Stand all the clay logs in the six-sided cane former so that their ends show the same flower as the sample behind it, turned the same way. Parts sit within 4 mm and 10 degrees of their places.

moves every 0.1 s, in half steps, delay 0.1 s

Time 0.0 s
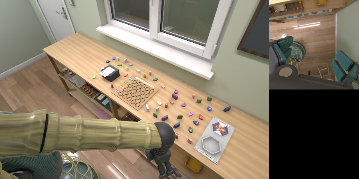C547 R514670309500600500539500408112e412554282

hold
R500496500
R500490500e500490500
R500480500e500480500
R499470501e500470500
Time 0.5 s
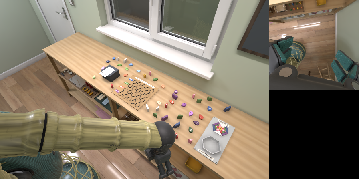C547 R514669309500600500539500408112e412553282

R499462501e500464500
R500454500e499458499
R500448500e496456499
R499450501e496456499
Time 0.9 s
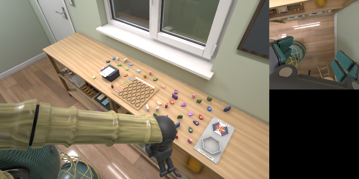C547 R514660309500600500539500408112e412546281

R499456501e499458501
R500460500e500458500
R500458500e500458500
R500460500e500458500
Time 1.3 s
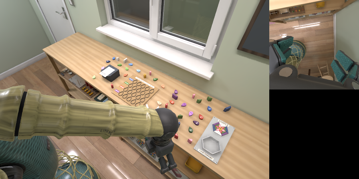C547 R514650309500600500539500408112e412537281

R499458501e500458500
R499456501e500458500
R500458500e500458500
R500460500e501458501
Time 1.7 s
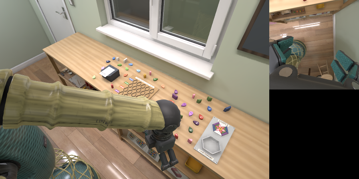C547 R514641310500600500539500408112e412528281

R500458500e500458500
R499456501e499458499
R499458501e500458500
R500458500e500458500
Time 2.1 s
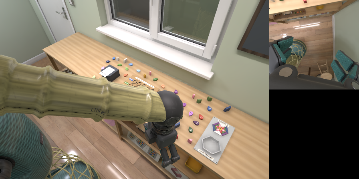C547 R514633310500600500539500408112e412519281

R500458500e500458500
R500458500e500458500
R499458501e500458500
R499460501e500458500
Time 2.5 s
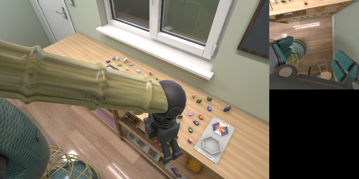C547 R514623309500600500539500408112e412510281

R499458501e500458500
R500458500e500458500
R500458500e500458500
R500462500e503458500
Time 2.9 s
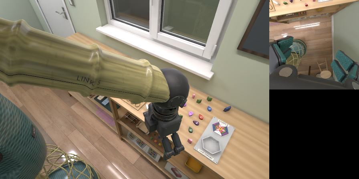C547 R514614309500600500539500408112e412500281

R499468501e504458501
R499476501e504468501
R500486500e501484501
Re500496500
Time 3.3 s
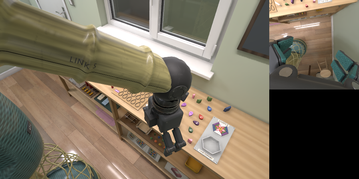C547 R514608310500600500539500408112e413492282

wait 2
R499498501
hold
B501500502
B504500510
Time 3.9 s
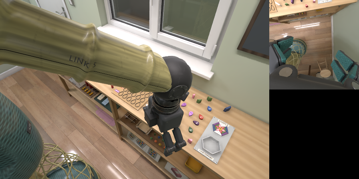C547 R514608310500600500539500408112e413492282

B509500522
R503500505 B515500535
R503502508 B521501547
B525501557
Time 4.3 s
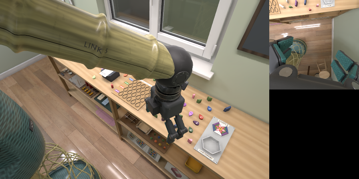C547 R517608322500600500545500411112e418492288

R500500506 B529502564
B532502571
R499498504 B533502575
B533502576
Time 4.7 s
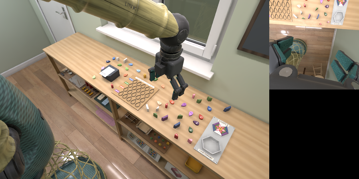C547 R524608363500600500561500421112e433492311

B533502576
B532502572
B530502566
B526502558
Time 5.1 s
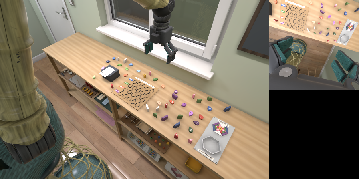C547 R522608412500600500577500436112e444492341

B521501548
B516501536
R498496493 B511501524
R500498494
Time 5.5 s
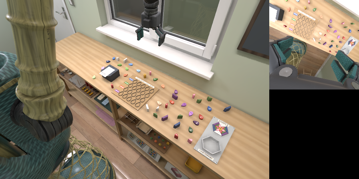C547 R514608444500600499585500448112e448492362

R503500494
R501498493
hold
hold
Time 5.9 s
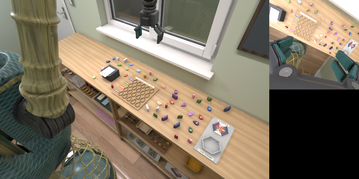C547 R513608447500600500586500450112e448492364

hold
hold
hold
hold
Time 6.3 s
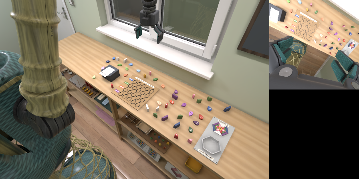C547 R513608447500600500586500450112e449492364

R503502500
R508504500500502500500
R517506496500504500500e521504495
R525510493500506500500e531506490
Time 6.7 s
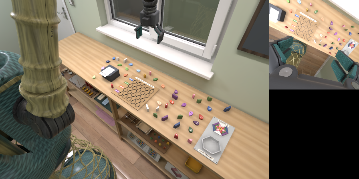C547 R514608447500600500586500449112e449492364

R533514490501508501500e536508489
R538518488501510501500e542510489
R545522486501510499500e549512484
R550526483501512499500e554516484
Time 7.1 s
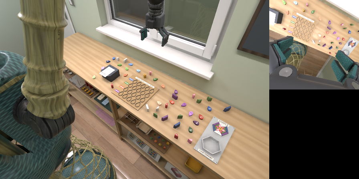C547 R520611445499600500583501445112e457494362

R557530478500514500500e561520482
R562536475501516501500e567524479
R566542474503518500500e569528476
R569548471501518499500e571532475
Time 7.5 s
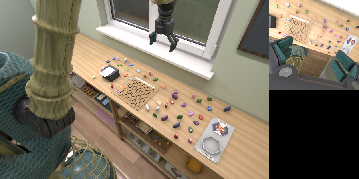C547 R531617441499600501578501437112e470498359

R572552465501520499500e575536473
R574556462501520499500e575540470
R574562459501522499500e576544469
R572568455500522500500e576548469
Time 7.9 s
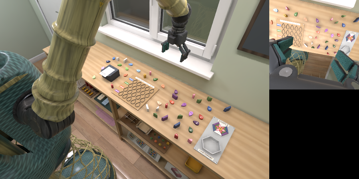C547 R549629434499600502567502426112e487506353

R571570451500522500500e573550466
R569576446500522500500e570554463
R566578444501524499500e569556462
R563580441500524497500e563558462
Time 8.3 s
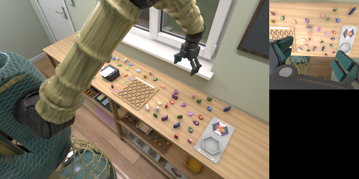C547 R565645423499600503553503415112e503517346

R558580441499522499500e559558461
R552580442499520499500e555558463
R548578441499520499500e549556463
R540578440500520500500e543556464
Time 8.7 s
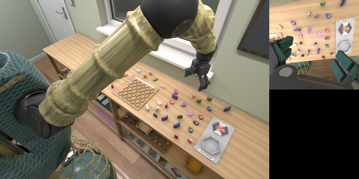C547 R578662411499600502538502408112e517530338

R536574441500520500500e539552465
R531568444499518499500e534548468
R524562449499514499500e528544471
R520558454499512499500e524542473
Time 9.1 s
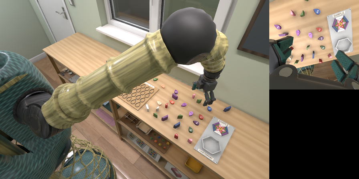C547 R586677400499600502526502403112e526542330

R518548459499512499500e520536475
R514542464499512499500e516530479
R508534470499508499500e512524484
R504524477499506499500e509518490
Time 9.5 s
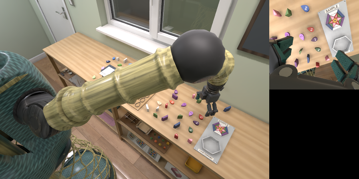C547 R591690389499600501515501401112e531550324

R502516486e507512493
R500506494e503506497
R499500499e500502500
hold
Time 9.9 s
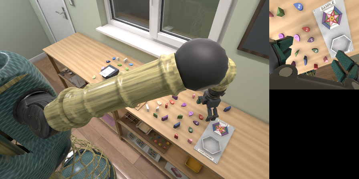C547 R592694386500600500513500401112e532553322

hold
hold
hold
R499498501500502500500
R497498503
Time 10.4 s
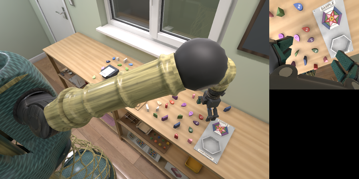C547 R593694385500600500513500401112e532553322

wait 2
R497498500
hold
R497498500500500500460
R493500505500500500460
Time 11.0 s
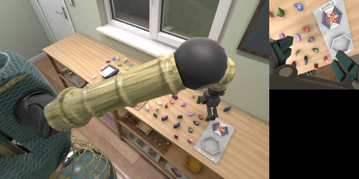C547 R592694386500600500512500401112e532553323

R484502509500502500460
R470508519500504500460
R456514525500508500460e497488530
R441526536499510499466e497488546
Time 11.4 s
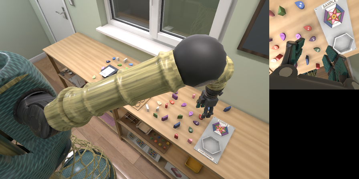C547 R589695388500600500510500401061e531552325

R429538544499512499500
R429552544500512500500
R437562538501510501500
R456562525501506501500
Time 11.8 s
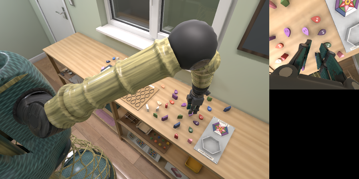C547 R577702395500600499503499400027e531550339

R474554514500504500500
R488538508e510524522
R490524505
R494512500
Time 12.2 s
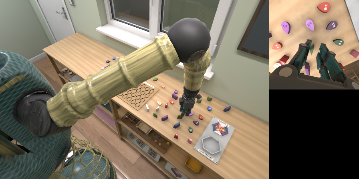C547 R569715400500600499498499400027e532555349

R499506499
hold
hold
R497498500
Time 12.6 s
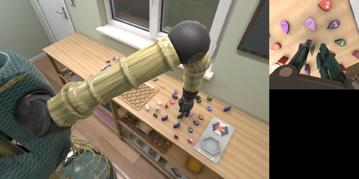C547 R568717400500600500499500400027e533556350

hold
hold
R496506502
R493518505
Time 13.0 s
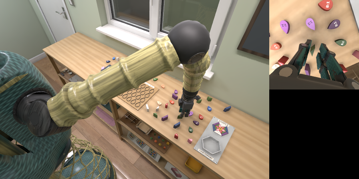C547 R568717400500600500499500400027e533556350

R493524505
R495522503
R497514500
R497508500
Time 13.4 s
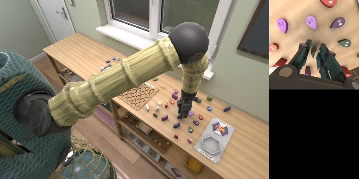C547 R567722400500600499499499400027e533559353

hold
hold
R500498500500500500481
hold
hold
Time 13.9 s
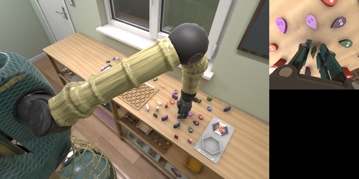C547 R567723401500600499499499400027e534560353

hold
hold
hold
R497488500500500500495
R499476501
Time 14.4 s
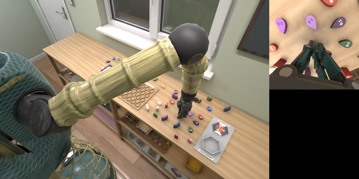C547 R567723401500600500499500400011e534560353

R500454500
R500440497e485462468
R505440491500508500500e484462464
R509452481500518500500e486468471
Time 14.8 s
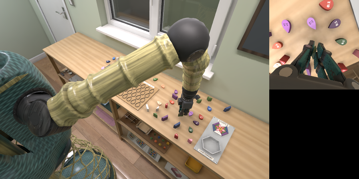C547 R567714400500600500499500400011e531554349

R517470466500532500500
R523484451500546500500
R530492436500558500500
R534494429500568500500e495490482
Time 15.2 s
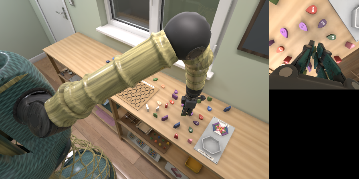C547 R571707393500600500476500403011e529548344

R535498424499576501500e498494485
R535500422497578500500e498494487
R536502417499578499500
R536504414499578499500
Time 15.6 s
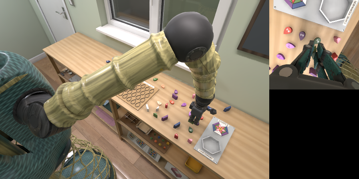C547 R579707377499600500429500430011e528546340

R538502413500578500500
R536500417500574500500
R533500430499566499500e504506487
R525500442499556499500e504506493
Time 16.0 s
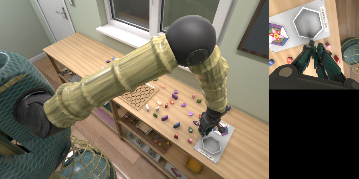C547 R587708359499600501402500480011e529547336

R519502455499544499500
R514504464499532499500
R507508477500520500500
R502510489500510500500
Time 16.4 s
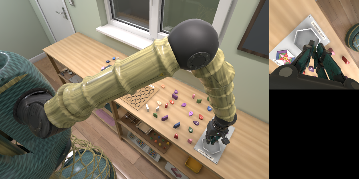C547 R592708349500600500401500512011e530548335

R501508496
R500504500
hold
hold
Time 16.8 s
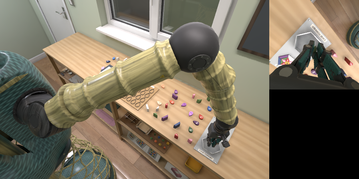C547 R593710347500600500402500519011e531550334

R497498500
hold
R497500500
R497504503501502501500
R499510504503502503500
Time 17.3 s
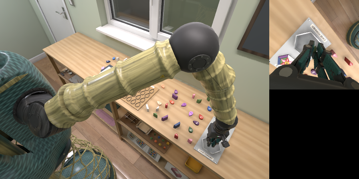C547 R593711347500600500402500519011e531550335

R499516501
R497518500
R497522500
R497526500
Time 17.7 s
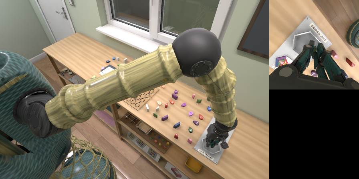C547 R593714347498600502402498520011e532553334

R494526500
R496520499
R496514499
R497508500
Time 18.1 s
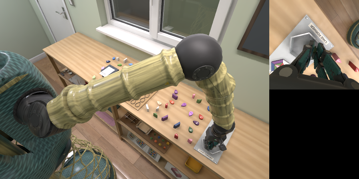C547 R592720347498600501402498520011e534557334

hold
hold
hold
R499500501
R499502504
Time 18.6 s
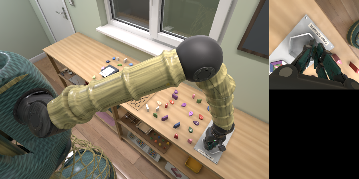C547 R592721347499600502402498520011e535558334

R499504504
R499504501
R500502500
R501500499500500500514
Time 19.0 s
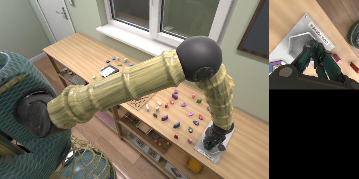C547 R592722347499600501402498520011e535559335

R500500500500500500507
hold
hold
R499496499
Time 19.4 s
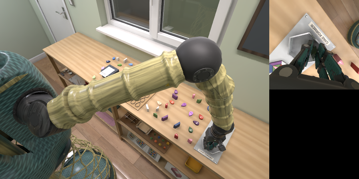C547 R593722347499600502402498520018e536560335

R497486500e495492490
R497476503
R495462503500496500500
R492454506500492500500
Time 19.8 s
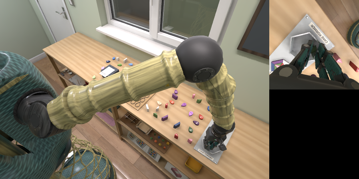C547 R593720347499600502402498520018e535558334

R484462512500480500500
R474474520499464499509
R468484527499448499500
R459490533500438500500e498494482
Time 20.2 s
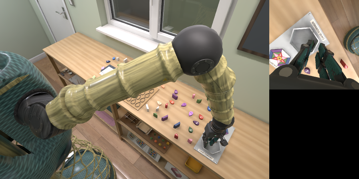C547 R589712350499600501400499499026e531550333

R455496535500430500500e499498477
R454498534500426500500e500500482
R454502537500424500500e501500487
R454502539500424500500e500498492
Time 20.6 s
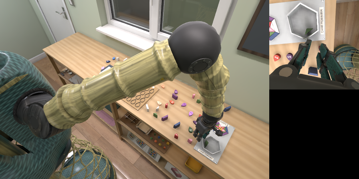C547 R580711358499600500414499449027e529548331

R455502538500424500500
R455502535500424500500
R454498539500424500500
R451498540500424500500e498500493
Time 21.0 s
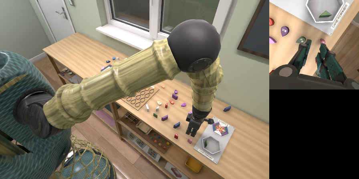C547 R570712365499600500456499410027e529547331

R450498541500424500500
R453500538501424501500
R457498539501424501500
R457498539500424500500e504504496
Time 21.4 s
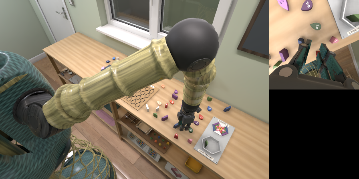C547 R561712373500600499505499400027e528546331

R457496539500424500500
R454498539500424500500
R453500538500424500500e504510501
R453500538500424500500
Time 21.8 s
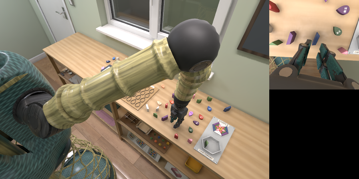C547 R551712382500600499564499423027e529547331

R454500539501424501500
R454500539501424501500e507512501
R453498541500424500500e509514502
R453498541500424500500
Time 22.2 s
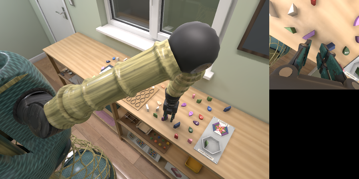C547 R541712391500600499596499471027e530549332

R453500541501426501500
R453500541501426501500e505512515
R453500538500424500500e507512517
R455500535500426500500e505512518
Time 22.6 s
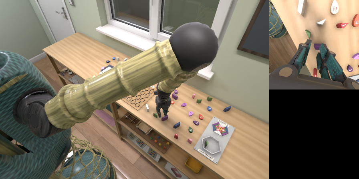C547 R530712399501600500596500527027e531551336

R458500532501434501500e504510520
R463506526501442501500e504510522
R474512520500456500500e506512524
R481520512500470500500
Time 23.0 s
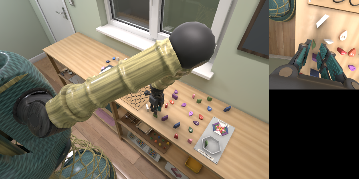C547 R522713405500600500573500568027e532553341

R489522509501482501500
R495520503
R499512501500498500500
R500504500
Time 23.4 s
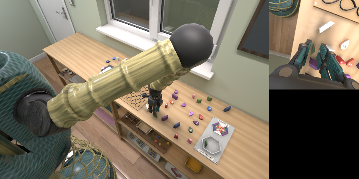C547 R520717407500600500565500576027e533556346

hold
hold
R496508502
R495518503
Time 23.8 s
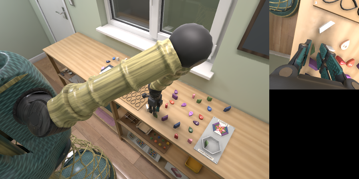C547 R520718407500600500565500576027e533557346

R497522503
R499520501
R500514500
R500508500
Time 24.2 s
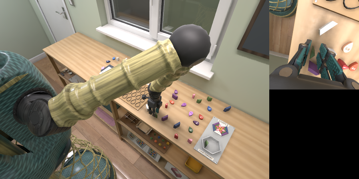C547 R520722407500600500565500576027e534559350

hold
hold
R499500499500500500480
hold
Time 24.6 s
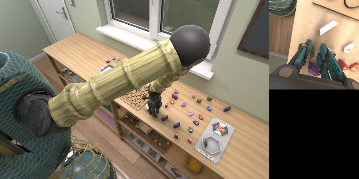C547 R520723407500600500565500576027e534560351

hold
hold
hold
R499498501500500500495
hold
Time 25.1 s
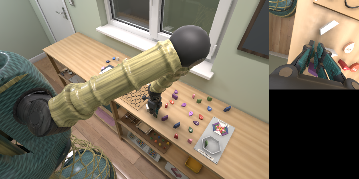C547 R520723407500600500565500576011e534560351

hold
R500500500
Re503504494
hold
R497494500
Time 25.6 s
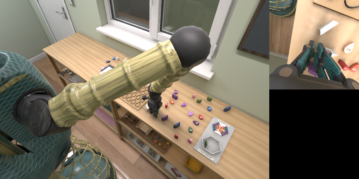C547 R520723407500600500565500576011e535560351

R497484500
R500468500
R499450499e489466464
R503440497500504500500e487466454
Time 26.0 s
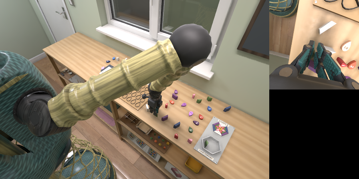C547 R520718407500600500565500576011e534558348

R512446495500508500500e489470452
R528460487500518500500e492480452
R544476475500532500500e496490451
R560488463499544501500e500498449
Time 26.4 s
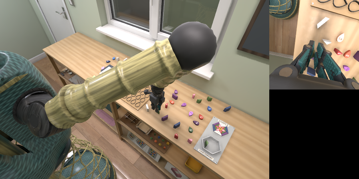C547 R524708405500600501572499569011e531552338

R574494453499554499500e500502449
R583498446499564499500e498502448
R591498440499572499500e497502449
R595498435499574499500e497502452
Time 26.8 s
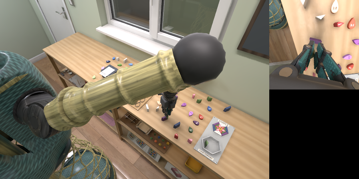C547 R541707395500600500595500533011e532552326

R600498433499576499500e496504459
R600498433499576499500e497504465
R601496435499576499500e498506469
R602496433499576499500e500506476
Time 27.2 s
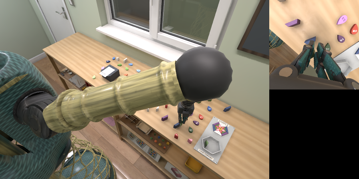C547 R563707381499600500597501477011e531554315

R601496435499576499500e502510483
R597498439499574499500e504512490
R590498444499570499500e507514495
R576500450499562499500e507514498
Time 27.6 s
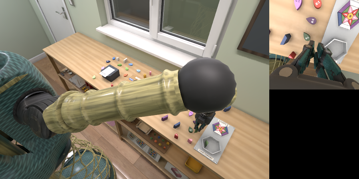C547 R582706369499600500574501433011e532557309

R563500460499552499500e506512503
R549502469500540497500e506512505
R537506477500530497500e507514504
R523510483499520499500
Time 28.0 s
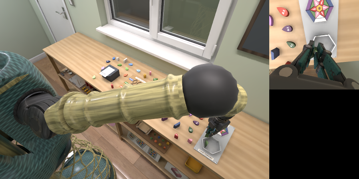C547 R597707359499600500542501409011e533560309

R509512490499512499500
R500508497499506499500
R494502500
R495498503
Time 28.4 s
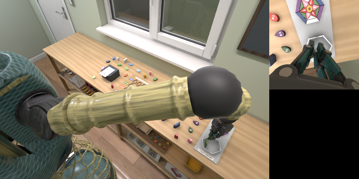C547 R602710356500600500532500405011e534561311

hold
R492496503500500500500
hold
hold
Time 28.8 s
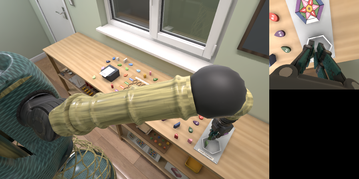C547 R602711356500600500532500405011e534559312

hold
R496498504
R495498506
hold
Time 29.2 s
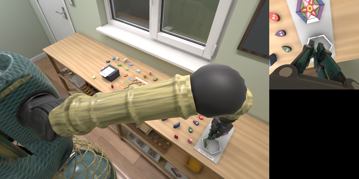C547 R601710356500600500532500405011e533559312

hold
R499502501
hold
hold
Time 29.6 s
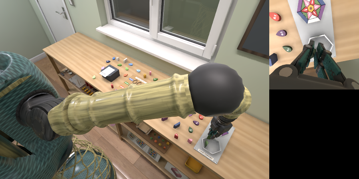C547 R600710357500600500532500405011e534559312

R503504500504500501500
R504506498507500501500
R505506497509500502500
R505506497509500502500
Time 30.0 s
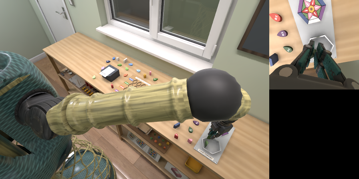C547 R601710357499600503532503405011e534562309

R504508498
R503512497503500500500
R500516500
R497520500
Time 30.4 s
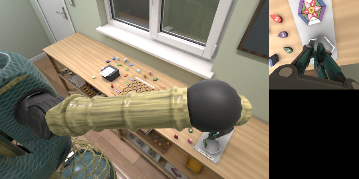C547 R602712357498600506532507405011e535566304

R496524499
R494528500e511532494
R493526502e511532494
R493522502e510530495
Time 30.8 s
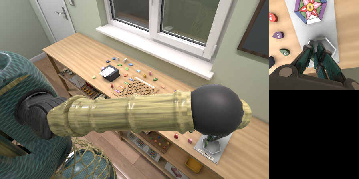C547 R602718356498600506532507405011e536569305

R495512503
R495506503
R495500503
hold
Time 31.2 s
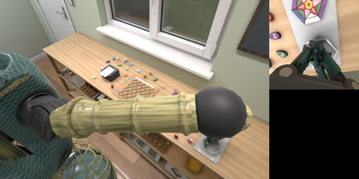C547 R602721356498600507532507405011e537570306

R493496505
hold
hold
hold
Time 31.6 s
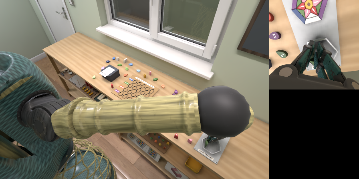C547 R602721356498600507532507405011e537569307

R493498505
hold
R495502503
R496506502
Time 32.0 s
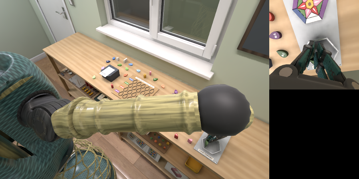C547 R601721356498600506532507405011e537568307

R497506503
R499504504500500500514
R499502501500500500507
hold
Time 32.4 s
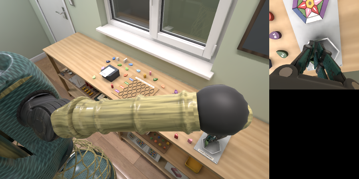C547 R601722357498600506532507405011e537569307

hold
hold
hold
hold
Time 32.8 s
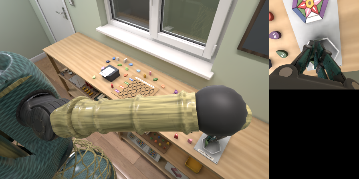C547 R601722356498600506532507405012e537570307

hold
R497498503
R496490502
R496478502
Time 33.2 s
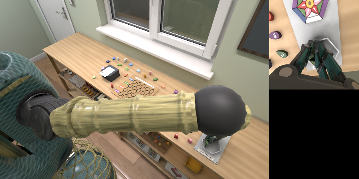C547 R601722357498600506532507405019e537570306

R495460503500498500500
R492448509499496501500e492494479
R480452528497488500500e497498492
R466466547496480502509
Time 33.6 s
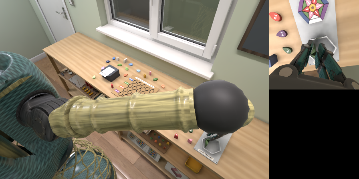C547 R601714357498600506533507406019e535564306

R452480572497472503500
R439490593496466504500
R425496605495460503500e520522547
R419498612495458503500e519524554
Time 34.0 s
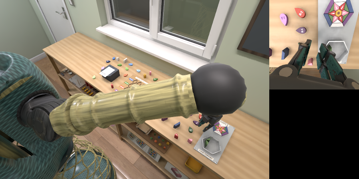C547 R589709373495600502554505416028e534559314

R419498612496456504500e516522560
R423498611496456504500e515524564
R423498611495458503500e512522570
R421502609495458503500e509520577
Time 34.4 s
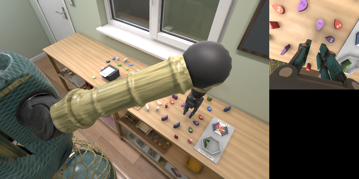C547 R574709394493600497575503434027e535557331

R424504606495456503500e502516582
R428506602495456503500e496514585
R433508599496458502500e491512591
R436508599496458502500e484508596
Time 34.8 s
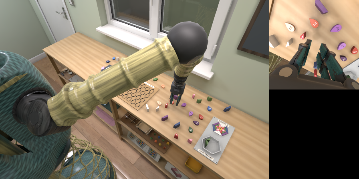C547 R553708421495599488594501465028e533559352

R435506600496456502500e479508599
R428500605494456500500e472506601
R423494608494458497500e466504598
R420492611494458497500e460506599
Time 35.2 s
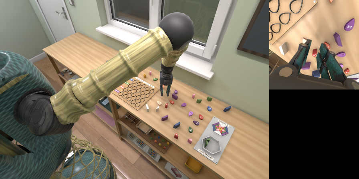C547 R539710442499598482600501497028e528560374

R425494608494456497500e455506599
R429500603497456497500e452510596
R427504603497458497500e449514594
R423504608496458496500e446520594
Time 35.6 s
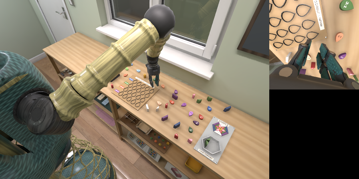C547 R525709462506598479597499525028e518562396

R420502611496456496500e442522593
R421502609497456495500e437522589
R424502606497458495500e434522583
R424500606497458495500e432524579
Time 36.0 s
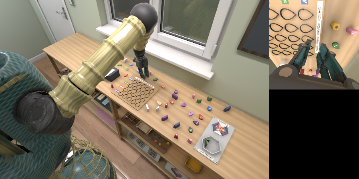C547 R506710489518596479581498558028e505566416

R427500609498456493500e432526573
R428498610500456494500e432526568
R430500606500456494500e433530563
R431498605501456493500e434528556
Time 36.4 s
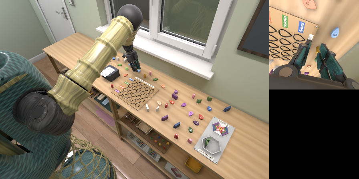C547 R492710509526595483562497579028e490573432

R432500606501456493500e432534555
R434498610501456493500e431538554
R428498610501456493500e428540551
R423496608502458491500e425542548
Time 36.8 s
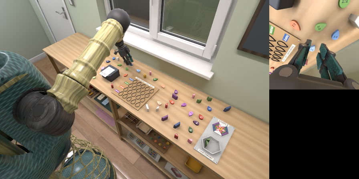C547 R474710535535593494529495596028e475581444

R420494608504458493500e426544544
R421494606504458493500e427544537
R433498596505462494500e438548533
R445506582504466496500e446550527
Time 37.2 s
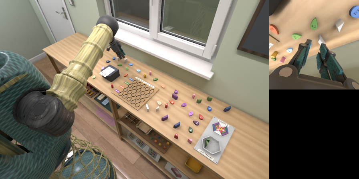C547 R457709557540592506498494600028e459591453

R463514563504474496500
R474522544503482497500
R489524525504490498500
R498522511503494500500
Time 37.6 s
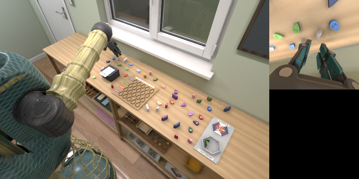C547 R448712570540591514481493598028e449601458

R502514504
R500506500
hold
hold
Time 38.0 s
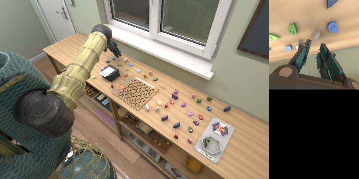C547 R448715571540590516479492598028e448605459

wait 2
R500500500
R501500499
R504502496
hold
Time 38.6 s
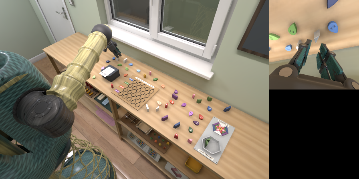C547 R448715570540590516479492598028e448604459

hold
hold
R499510501
R499520501
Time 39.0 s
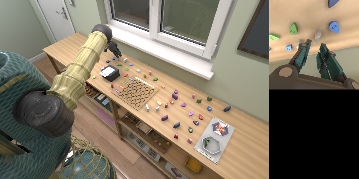C547 R449715570540590516479492598028e448604458

R496526502
R496522502501500499500
R497514500
R500506497
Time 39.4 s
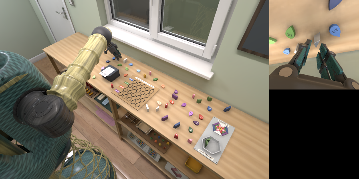C547 R448721570540590516479492598028e447608459

hold
hold
hold
R500500500500500500480
hold
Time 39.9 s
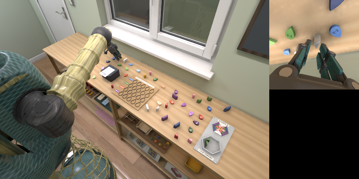C547 R449721570540590516479492598028e447608459

hold
hold
hold
R500500500500500500495
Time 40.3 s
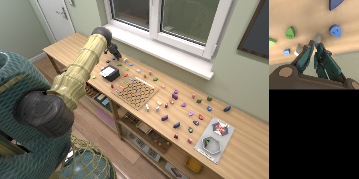C547 R449721570540590516479492598012e447608459

hold
hold
R500490500
R500476500
R500454500e511470497
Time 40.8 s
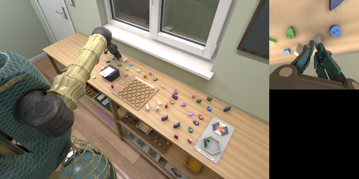C547 R449721570540590516479492598011e447608459

R501438499
R508440485499502501500
R517454466499504501500
R535470440499506501500
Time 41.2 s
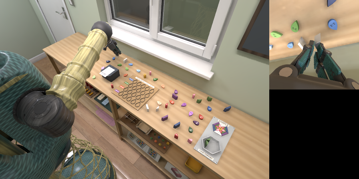C547 R449710569540590516480492598011e450598457

R551480419497510500500e556428467
R564488401497512500500e566428459
R572496393497514500500e566432457
R576502388497516500500e563438454
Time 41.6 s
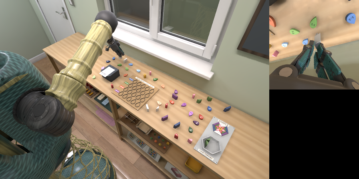C547 R459705553541590513486492599011e461583451

R579504388497514500500e562446451
R584502388497514500500e562450448
R584498390497514500500e561452447
R583498389497514500500e558456447
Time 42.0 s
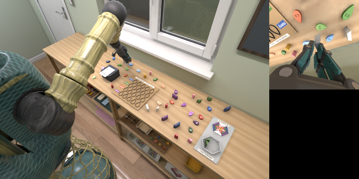C547 R476705530542590509495492600011e474570441

R580498389497514500500e554460446
R579500391497516500500e552464445
R579502394497516500500e552470445
R582504391497514500500e552472442
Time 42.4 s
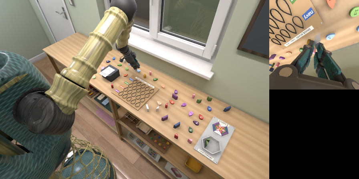C547 R494705507543590504506493600011e486560429

R581502388497514500500e552474439
R580498386497514500500e550472435
R579494388497514500500e547472432
R577498389497514500500e544476432
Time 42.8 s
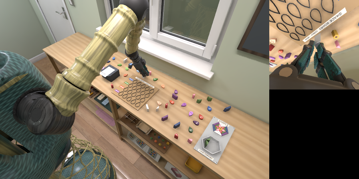C547 R510705486543590499515494599011e497554416

R574500390497514500500e544482432
R577498389497514500500e545482428
R577496389497514500500e545486425
R574498390500514500500e540486425
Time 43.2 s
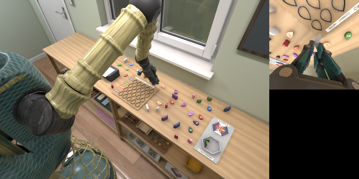C547 R529705459542591493526495596011e507550401

R570502388500512500500e536490427
R574502390497512500500e537492423
R579502388497514500500e538496421
R579502391499514499500e534500423
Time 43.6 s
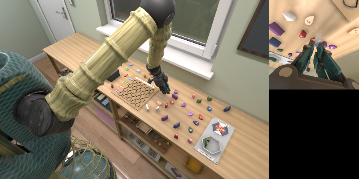C547 R545705435541591489535496594011e516547384

R576504396499514499500e530502427
R575500395497514500500e527502425
R575492392499514499500e522494418
R576492391499514499500e521500419
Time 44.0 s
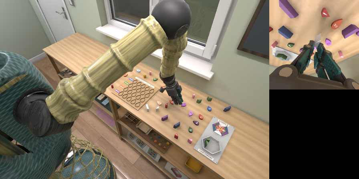C547 R563706412539591484545497589011e524547366

R579496391499514499500e520506421
R580500389497514500500e518510422
R580500386497512500500e515510423
R577498389499512499500e514512427
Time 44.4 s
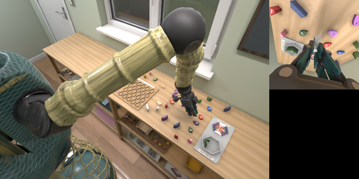C547 R580705389537591479553498584011e529548348

R575498395499514499500e513516431
R569498401497514500500e511518440
R561500410497512500500e508518446
R551504425499508499500e509520457
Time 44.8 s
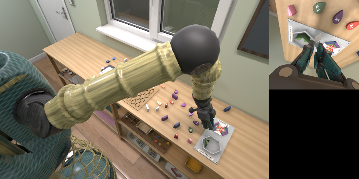C547 R597705366534591475561499579011e532552332

R542508441499506499500e510520468
R525512463499504499500
R512512484
R501506496
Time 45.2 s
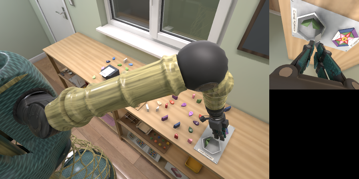C547 R606707353532591473565499576011e534556324

R496500502
hold
hold
hold
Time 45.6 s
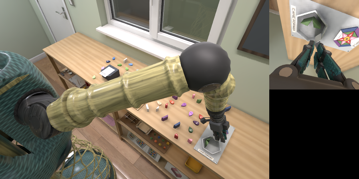C547 R607709352533591473565499576011e534556326

hold
hold
hold
hold
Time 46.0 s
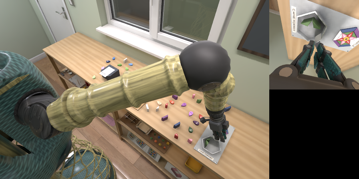C547 R607708352533591473565499576011e534556326

R497500500
hold
hold
hold
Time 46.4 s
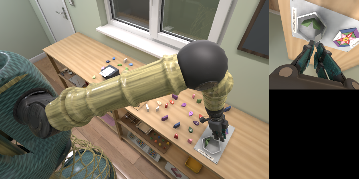C547 R606708352533590473565499576011e534556326

R503504497504500501500
R504504496507498501500
R501504499506498500500
R497506500503498500500
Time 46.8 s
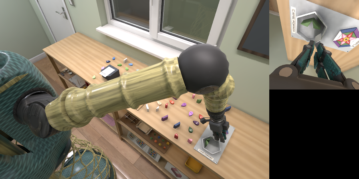C547 R607709352532591475565498576011e534557323

R496512502
R496516502
R496520502e508520500
R494522500e510524498
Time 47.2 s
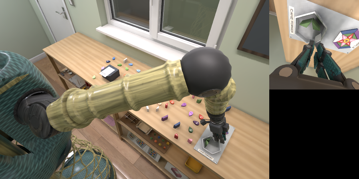C547 R607712352532592477564497576011e535559323

R494524500e510524501
R496522502e510522504
R499516501e508518500
R497508500
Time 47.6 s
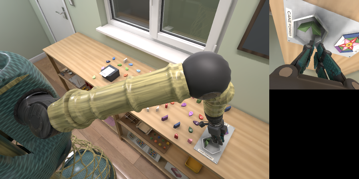C547 R607717352532592477564497576011e537562324

R499502499
hold
hold
hold
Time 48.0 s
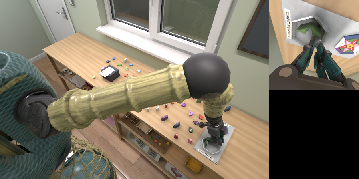C547 R607719351532592477564497576011e537564324

R499502501
R499504501
R500506500
R501506501
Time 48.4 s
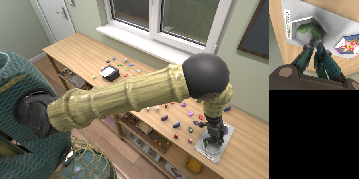C547 R607719352532592477564497576011e537564325

hold
R499500501500500500514
R499500501500500500507
hold
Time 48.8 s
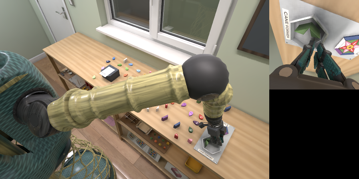C547 R607720352532592477564497576011e538565325

hold
R497496500
R497488500
R497476503
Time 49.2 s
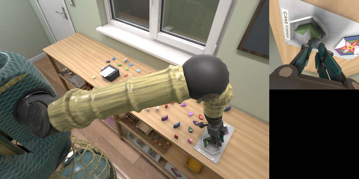C547 R607720352532592477564497576018e538565325

R499462507e489478488
R499452516501500501500e487476478
R502456534506500505500e493490472
R507468555512500508509e501512466
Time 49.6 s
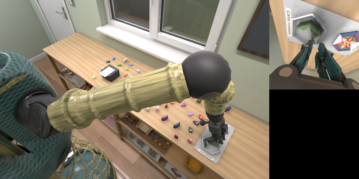C547 R607713353532592477564497577018e536561323

R516482576516500515500e512540460
R522494592521500519500e520564462
R527500608525500520500e527580473
R529504617528500522500e528586490
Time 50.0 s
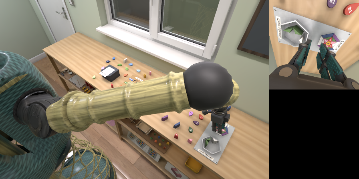C547 R609708366524596486565495576027e538567316

R527508617530500524500e526568525
R519508616528500522500e520546561
R513502621530498521500e517538574
R510498624531498519500e513540579
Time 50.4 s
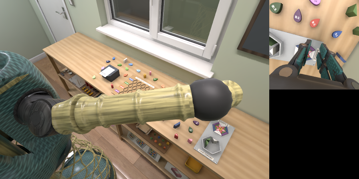C547 R615710391507600505566492575027e543580322

R508492623529500518500e514554574
R507490624527500518500e514572571
R505496612525500517500e511576572
R503502596522500514500e508580566
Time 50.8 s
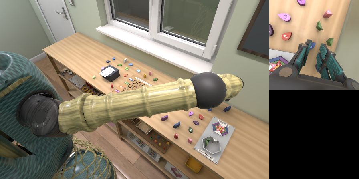C547 R620710419489596527568488573027e545589339

R501512574518500510500
R502522552513500506500
R499526531509500505500
R496526513
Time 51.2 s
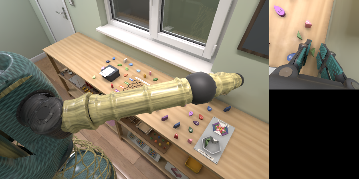C547 R621712435480590538569485571027e545600351

R499518501
hold
R503506497
hold
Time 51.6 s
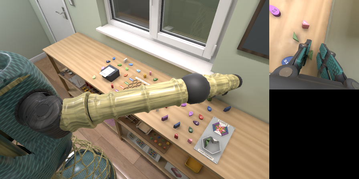C547 R621715437479589540569485571027e546605353

hold
R501504496
hold
hold
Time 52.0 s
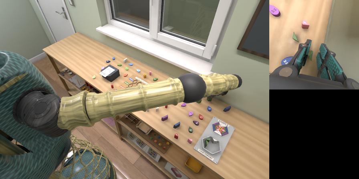C547 R621716437479589540569485571027e546608354

R499504501
R496512504501502499500
R496518504
R496518502
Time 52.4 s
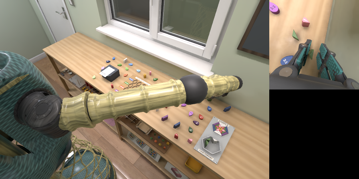C547 R622718437479589540569484570027e546608354

R496512502
R496506502
hold
hold
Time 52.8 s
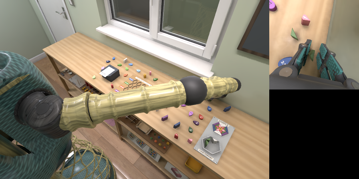C547 R622721437480589541569484570027e546610355

R499500501500500500480
R500500500
hold
hold
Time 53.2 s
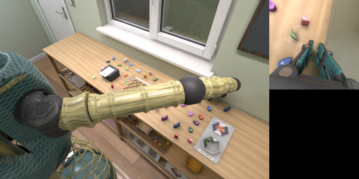C547 R621721437480589540569484570016e545611355

hold
R501502499500500500495
hold
hold
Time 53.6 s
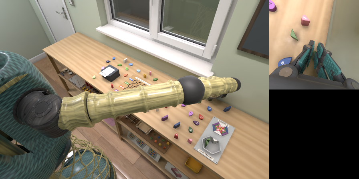C547 R621721437479589541569484570011e545612355

R499490499
R499478499
R499456499
R496438499
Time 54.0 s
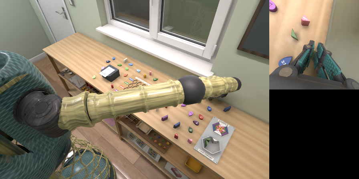C547 R622720437480589540569484570011e546610354

R494436492499506501500
R493446481499512501500
R491462462499524501500
R487474448499534501500
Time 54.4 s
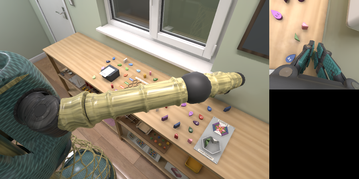C547 R621708435481589541573484567011e546600348

R483484432497542503500e495452410
R483492423497548503500e492454407
R481498419499550504500
R481500419499552504500
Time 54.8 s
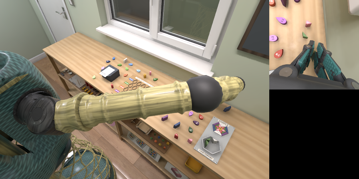C547 R619704421493590544590486542011e545588329

R483502417499552504500
R482500415497554506500
R481496410497558506500
R480494405497562503500
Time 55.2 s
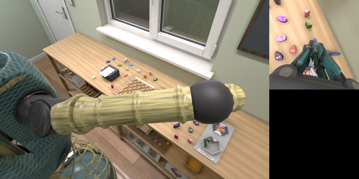C547 R616705403508589544599490504011e541577316

R477492394497566503500
R472492387499572504500
R467492387499574504500
R467494393499572504500
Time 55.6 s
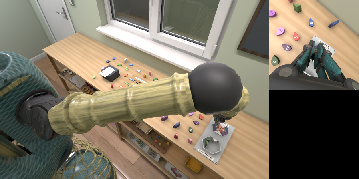C547 R613705379525590536589493456011e534558315

R472496402499568504500
R477498415500562503500
R479502428500552503500
R482506442500542503500
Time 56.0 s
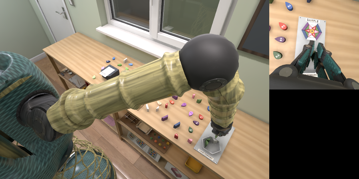C547 R608705359536590524561496421011e528546321

R490510454500532500500
R497514465500524500500
R499516477500514500500
R502516486500508500500
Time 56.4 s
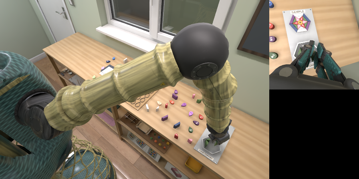C547 R604706346541590513534498406011e527545325

R505514491
R507512495
hold
hold
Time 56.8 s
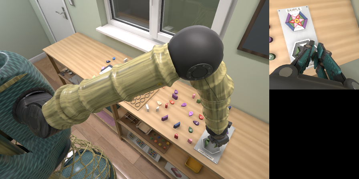C547 R604708345541590511530498405011e529548324

hold
hold
hold
hold
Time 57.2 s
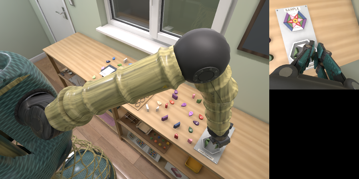C547 R606709344541591511531498405011e529547325

R490494505
R489492506
hold
R495496503
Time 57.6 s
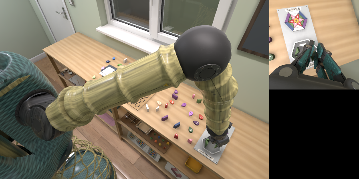C547 R604708345541591511531498405011e528545326

hold
hold
hold
R503508497
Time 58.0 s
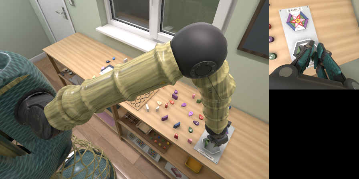C547 R603707345541590511531498405011e528545326

R503512497
R504516496501500499500
R504516496
R500516497
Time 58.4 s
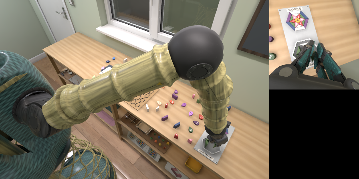C547 R603709345542590511531498405011e529548324

R497514500
R495518503
R495522506
R495522503
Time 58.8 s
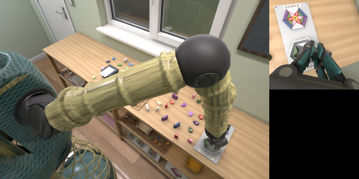C547 R604713344542590512531498405011e531551324

R496520502
R496512502
R496508502
hold
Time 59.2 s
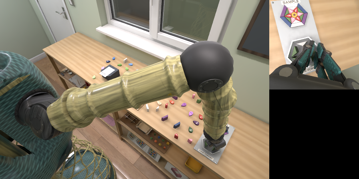C547 R604718345542590511531498405011e533554324

hold
hold
hold
R500502500
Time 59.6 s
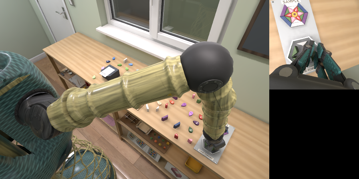C547 R604718345542590511531498405011e533554324

R504504498
R505506497
R504506496
hold
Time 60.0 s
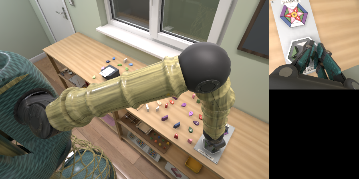C547 R604719345542590511531498405011e534556323

R503504497
hold
hold
hold
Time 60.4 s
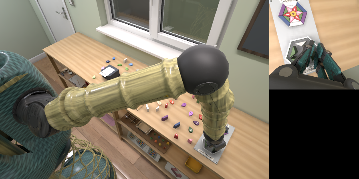C547 R605719344542590511531498405011e534557322

R499498501
R497500503
R497502503
R497504503
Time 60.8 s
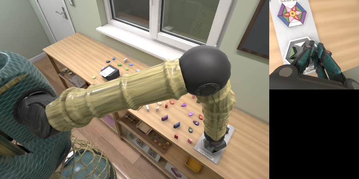C547 R605720344542590511531498405011e534557323

R499504501500500500514
R499504501500500500507
hold
hold
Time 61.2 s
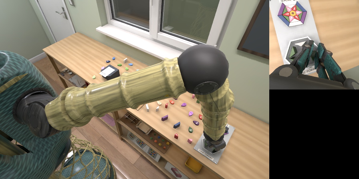C547 R605720344542590511531497405018e535558323

R500496500
R497486503
R495474506
R492460512500502500500
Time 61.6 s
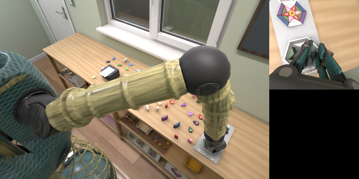C547 R605720344542590511531498405018e534557323

R491452519
R494458546500506500500
R499470574500508500509
R502484603499512501500
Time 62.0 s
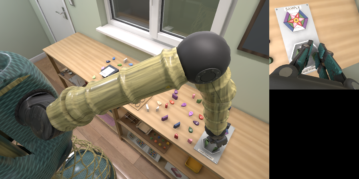C547 R605712348542590511529498404018e530549330

R501494622500516500500
R503498632500516500500
R503496632500516500500
R503496632501516501500
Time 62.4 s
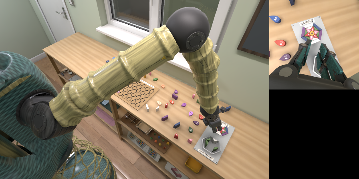C547 R606710372542590506518498402027e526548361

R505500630501516501500
R507502630501516501500
R513506630503516500500
R515510618503516500500
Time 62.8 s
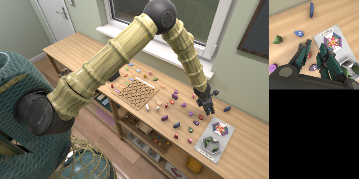C547 R606709398542591502507499400027e516556394

R512514604501514501500
R502514588500510500500
R498514568501508499500
R498518538
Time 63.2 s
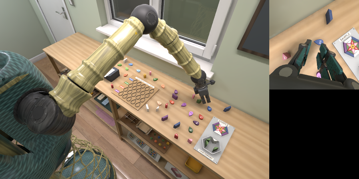C547 R608712424541591498495499400027e504569419

R502520515
R503516503
hold
hold
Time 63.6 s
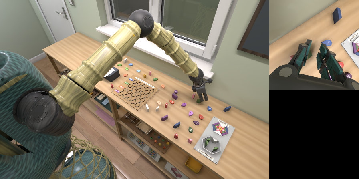C547 R608716430542591497494500400027e502575423

hold
hold
hold
hold
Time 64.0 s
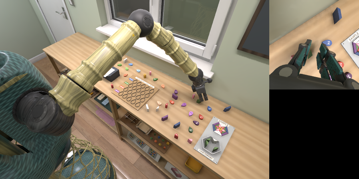C547 R608716430542591498494500400027e502575423

R499498501
R499496501
hold
hold
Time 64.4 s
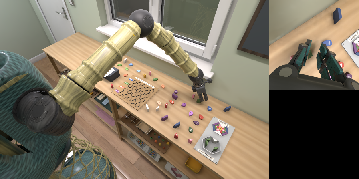C547 R608716430542591498494500400027e502575423

hold
R496506502
R493514502
R496520502
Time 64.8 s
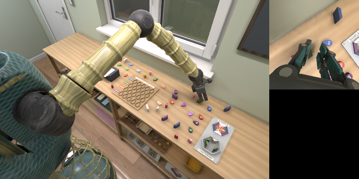C547 R608717430542591498494500400027e502576423

R500520503
R500514503
R499508501
R497502500
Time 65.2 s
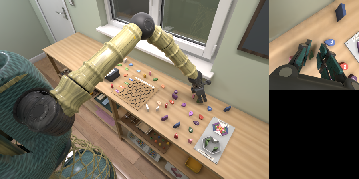C547 R608720431542591498494500400027e503579424

hold
hold
R500498500500500500480
hold
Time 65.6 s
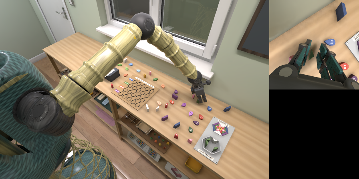C547 R608721431542591498494500400027e503579424

hold
hold
hold
R497500500499500499495
hold
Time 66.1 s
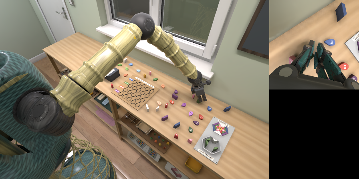C547 R608721431542591498494500400011e503579424

R497498500500500500500
hold
R501498499
R500490500
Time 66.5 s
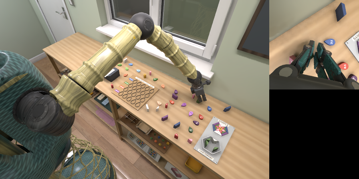C547 R607721431542591497494500400011e503579424

R500476500
R500454503
R499440501
R500438494500506500500
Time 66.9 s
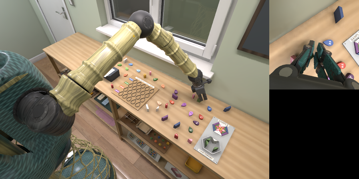C547 R608716431542591497494500400011e502575424

R500448482499512501500e473480516
R499466462500522500500
R496482438500534500500
R495494418499546499500
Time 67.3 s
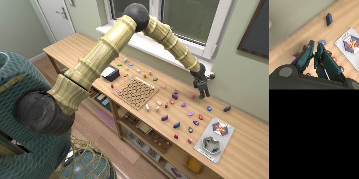C547 R608705427541591494485500401011e497570426

R498498407497556500500
R498500391499564501500
R496500376500570500500
R495500367499574499500
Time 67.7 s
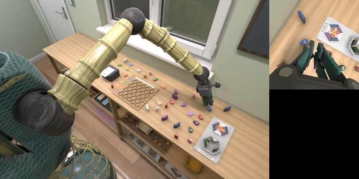C547 R608704407536591478448500415011e493577431

R494500369497574500500e519570506
R493502370499574501500e531568493
R491504372499572501500e545558476
R493504379497568500500e546548469
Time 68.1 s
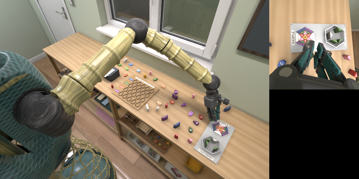C547 R607705379519591463411500455011e498590432

R494502393499562499500e549540463
R495502410500552500500e545532462
R496500427500544500500e542526462
R498504442500534500500e534524468
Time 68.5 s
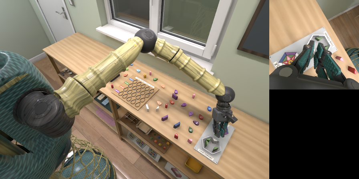C547 R606705356500591458400500499011e508598424

R498508458500524500500
R499510475500514500500
R498510487499506499500
R498506496499502499500
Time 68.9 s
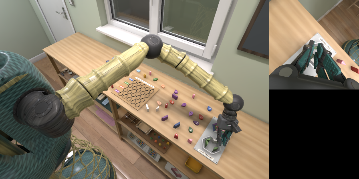C547 R606707346492591459402500519011e514602419

hold
hold
R497502500501500501500
R499508501
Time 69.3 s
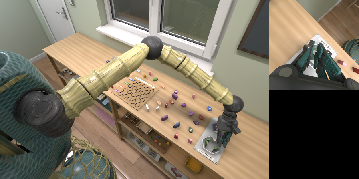C547 R606708345492591458402500520011e514604419

R501512501
R501516501
R499522501
R496528502
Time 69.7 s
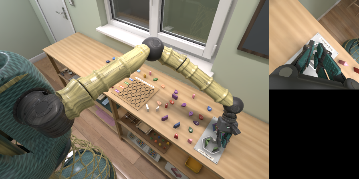C547 R606711345491591459402499520011e515605418

R494528500
R494522500
R497512500
R499506501
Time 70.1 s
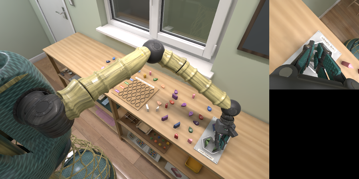C547 R605717345491591459402499520011e516608418

R499502501
hold
hold
R497502500
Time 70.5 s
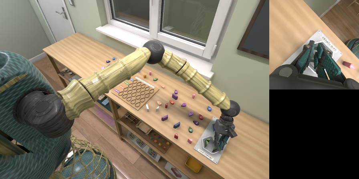C547 R606718346491591459402499520011e516609417

R499506499
R499506499
R499504499
hold
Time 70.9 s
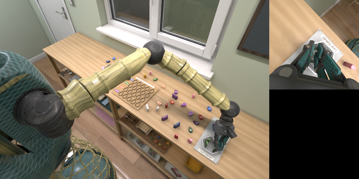C547 R606719345491591459402499520011e516610417

R497502500500500500515
R497502500500500500507
hold
R499498499
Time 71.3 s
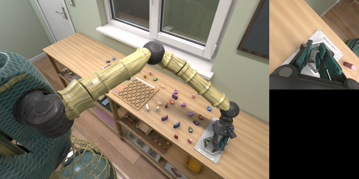C547 R605720345491591459402499520019e516610417

R499494499
R499486499
R496476502
R491462508500502500500e489480512
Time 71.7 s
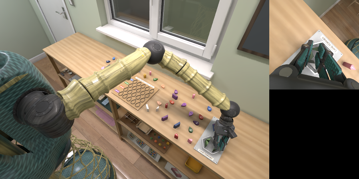C547 R605718345491591459402499520018e516609417

R481454515e481478521
R462462530497506500500
R441476552496510502509
R420488571496514502500
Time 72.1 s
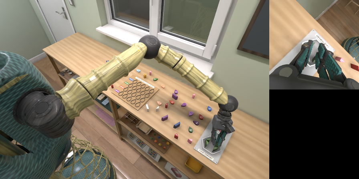C547 R599711350490591459403500523019e511604422

R404498583496518502500e423498571
R398502591495520503500
R396502592495520503500
R396502595495520503500e405500565
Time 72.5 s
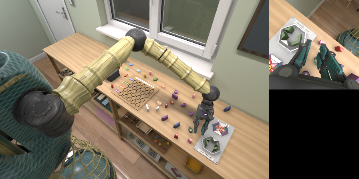C547 R579710367484589458406500535027e495602436

R395500597495520503500e403504561
R397500601493518505500e408502552
R401500602493518505500e408500546
R404502602496520504500e414500539
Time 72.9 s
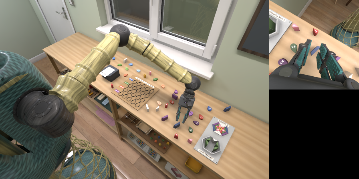C547 R560710385478587457411500546027e474602449

R405500597496520504500e421492531
R409498590496518504500e439458518
R413500583496516504500e467426500
R430506563497514503500e494424489
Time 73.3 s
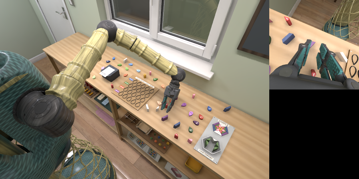C547 R539710405470585457418500557027e457598455

R449516545499512504500e506444487
R469522526e520468486
R487520512e521482489
R495512503500502500500e519486490
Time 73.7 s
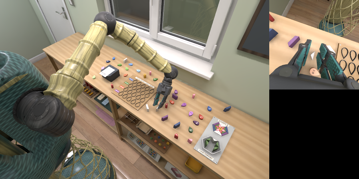C547 R527713416465584458423500563027e457586453

R499506501e516486491
hold
hold
hold
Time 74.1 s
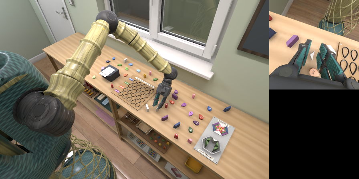C547 R527715416465584458423500564027e460584452

hold
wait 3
R499500499
hold
hold
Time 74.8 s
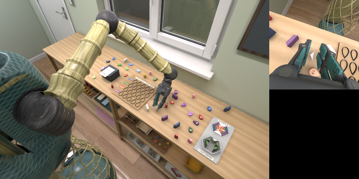C547 R527715416465584458423500564027e460584452

R500500500
hold
R500506500
R499514499
R499520499
R499522499
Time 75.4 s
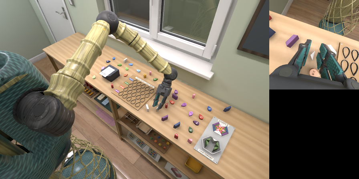C547 R527716416465584458423500564027e461585452

R499518499
R499510499
R500506500
hold
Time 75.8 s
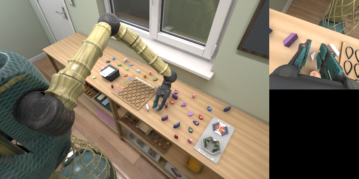C547 R527720415465584458423500564027e462588452

R500500500500500500480
R499500499
hold
hold
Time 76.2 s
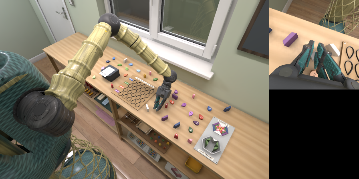C547 R527721415465584458423500564012e462588452

hold
R499500501500500500496
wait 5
R501488499
R501474499
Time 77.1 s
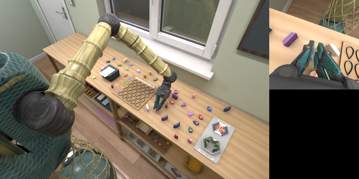C547 R527721416465584458423500564011e462588452

R501454499
R500440497500498500500
R506440490500494500500
R517452478500488500500
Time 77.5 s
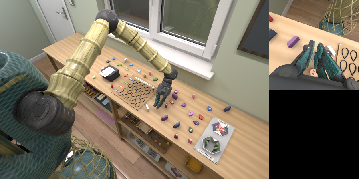C547 R527712415466584458423500563011e460582451

R537470461499476501500
R556484443499466501500
R574494424500456500500
R586498410500448500500
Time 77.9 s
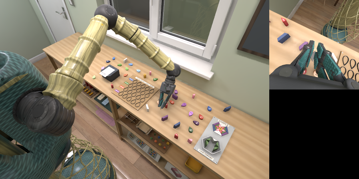C547 R535705407472584453413499550011e461577449

R592498405499442499500e539502484
R595498405500440497500
R592500405500438497500
R591502401500438497500
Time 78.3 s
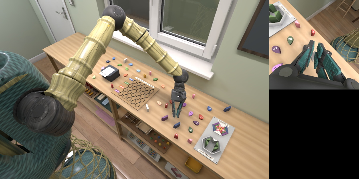C547 R555704388493584446401499512011e472576444

R589504400500438497500
R589502400500440497500
R587502403499440499500
R583502407499442499500
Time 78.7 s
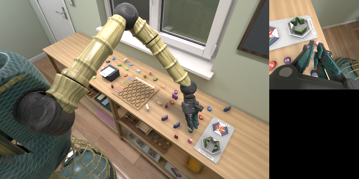C547 R574705367517584449405499468011e488571433

R572500419501448499500
R561500431501456499500
R548504446501466499500
R536508460500474497500
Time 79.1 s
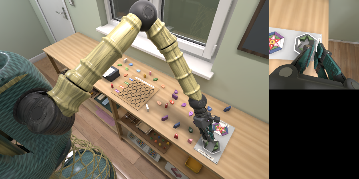C547 R591705350534584458424499435011e506563413

R523510475500484497500
R512510487501492499500
R505506494500496500500
R503502497
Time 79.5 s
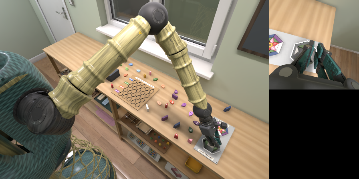C547 R596707344540584463433500426011e514562403

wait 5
R497498500
hold
R499498501
hold
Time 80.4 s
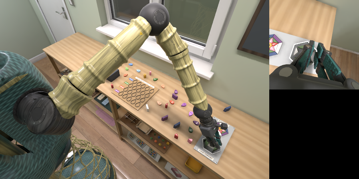C547 R597708343540584464434500425011e514562402

hold
R499498499503498497500
R500498497
R500502497503500497500
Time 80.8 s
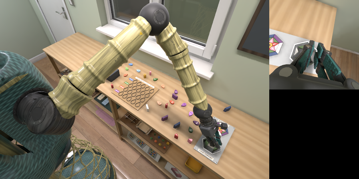C547 R597708343541584464434501425011e514562402

R499508499
R497514500
R499516501
R500520500
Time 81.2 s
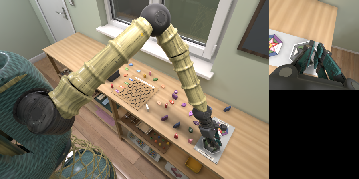C547 R597709343542584465434502425011e515563401

R500524500
R499526501
R499524504
R497516503
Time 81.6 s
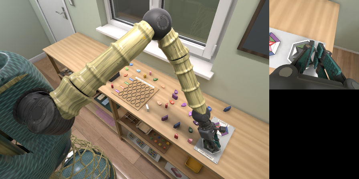C547 R597715343542584465434502425011e517567402

R497510500
hold
hold
hold
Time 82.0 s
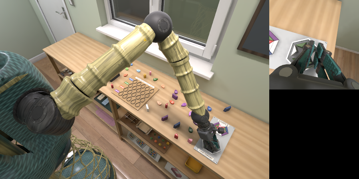C547 R597718343542584465434502425011e518570402

R497502500
R497504500
R499506499
R500504500
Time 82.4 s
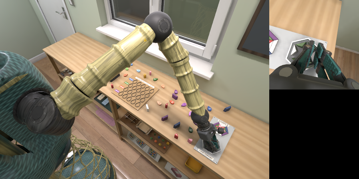C547 R597718343542584465434502425011e518570402

R500502500
R500502500500500500514
R500502500500500500507
hold
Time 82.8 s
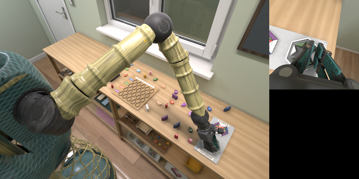C547 R597719343542584465434502425012e518571402

R499498501
R499496501
R499488501
R499476501
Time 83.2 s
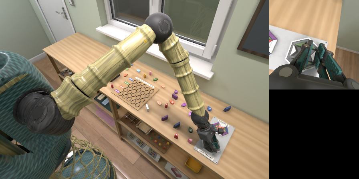C547 R597719343542584465434502425019e518571402

R496460502500498500500
R492452506501494501500
R486456528503484505500
R480470546505474510521
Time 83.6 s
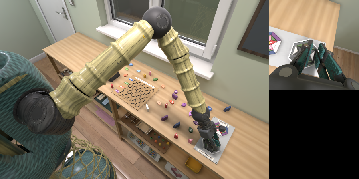C547 R596712344543584467436502424019e516564400

R473486567505464512500
R466496583507456517500
R459498600507446519500
R452494610506438524500
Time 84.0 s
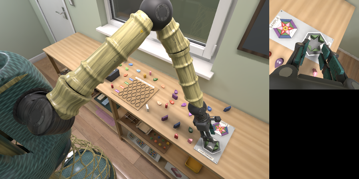C547 R591709357541589480457500410040e515551391

R448494612503434527500
R447496611500434527500
R447498611497434527500
R448498612496434526500e519496442
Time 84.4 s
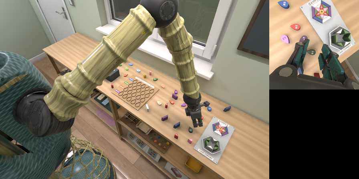C547 R580708381529596498503498400040e516542377

R450498613491432525500e522508458
R451500615487432523500e521520479
R453504613484434521500
R453506613483434519500
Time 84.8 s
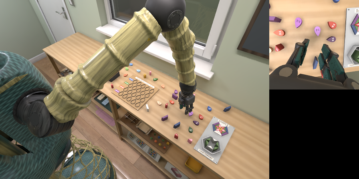C547 R569708404511599501551495414040e519543371

R450502613480434517500
R447500614480434514500
R444502614478434510500
R445504612476434508500
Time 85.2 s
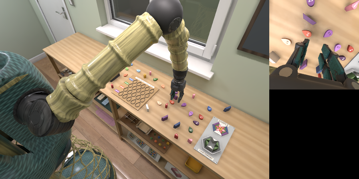C547 R558708429501599489586493450040e519550381

R447502611475434504500
R451498609476434500500e453532600
R450496611476434497500
R448496612476434494500
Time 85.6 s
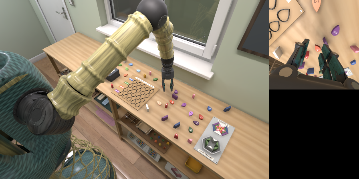C547 R547709452508596472600491499040e511557403

R450500613478434491500
R454500612479434487500
R454500612479434484500e410530592
R454500609482434481500
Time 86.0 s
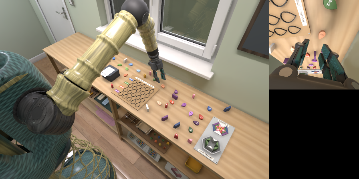C547 R537709473526590465590490542040e494564425

R455502605488438481500
R456502597489442482500
R462502584492450482500
R473506570495458485500
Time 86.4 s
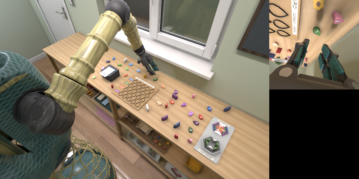C547 R526709499555580475555489583040e474569441

R486516552498470487500e460524526
R496524537500480492500e480530520
R505524521501490496500
R508520509501496499500
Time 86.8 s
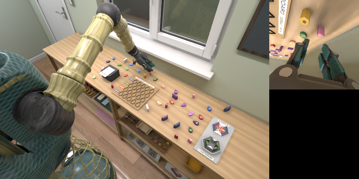C547 R522712511567573487532488594040e464575447

R506512503
hold
hold
hold
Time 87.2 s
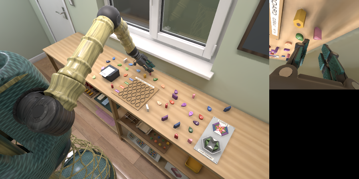C547 R523715513567573488531487594040e464578448

hold
hold
R503500497
hold
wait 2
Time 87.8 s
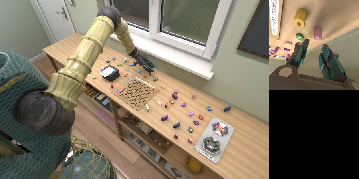C547 R523715512567573488531487594040e464578448

R497510506
R496518510
R496524507
R499520504
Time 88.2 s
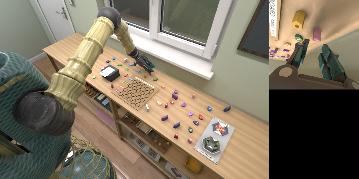C547 R523717513567573488531487594039e464580449

R501514501
R501506501
R500504500
hold
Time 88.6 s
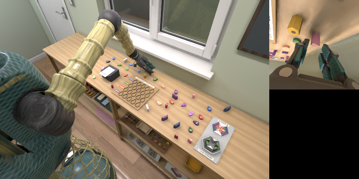C547 R523720514567573488531487594040e464583450

R499500499500500500478
hold
hold
hold
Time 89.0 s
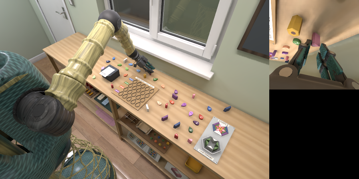C547 R523721514567573488531487594025e464583450

hold
R500498500500500500491
hold
hold
hold
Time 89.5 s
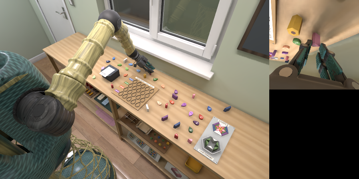C547 R523721514567573488531487594024e464583450

R499492499
R498478496
R493456493
R487442488
R490440475500504500500e498442482
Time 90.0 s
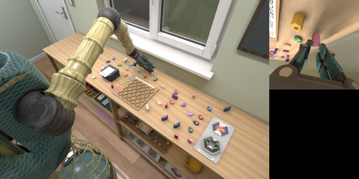C547 R522716513567573488531487594024e463579449

R501450460499510501500e507448477
R516466440499518501500e520458475
R531480420497524500500e528468474
R546490404497532500500e541480472
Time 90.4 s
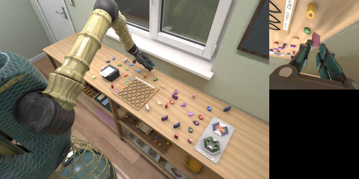C547 R522705505566573484537487592024e464567444

R556498392497538503500e552488469
R561504383497540503500e560492465
R563504379496542502500e564494461
R561504378497542500500e566494457
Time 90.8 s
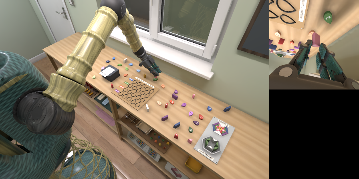C547 R534704483559574467559488580024e474563438

R558500381499540501500
R557498382497540503500
R554496382497540503500
R554496379499542501500e568496442
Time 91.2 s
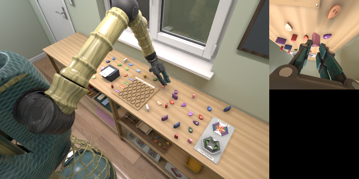C547 R545705460548574452578490562024e488561428

R555498375499542501500e571498435
R555502378497540503500e570504434
R554504382499540501500e566508433
R557500385499540501500e565508427
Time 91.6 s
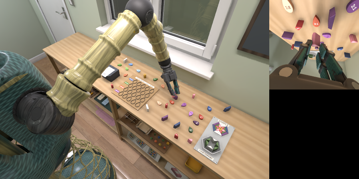C547 R559705431527574438594492532024e503561415

R561496383499540501500e566510423
R559494383500540503500
R554496385500540503500
R554494385499538501500
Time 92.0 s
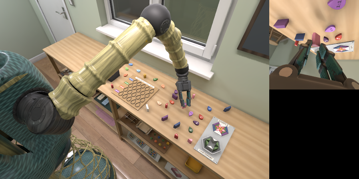C547 R572704406506574433600494503024e517563399

R556494386499538501500
R554498385500540503500e553524405
R554502385500540503500
R556502384501538501500
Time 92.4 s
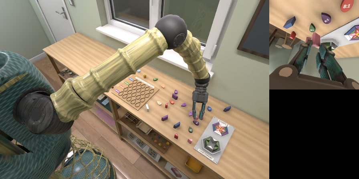C547 R583704385488574434597495477024e529567380

R556498389500538500500
R545498398500536500500
R536502409499530501500
R530504427500522500500e524534441
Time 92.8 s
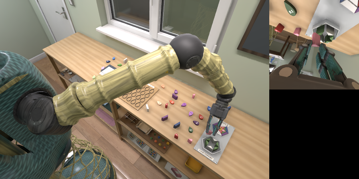C547 R597704358466574442585497447024e538574362

R523508448500516500500e517530454
R514510467500510500500e510524477
R508510483500506500500
R501504496
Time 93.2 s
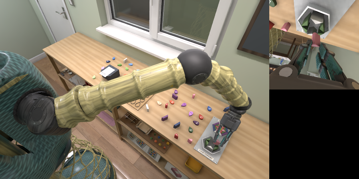C547 R603706345458574448577498436024e541580353

R496500502
hold
hold
hold
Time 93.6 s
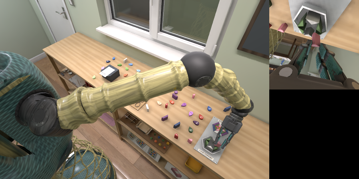C547 R604708344457574448576499435024e541580353

hold
hold
hold
R493498505
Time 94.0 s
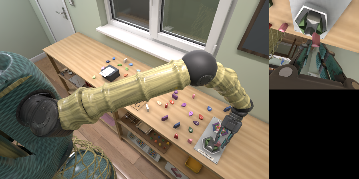C547 R603707344457574448576498435024e541578353

R490498505
hold
R496500502
hold
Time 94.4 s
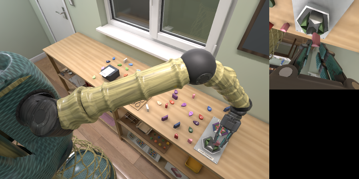C547 R602707345458574448576498435024e541578353

hold
hold
R500506500497496497500
R501506501494492495500
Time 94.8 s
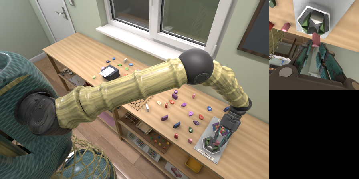C547 R602707345458574448576498435024e541579353

R500506503494490492500
R499506501492490491500
R499504501491490492500
R500502503493492493500
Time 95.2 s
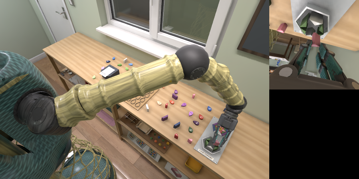C547 R602708346465574442580491440024e540579358

R499504501
R500508500500498497500
R499514499
R497518500
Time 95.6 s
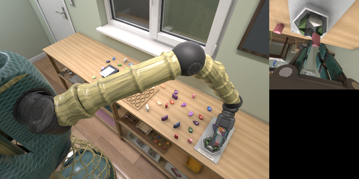C547 R602709346470573438582486444024e539579361

R499516501
R501514499
R503512497
R501510496
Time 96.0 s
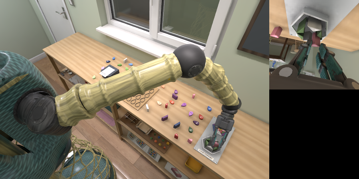C547 R602713346470573438582486444024e540582362

R501508499
R500508500
R499504501
hold
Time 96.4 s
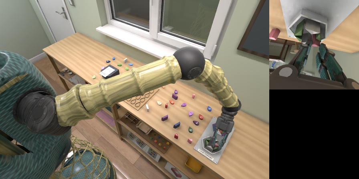C547 R603716345470573439582486444024e541585362

hold
hold
hold
hold
R501498499
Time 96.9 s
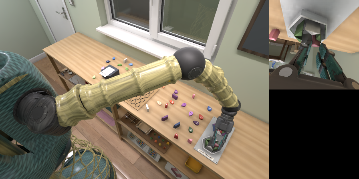C547 R603716346470573439582486444024e540584362

hold
hold
R499498499
hold
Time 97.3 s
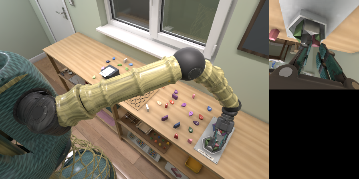C547 R603716345470573439582486444024e541585362

hold
R499498501
R500500500
hold
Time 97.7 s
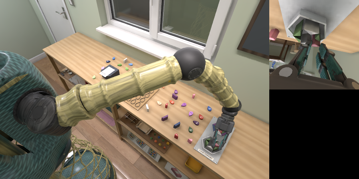C547 R603716345470573439582486444024e541585362

R500502497
R501504499
R500506500
R499510501
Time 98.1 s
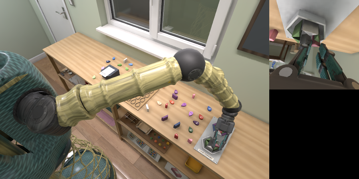C547 R604717345470573439582486444024e541586362

R499512501
R499508499
R499504499
R499502499
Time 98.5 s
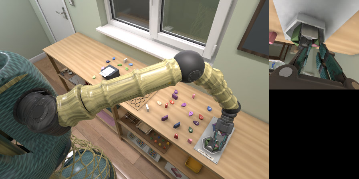C547 R604719345470573438582486444024e541588363

R497502500500500500515
R497502500500500500507
hold
hold
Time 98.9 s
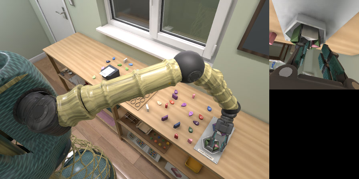C547 R604720345470573438582486444039e541589363

R497496500
R497486500
R497476500
R497460503500502500500e497472489
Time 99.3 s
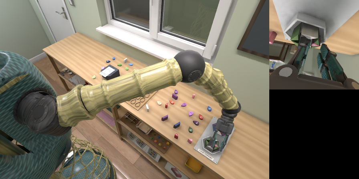C547 R604718345470573439582486444032e541588363

R496450507500504500500e496468486
R496456523503512500500
R495470541503524500508
R495482568506536500500
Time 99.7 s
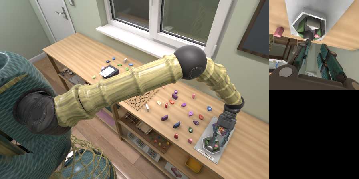C547 R603710348466574442578487438032e540581360

R495494587508548500500
R490500604510560498500
R488502618511568497500
R487502628511574494500
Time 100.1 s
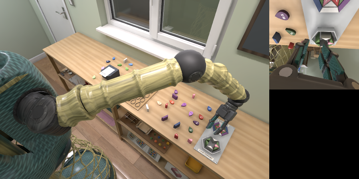C547 R602708368449577462549490413040e541587361

R488504631512576492500
R488502637511578491500
R488498642509578490500
R488498642508578488500
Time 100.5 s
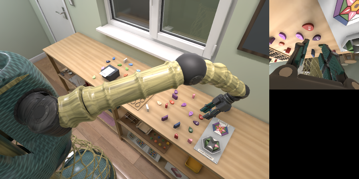C547 R600710396443582499496496400040e542589362

R487500638509578487500
R486498630506576487500
R486494621504570487500
R489496608502560489500e487470518
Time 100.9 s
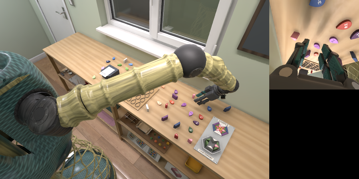C547 R597710424458586530444502417040e539582364

R494504591501552490500
R500516569500538492500
R506526548500526494500
R511530526501514496500
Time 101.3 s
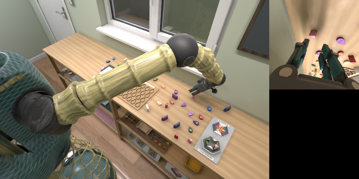C547 R595711443476588541420506440040e536577371

R511526512501506499500
R502514504
R497502503
R496498502
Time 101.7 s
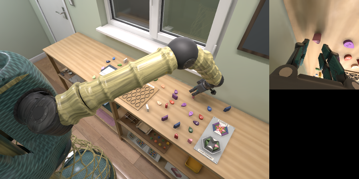C547 R597716445478588542418507444040e536581374

hold
hold
hold
hold
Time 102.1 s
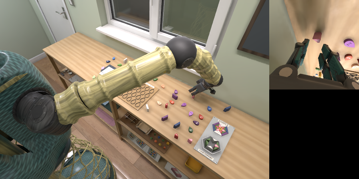C547 R597715445478588542418507444040e536581374

hold
hold
R497498500
hold
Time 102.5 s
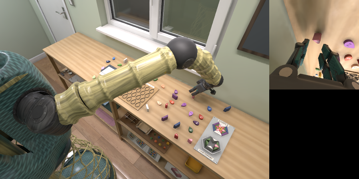C547 R597716445478588542418507444040e536581374

hold
hold
hold
R499506501
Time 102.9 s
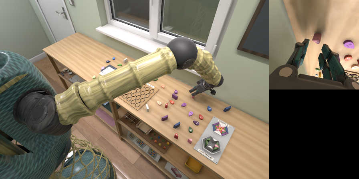C547 R597716445478588542418507444040e536581374

R500516506
R500522506
R499520504
R499514501
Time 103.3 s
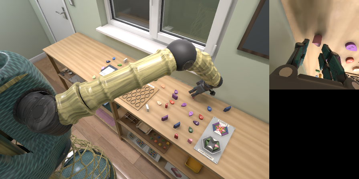C547 R598720446478588542418507443040e537584375

R499506501
hold
hold
R499498501501500499477
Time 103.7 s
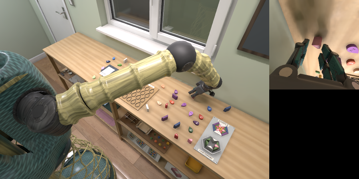C547 R597721446478588542418507444040e537586375

hold
R499498499500500500500
hold
hold
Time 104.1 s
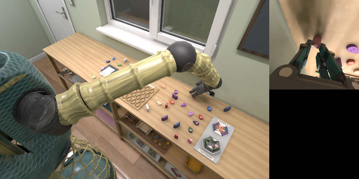C547 R597721446478588543418507444024e537586375

hold
R497490500
R497478497
R492458491
R486444480
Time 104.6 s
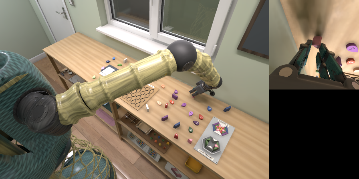C547 R598719446479588543418508444024e537584374

R487438467500496500500
R488444447499490501500
R494460422497482503500
R497478401497474503500
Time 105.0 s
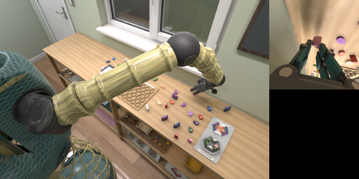C547 R595707438478588542419508441024e536573367

R503490385497470503500
R506496379497468503500
R504502375497466503500
R503508371496466502500
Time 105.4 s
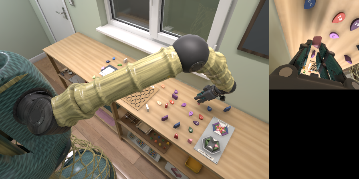C547 R596704416469588536433506426024e538570354

R501504370496466502500
R500500371496466502500
R501500375496466502500
R500504380495468503500
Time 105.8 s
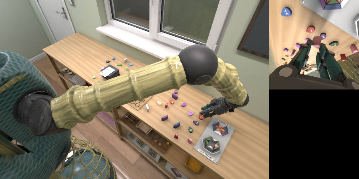C547 R597705388461588526453504412024e540570341

R500502392495472503500
R499498405496474502500
R498498424497480500500e501506469
R495502442497484500500e503512473
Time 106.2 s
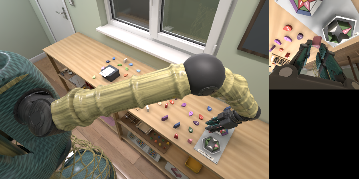C547 R599706365455588515472502404024e540571333

R495506463497490500500e505518486
R496506483
R494504495499498499500
hold
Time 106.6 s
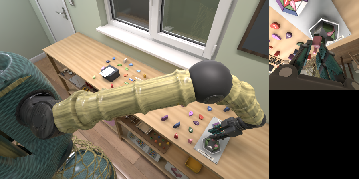C547 R600708355454588511479501402024e540570329

hold
hold
hold
hold
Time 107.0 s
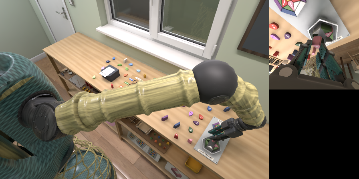C547 R599708354454588510479501402024e539568329

hold
hold
R493500505
R492502509
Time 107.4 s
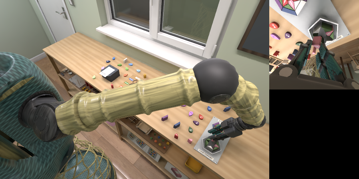C547 R599708355454588510479501402024e538566330

hold
hold
hold
R500504500501504501500
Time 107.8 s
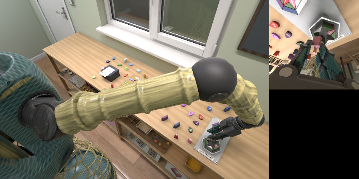C547 R598708356454588510480501402024e539567330

R501508499503508500500
R501510499
R501512501
R500516503
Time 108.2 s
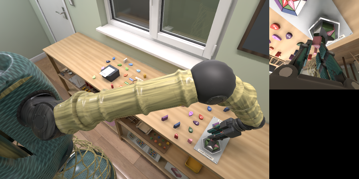C547 R598709355455588513476502403024e539569328

R500522503
R500522503
R499520501
R496516502
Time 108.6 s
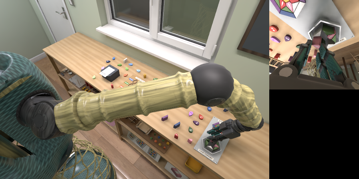C547 R599713356454588513476502403024e541573329

R496512502
R497508503
R497506503
hold
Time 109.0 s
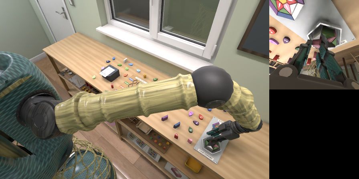C547 R599715356455588513476502403024e541575329

R496500502
hold
hold
hold
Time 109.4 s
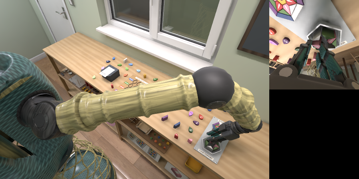C547 R599716356455588513476502403024e541575329

hold
R496498502
hold
hold
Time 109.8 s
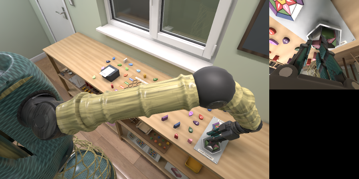C547 R599716355455588513476502403024e541574329

hold
R497498506
R496498507
R496500507
R495504506
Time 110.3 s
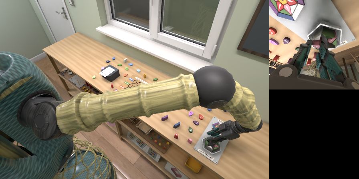C547 R599716356455588513476502403024e541574329

R496506504
R496508502
R496514502
R496520502
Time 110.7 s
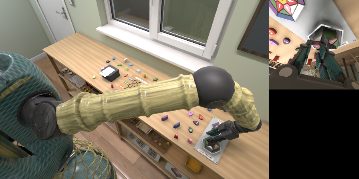C547 R599717356455588513476502403024e541575330

R499518501
R499510501
hold
R496502502500500500514
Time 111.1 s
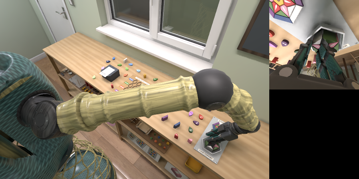C547 R599720356455588513476502403024e542578330

R496502502500500500507
hold
hold
hold
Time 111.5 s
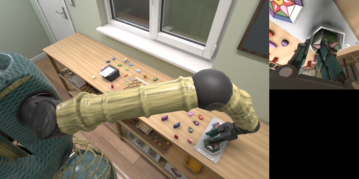C547 R599720356455588513476502403031e542578330

R497490503
R497478503
R495464503499504499500
R490454502498508496500
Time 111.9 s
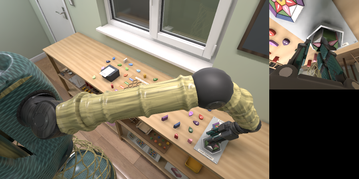C547 R600717356455588513475502403031e542576330

R482460502495520490500
R475474504492532485509
R468488506489544479500
R464494508484554475500
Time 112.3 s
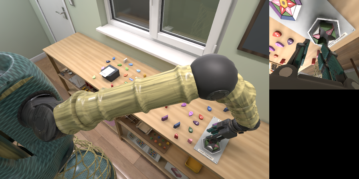C547 R597710356466592517458501409040e537563329

R462496506480558474500
R462496506477560477500
R462498504475562480500
R465500501472562480500
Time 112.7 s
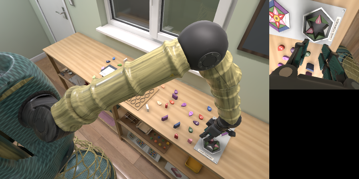C547 R589710356490599513423501436040e529548340

R466502499469560483500
R466502499468560490500
R467504498467562495500
R470506495467562498500e470574666
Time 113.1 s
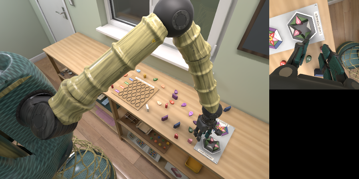C547 R581709356502600492403500477040e520544371

R473508494467562500500e465590659
R477510490468560503500e460600647
R478514489471556509500
R476510494474552511500
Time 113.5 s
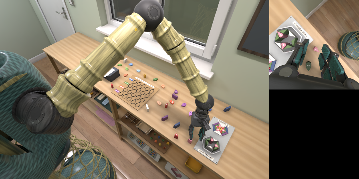C547 R574710355493595469403500522040e510560406

R473508500479540508500
R476512503485528505500
R486516501490516505500
R497520497496508504500
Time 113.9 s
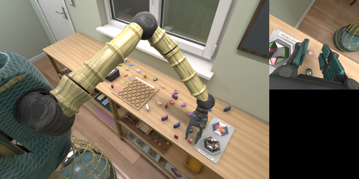C547 R569712355478589460412500548040e506577420

R501516499499504501500
hold
hold
R494496500
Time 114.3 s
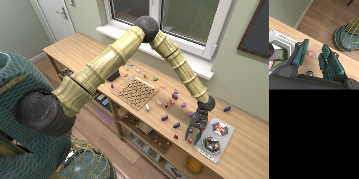C547 R570715355476588459414500550040e507581421

hold
hold
R500500500
hold
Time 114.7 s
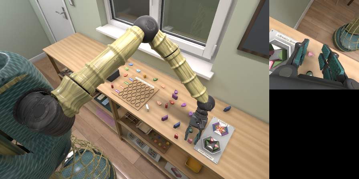C547 R569715355476588459413500550040e507581421

R497496500
R500496497
hold
hold
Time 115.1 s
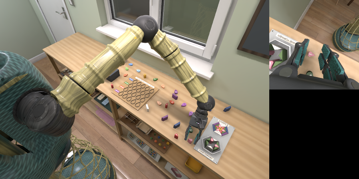C547 R569715355476588459413500550040e507581421

hold
hold
R499508501
R499520501
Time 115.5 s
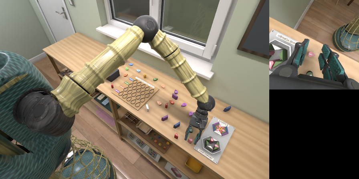C547 R569715355476588459413500550040e507581421

R499524501
R499520501
R499512501
R497506500
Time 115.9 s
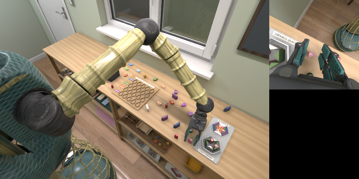C547 R569720355476588459413500550040e508584421

R500504500
R500502500
hold
R497498500500500500477
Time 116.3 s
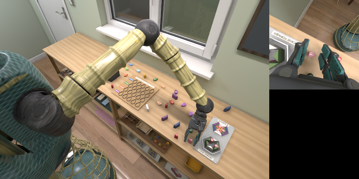C547 R569721355476588459413500550040e508585421

hold
hold
hold
R500500500
R500500500500500500492
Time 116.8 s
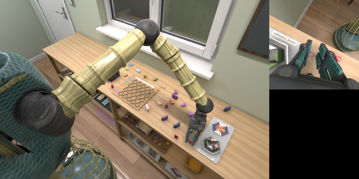C547 R569720355476588459413500550024e508585421

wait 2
R497488500
R497476500
R497456500
R499440499500498500500
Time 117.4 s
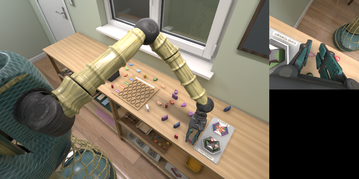C547 R569719355476588459413500550024e508583421

R505440494500492500500
R514452491500484500500
R530470487500470500500
R546482485500456500500
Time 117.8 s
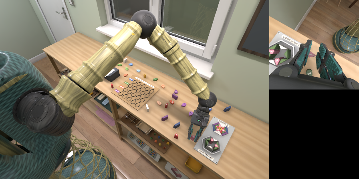C547 R570708354478588459411500546024e505574420

R560490478500442500500
R571494475499436499500
R569498476499438499500
R561502482499444499500
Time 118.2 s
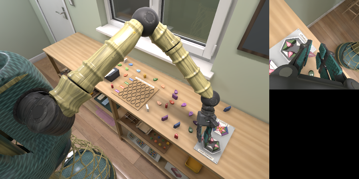C547 R581704350493589454401499513024e507571416

R547506486501454499500
R536510489501466499500
R522512493501480499500
R512512495500488500500
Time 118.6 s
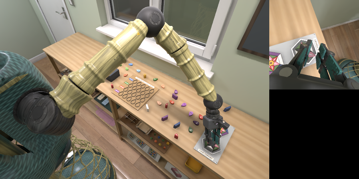C547 R594705346512588455404499473024e512568409

R506508500
R500506500
hold
hold
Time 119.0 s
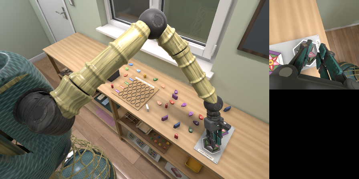C547 R596708346514588456405499468024e513569408

R500498500
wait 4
R500500500
hold
hold
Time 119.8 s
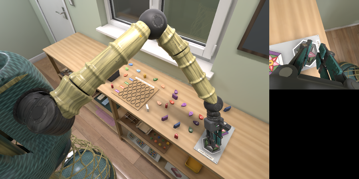C547 R596708346514588456405499468024e514570408

hold
R497500500
R497504500
R497512500499502501500
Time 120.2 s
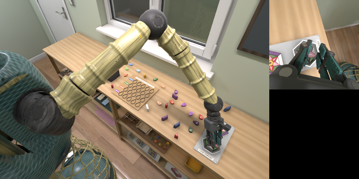C547 R596708346514589456405499468024e514570408

R500518500
R497520500500500500500
R493520499
R492514500
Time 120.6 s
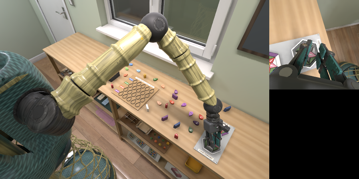C547 R596713346513588455405499469024e515573408

R493510499
R496506499
R499506499
R499504499
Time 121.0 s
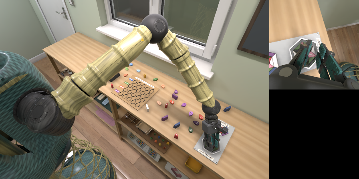C547 R595715345514588455405499469024e515574408

hold
hold
hold
R497500500
R494500500
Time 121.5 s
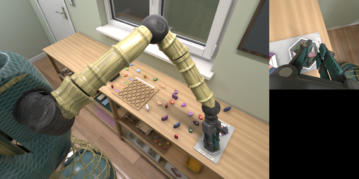C547 R595715345514588455405499469024e516575408

R494502500
R496502499
R497504497
R499506499
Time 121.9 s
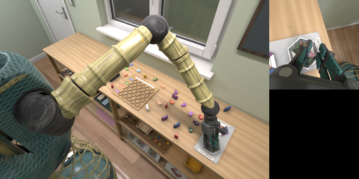C547 R594716345514588455405499469024e515575408

R499510501
R499510501
R499508501
R500504500
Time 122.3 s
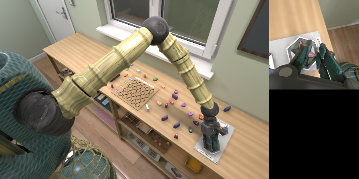C547 R594719345514588455405499469024e516577409

R499502499
R497502500500500500515
R497502500500500500508
hold
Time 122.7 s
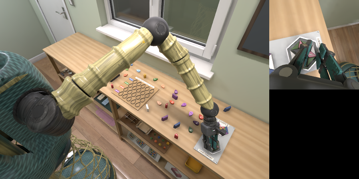C547 R594719345514588455405499469029e516577408

hold
R499496501
R499488501
R497478503
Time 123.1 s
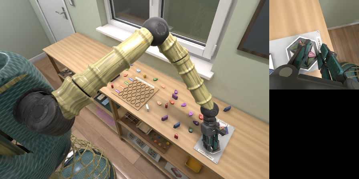C547 R594719345514588455405499469032e516578408

R495464506500496500500
R491454508501490501500
R483460517506478503500
R475474526510466504496
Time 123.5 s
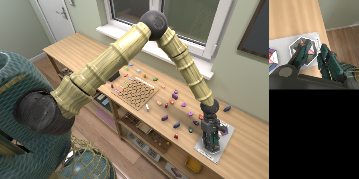C547 R593711347516589457407499463032e514571408

R465488536512452505500
R456498544513442509500
R450502550513436512500
R452500554514432515500
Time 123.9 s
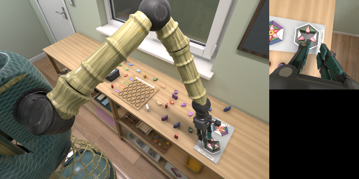C547 R585710355524593473427499432028e514554396

R454500555512428516500
R454500555511428518500
R449500554508430521500
R448500555505430521500
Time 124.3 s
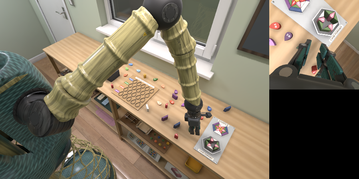C547 R575710367521597493472499404028e517542375

R448502555503430521500
R451502552500432521500
R456504544500438518500e518506447
R462506536498448514500e518510462
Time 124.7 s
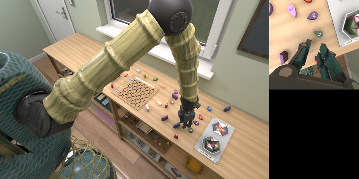C547 R565710377510600501517499401028e520540360

R470518527496462510500
R479526521498474509500
R487526512497486506500
R495520503
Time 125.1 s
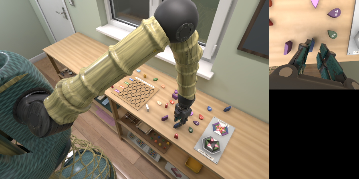C547 R558714383501600500546500411028e524543357

R497512500500498500500
R497504503
hold
hold
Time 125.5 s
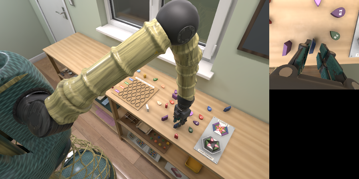C547 R558717384500600500549500413028e525546358

hold
R499508501
R497518503
R497522503
R497518500
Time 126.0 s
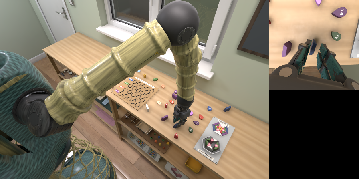C547 R557719384500600500549500413028e526547359

R499512499
R499506499
R499504499
hold
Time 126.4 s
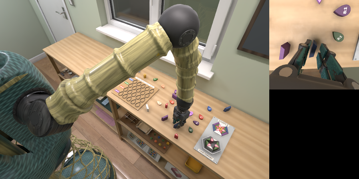C547 R557722384500600500549500413028e527550361

hold
R500498500500500500480
hold
hold
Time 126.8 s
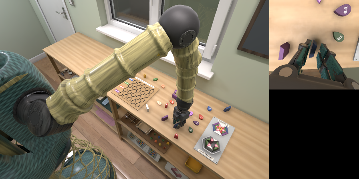C547 R557722384500600500549500413027e527550361

R497500500
hold
hold
R499490501
R499476501
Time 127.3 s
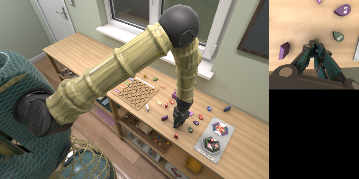C547 R557722384500600500549500413012e527550361

R500456503
R501442501
R505440497500496500500
R515450486500488500500
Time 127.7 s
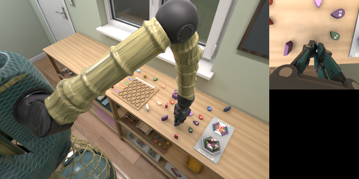C547 R558716384500600500549500413012e524544358

R528466471499478501500
R540480458499468501500
R553492440500456500500
R565496427500446500500e523528381
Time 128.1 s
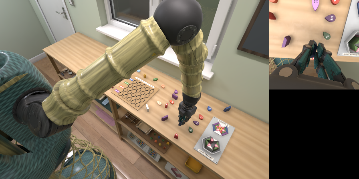C547 R563706379500600500562500421012e524540345

R568498421500442500500e521536374
R566498423499444499500e515538384
R561498434500450497500e510538402
R555500444499458499500
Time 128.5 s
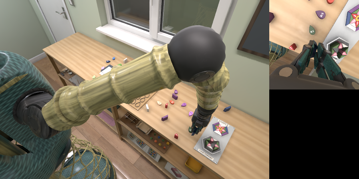C547 R578706363499600500588501453012e528547319

R542504459499468499500
R530508473499476499500
R518510486499484499500
R507510493499492499500
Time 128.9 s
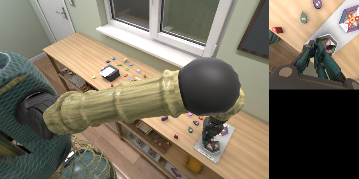C547 R589707353499600500597501477012e530554307

R497506500
R492500506
hold
hold
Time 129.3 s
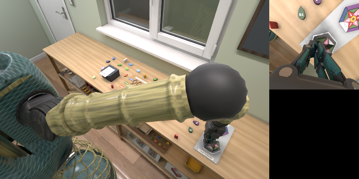C547 R590710351500600499598500480012e530554307

hold
R495498503
hold
hold
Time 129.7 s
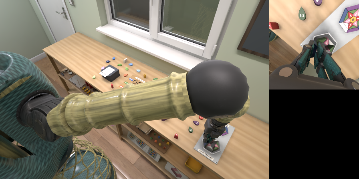C547 R590709352500600499598500480012e530553308

R496502502
hold
R499504501
hold
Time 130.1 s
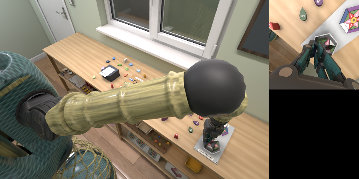C547 R589709352500600499598500480012e530553308

hold
hold
R503504500501500496500
R504506501500500492500
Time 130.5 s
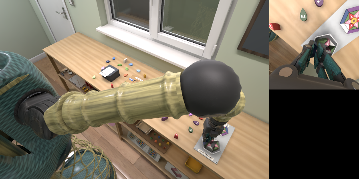C547 R589709353500600499598500480012e531555307

R501506501498500493500
R501504501498500493500
R501504501
R500506500500500497500
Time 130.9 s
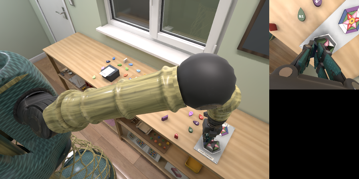C547 R589710353505600499598495480012e531554311

R501510499
R501512499
R501514499
R503514497
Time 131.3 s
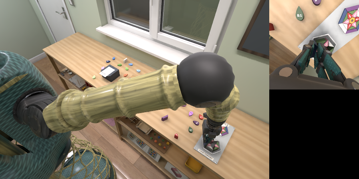C547 R590712353506600499598493480012e532555312

R503512500
R501508501
R499506501e505512494
R496508502
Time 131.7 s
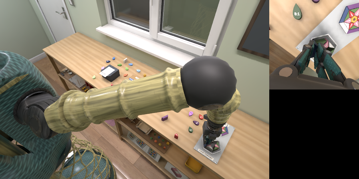C547 R591716352506600499598493480012e533557313

R496508502
R497506503
R497502503
hold
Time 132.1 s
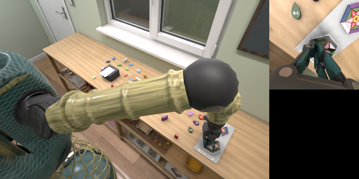C547 R591718353506600499598493480012e534559313

hold
hold
hold
hold
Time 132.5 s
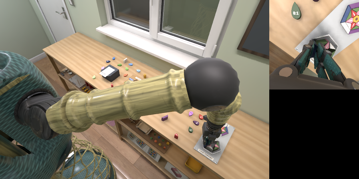C547 R591718353507600499598493480012e534558314

R497498500
hold
hold
hold
R497504500
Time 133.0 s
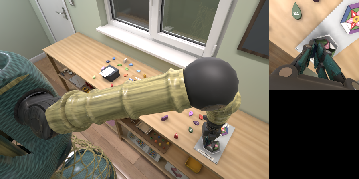C547 R591717353507600499598493480012e534558314

R497506500
R497508500
hold
R499504499
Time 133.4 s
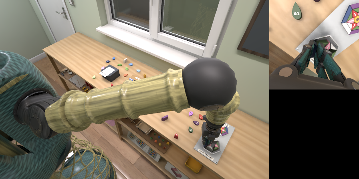C547 R590718353507600498598493480012e534559314

R499502499500500500514
R499500499500500500507
hold
hold
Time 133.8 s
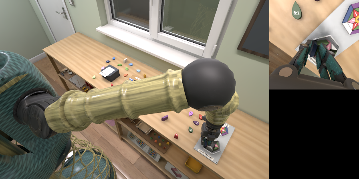C547 R590719353507600498598493480022e534560314

hold
R497488500
R496476502
R491462513499496501500
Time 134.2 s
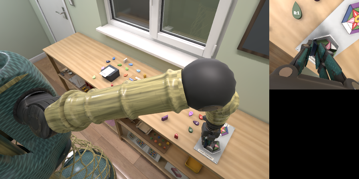C547 R590718352507600498598493480019e534560313

R481456531497490500509
R469464556494482500500
R458478577492474500500e497484548
R447490595490468502500e502494566
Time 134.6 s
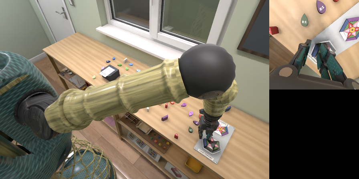C547 R586711360506600497599493490029e531552318

R438494608490464502500e503498583
R430496614490460499500e500498596
R423500613490460499500e496498601
R424500612490460499500e492500600
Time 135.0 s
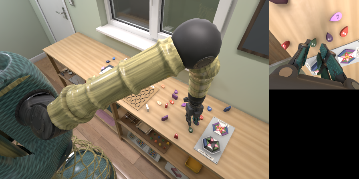C547 R573710383508599491598494518028e529548338

R430500612490460499500e487504598
R437502613491460498500e482506599
R443504612491460498500e476508602
R444506611491460498500e468504605
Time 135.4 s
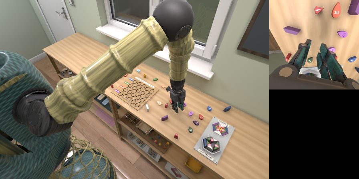C547 R558709405513598486590494544028e524546363

R440504613491460495500e458502607
R431498613493460493500e449500605
R426494613493460493500
R427496615493460493500
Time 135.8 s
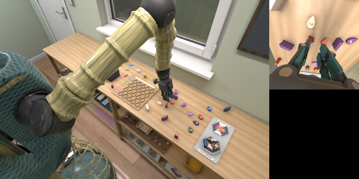C547 R543710431522596484570496571028e515547386

R433498614494460492500e439508596
R436500611494460492500
R436496611494460492500
R433496617495460490500e434512577
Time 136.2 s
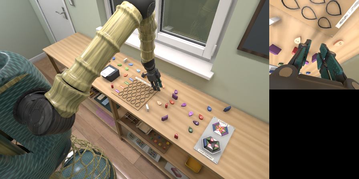C547 R530710453531594486549497587028e501548407

R433498623498460490500e435518573
R436502617498460490500e435520570
R440502610498458490500e434518565
R440502607498458490500e434518559
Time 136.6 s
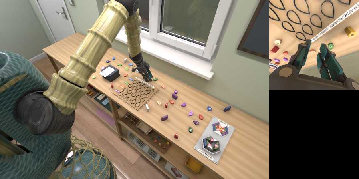C547 R514710481542591495517498599028e487552423

R435500609499460489500e434520556
R434500613502460489500e434522553
R433502617502460489500e433526551
R435498618502460489500e436530548
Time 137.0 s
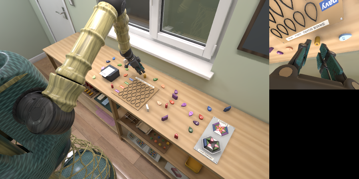C547 R502710502548588506490498599028e473557435

R435494621502458489500e439528542
R435494621504458490500e443530537
R432496621505458491500e447534536
R435498618506460490500e449536533
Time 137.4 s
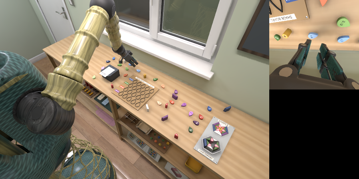C547 R485710531550583524457500590028e460564445

R439496614506460490500e454536531
R441498603507464493500e467538525
R448500588508468494500e498540514
R461510567507474495500e508544512
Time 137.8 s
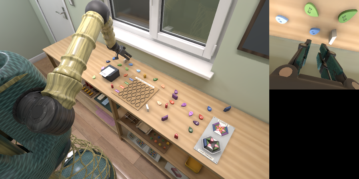C547 R471710554546579540434500575028e451572451

R476514551505482497500e498536511
R486518531504490498500e494528510
R492516515504494498500e496520507
R500510506e497510503
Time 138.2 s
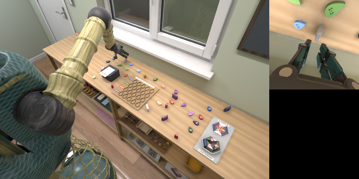C547 R465713563543577547426500567028e451581454

R504504501
R503502500500500500500
hold
hold
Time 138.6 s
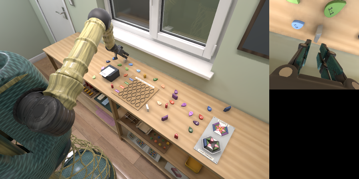C547 R465714564543576548425500567028e450582454

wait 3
R501500499
R503500497
hold
hold
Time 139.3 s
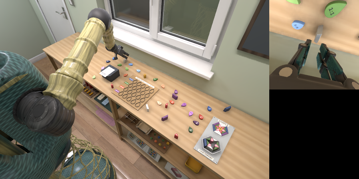C547 R466714563543576548425500567028e450582454

hold
R500510500
R499520499500498500500
R499524499
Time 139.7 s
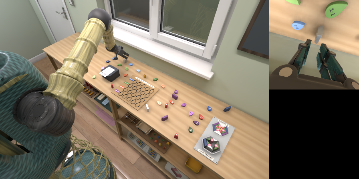C547 R466715563543576548425500567028e450583454

R500522500
R499514501
R499506501
hold
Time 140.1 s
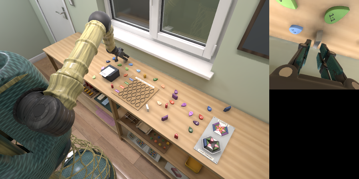C547 R466720563542577549425500566028e450586455

hold
R500500500500500500479
hold
hold
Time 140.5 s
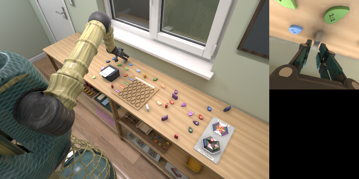C547 R466720563542577549425500566017e450586455

hold
hold
R500500500500500500495
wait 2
R501488499
R501474499
R501452499e511464488
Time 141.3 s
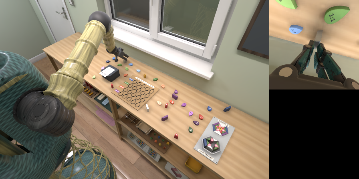C547 R466719563542577549425500566012e450586455

R501438496
R512442481500504500500
R526456462500510500500
R544470435500514500500e520446475
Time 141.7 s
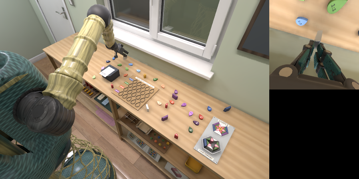C547 R467708562543576548426499567012e451576452

R557482412497518500500e527446470
R568492394499522501500e529450470
R573498388500524500500e532456470
R576500388499526499500e535462470
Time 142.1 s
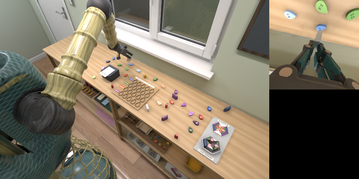C547 R479704544548577543434499575012e456564446

R572502390497526500500e536466468
R571498387499526499500e538468467
R570496386499526499500e539468465
R574498390499524499500e540472464
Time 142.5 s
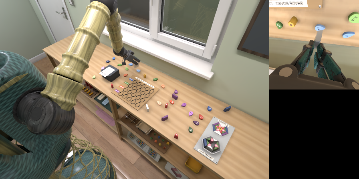C547 R493704524554577535447499585012e464556439

R577502392499524501500e545480465
R579504394499526501500e547484462
R577502392499526499500e547484462
R577502389499524499500e549486460
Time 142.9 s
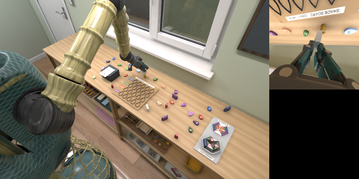C547 R511703498560577523465499594012e474551431

R577498389500524500500e550484456
R577498387500526500500e551486452
R577498384499526499500e550488450
R576500385499524499500e550492450
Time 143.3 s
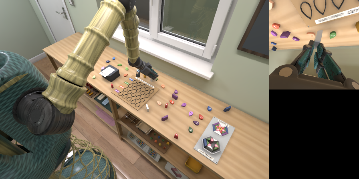C547 R526703477563577514480499598012e485548421

R572502390499524499500e550494450
R569502393500524500500
R568504394500524500500
R566504393499524499500e544500451
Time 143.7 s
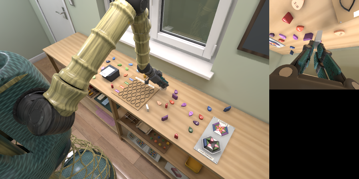C547 R542704453564576502498499600012e497546410

R567502391497524500500e545500446
R569498393500524500500e541498445
R570496394500524500500e538498445
R570496391499526499500e536500444
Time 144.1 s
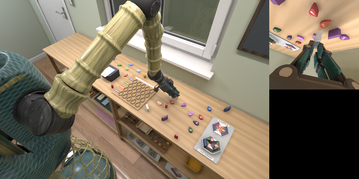C547 R560704427563577489518499598012e506546399

R570498391499526499500e538502443
R573498391500524500500e536504441
R576496391500524500500e533504441
R573496391499524499500e531508447
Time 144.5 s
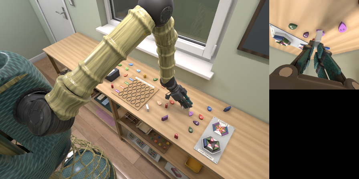C547 R576704404560577478536499593012e515546386

R568496394499524499500e530510449
R566496396499524499500e529510446
R566496396500522500500e528512445
R564498401500522500500e527514446
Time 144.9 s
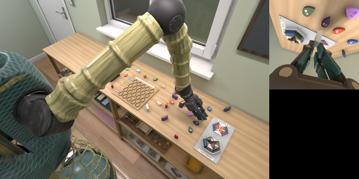C547 R590704383556577468550500587012e522548374

R556500410499520499500e524516452
R544502429499516499500e522518463
R532506449499510499500e517516472
R521510468499506499500e512516487
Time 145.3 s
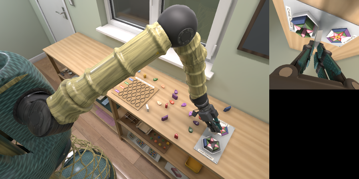C547 R604704362549577459564500577012e527552363

R510514482
R505508494500502500500
R500504500
hold
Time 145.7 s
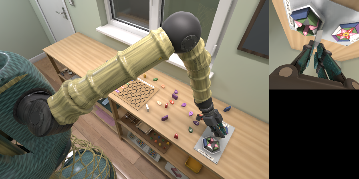C547 R608707357548576457566500575012e530555361

R499498501
hold
hold
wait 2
R496496502
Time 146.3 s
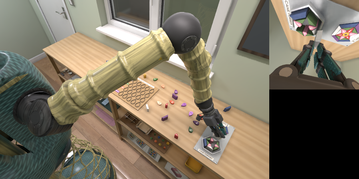C547 R608707357548577457566500575012e530555361

hold
hold
hold
R500504500
R499510499501502501500
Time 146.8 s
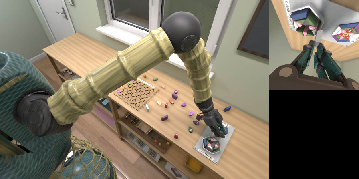C547 R608707357548577457566500575012e530555361

R497512500
R497512500
R496514499
R496514496
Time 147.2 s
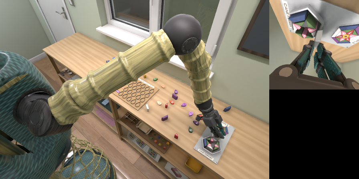C547 R607710357547577457567500574012e531557362

R497512497
R496510499
R497510500e505508497
R497510500
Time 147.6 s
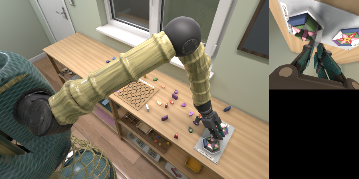C547 R607713356547577457567500574012e531559363

R499508499
R497506500
R499504501501500499500
hold
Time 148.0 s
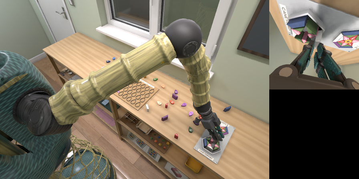C547 R607715356547577457567500574012e532561363

hold
hold
R499500501
R499502501
R499504501
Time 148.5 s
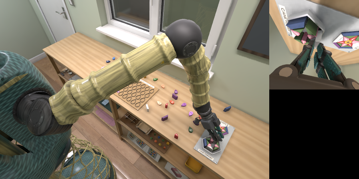C547 R607715356547577458567500574012e532561363

R500504500
hold
R499500501500500500514
R499500501500500500507
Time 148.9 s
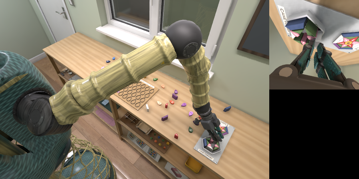C547 R607716356547577458567500575012e533562363

hold
R499500499
R499498499
R499488499
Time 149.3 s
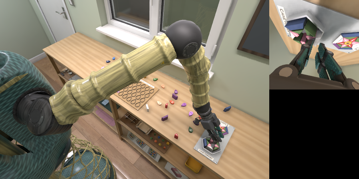C547 R607716356547577458567500575019e533562363

R497478503
R492470517503502503500
R483470534506502505509e491474484
R473478557509502508500e492478482
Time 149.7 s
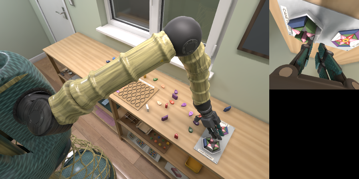C547 R606713357546578458567500574019e531559362

R462488576511504512500e496484483
R456496595514504515500e502494483
R451500609517506517500e505502483
R445500612518506519500e506506481
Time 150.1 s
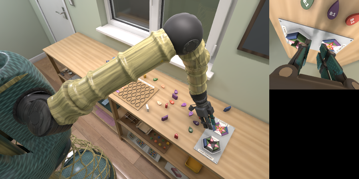C547 R597710376538586465569500572028e530555359

R441498614520506520500e508508483
R441500617521506519500e511516488
R443502621519506517500e512522495
R442504619519504517500
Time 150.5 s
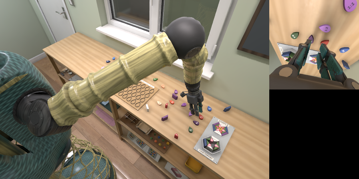C547 R585710400524594476572500569028e532557357

R440502618521504519500
R436498620521506519500
R437496621521506519500e511530512
R447502608519504514500e512534513
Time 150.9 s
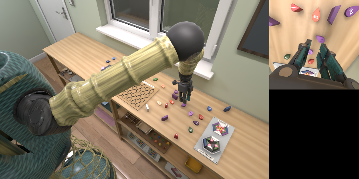C547 R573710423512598487575500567028e533561360

R458512589518504513500
R470522567513504509500
R478528545509502508500
R486526525
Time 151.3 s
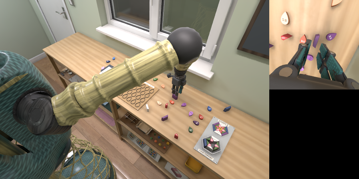C547 R563713443502600498577500564028e535568364

R495520509504500501500
R499512501
hold
R497500500
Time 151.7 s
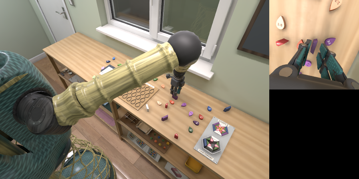C547 R562717445500600500577500564028e536572366

hold
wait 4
R500500500
hold
hold
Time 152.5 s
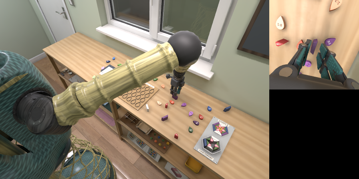C547 R562717445500600500577500564028e536572366

hold
R496508502500502500500
R496518504
R497522503
R499520501
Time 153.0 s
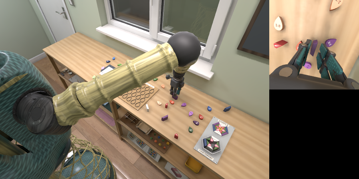C547 R562720446500600500577500563028e536573368

R499512499
R499504499
R499500501
R499500501
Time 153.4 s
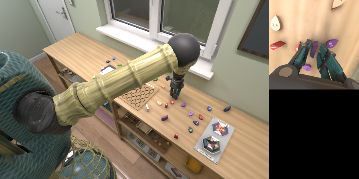C547 R562722446500600500577500563028e536575369

hold
R499500499500500500480
hold
hold
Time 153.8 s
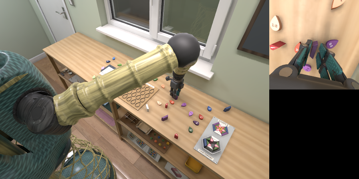C547 R562722446500600500577500563025e536575369

hold
hold
R499498501500500500495
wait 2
R500488500
R500474500
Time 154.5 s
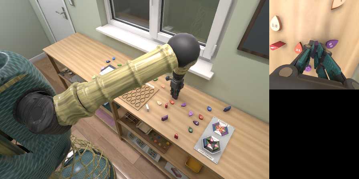C547 R562722446500600500577500563012e536575369

R500452500e496472478
R500436494500504500500e495466469
R505436483499510499500e495462463
R512448465497518500500e496464459
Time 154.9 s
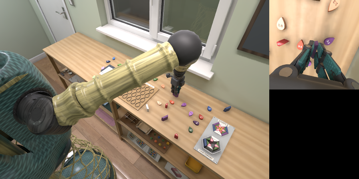C547 R562715446500600501577499563012e535570365

R521470441499530501500
R529488419500542500500
R538498400500552500500
R545500390499558501500
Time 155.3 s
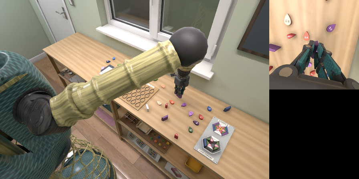C547 R567706434500600500590499544012e535563354

R549500382499562501500e500486431
R547500381499564499500e498484434
R547498378499564499500
R545496377497564500500
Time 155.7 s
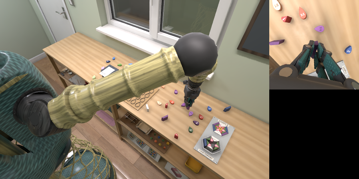C547 R577707409500600501600500500012e535560339

R543498377497564500500
R541496379499564499500
R544494376499564499500e490488445
R547494373497564500500
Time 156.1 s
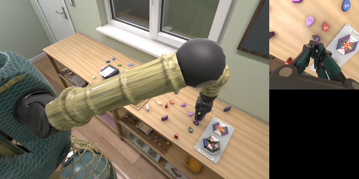C547 R587706383500600500589500454012e534556326

R547494376497562500500
R544496384499558499500
R540498401499552499500
R534500417499544499500e500510470
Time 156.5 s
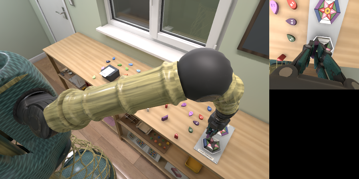C547 R597706359500600500563500422012e532555315

R523502438499532499500e502512477
R513506455500524500500
R507508474499516499500
R499510486499508499500
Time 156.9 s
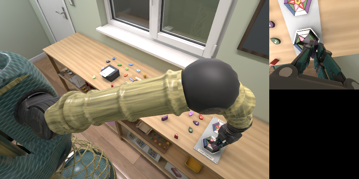C547 R604707342500600500538500407012e532556310

R494506497
R490502502
hold
hold
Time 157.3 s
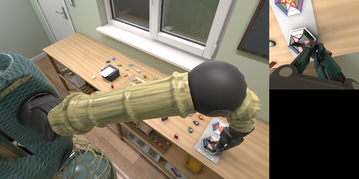C547 R606710339500600500532500405012e532555311

hold
hold
hold
R493496507
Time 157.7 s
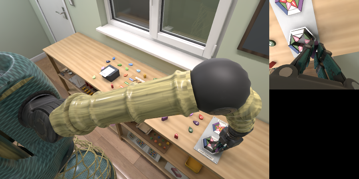C547 R605710339500600500532500405012e531553313

R492496509
R492496509
hold
hold
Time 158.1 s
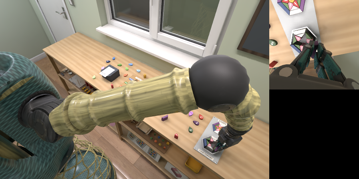C547 R604709340500600500532500405012e530552313

hold
R500506500499502501500
R503510500497502500500
R501512501
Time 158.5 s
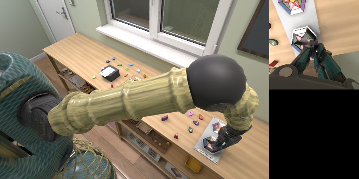C547 R603709340500600499532500405012e531553313

R501512501
R500512500
R500514500
R500518503
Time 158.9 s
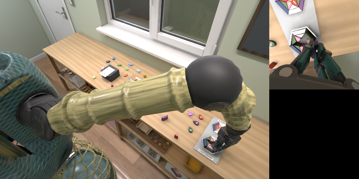C547 R604711340500600499531499405012e532556314

R499520504
R499518504
R499514504
R497512503
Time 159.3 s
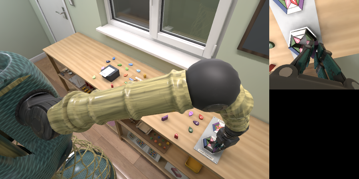C547 R604714341500600498531499405012e534559315

R497512503
R497510503
R497508500
hold
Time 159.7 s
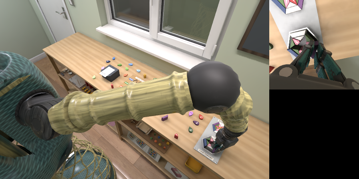C547 R604717341500600499531499405012e535561315

R496500502
hold
hold
hold
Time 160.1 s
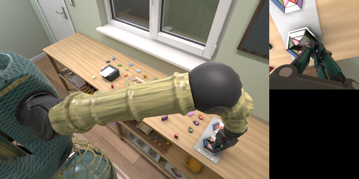C547 R604718341500600499531499405012e535561315

hold
R497500500
R499502499
hold
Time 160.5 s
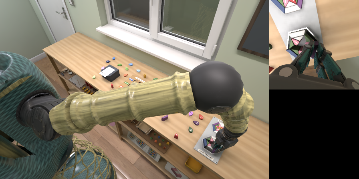C547 R604718341500600499531499405012e535560316

hold
R499502501
R499504501
R499506501
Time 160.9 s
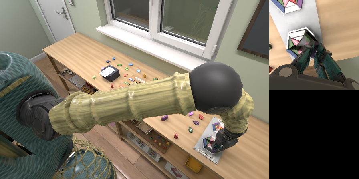C547 R604718341500600499532499405012e535561315

hold
hold
R499502499500500500514
R499502499500500500507
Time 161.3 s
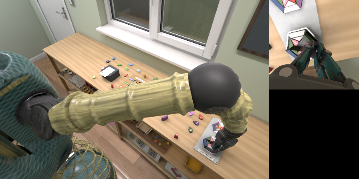C547 R604719341500600499531499405012e535562315

hold
R499502501
R499500501
R499490501
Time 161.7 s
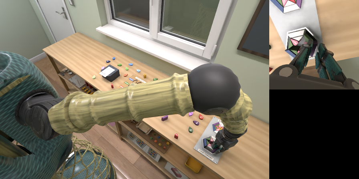C547 R604719341500600499531499405019e536562315

R496478504
R484470515500498500500
R469468529500498500509e494488497
R448474550500496500500e494484513
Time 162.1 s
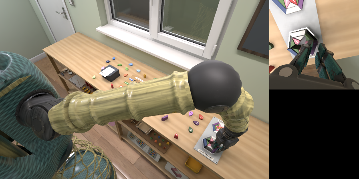C547 R603715342500600499532499405019e534559316

R424484567e496484531
R411494582499496499500e500488545
R407498589500494500500e502496552
R405496592500494500500e500498554
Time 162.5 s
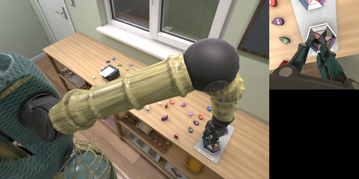C547 R590712354500600499534499406028e530549326

R403492593500494500500
R406494593501494501500
R411502587501494501500
R411502582501494501500
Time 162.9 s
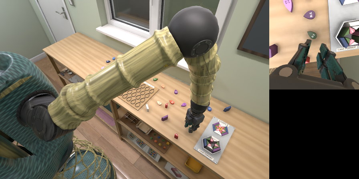C547 R572711371501600499538498407028e525542346

R412502577501494501500
R422504567503494503500
R436508553
R453516538502498504500
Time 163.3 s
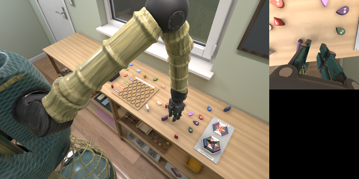C547 R550710389502600499542498409028e519539364

R464518535501498501500
R472516526
R483514517500498500500
R493510505
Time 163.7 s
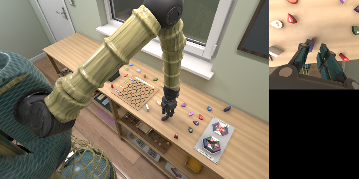C547 R540714398500600500544500410028e516541374

R503510500
hold
hold
hold
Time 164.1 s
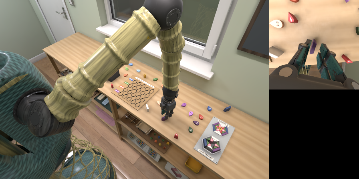C547 R540716399500600500544500410028e517543375

hold
hold
hold
R501502499
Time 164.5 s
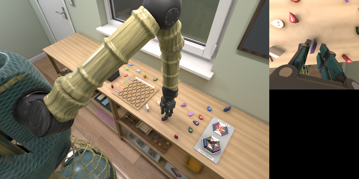C547 R540716399500600500544500410028e517543375

R501500499
R500500497
R501500499
hold
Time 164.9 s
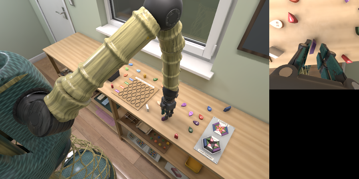C547 R540716398500600500544500410028e518543375

hold
R496510502
R495520503
R497524503
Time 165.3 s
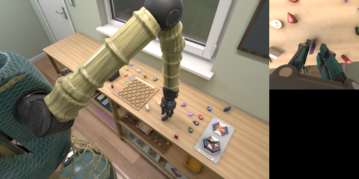C547 R540717398500600500544500410028e518544375

R502520504
R500514503
R499508501
R499502499
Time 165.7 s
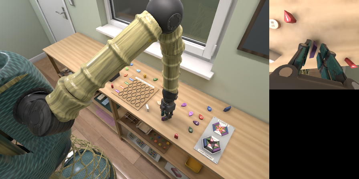C547 R540722399500600499544500410028e519548378

R499500499
R499500499500500500479
hold
hold
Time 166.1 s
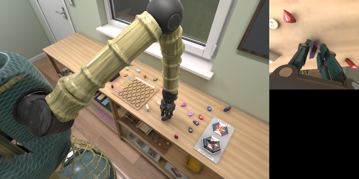C547 R540723399500600500544500410028e520548378

hold
hold
R500500500500500500495
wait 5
R499498501
R496498502
hold
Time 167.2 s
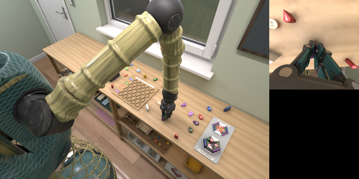C547 R540722399500600500544500410012e520548378

hold
hold
R500488500
R500474500
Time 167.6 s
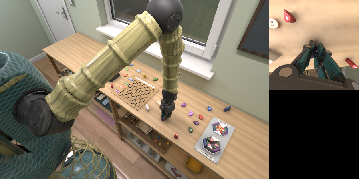C547 R540722399500600500544500410012e520548378

R500452500e488462468
R503436497
R520438486500502500500
R541450472
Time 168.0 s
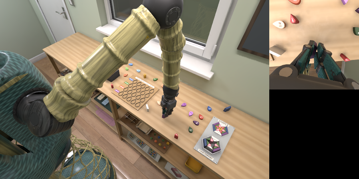C547 R541711398500600500544500410012e517540372

R572468452500504500500
R596484438500506500500
R608496424500508500500
R612502420500508500500
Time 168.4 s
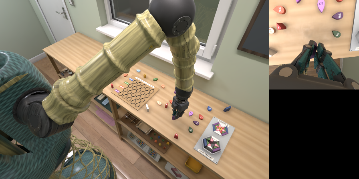C547 R557706388499600500541500409012e520538355

R607502422499508499500e533538412
R603500423499508499500
R596500428499506499500
R588504437500506497500
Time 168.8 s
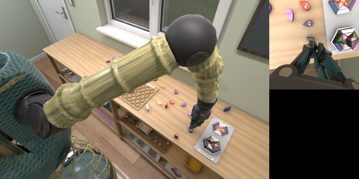C547 R581706371499600500535500406012e528546335

R574508453500506497500
R558510466
R536510478499502499500
R516510488
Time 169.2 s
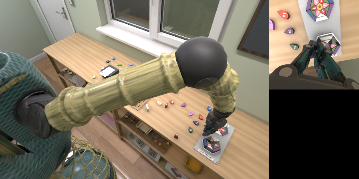C547 R596708361499600500532500405012e533554325

R504506496
R496502502
hold
hold
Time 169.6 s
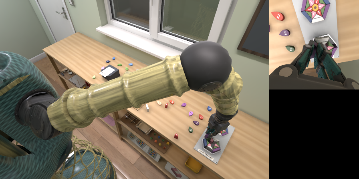C547 R598711360499600500532500405012e533555326

hold
R495496503
hold
R493496505
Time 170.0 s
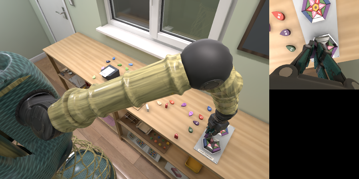C547 R598710360499600500532500405012e533554327

hold
hold
R499502501
hold
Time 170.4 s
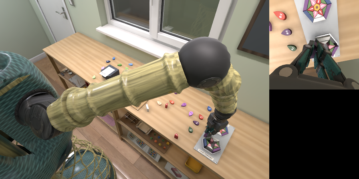C547 R597709361500600500532500405012e532553327

hold
R504504498501500499500
R508504497
R507506495
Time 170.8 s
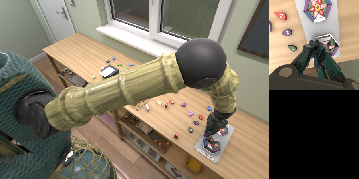C547 R597709361500600500532500405012e533555326

R504510496
R500510500e504510496
R499510501e505510497
R494510500e506510500
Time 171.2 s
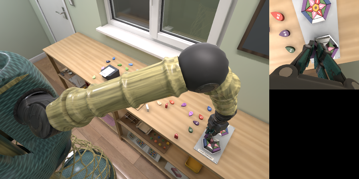C547 R598712360500600500532500405012e534557325

R496508499e506512500
R496508499e505514497
R496506499e507516493
R496508499
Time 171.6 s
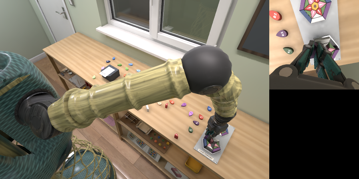C547 R598714360500600500532500405012e535558325

R497508500
R496508502
R496508502
hold
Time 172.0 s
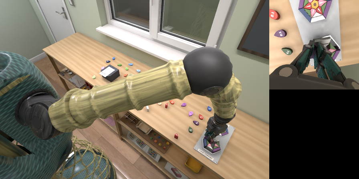C547 R598717359500600500532500405012e535559326

hold
R497502500
hold
hold
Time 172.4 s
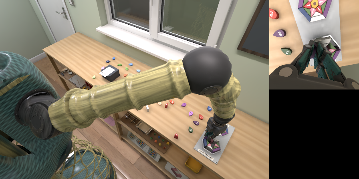C547 R598717359500600500532500405012e535559327

R499502501
R499504501
R499506501
R497506500
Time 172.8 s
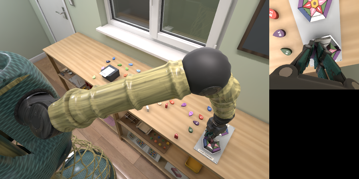C547 R598718359500600500532500405012e536560326

R497504500
R497502500500500500514
R499500501500500500507
hold
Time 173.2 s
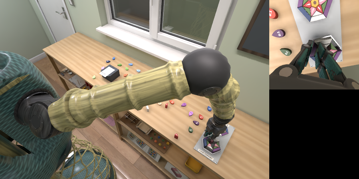C547 R598719359500600500532500405026e536561326

hold
hold
R497490500
R496480502500498500500
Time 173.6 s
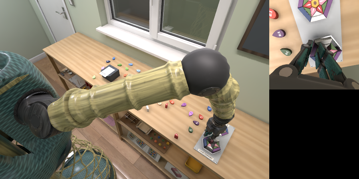C547 R598718359500600500532500405019e536561326

R485472511500494500500
R470470522500488500509
R453476538500478500500
R435488549500470500500e491478516
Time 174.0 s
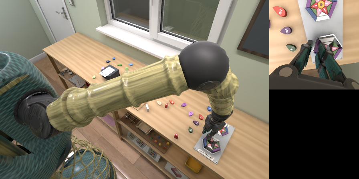C547 R595713361500600500536500407020e534556326

R416492561500462500500e490478526
R399494568500456500500e486476536
R391498574500454500500e487480547
R391502577499452501500e489484554
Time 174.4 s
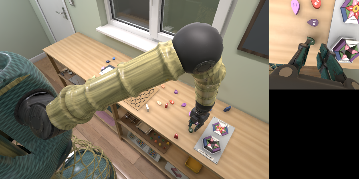C547 R578712373501600500560500420028e530549334

R394502577499452501500e489488557
R397500574500452500500e486488557
R399500571501452501500e481486563
R401502569500452503500e477486574
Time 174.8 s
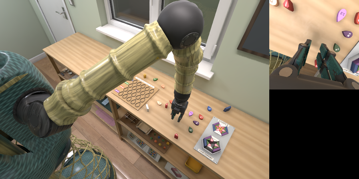C547 R555712390501600499584499446028e526544350

R402504571500452503500
R401500572501454501500
R399498574500454500500
R405498573500456500500
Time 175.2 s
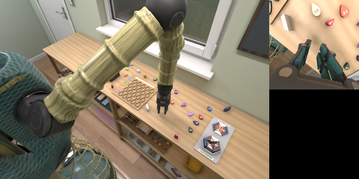C547 R530712406501600500599499484028e518540368

R417502563501460501500
R431506551500468503500e473502554
R447510538500476503500e480506544
R460512526500482500500e482510541
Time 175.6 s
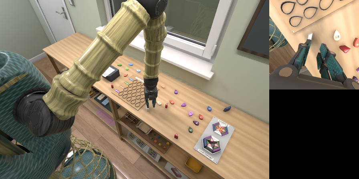C547 R513713419500600499599500511028e509539387

R477514517500488500500e489510530
R489514509e495512520
R497510503e500508508
R500504500e503504503
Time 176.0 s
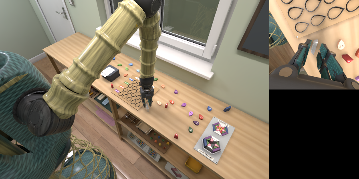C547 R509716422500600499598500519028e505541394

Re503500500
hold
hold
hold
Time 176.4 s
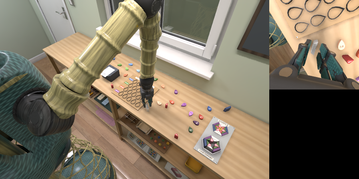C547 R509716422500600499598500518028e506542395

hold
hold
R500500497
R503502497
R503502497
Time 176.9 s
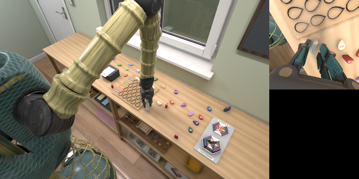C547 R509716422500600499598500518028e506542395

hold
hold
hold
R497508503
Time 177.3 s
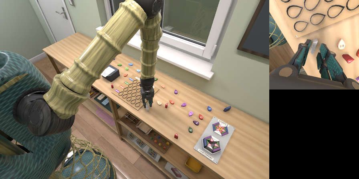C547 R510717421500600499598500518028e506542394

R496518504
R497524503
R499520501
R500512500
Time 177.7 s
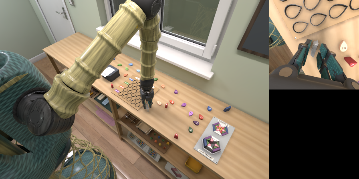C547 R509721422500600499598500518028e506544398

R500508500
hold
R501502501
R501500501500500500479
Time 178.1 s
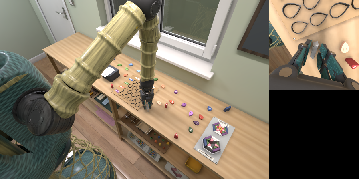C547 R509722422500600499598500518028e505546400

hold
hold
hold
hold
R499500499501500499495
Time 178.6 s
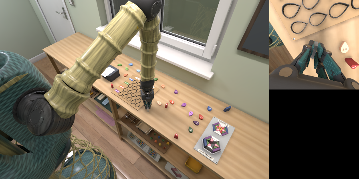C547 R509722422500600499598500518012e506546400

hold
hold
hold
R500490500
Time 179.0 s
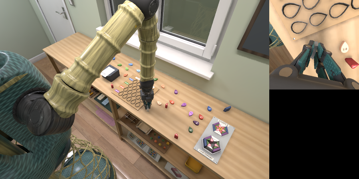C547 R509722422501600500598499518012e504546402

R500476500
R500456500
R500442497499502501500
R508442488499508501500
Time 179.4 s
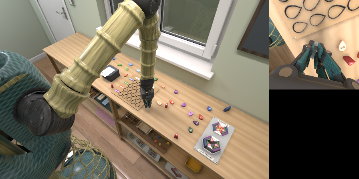C547 R509719422501600500598499518012e505542397

R523450477500518500500e518468422
R540468464500532500500e521478428
R552484447500544500500
R564496437500556500500
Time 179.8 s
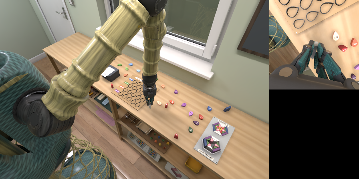C547 R514707417500600500600500505012e509535381

R575500428500566500500
R586498421500572500500
R593496414499574499500
R591496410499576499500
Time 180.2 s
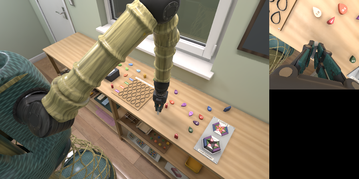C547 R530706402500600500591501459012e515535367

R587498411499576499500e522508431
R584498414499576499500
R583498413499578499500
R584500412499578499500
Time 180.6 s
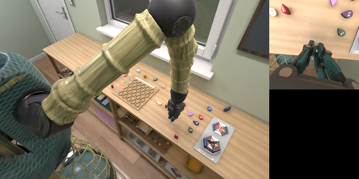C547 R550706384499600500554500416012e520537350

R586502410499576499500
R587500411499576499500
R586498413499574499500e516520458
R582498417499570499500
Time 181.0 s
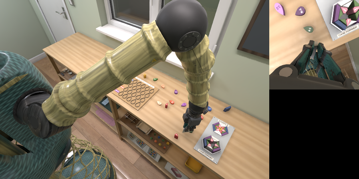C547 R569706365499600500499500400012e524540340

R576498423499564499500
R567500434499556499500
R556502446499546499500
R542506459499536499500
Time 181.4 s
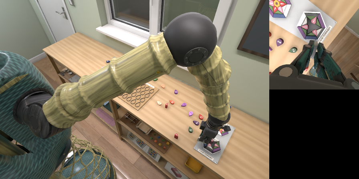C547 R586707348499600500452500412012e527545333

R528508471500526497500
R516510482501516499500
R506512490500508500500
hold
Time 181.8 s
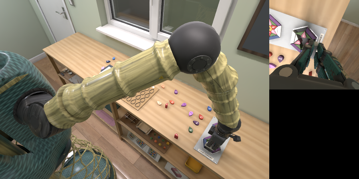C547 R593709341500600500435500424012e530549331

R497500500499502499500
hold
hold
hold
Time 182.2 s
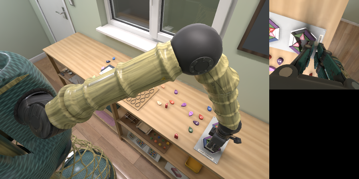C547 R594710340500600500434500425012e530549332

hold
hold
R495498503
R495498503
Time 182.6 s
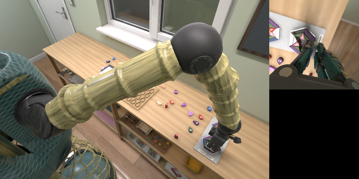C547 R594710340500600500434500425012e530549332

hold
hold
hold
R500506497
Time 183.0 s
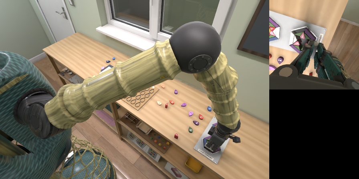C547 R593709341500600500434500425012e530549333

R501512496
R503514497
R501514499
R503512503
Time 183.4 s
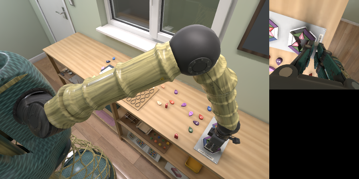C547 R593712340500600500434500425012e531551332

R503512505501498499500
R502510507
R500508506
R497506503
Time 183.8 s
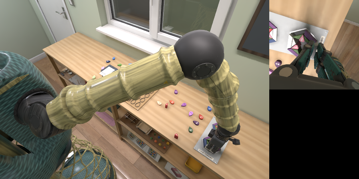C547 R595715341500600500434500425012e532553332

R496506502
R497506500
R497506500
R499504499
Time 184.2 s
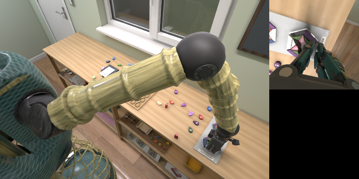C547 R595717341500600500434500425012e533554333

hold
hold
R499504501
R499508501
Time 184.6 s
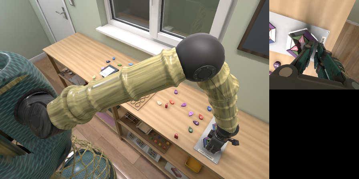C547 R595717341500600500434500425012e533555332

R500508500
R501506501
R501504501
R501502499500500500514e503504494
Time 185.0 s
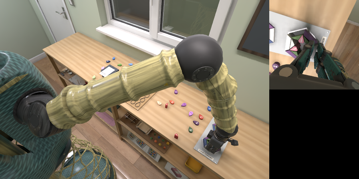C547 R594719342500600500434500425012e534557332

R499502499500500500507e501502493
Re500500497
R497500500
hold
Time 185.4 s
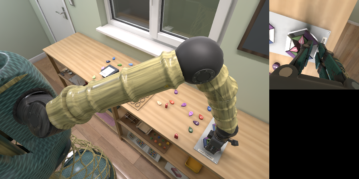C547 R595719341500600500434500425019e535557331

R499490501
R500480503
R508466509499496499500
R514460520497492497509
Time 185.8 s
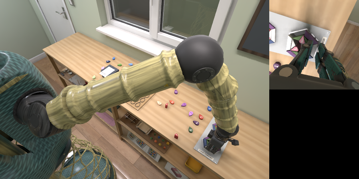C547 R595717342500600500434500425019e534556332

R528466541496484496500
R542476559494476495500
R554484578494468492500e508520545
R562490590494464489500e513530546
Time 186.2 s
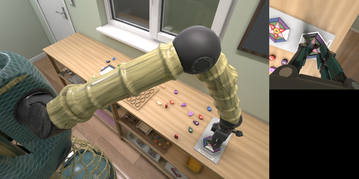C547 R602711349503600498443500418028e532553339

R571492595494460486500
R576494595496458486500
R576502598496458486500
R575508599498458485500
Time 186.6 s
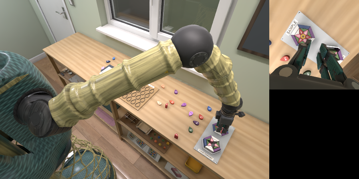C547 R616709369512599496469500405028e534559350

R578504599501456484500
R582500594501458484500
R579498589502460486500
R570498587502460486500
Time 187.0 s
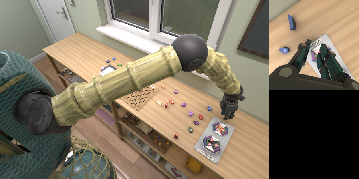C547 R633710391523597499501499400028e538572358

R560498577502464486500
R548500570504470487500e517560502
R537508555504478490500
R529514537504486493500
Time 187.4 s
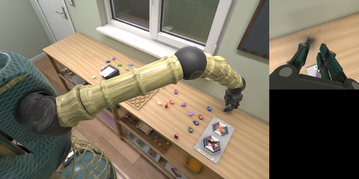C547 R646711408530595507527499404028e541584361

R517516520504492496500
R506516508503496497500
R501510501
R501506499
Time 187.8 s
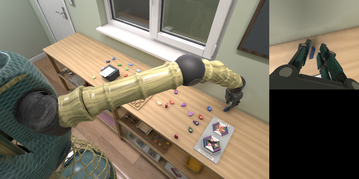C547 R650714414532594511534500406028e542592363

hold
hold
hold
hold
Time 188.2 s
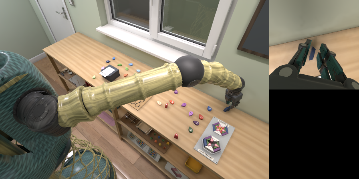C547 R650715414532594511534500406028e542594362

hold
hold
R497496500
R499496499
hold
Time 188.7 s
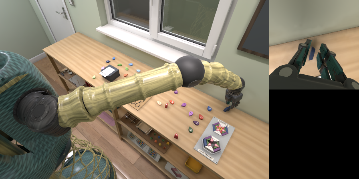C547 R651715414532594511534500406028e542594362

hold
hold
R499508501500498500500
R499518501500496500500
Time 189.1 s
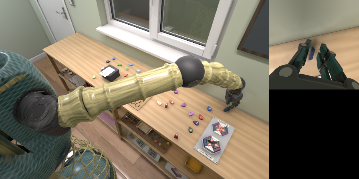C547 R651715414532594511534500406028e542594362

R499522501
R500518500
R500512500
R499508499
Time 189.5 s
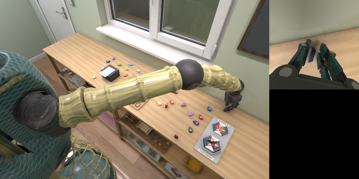C547 R651720414532594512535500406028e543598363

hold
hold
R497498500500500500479
hold
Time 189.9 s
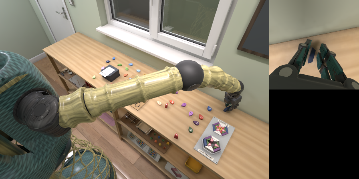C547 R651721413532594512535500406028e543599363

R497498500
hold
hold
R500498500500500500495
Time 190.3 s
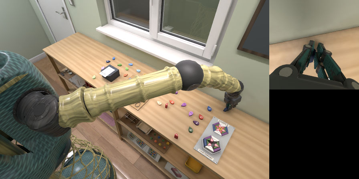C547 R651721414532594512535500406012e543599363

hold
hold
hold
R497486500
R497474500
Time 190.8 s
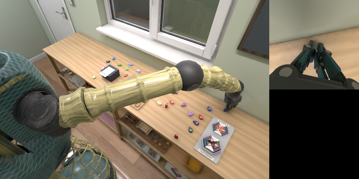C547 R651721414532594512535500406012e543599363

R499452501
R496440499500504500500
R487436488500512500500
R477446474500524500500
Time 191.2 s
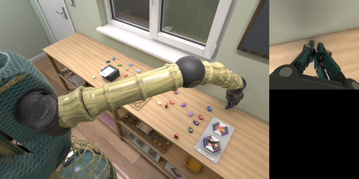C547 R651713413532594512534500406012e542592361

R468464455497540500500
R460480440497554500500
R453490426499566501500
R450494415499574501500
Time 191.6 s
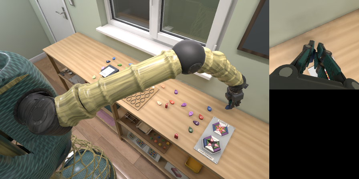C547 R645705404534594503508501400012e537576365

R445496411497580500500
R443496411497582500500e472480558
R444500410496582502500
R448502405497580503500
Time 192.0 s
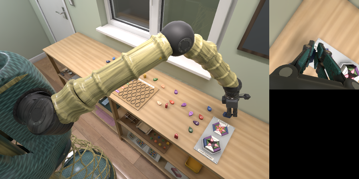C547 R634704386531594485453501412012e530567377

R449504404499580501500
R445502405499582501500
R441500413499580501500
R440502420499576501500
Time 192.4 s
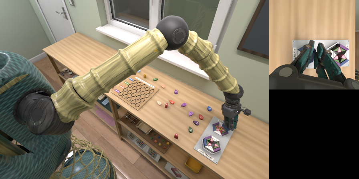C547 R624704365516594470412500453012e527566383

R449504431499568501500
R460506440499558501500e508510491
R469510451499544501500
R475510462500532500500
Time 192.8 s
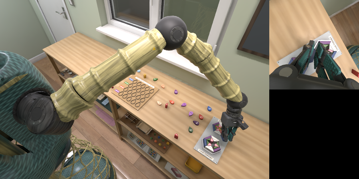C547 R614705351501594466400500497012e528567383

R483508477500522500500
R491508489500512500500
R496506499
hold
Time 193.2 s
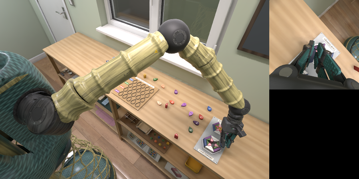C547 R610707344493594467402500519012e529569381

R499500501
hold
hold
hold
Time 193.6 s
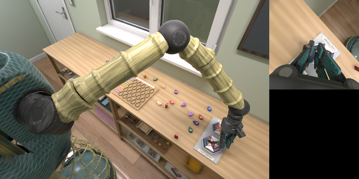C547 R610708344493594467402500519012e529570381

R500502500
R501508501500500503500
R500512503
R499512501
R494512500
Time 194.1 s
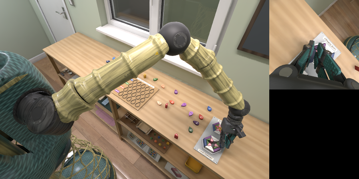C547 R610710344492594467402498519012e530571381

R490512502
R492512503
R493510505
R495510503
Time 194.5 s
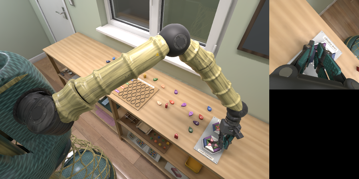C547 R609713345492594467402498519012e531573382

R496508502
R497508500
R500506500
R500504500
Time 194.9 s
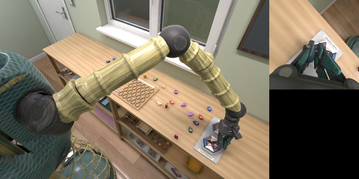C547 R609715345492594467402498519012e531575382

hold
hold
hold
R499500501
hold
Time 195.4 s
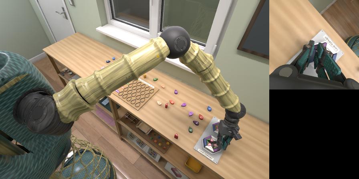C547 R609716345492594467402498519012e531576382

R499502501
R500502500
hold
R499498501501500499514
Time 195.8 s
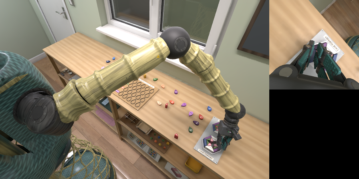C547 R609717345492594467402498519012e531576382

R499498501501500499507
hold
hold
hold
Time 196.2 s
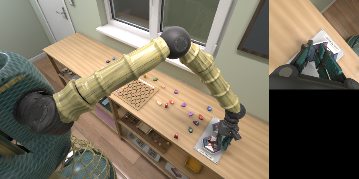C547 R609717345492594467402499519019e531576382

R499488499
R496478502
R487470515501494499500
R475470531503488500521
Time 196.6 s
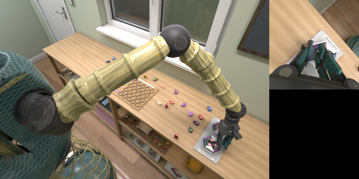C547 R608714345492594468402499519019e531574382

R462476552506480500500
R451486567507472498500e471446514
R435490584510464498500
R425492599513460501500
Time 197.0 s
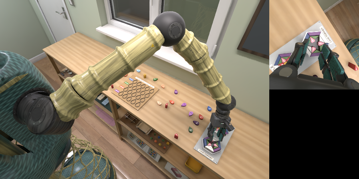C547 R600710357499596471400499501040e525564385

R419498602513458504500
R418504604513456504500
R420506605513456504500
R421504606513456504500
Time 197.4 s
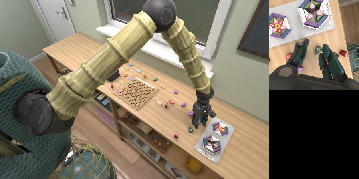C547 R582710379505598481405499469040e517552389

R418500604513456506500e481468494
R417496602512456508500e485470490
R419496600512458508500e487478494
R423498598510460509500e490484496
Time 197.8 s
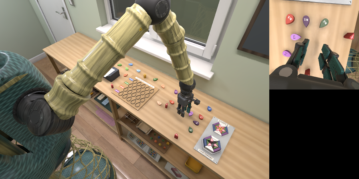C547 R564710401506599491420499440040e512545390

R434500589510464509500e496494499
R446504575509468508500
R461514556507476507500
R473524540503484505500
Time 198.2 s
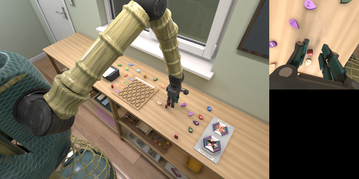C547 R551711419502600499438500421040e509543391

R486526522502492504500
R495520509501496501500
R499512501
hold
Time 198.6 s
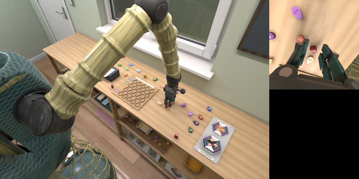C547 R548716423500600500443500418040e511547393

R500500500
hold
hold
hold
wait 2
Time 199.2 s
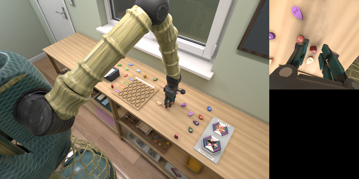C547 R548716423500600500443500418040e511548393

R501500499
R501502499
hold
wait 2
R497508500500502500500
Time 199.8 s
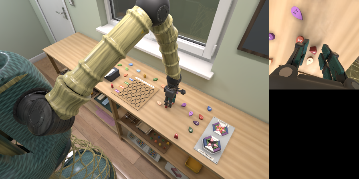C547 R549717422500600500443500418040e512548393

R497516500
R499520501500502500500
R500520503
R499514501
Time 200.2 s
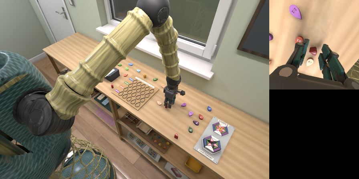C547 R548720423500600500442500419040e512551394

R499508499
hold
hold
R499500501500500500477
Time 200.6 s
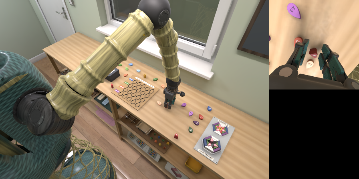C547 R548722423500600500442500419040e513553395

hold
hold
R499498499
hold
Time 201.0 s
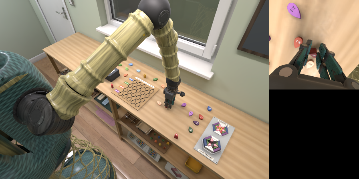C547 R548722423500600500442500419024e513553395

R499498499500500500492
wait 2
R499490501
R499476501
R500454500
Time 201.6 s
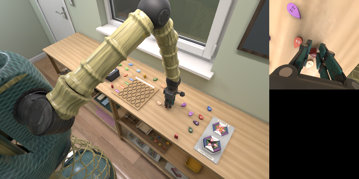C547 R548722423500600500442500419024e513552395

R503440497e484454475
R513440485499504501500e490458467
R526454465497510503500e499470462
R549472439496516504500e516486452
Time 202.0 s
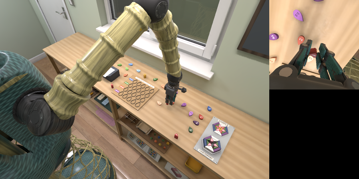C547 R550710421500600500441500419024e510543390

R566486417493520505500e529500446
R577498402493522505500e538512443
R579502396493524505500
R579500399495524506500
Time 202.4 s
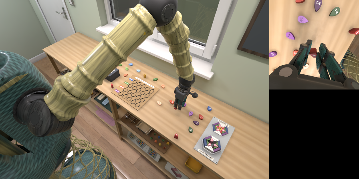C547 R561706408496600497432495427024e516543378

R579498399495524506500
R579498396495526506500
R582498393493526505500e536532438
R583498392495524506500e537536437
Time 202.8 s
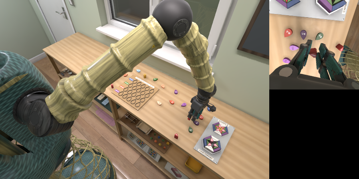C547 R578707386491599494420489441024e525548366

R582500393495524506500e535542443
R579500402495524506500
R572500414496520504500
R556502432497516503500
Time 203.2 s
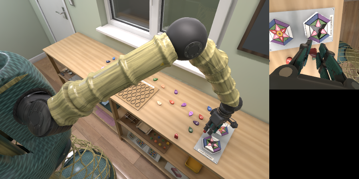C547 R599707361483598493410482459024e533557353

R537506450497512503500
R521506470499508501500
R508506485
R498504496
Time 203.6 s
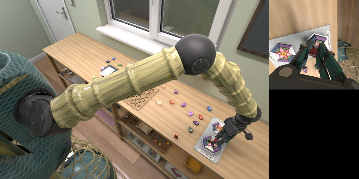C547 R609708349479598494408479468024e537564347

hold
hold
hold
hold
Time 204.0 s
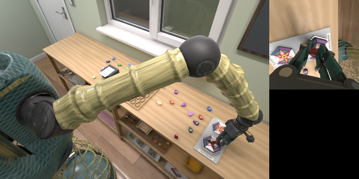C547 R610710348480598494407479469024e536563347

hold
R489496506
R488496508
R491496508
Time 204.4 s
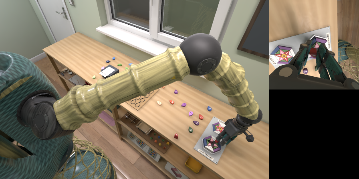C547 R609709348480598494407479469024e535561348

hold
hold
hold
hold
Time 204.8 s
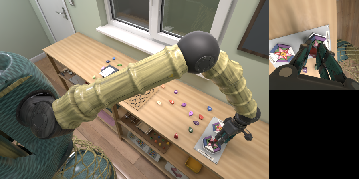C547 R608708349480598493407479469024e535560348

R503506497500502500500
R501508496
R500510494
R501510496
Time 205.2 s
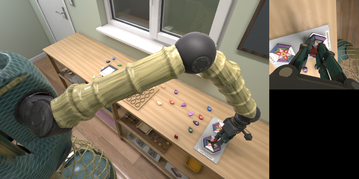C547 R608708349480598493407479469024e536563348

R501510496
R500510497
R501510499
R500508500
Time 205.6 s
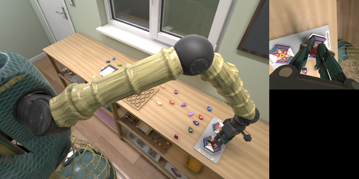C547 R607710349480598493407479469024e537565347

R500504503
R500500506
R500496506
R499494504
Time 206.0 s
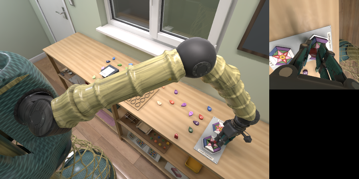C547 R609712349480598494407479469024e537566347

R496496502501500499500
R493498502
R490502502501500496500
R490504505
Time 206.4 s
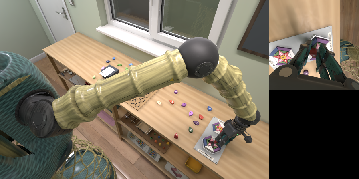C547 R609712348480598494407479469024e537565347

R493502505501500496500
R495502503
hold
hold
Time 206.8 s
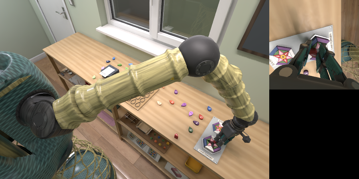C547 R608713349483598495407482469024e536563347

hold
hold
hold
R501504499
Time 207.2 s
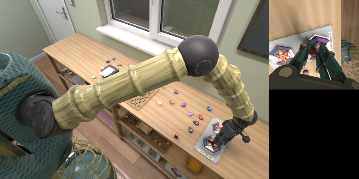C547 R608713349483598495407482469024e536564347

R503506497
R503508497
hold
R501502499
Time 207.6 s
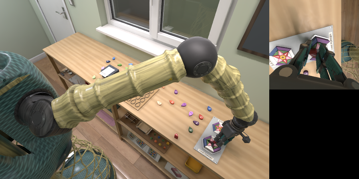C547 R608714349483598495407482469024e537566347

hold
hold
hold
R497502497501500496500
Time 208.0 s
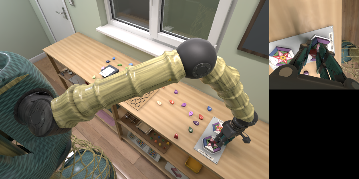C547 R609714349483598495407482469024e538567346

R494504497502500491500
R494508497504500487500
R493510499505500486500
R491510498505500486500e500492476
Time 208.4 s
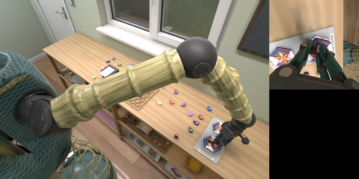C547 R608715348488599497406488469024e537565345

R493510496504500487500e500496479
R496508499502500489500e502502486
R497508497501500493500
R499506499501500496500
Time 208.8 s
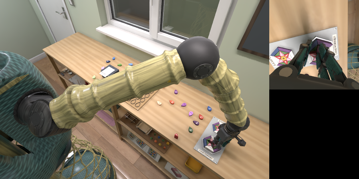C547 R607718348498600500405498468024e537563342

R500504500
R500504500
R499502499500500500515
R500502497500500500508
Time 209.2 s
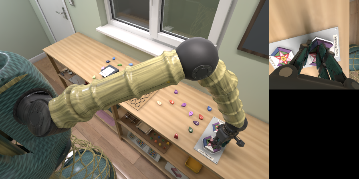C547 R607719348500600500405500468024e537563341

hold
hold
R499498501
R497490500
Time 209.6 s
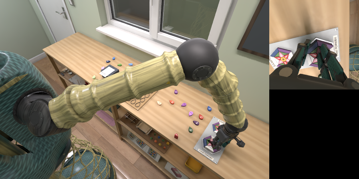C547 R607719347499600500405500468032e537564340

R495478503
R480470517501496499500
R461470535500490500508
R435478552499482499500
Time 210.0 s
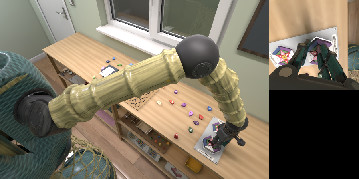C547 R606716348500600501405500467032e535560341

R416486564499478499500
R400490577500474500500
R390492587500472500500e480474541
R391494593500472500500e481480545
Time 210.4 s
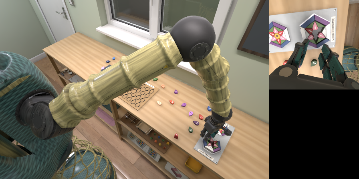C547 R590713360500600501412500453040e529549350

R395494594499472501500e483486549
R399498592499470501500
R403502591500470503500
R406504585501472501500
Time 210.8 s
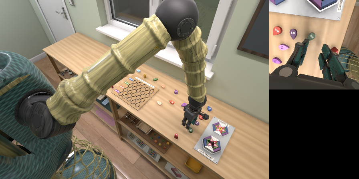C547 R570712378500600500422500438040e521542364

R407506578501472501500
R409508575500472503500
R403504579500472503500
R392498588501472501500
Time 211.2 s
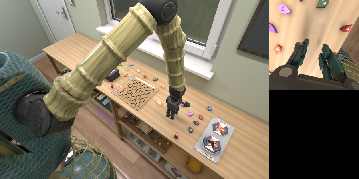C547 R548713396500600500437500422040e514540379

R386496591501472501500
R390494590500470500500
R397496585500470500500
R399500587501472501500e439494566
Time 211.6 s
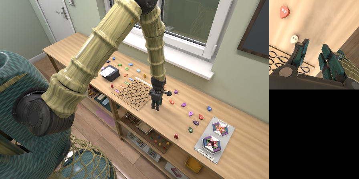C547 R522712416500600499458500409040e501538397

R396500590501472501500
R396498587501472501500
R396498587501470501500
R399502587501470501500
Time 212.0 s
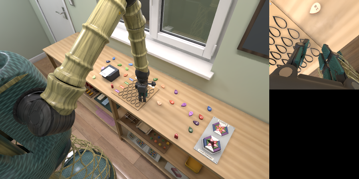C547 R503713432500600500476500403040e485537413

R400504588500472500500
R399502589500472500500
R396498592501472501500
R396496592501472501500
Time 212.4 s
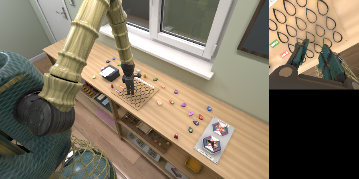C547 R478713453501600499500499400040e466539427

R400496588500472503500e433508534
R408500582501472501500e444512530
R419504573501476501500e452516527
R435508558500482500500e462518525
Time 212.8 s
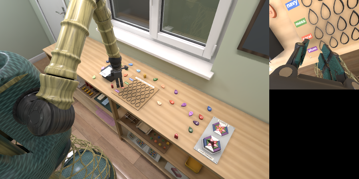C547 R458713470500600499518499402040e450541435

R451512542500486500500e474520520
R472516526501492501500e485518516
R485518514501496501500e494518513
R496512504e499510507
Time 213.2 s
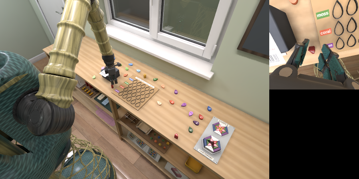C547 R445715481500600499531499405040e442545440

R499506499
hold
hold
hold
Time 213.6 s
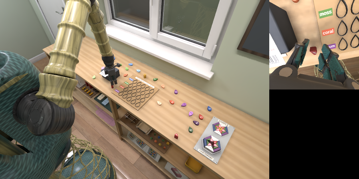C547 R444717482500600499532499405040e442546441

hold
hold
R501498499
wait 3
R497508500
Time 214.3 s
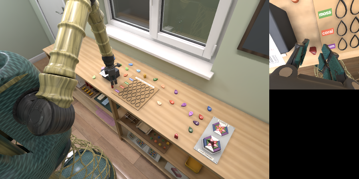C547 R444717482500600500532500405040e442546441

R496518499500502500500
R499522499
R501518499
R501512499
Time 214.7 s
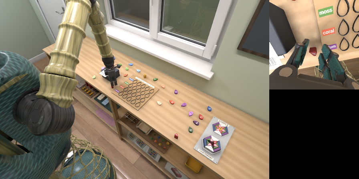C547 R444720481500600499531499405040e442549442

R499508499
hold
R499502501
R499502501500500500477
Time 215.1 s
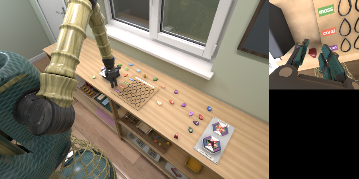C547 R444722481500600500531500405040e442550443

hold
hold
hold
hold
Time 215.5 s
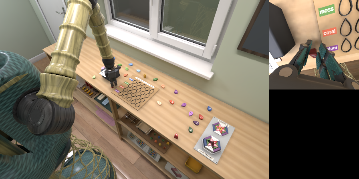C547 R444722481500600499531500405024e442550443

R500500500500500500492
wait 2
R499488499
R499476499
R500454497
R505438494
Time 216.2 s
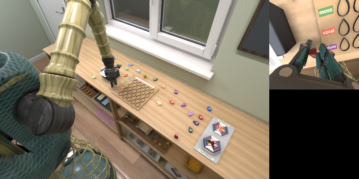C547 R444719481500600500531500405024e442548442

R520440483500498500500
R538452470497496500500
R561470447497494500500
R580484429496492499500
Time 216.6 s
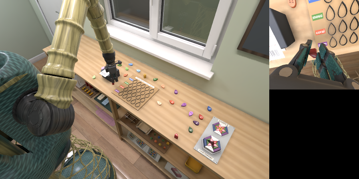C547 R448708478500600499533499405024e444538435

R590494417496490499500
R597500415496490499500e577490459
R603502415494490497500e578494457
R606502415494490497500
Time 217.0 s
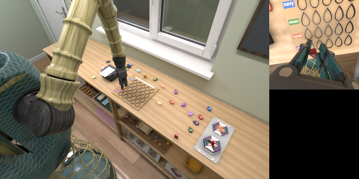C547 R467706461501600497539497408024e460534426

R606500415496490496500
R604498416496490496500
R601496416496490496500
R601496416496490496500
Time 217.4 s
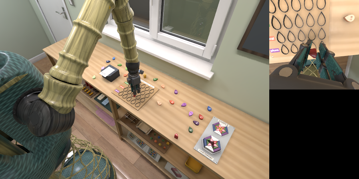C547 R490706443502600494546494411024e476533416

R604496416496490496500
R604496416496490496500e570500434
R604496416496490496500e568502430
R604498416496490496500e558504432
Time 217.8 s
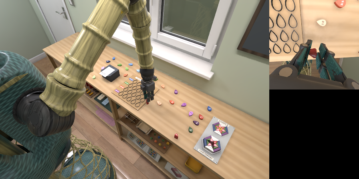C547 R515705423505600492553491416024e491532402

R601498416496490496500e553506435
R600498418496490496500e551508433
R602498419496490496500e551510430
R603500418496490496500e550514426
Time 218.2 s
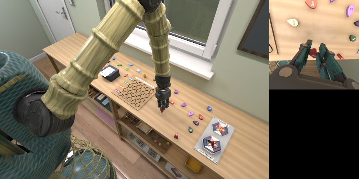C547 R537705405507599490559487420024e505534386

R606498417497490497500e547514424
R604498416497490497500e544516421
R603498415496488496500e543520418
R603500415497488495500e539522420
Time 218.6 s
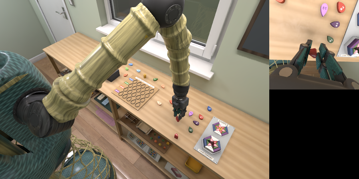C547 R560706387509599488565485425024e516537368

R603500418497490495500e535526422
R599500422497490495500e533528424
R591500425497490495500e527526428
R581500430497492495500e523526438
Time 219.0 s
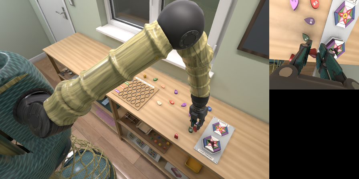C547 R582706370512598487570482431024e525543348

R566502447498494496500
R552504460497496497500
R533508475497496497500
R518510489
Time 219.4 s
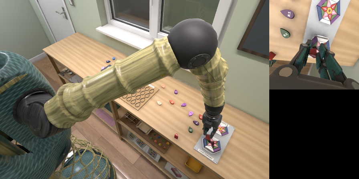C547 R595708359515598486573480435024e530549336

R505508497
R501502501
hold
hold
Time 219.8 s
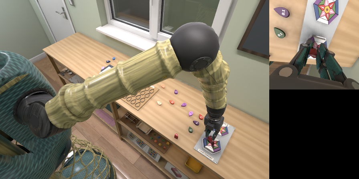C547 R597709358515598486573479435024e531551336

hold
hold
hold
R499500501499500499500
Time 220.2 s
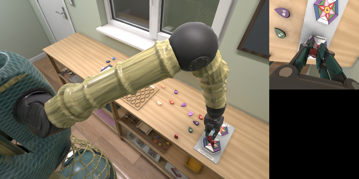C547 R597709358516598486573479435024e531551336

R499500501
R496502502
R497504500
R500504500
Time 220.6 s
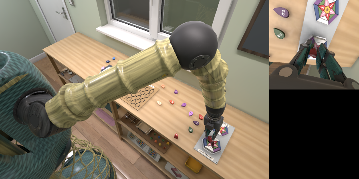C547 R597710358516598485573478435024e531551338

R500506500
R499506501
R497504503
R496500504
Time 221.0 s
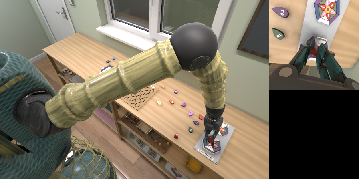C547 R597712358516598485573478435024e532552338

R493498505
R493500505
R497502503
R501504499501500501500
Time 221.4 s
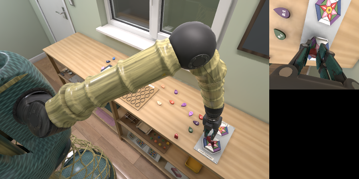C547 R596712359516598485573478435024e532552340

R503504497503500503500
R501506499504500504500
R500504500
R500502500501500501500
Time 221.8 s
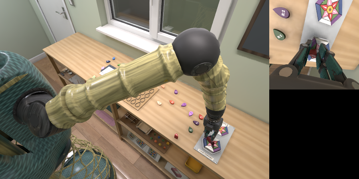C547 R597713358514598487574481435024e533554336

R500500500
hold
hold
hold
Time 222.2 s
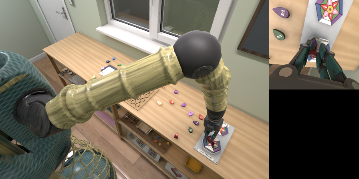C547 R597714358513598487574482435024e533555334

hold
R497498500
hold
hold
R499496501
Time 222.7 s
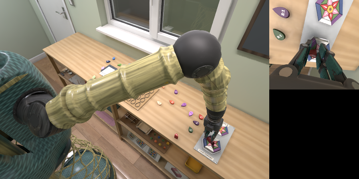C547 R597714358513598488574482435024e533555334

hold
R499498501
hold
hold
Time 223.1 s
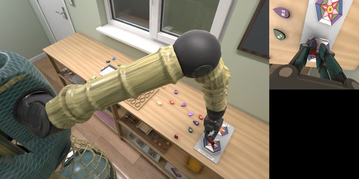C547 R597714358513598487574482435024e533555334

R500500500501500501500
R500504500504500504500
R500508497507500507500
R503510494509500511500
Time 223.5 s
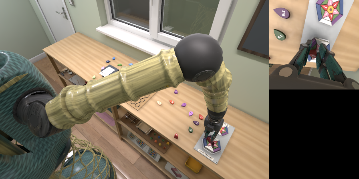C547 R597714358512599489574483435024e534556332

R504512496511500512500
R503512497510500509500
R501510499509500508500e507532447
R500506500506500505500e505528459
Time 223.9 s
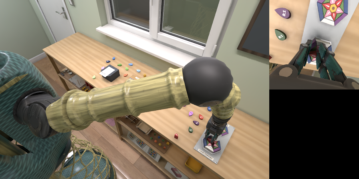C547 R598717357504600496575494434024e536563318

R499504501504500504500e504522474
R497502503e504516487
R496500502
R495498503501500499515
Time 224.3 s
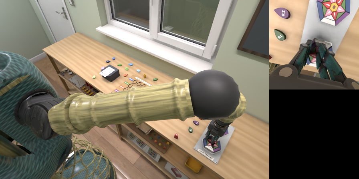C547 R599719357500600499575499434024e537566313

R495494503500500500507
hold
R495498503499500499500
R495498503
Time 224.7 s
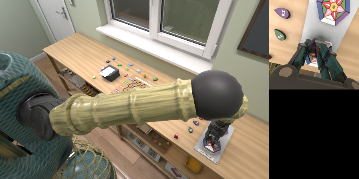C547 R599719357500600499575500434031e536565313

R495492503
R495482503
R485476505500502500500
R468472509500506500509
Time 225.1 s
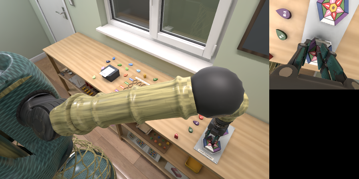C547 R599717357500600499575499433031e535563314

R444476515500510500500
R420482520500514500500
R398490524500518500500e489472525
R383494527500522500500e489472536
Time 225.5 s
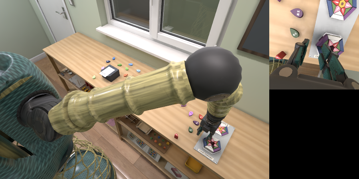C547 R588712359500600499570499428040e531552319

R387502525500522500500
R401508524500520500500
R422514521500516503500
R443516516500512503500
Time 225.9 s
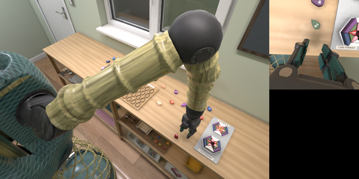C547 R562712365501600499556499417040e526542336

R468520506501508501500
R490522496
R504524493503502503500
R504514496
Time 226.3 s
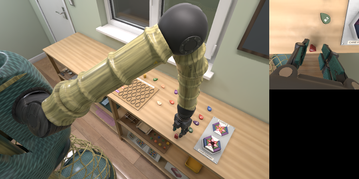C547 R555716366501600499552499415040e526543342

hold
hold
R489492506499500499500
hold
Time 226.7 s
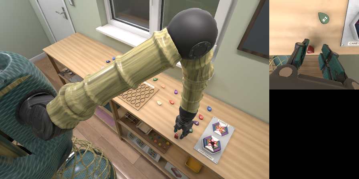C547 R556717365500600500552501414040e526543342

hold
R493498502
R495500503
hold
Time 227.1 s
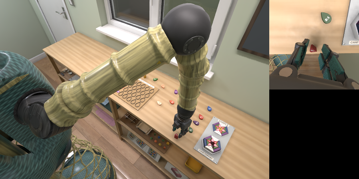C547 R554715367500600500552499414040e526543343

hold
hold
hold
R496504502
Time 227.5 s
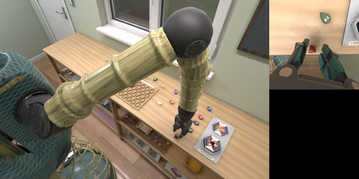C547 R555717366500600500552500414040e527544342

R495514503
R496520504
R497518503
R499514499
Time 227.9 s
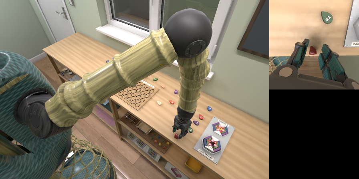C547 R555720367500600500552500414040e528546344

R501510496
R503508497
hold
hold
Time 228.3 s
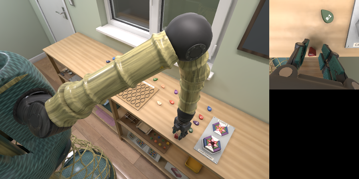C547 R555722366500600500552500414040e529549344

R496496502500502500477
hold
R500498500500500500500
hold
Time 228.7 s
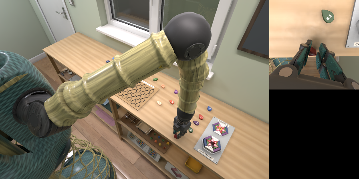C547 R555722367500600500551500414024e529549344

hold
R497500500500500500492
R497500500
hold
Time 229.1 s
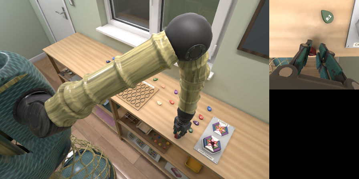C547 R555722366500600500551500414024e529549343

hold
hold
R499492501
R496480502
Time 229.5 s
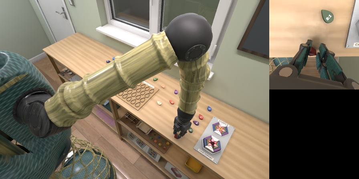C547 R555722366499600500551500414024e529549343

R496458502
R497442500e474458469
R511438494500506500500e476460449
R527446484501514501500e483474432
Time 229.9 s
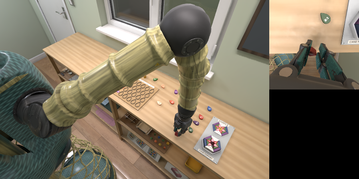C547 R555714367500600500551500414024e526542340

R552464472506524503500e497498414
R573484460509532505500e509520406
R591496450512540505500e514538400
R599500443511544502500e514546403
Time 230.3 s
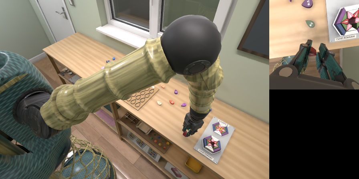C547 R565706361498600504536504407024e525541322

R597500439513546501500e511546413
R591500440513546501500e508536440
R581500449511540499500e507528468
R570496461508534497500e508520488
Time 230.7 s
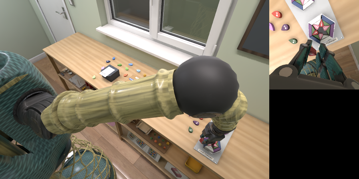C547 R589706347499599516499516401024e527551304

R554500473505526497500e510518498
R537504482503518497500e513524498
R519506490503512497500e512528492
R505504497e511528488
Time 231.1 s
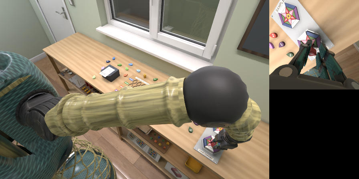C547 R600708341502598520483520403024e529553303

R497500503500502497500e512530487
R493498507
hold
hold
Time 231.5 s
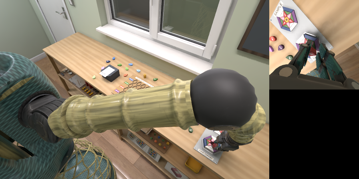C547 R602709340504598520481521404024e528552303

hold
R493496505500500500500
hold
R496502507
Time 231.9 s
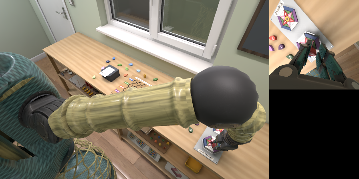C547 R602709340504598520481521404024e528551304

R498504509
R499508507
R502510504
R503510503503500500500
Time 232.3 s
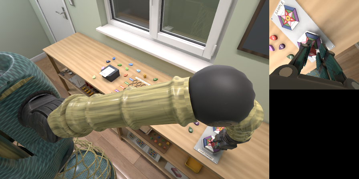C547 R601709342504598520481521404024e528552305

R501508501
R500506497
R498504496
R498502496
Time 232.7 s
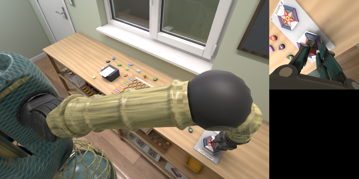C547 R601710342504598521481522404024e529554303

R498502496
R499504499497500500500
R497508503
R500510506496500502500
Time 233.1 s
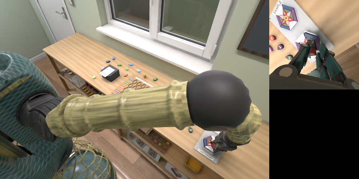C547 R601711341504598520481521404024e530555303

R500508506
R497510506497498500500
hold
R499512504497500500500
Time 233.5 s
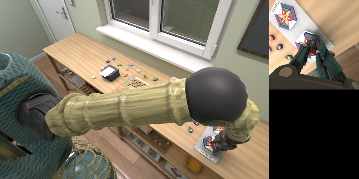C547 R601711341503598519481519404024e531556305

hold
hold
hold
hold
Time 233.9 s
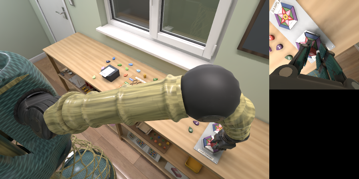C547 R601711342503598517481518403024e531557306

R503502497
R503492497
R503484497503500500500
R499482499507500498500
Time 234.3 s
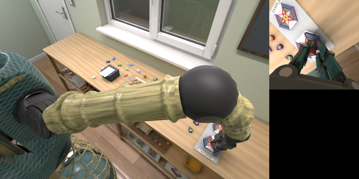C547 R601711342503598518481518404024e532558305

R497486500
R495490503
R495492506
hold
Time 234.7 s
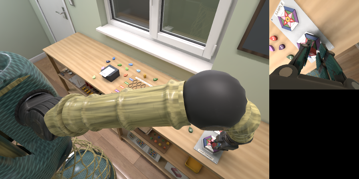C547 R602709341503598521481521404024e530556302

R490492505
hold
hold
hold
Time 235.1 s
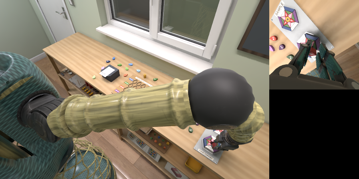C547 R602709341503598521481521404024e529553303

R492498506
R495502506
R496506504
R497508506
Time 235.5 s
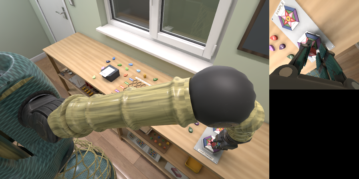C547 R602709342503598521481521404024e528552304

R499508504
R499508501
R499506499
R499502499
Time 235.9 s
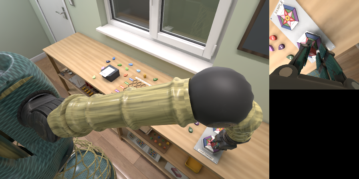C547 R601710342503598521481521404024e529553304

R498500496
hold
R499504499
R500508503
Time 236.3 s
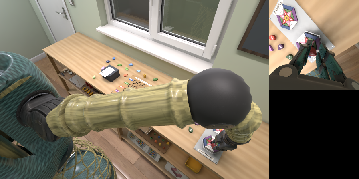C547 R601710341504598521481521404024e529554303

R500510503497500500500
R500510503494500500500
R500506506
R500504506497500500500
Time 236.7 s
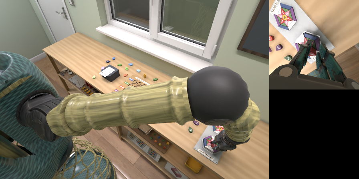C547 R601712341503598519481519404024e530555306

hold
hold
hold
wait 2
R499502501
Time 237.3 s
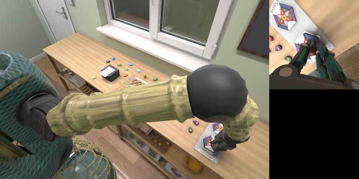C547 R602712342503598517481518404024e531555307

R501504499
R503504497
hold
hold
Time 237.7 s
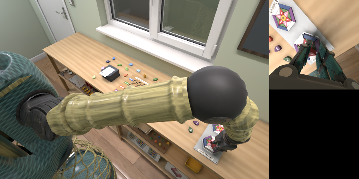C547 R602713341503598517481518404024e531556307

hold
R499504504497500500500
R499508507492500500500
R499510507487500502500
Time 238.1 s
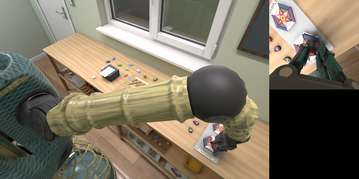C547 R602714341503599516481516403024e532557308

R499512510486500504500
R498514509486500504500
R496514507487500502500
R496512504489500501500
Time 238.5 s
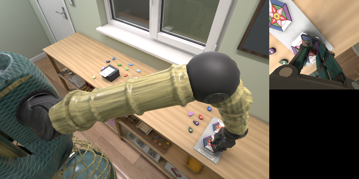C547 R603716343500600506480506402024e534557320

R497510503492500500500
R497508503
R499506501
R500504500
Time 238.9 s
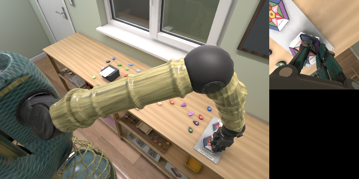C547 R602718343500600501480501402024e535558327

R499504499499500501514
R500504500499500501508
hold
hold
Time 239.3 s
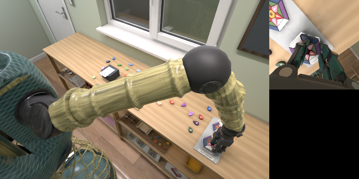C547 R602719343499600500480500402035e535559328

R499500499
R499490499
R497480503e498496485
R489472522
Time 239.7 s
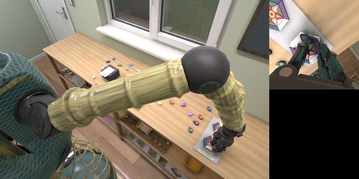C547 R602717343499600500480500402032e536560327

R474472544500500500504
R460476575
R448484598
R439494614499502499500
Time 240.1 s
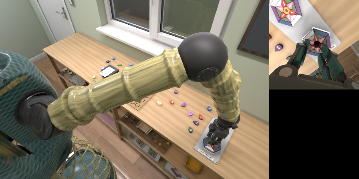C547 R598713352499600501480501402036e533553332

R433500620
R430500620500502500500
R432498616e491506567
R433498614501502501500e490508566
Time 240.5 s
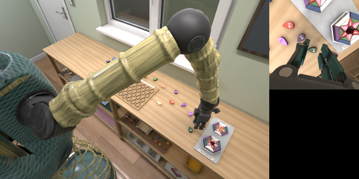C547 R583713379500600500478500402036e528548354

R437500615501502501500e486510570
R439502617501502501500e480508576
R439504614501502501500e472504580
R441504614501504501500e464500583
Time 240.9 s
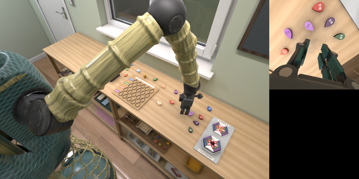C547 R569712402500600500478500403036e521547373

R439502617e458500586
R432500621e454502588
R426500622501502499500e450506586
R432500619
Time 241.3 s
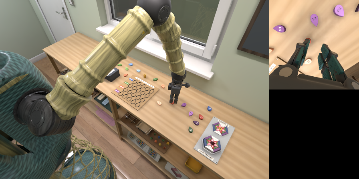C547 R553713430499600500475500403036e512548393

R440496615
R444498614501502501500
R441500617
R437496615500502500500
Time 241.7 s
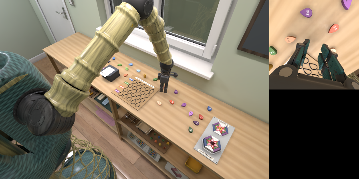C547 R540713455500600500474500404036e500550410

R437494613
R439494617500502500500
R441498617e447528560
R440502615
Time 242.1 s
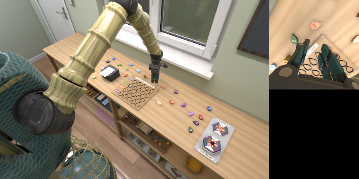C547 R526712480500600499472499404036e486554425

R445506604503502500500
R452510583
R468514560
R484518536
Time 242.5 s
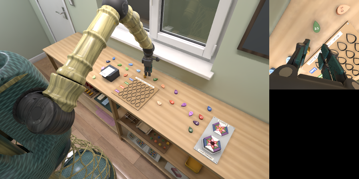C547 R515713500500600500472500404036e475561436

R491518519500500500500
R496512507
R499504504
hold
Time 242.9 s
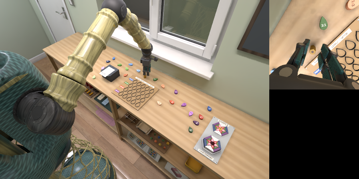C547 R513717504500600499471499404036e473566440

hold
hold
hold
R499500499
R500500497
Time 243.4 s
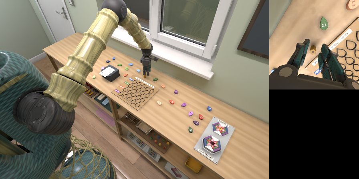C547 R513717504500600500471500404036e473566440

hold
R501498499
hold
hold
R497508500500502500500
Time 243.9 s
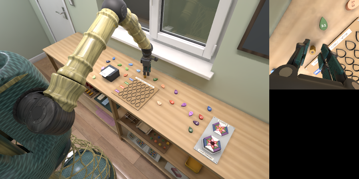C547 R513717504500600500471500404036e473566440

R497518500
R497524500
R499522501
R499514501
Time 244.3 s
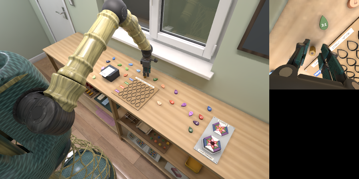C547 R513720504500600500471499404036e473568441

R499506501
R499504501
hold
hold
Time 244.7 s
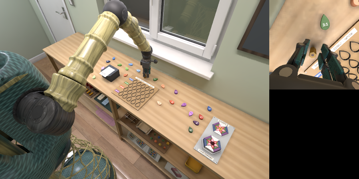C547 R513722504500600500471500404036e473570441

R500500500500500500477
hold
hold
hold
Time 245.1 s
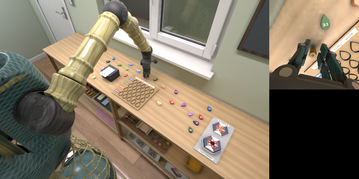C547 R513722505500600500471500404031e473570441

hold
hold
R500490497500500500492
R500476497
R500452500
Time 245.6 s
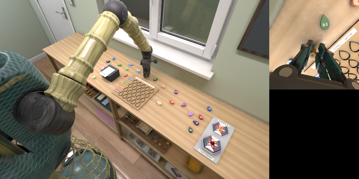C547 R513722504500600500471500404020e473570441

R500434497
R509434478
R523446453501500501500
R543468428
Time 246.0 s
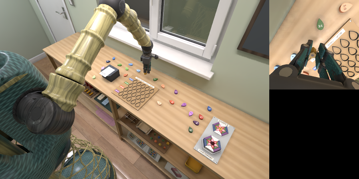C547 R514709501500600500471500404020e472560437

R557488406502498504500e567464437
R565498391502498504500e579470426
R567500386503498503500
R564502383503498503500
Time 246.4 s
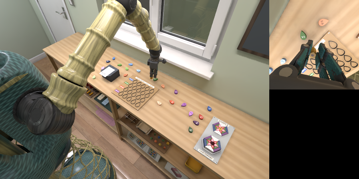C547 R527706481498600502472502404020e485551424

R561502386502498504500
R566502387502498504500
R569500390503498503500
R569500393503498503500
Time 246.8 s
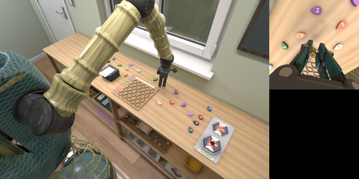C547 R542706456495600505473503404020e501548407

R563500393
R563496390501498501500e555496402
R561492386503496503500e555496393
R560490382502498504500e548498392
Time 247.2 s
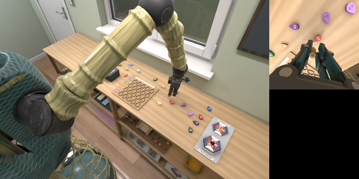C547 R556706433493600507475505403020e514546387

R558494381502498504500e541500394
R559500383e538508397
R561502386501498501500e535512397
R561502386503498503500e531516399
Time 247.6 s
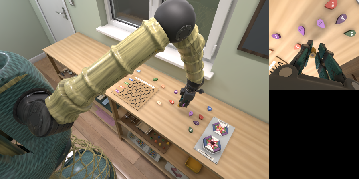C547 R568705411491599509476506403020e524547363

R560502385503498503500e527518401
R563500385503498503500
R566498387500498503500
R566496390500498503500
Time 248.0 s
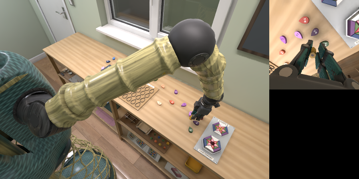C547 R584706383488599512477508403020e531551340

R565496391501498501500
R559500395503498503500
R554504401e510538426
R544510421501498501500
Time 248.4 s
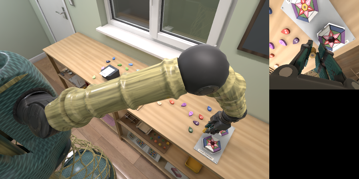C547 R598706360485598513479510403020e534557322

R532512443
R517512466
R505510483
R497504495
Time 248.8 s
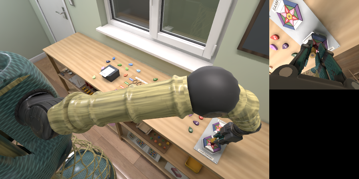C547 R605710348484598514479511403020e536563313

R492496503
hold
hold
R489490509500500500500
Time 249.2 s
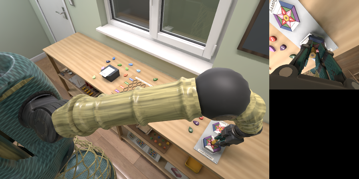C547 R606711347484598514479511403020e534560314

R491492508
R491496508
R492500509
R494504510
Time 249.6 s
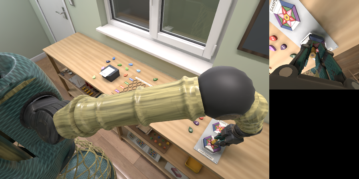C547 R606710347484598514479511403020e533558314

R496508510
R496508507
R496508504
R499506501
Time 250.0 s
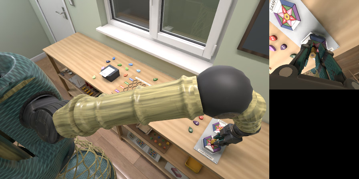C547 R605711348484598514479510403020e534559315

R501504501
R501502501
R501502501
R501506501
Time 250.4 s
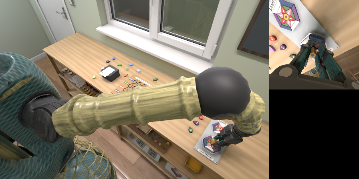C547 R605712347484598514479511403020e534560314

R500508503499498499500
R497508506497498497500
R496508507497500495500
R496506507497500495500
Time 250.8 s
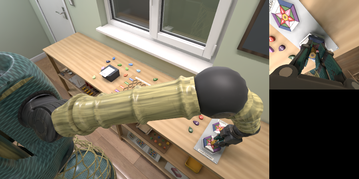C547 R606713347485598513480509403020e535561315

R495504506496500496500
hold
hold
hold
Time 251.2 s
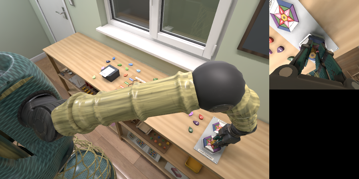C547 R605714348488599510480508402020e535560318

R499502501
hold
hold
R499504504
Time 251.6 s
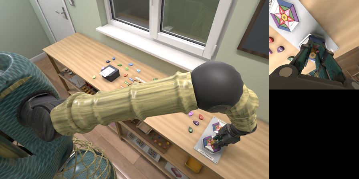C547 R605714348488599510480508402020e535561318

R499504504
hold
hold
R496504502498500496500
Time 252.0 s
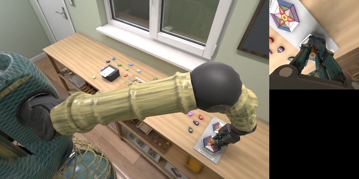C547 R605714348488599510480508402020e536562318

R494508500495500493500
R495510503494500492500
R492512506491500492500
R491512508490500491500
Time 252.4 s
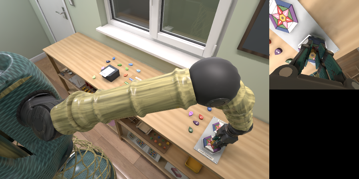C547 R605716348492599507480506402020e536561321

R492510506491498489500
R493508505494500492500
R495508503496500496500
R497506503497500497500
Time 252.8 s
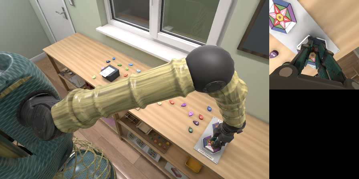C547 R604718349498600501480501402020e535559330

R499506501
R500504500
R500502497500500500515
R501502499500500500507
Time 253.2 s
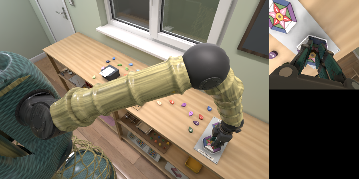C547 R604719349499600500480500402020e536560332

hold
hold
R501502499
R500492497
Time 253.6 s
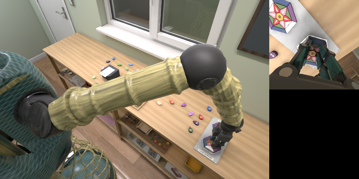C547 R604719349499600500480500402027e536561331

R500478497
R497456497
R487434496
R466414496e461426487
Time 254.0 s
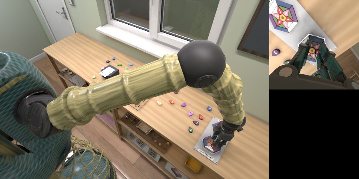C547 R603712349499600500480500402027e535558330

R443402495499500499540e450410484
R430404494499500499540e444410488
R426412496499500501540e444422490
R432428501499500501540
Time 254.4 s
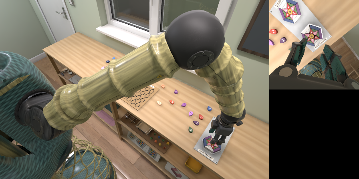C547 R593693346500600501480501402063e524539327

R444444503499500501540
R459464504499500501529
R473478503
R487492499
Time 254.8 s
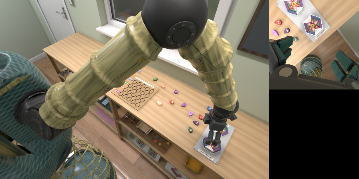C547 R582682347500600500480500402112e513526327

R501500496
hold
hold
hold
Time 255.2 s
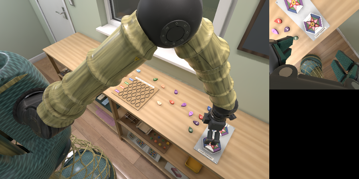C547 R581682346500600500480500402112e514527326

hold
hold
hold
R489492506
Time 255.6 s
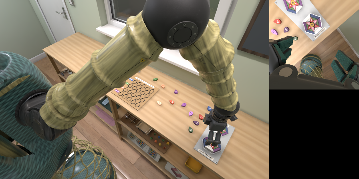C547 R582682346499600500480500402112e513525327

R490492505
R493492505
R495496503
hold
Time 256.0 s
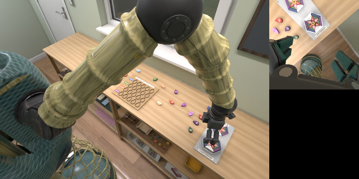C547 R580680347500600500480500402112e511524328

R503504497
hold
hold
hold
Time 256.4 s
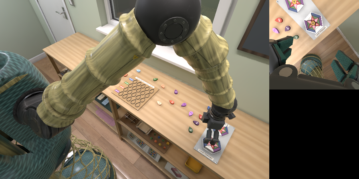C547 R580681347499600500480500402112e512525327

hold
hold
hold
hold
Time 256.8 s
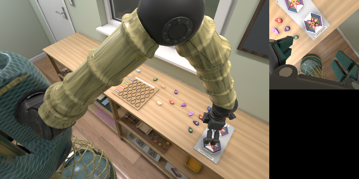C547 R580681347499600500480500402112e512525327

hold
hold
hold
hold
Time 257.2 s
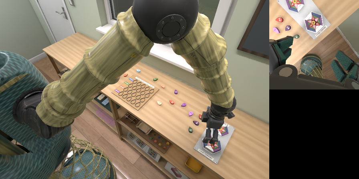C547 R579680347500600500480500402112e512525327

hold
hold
hold
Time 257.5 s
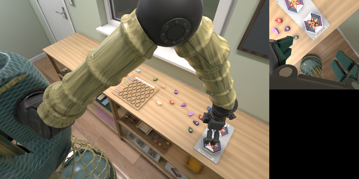C547 R581681347499600500480500402112e513526327

hold
hold
hold
hold
hold
hold
hold
hold
R496496502
done
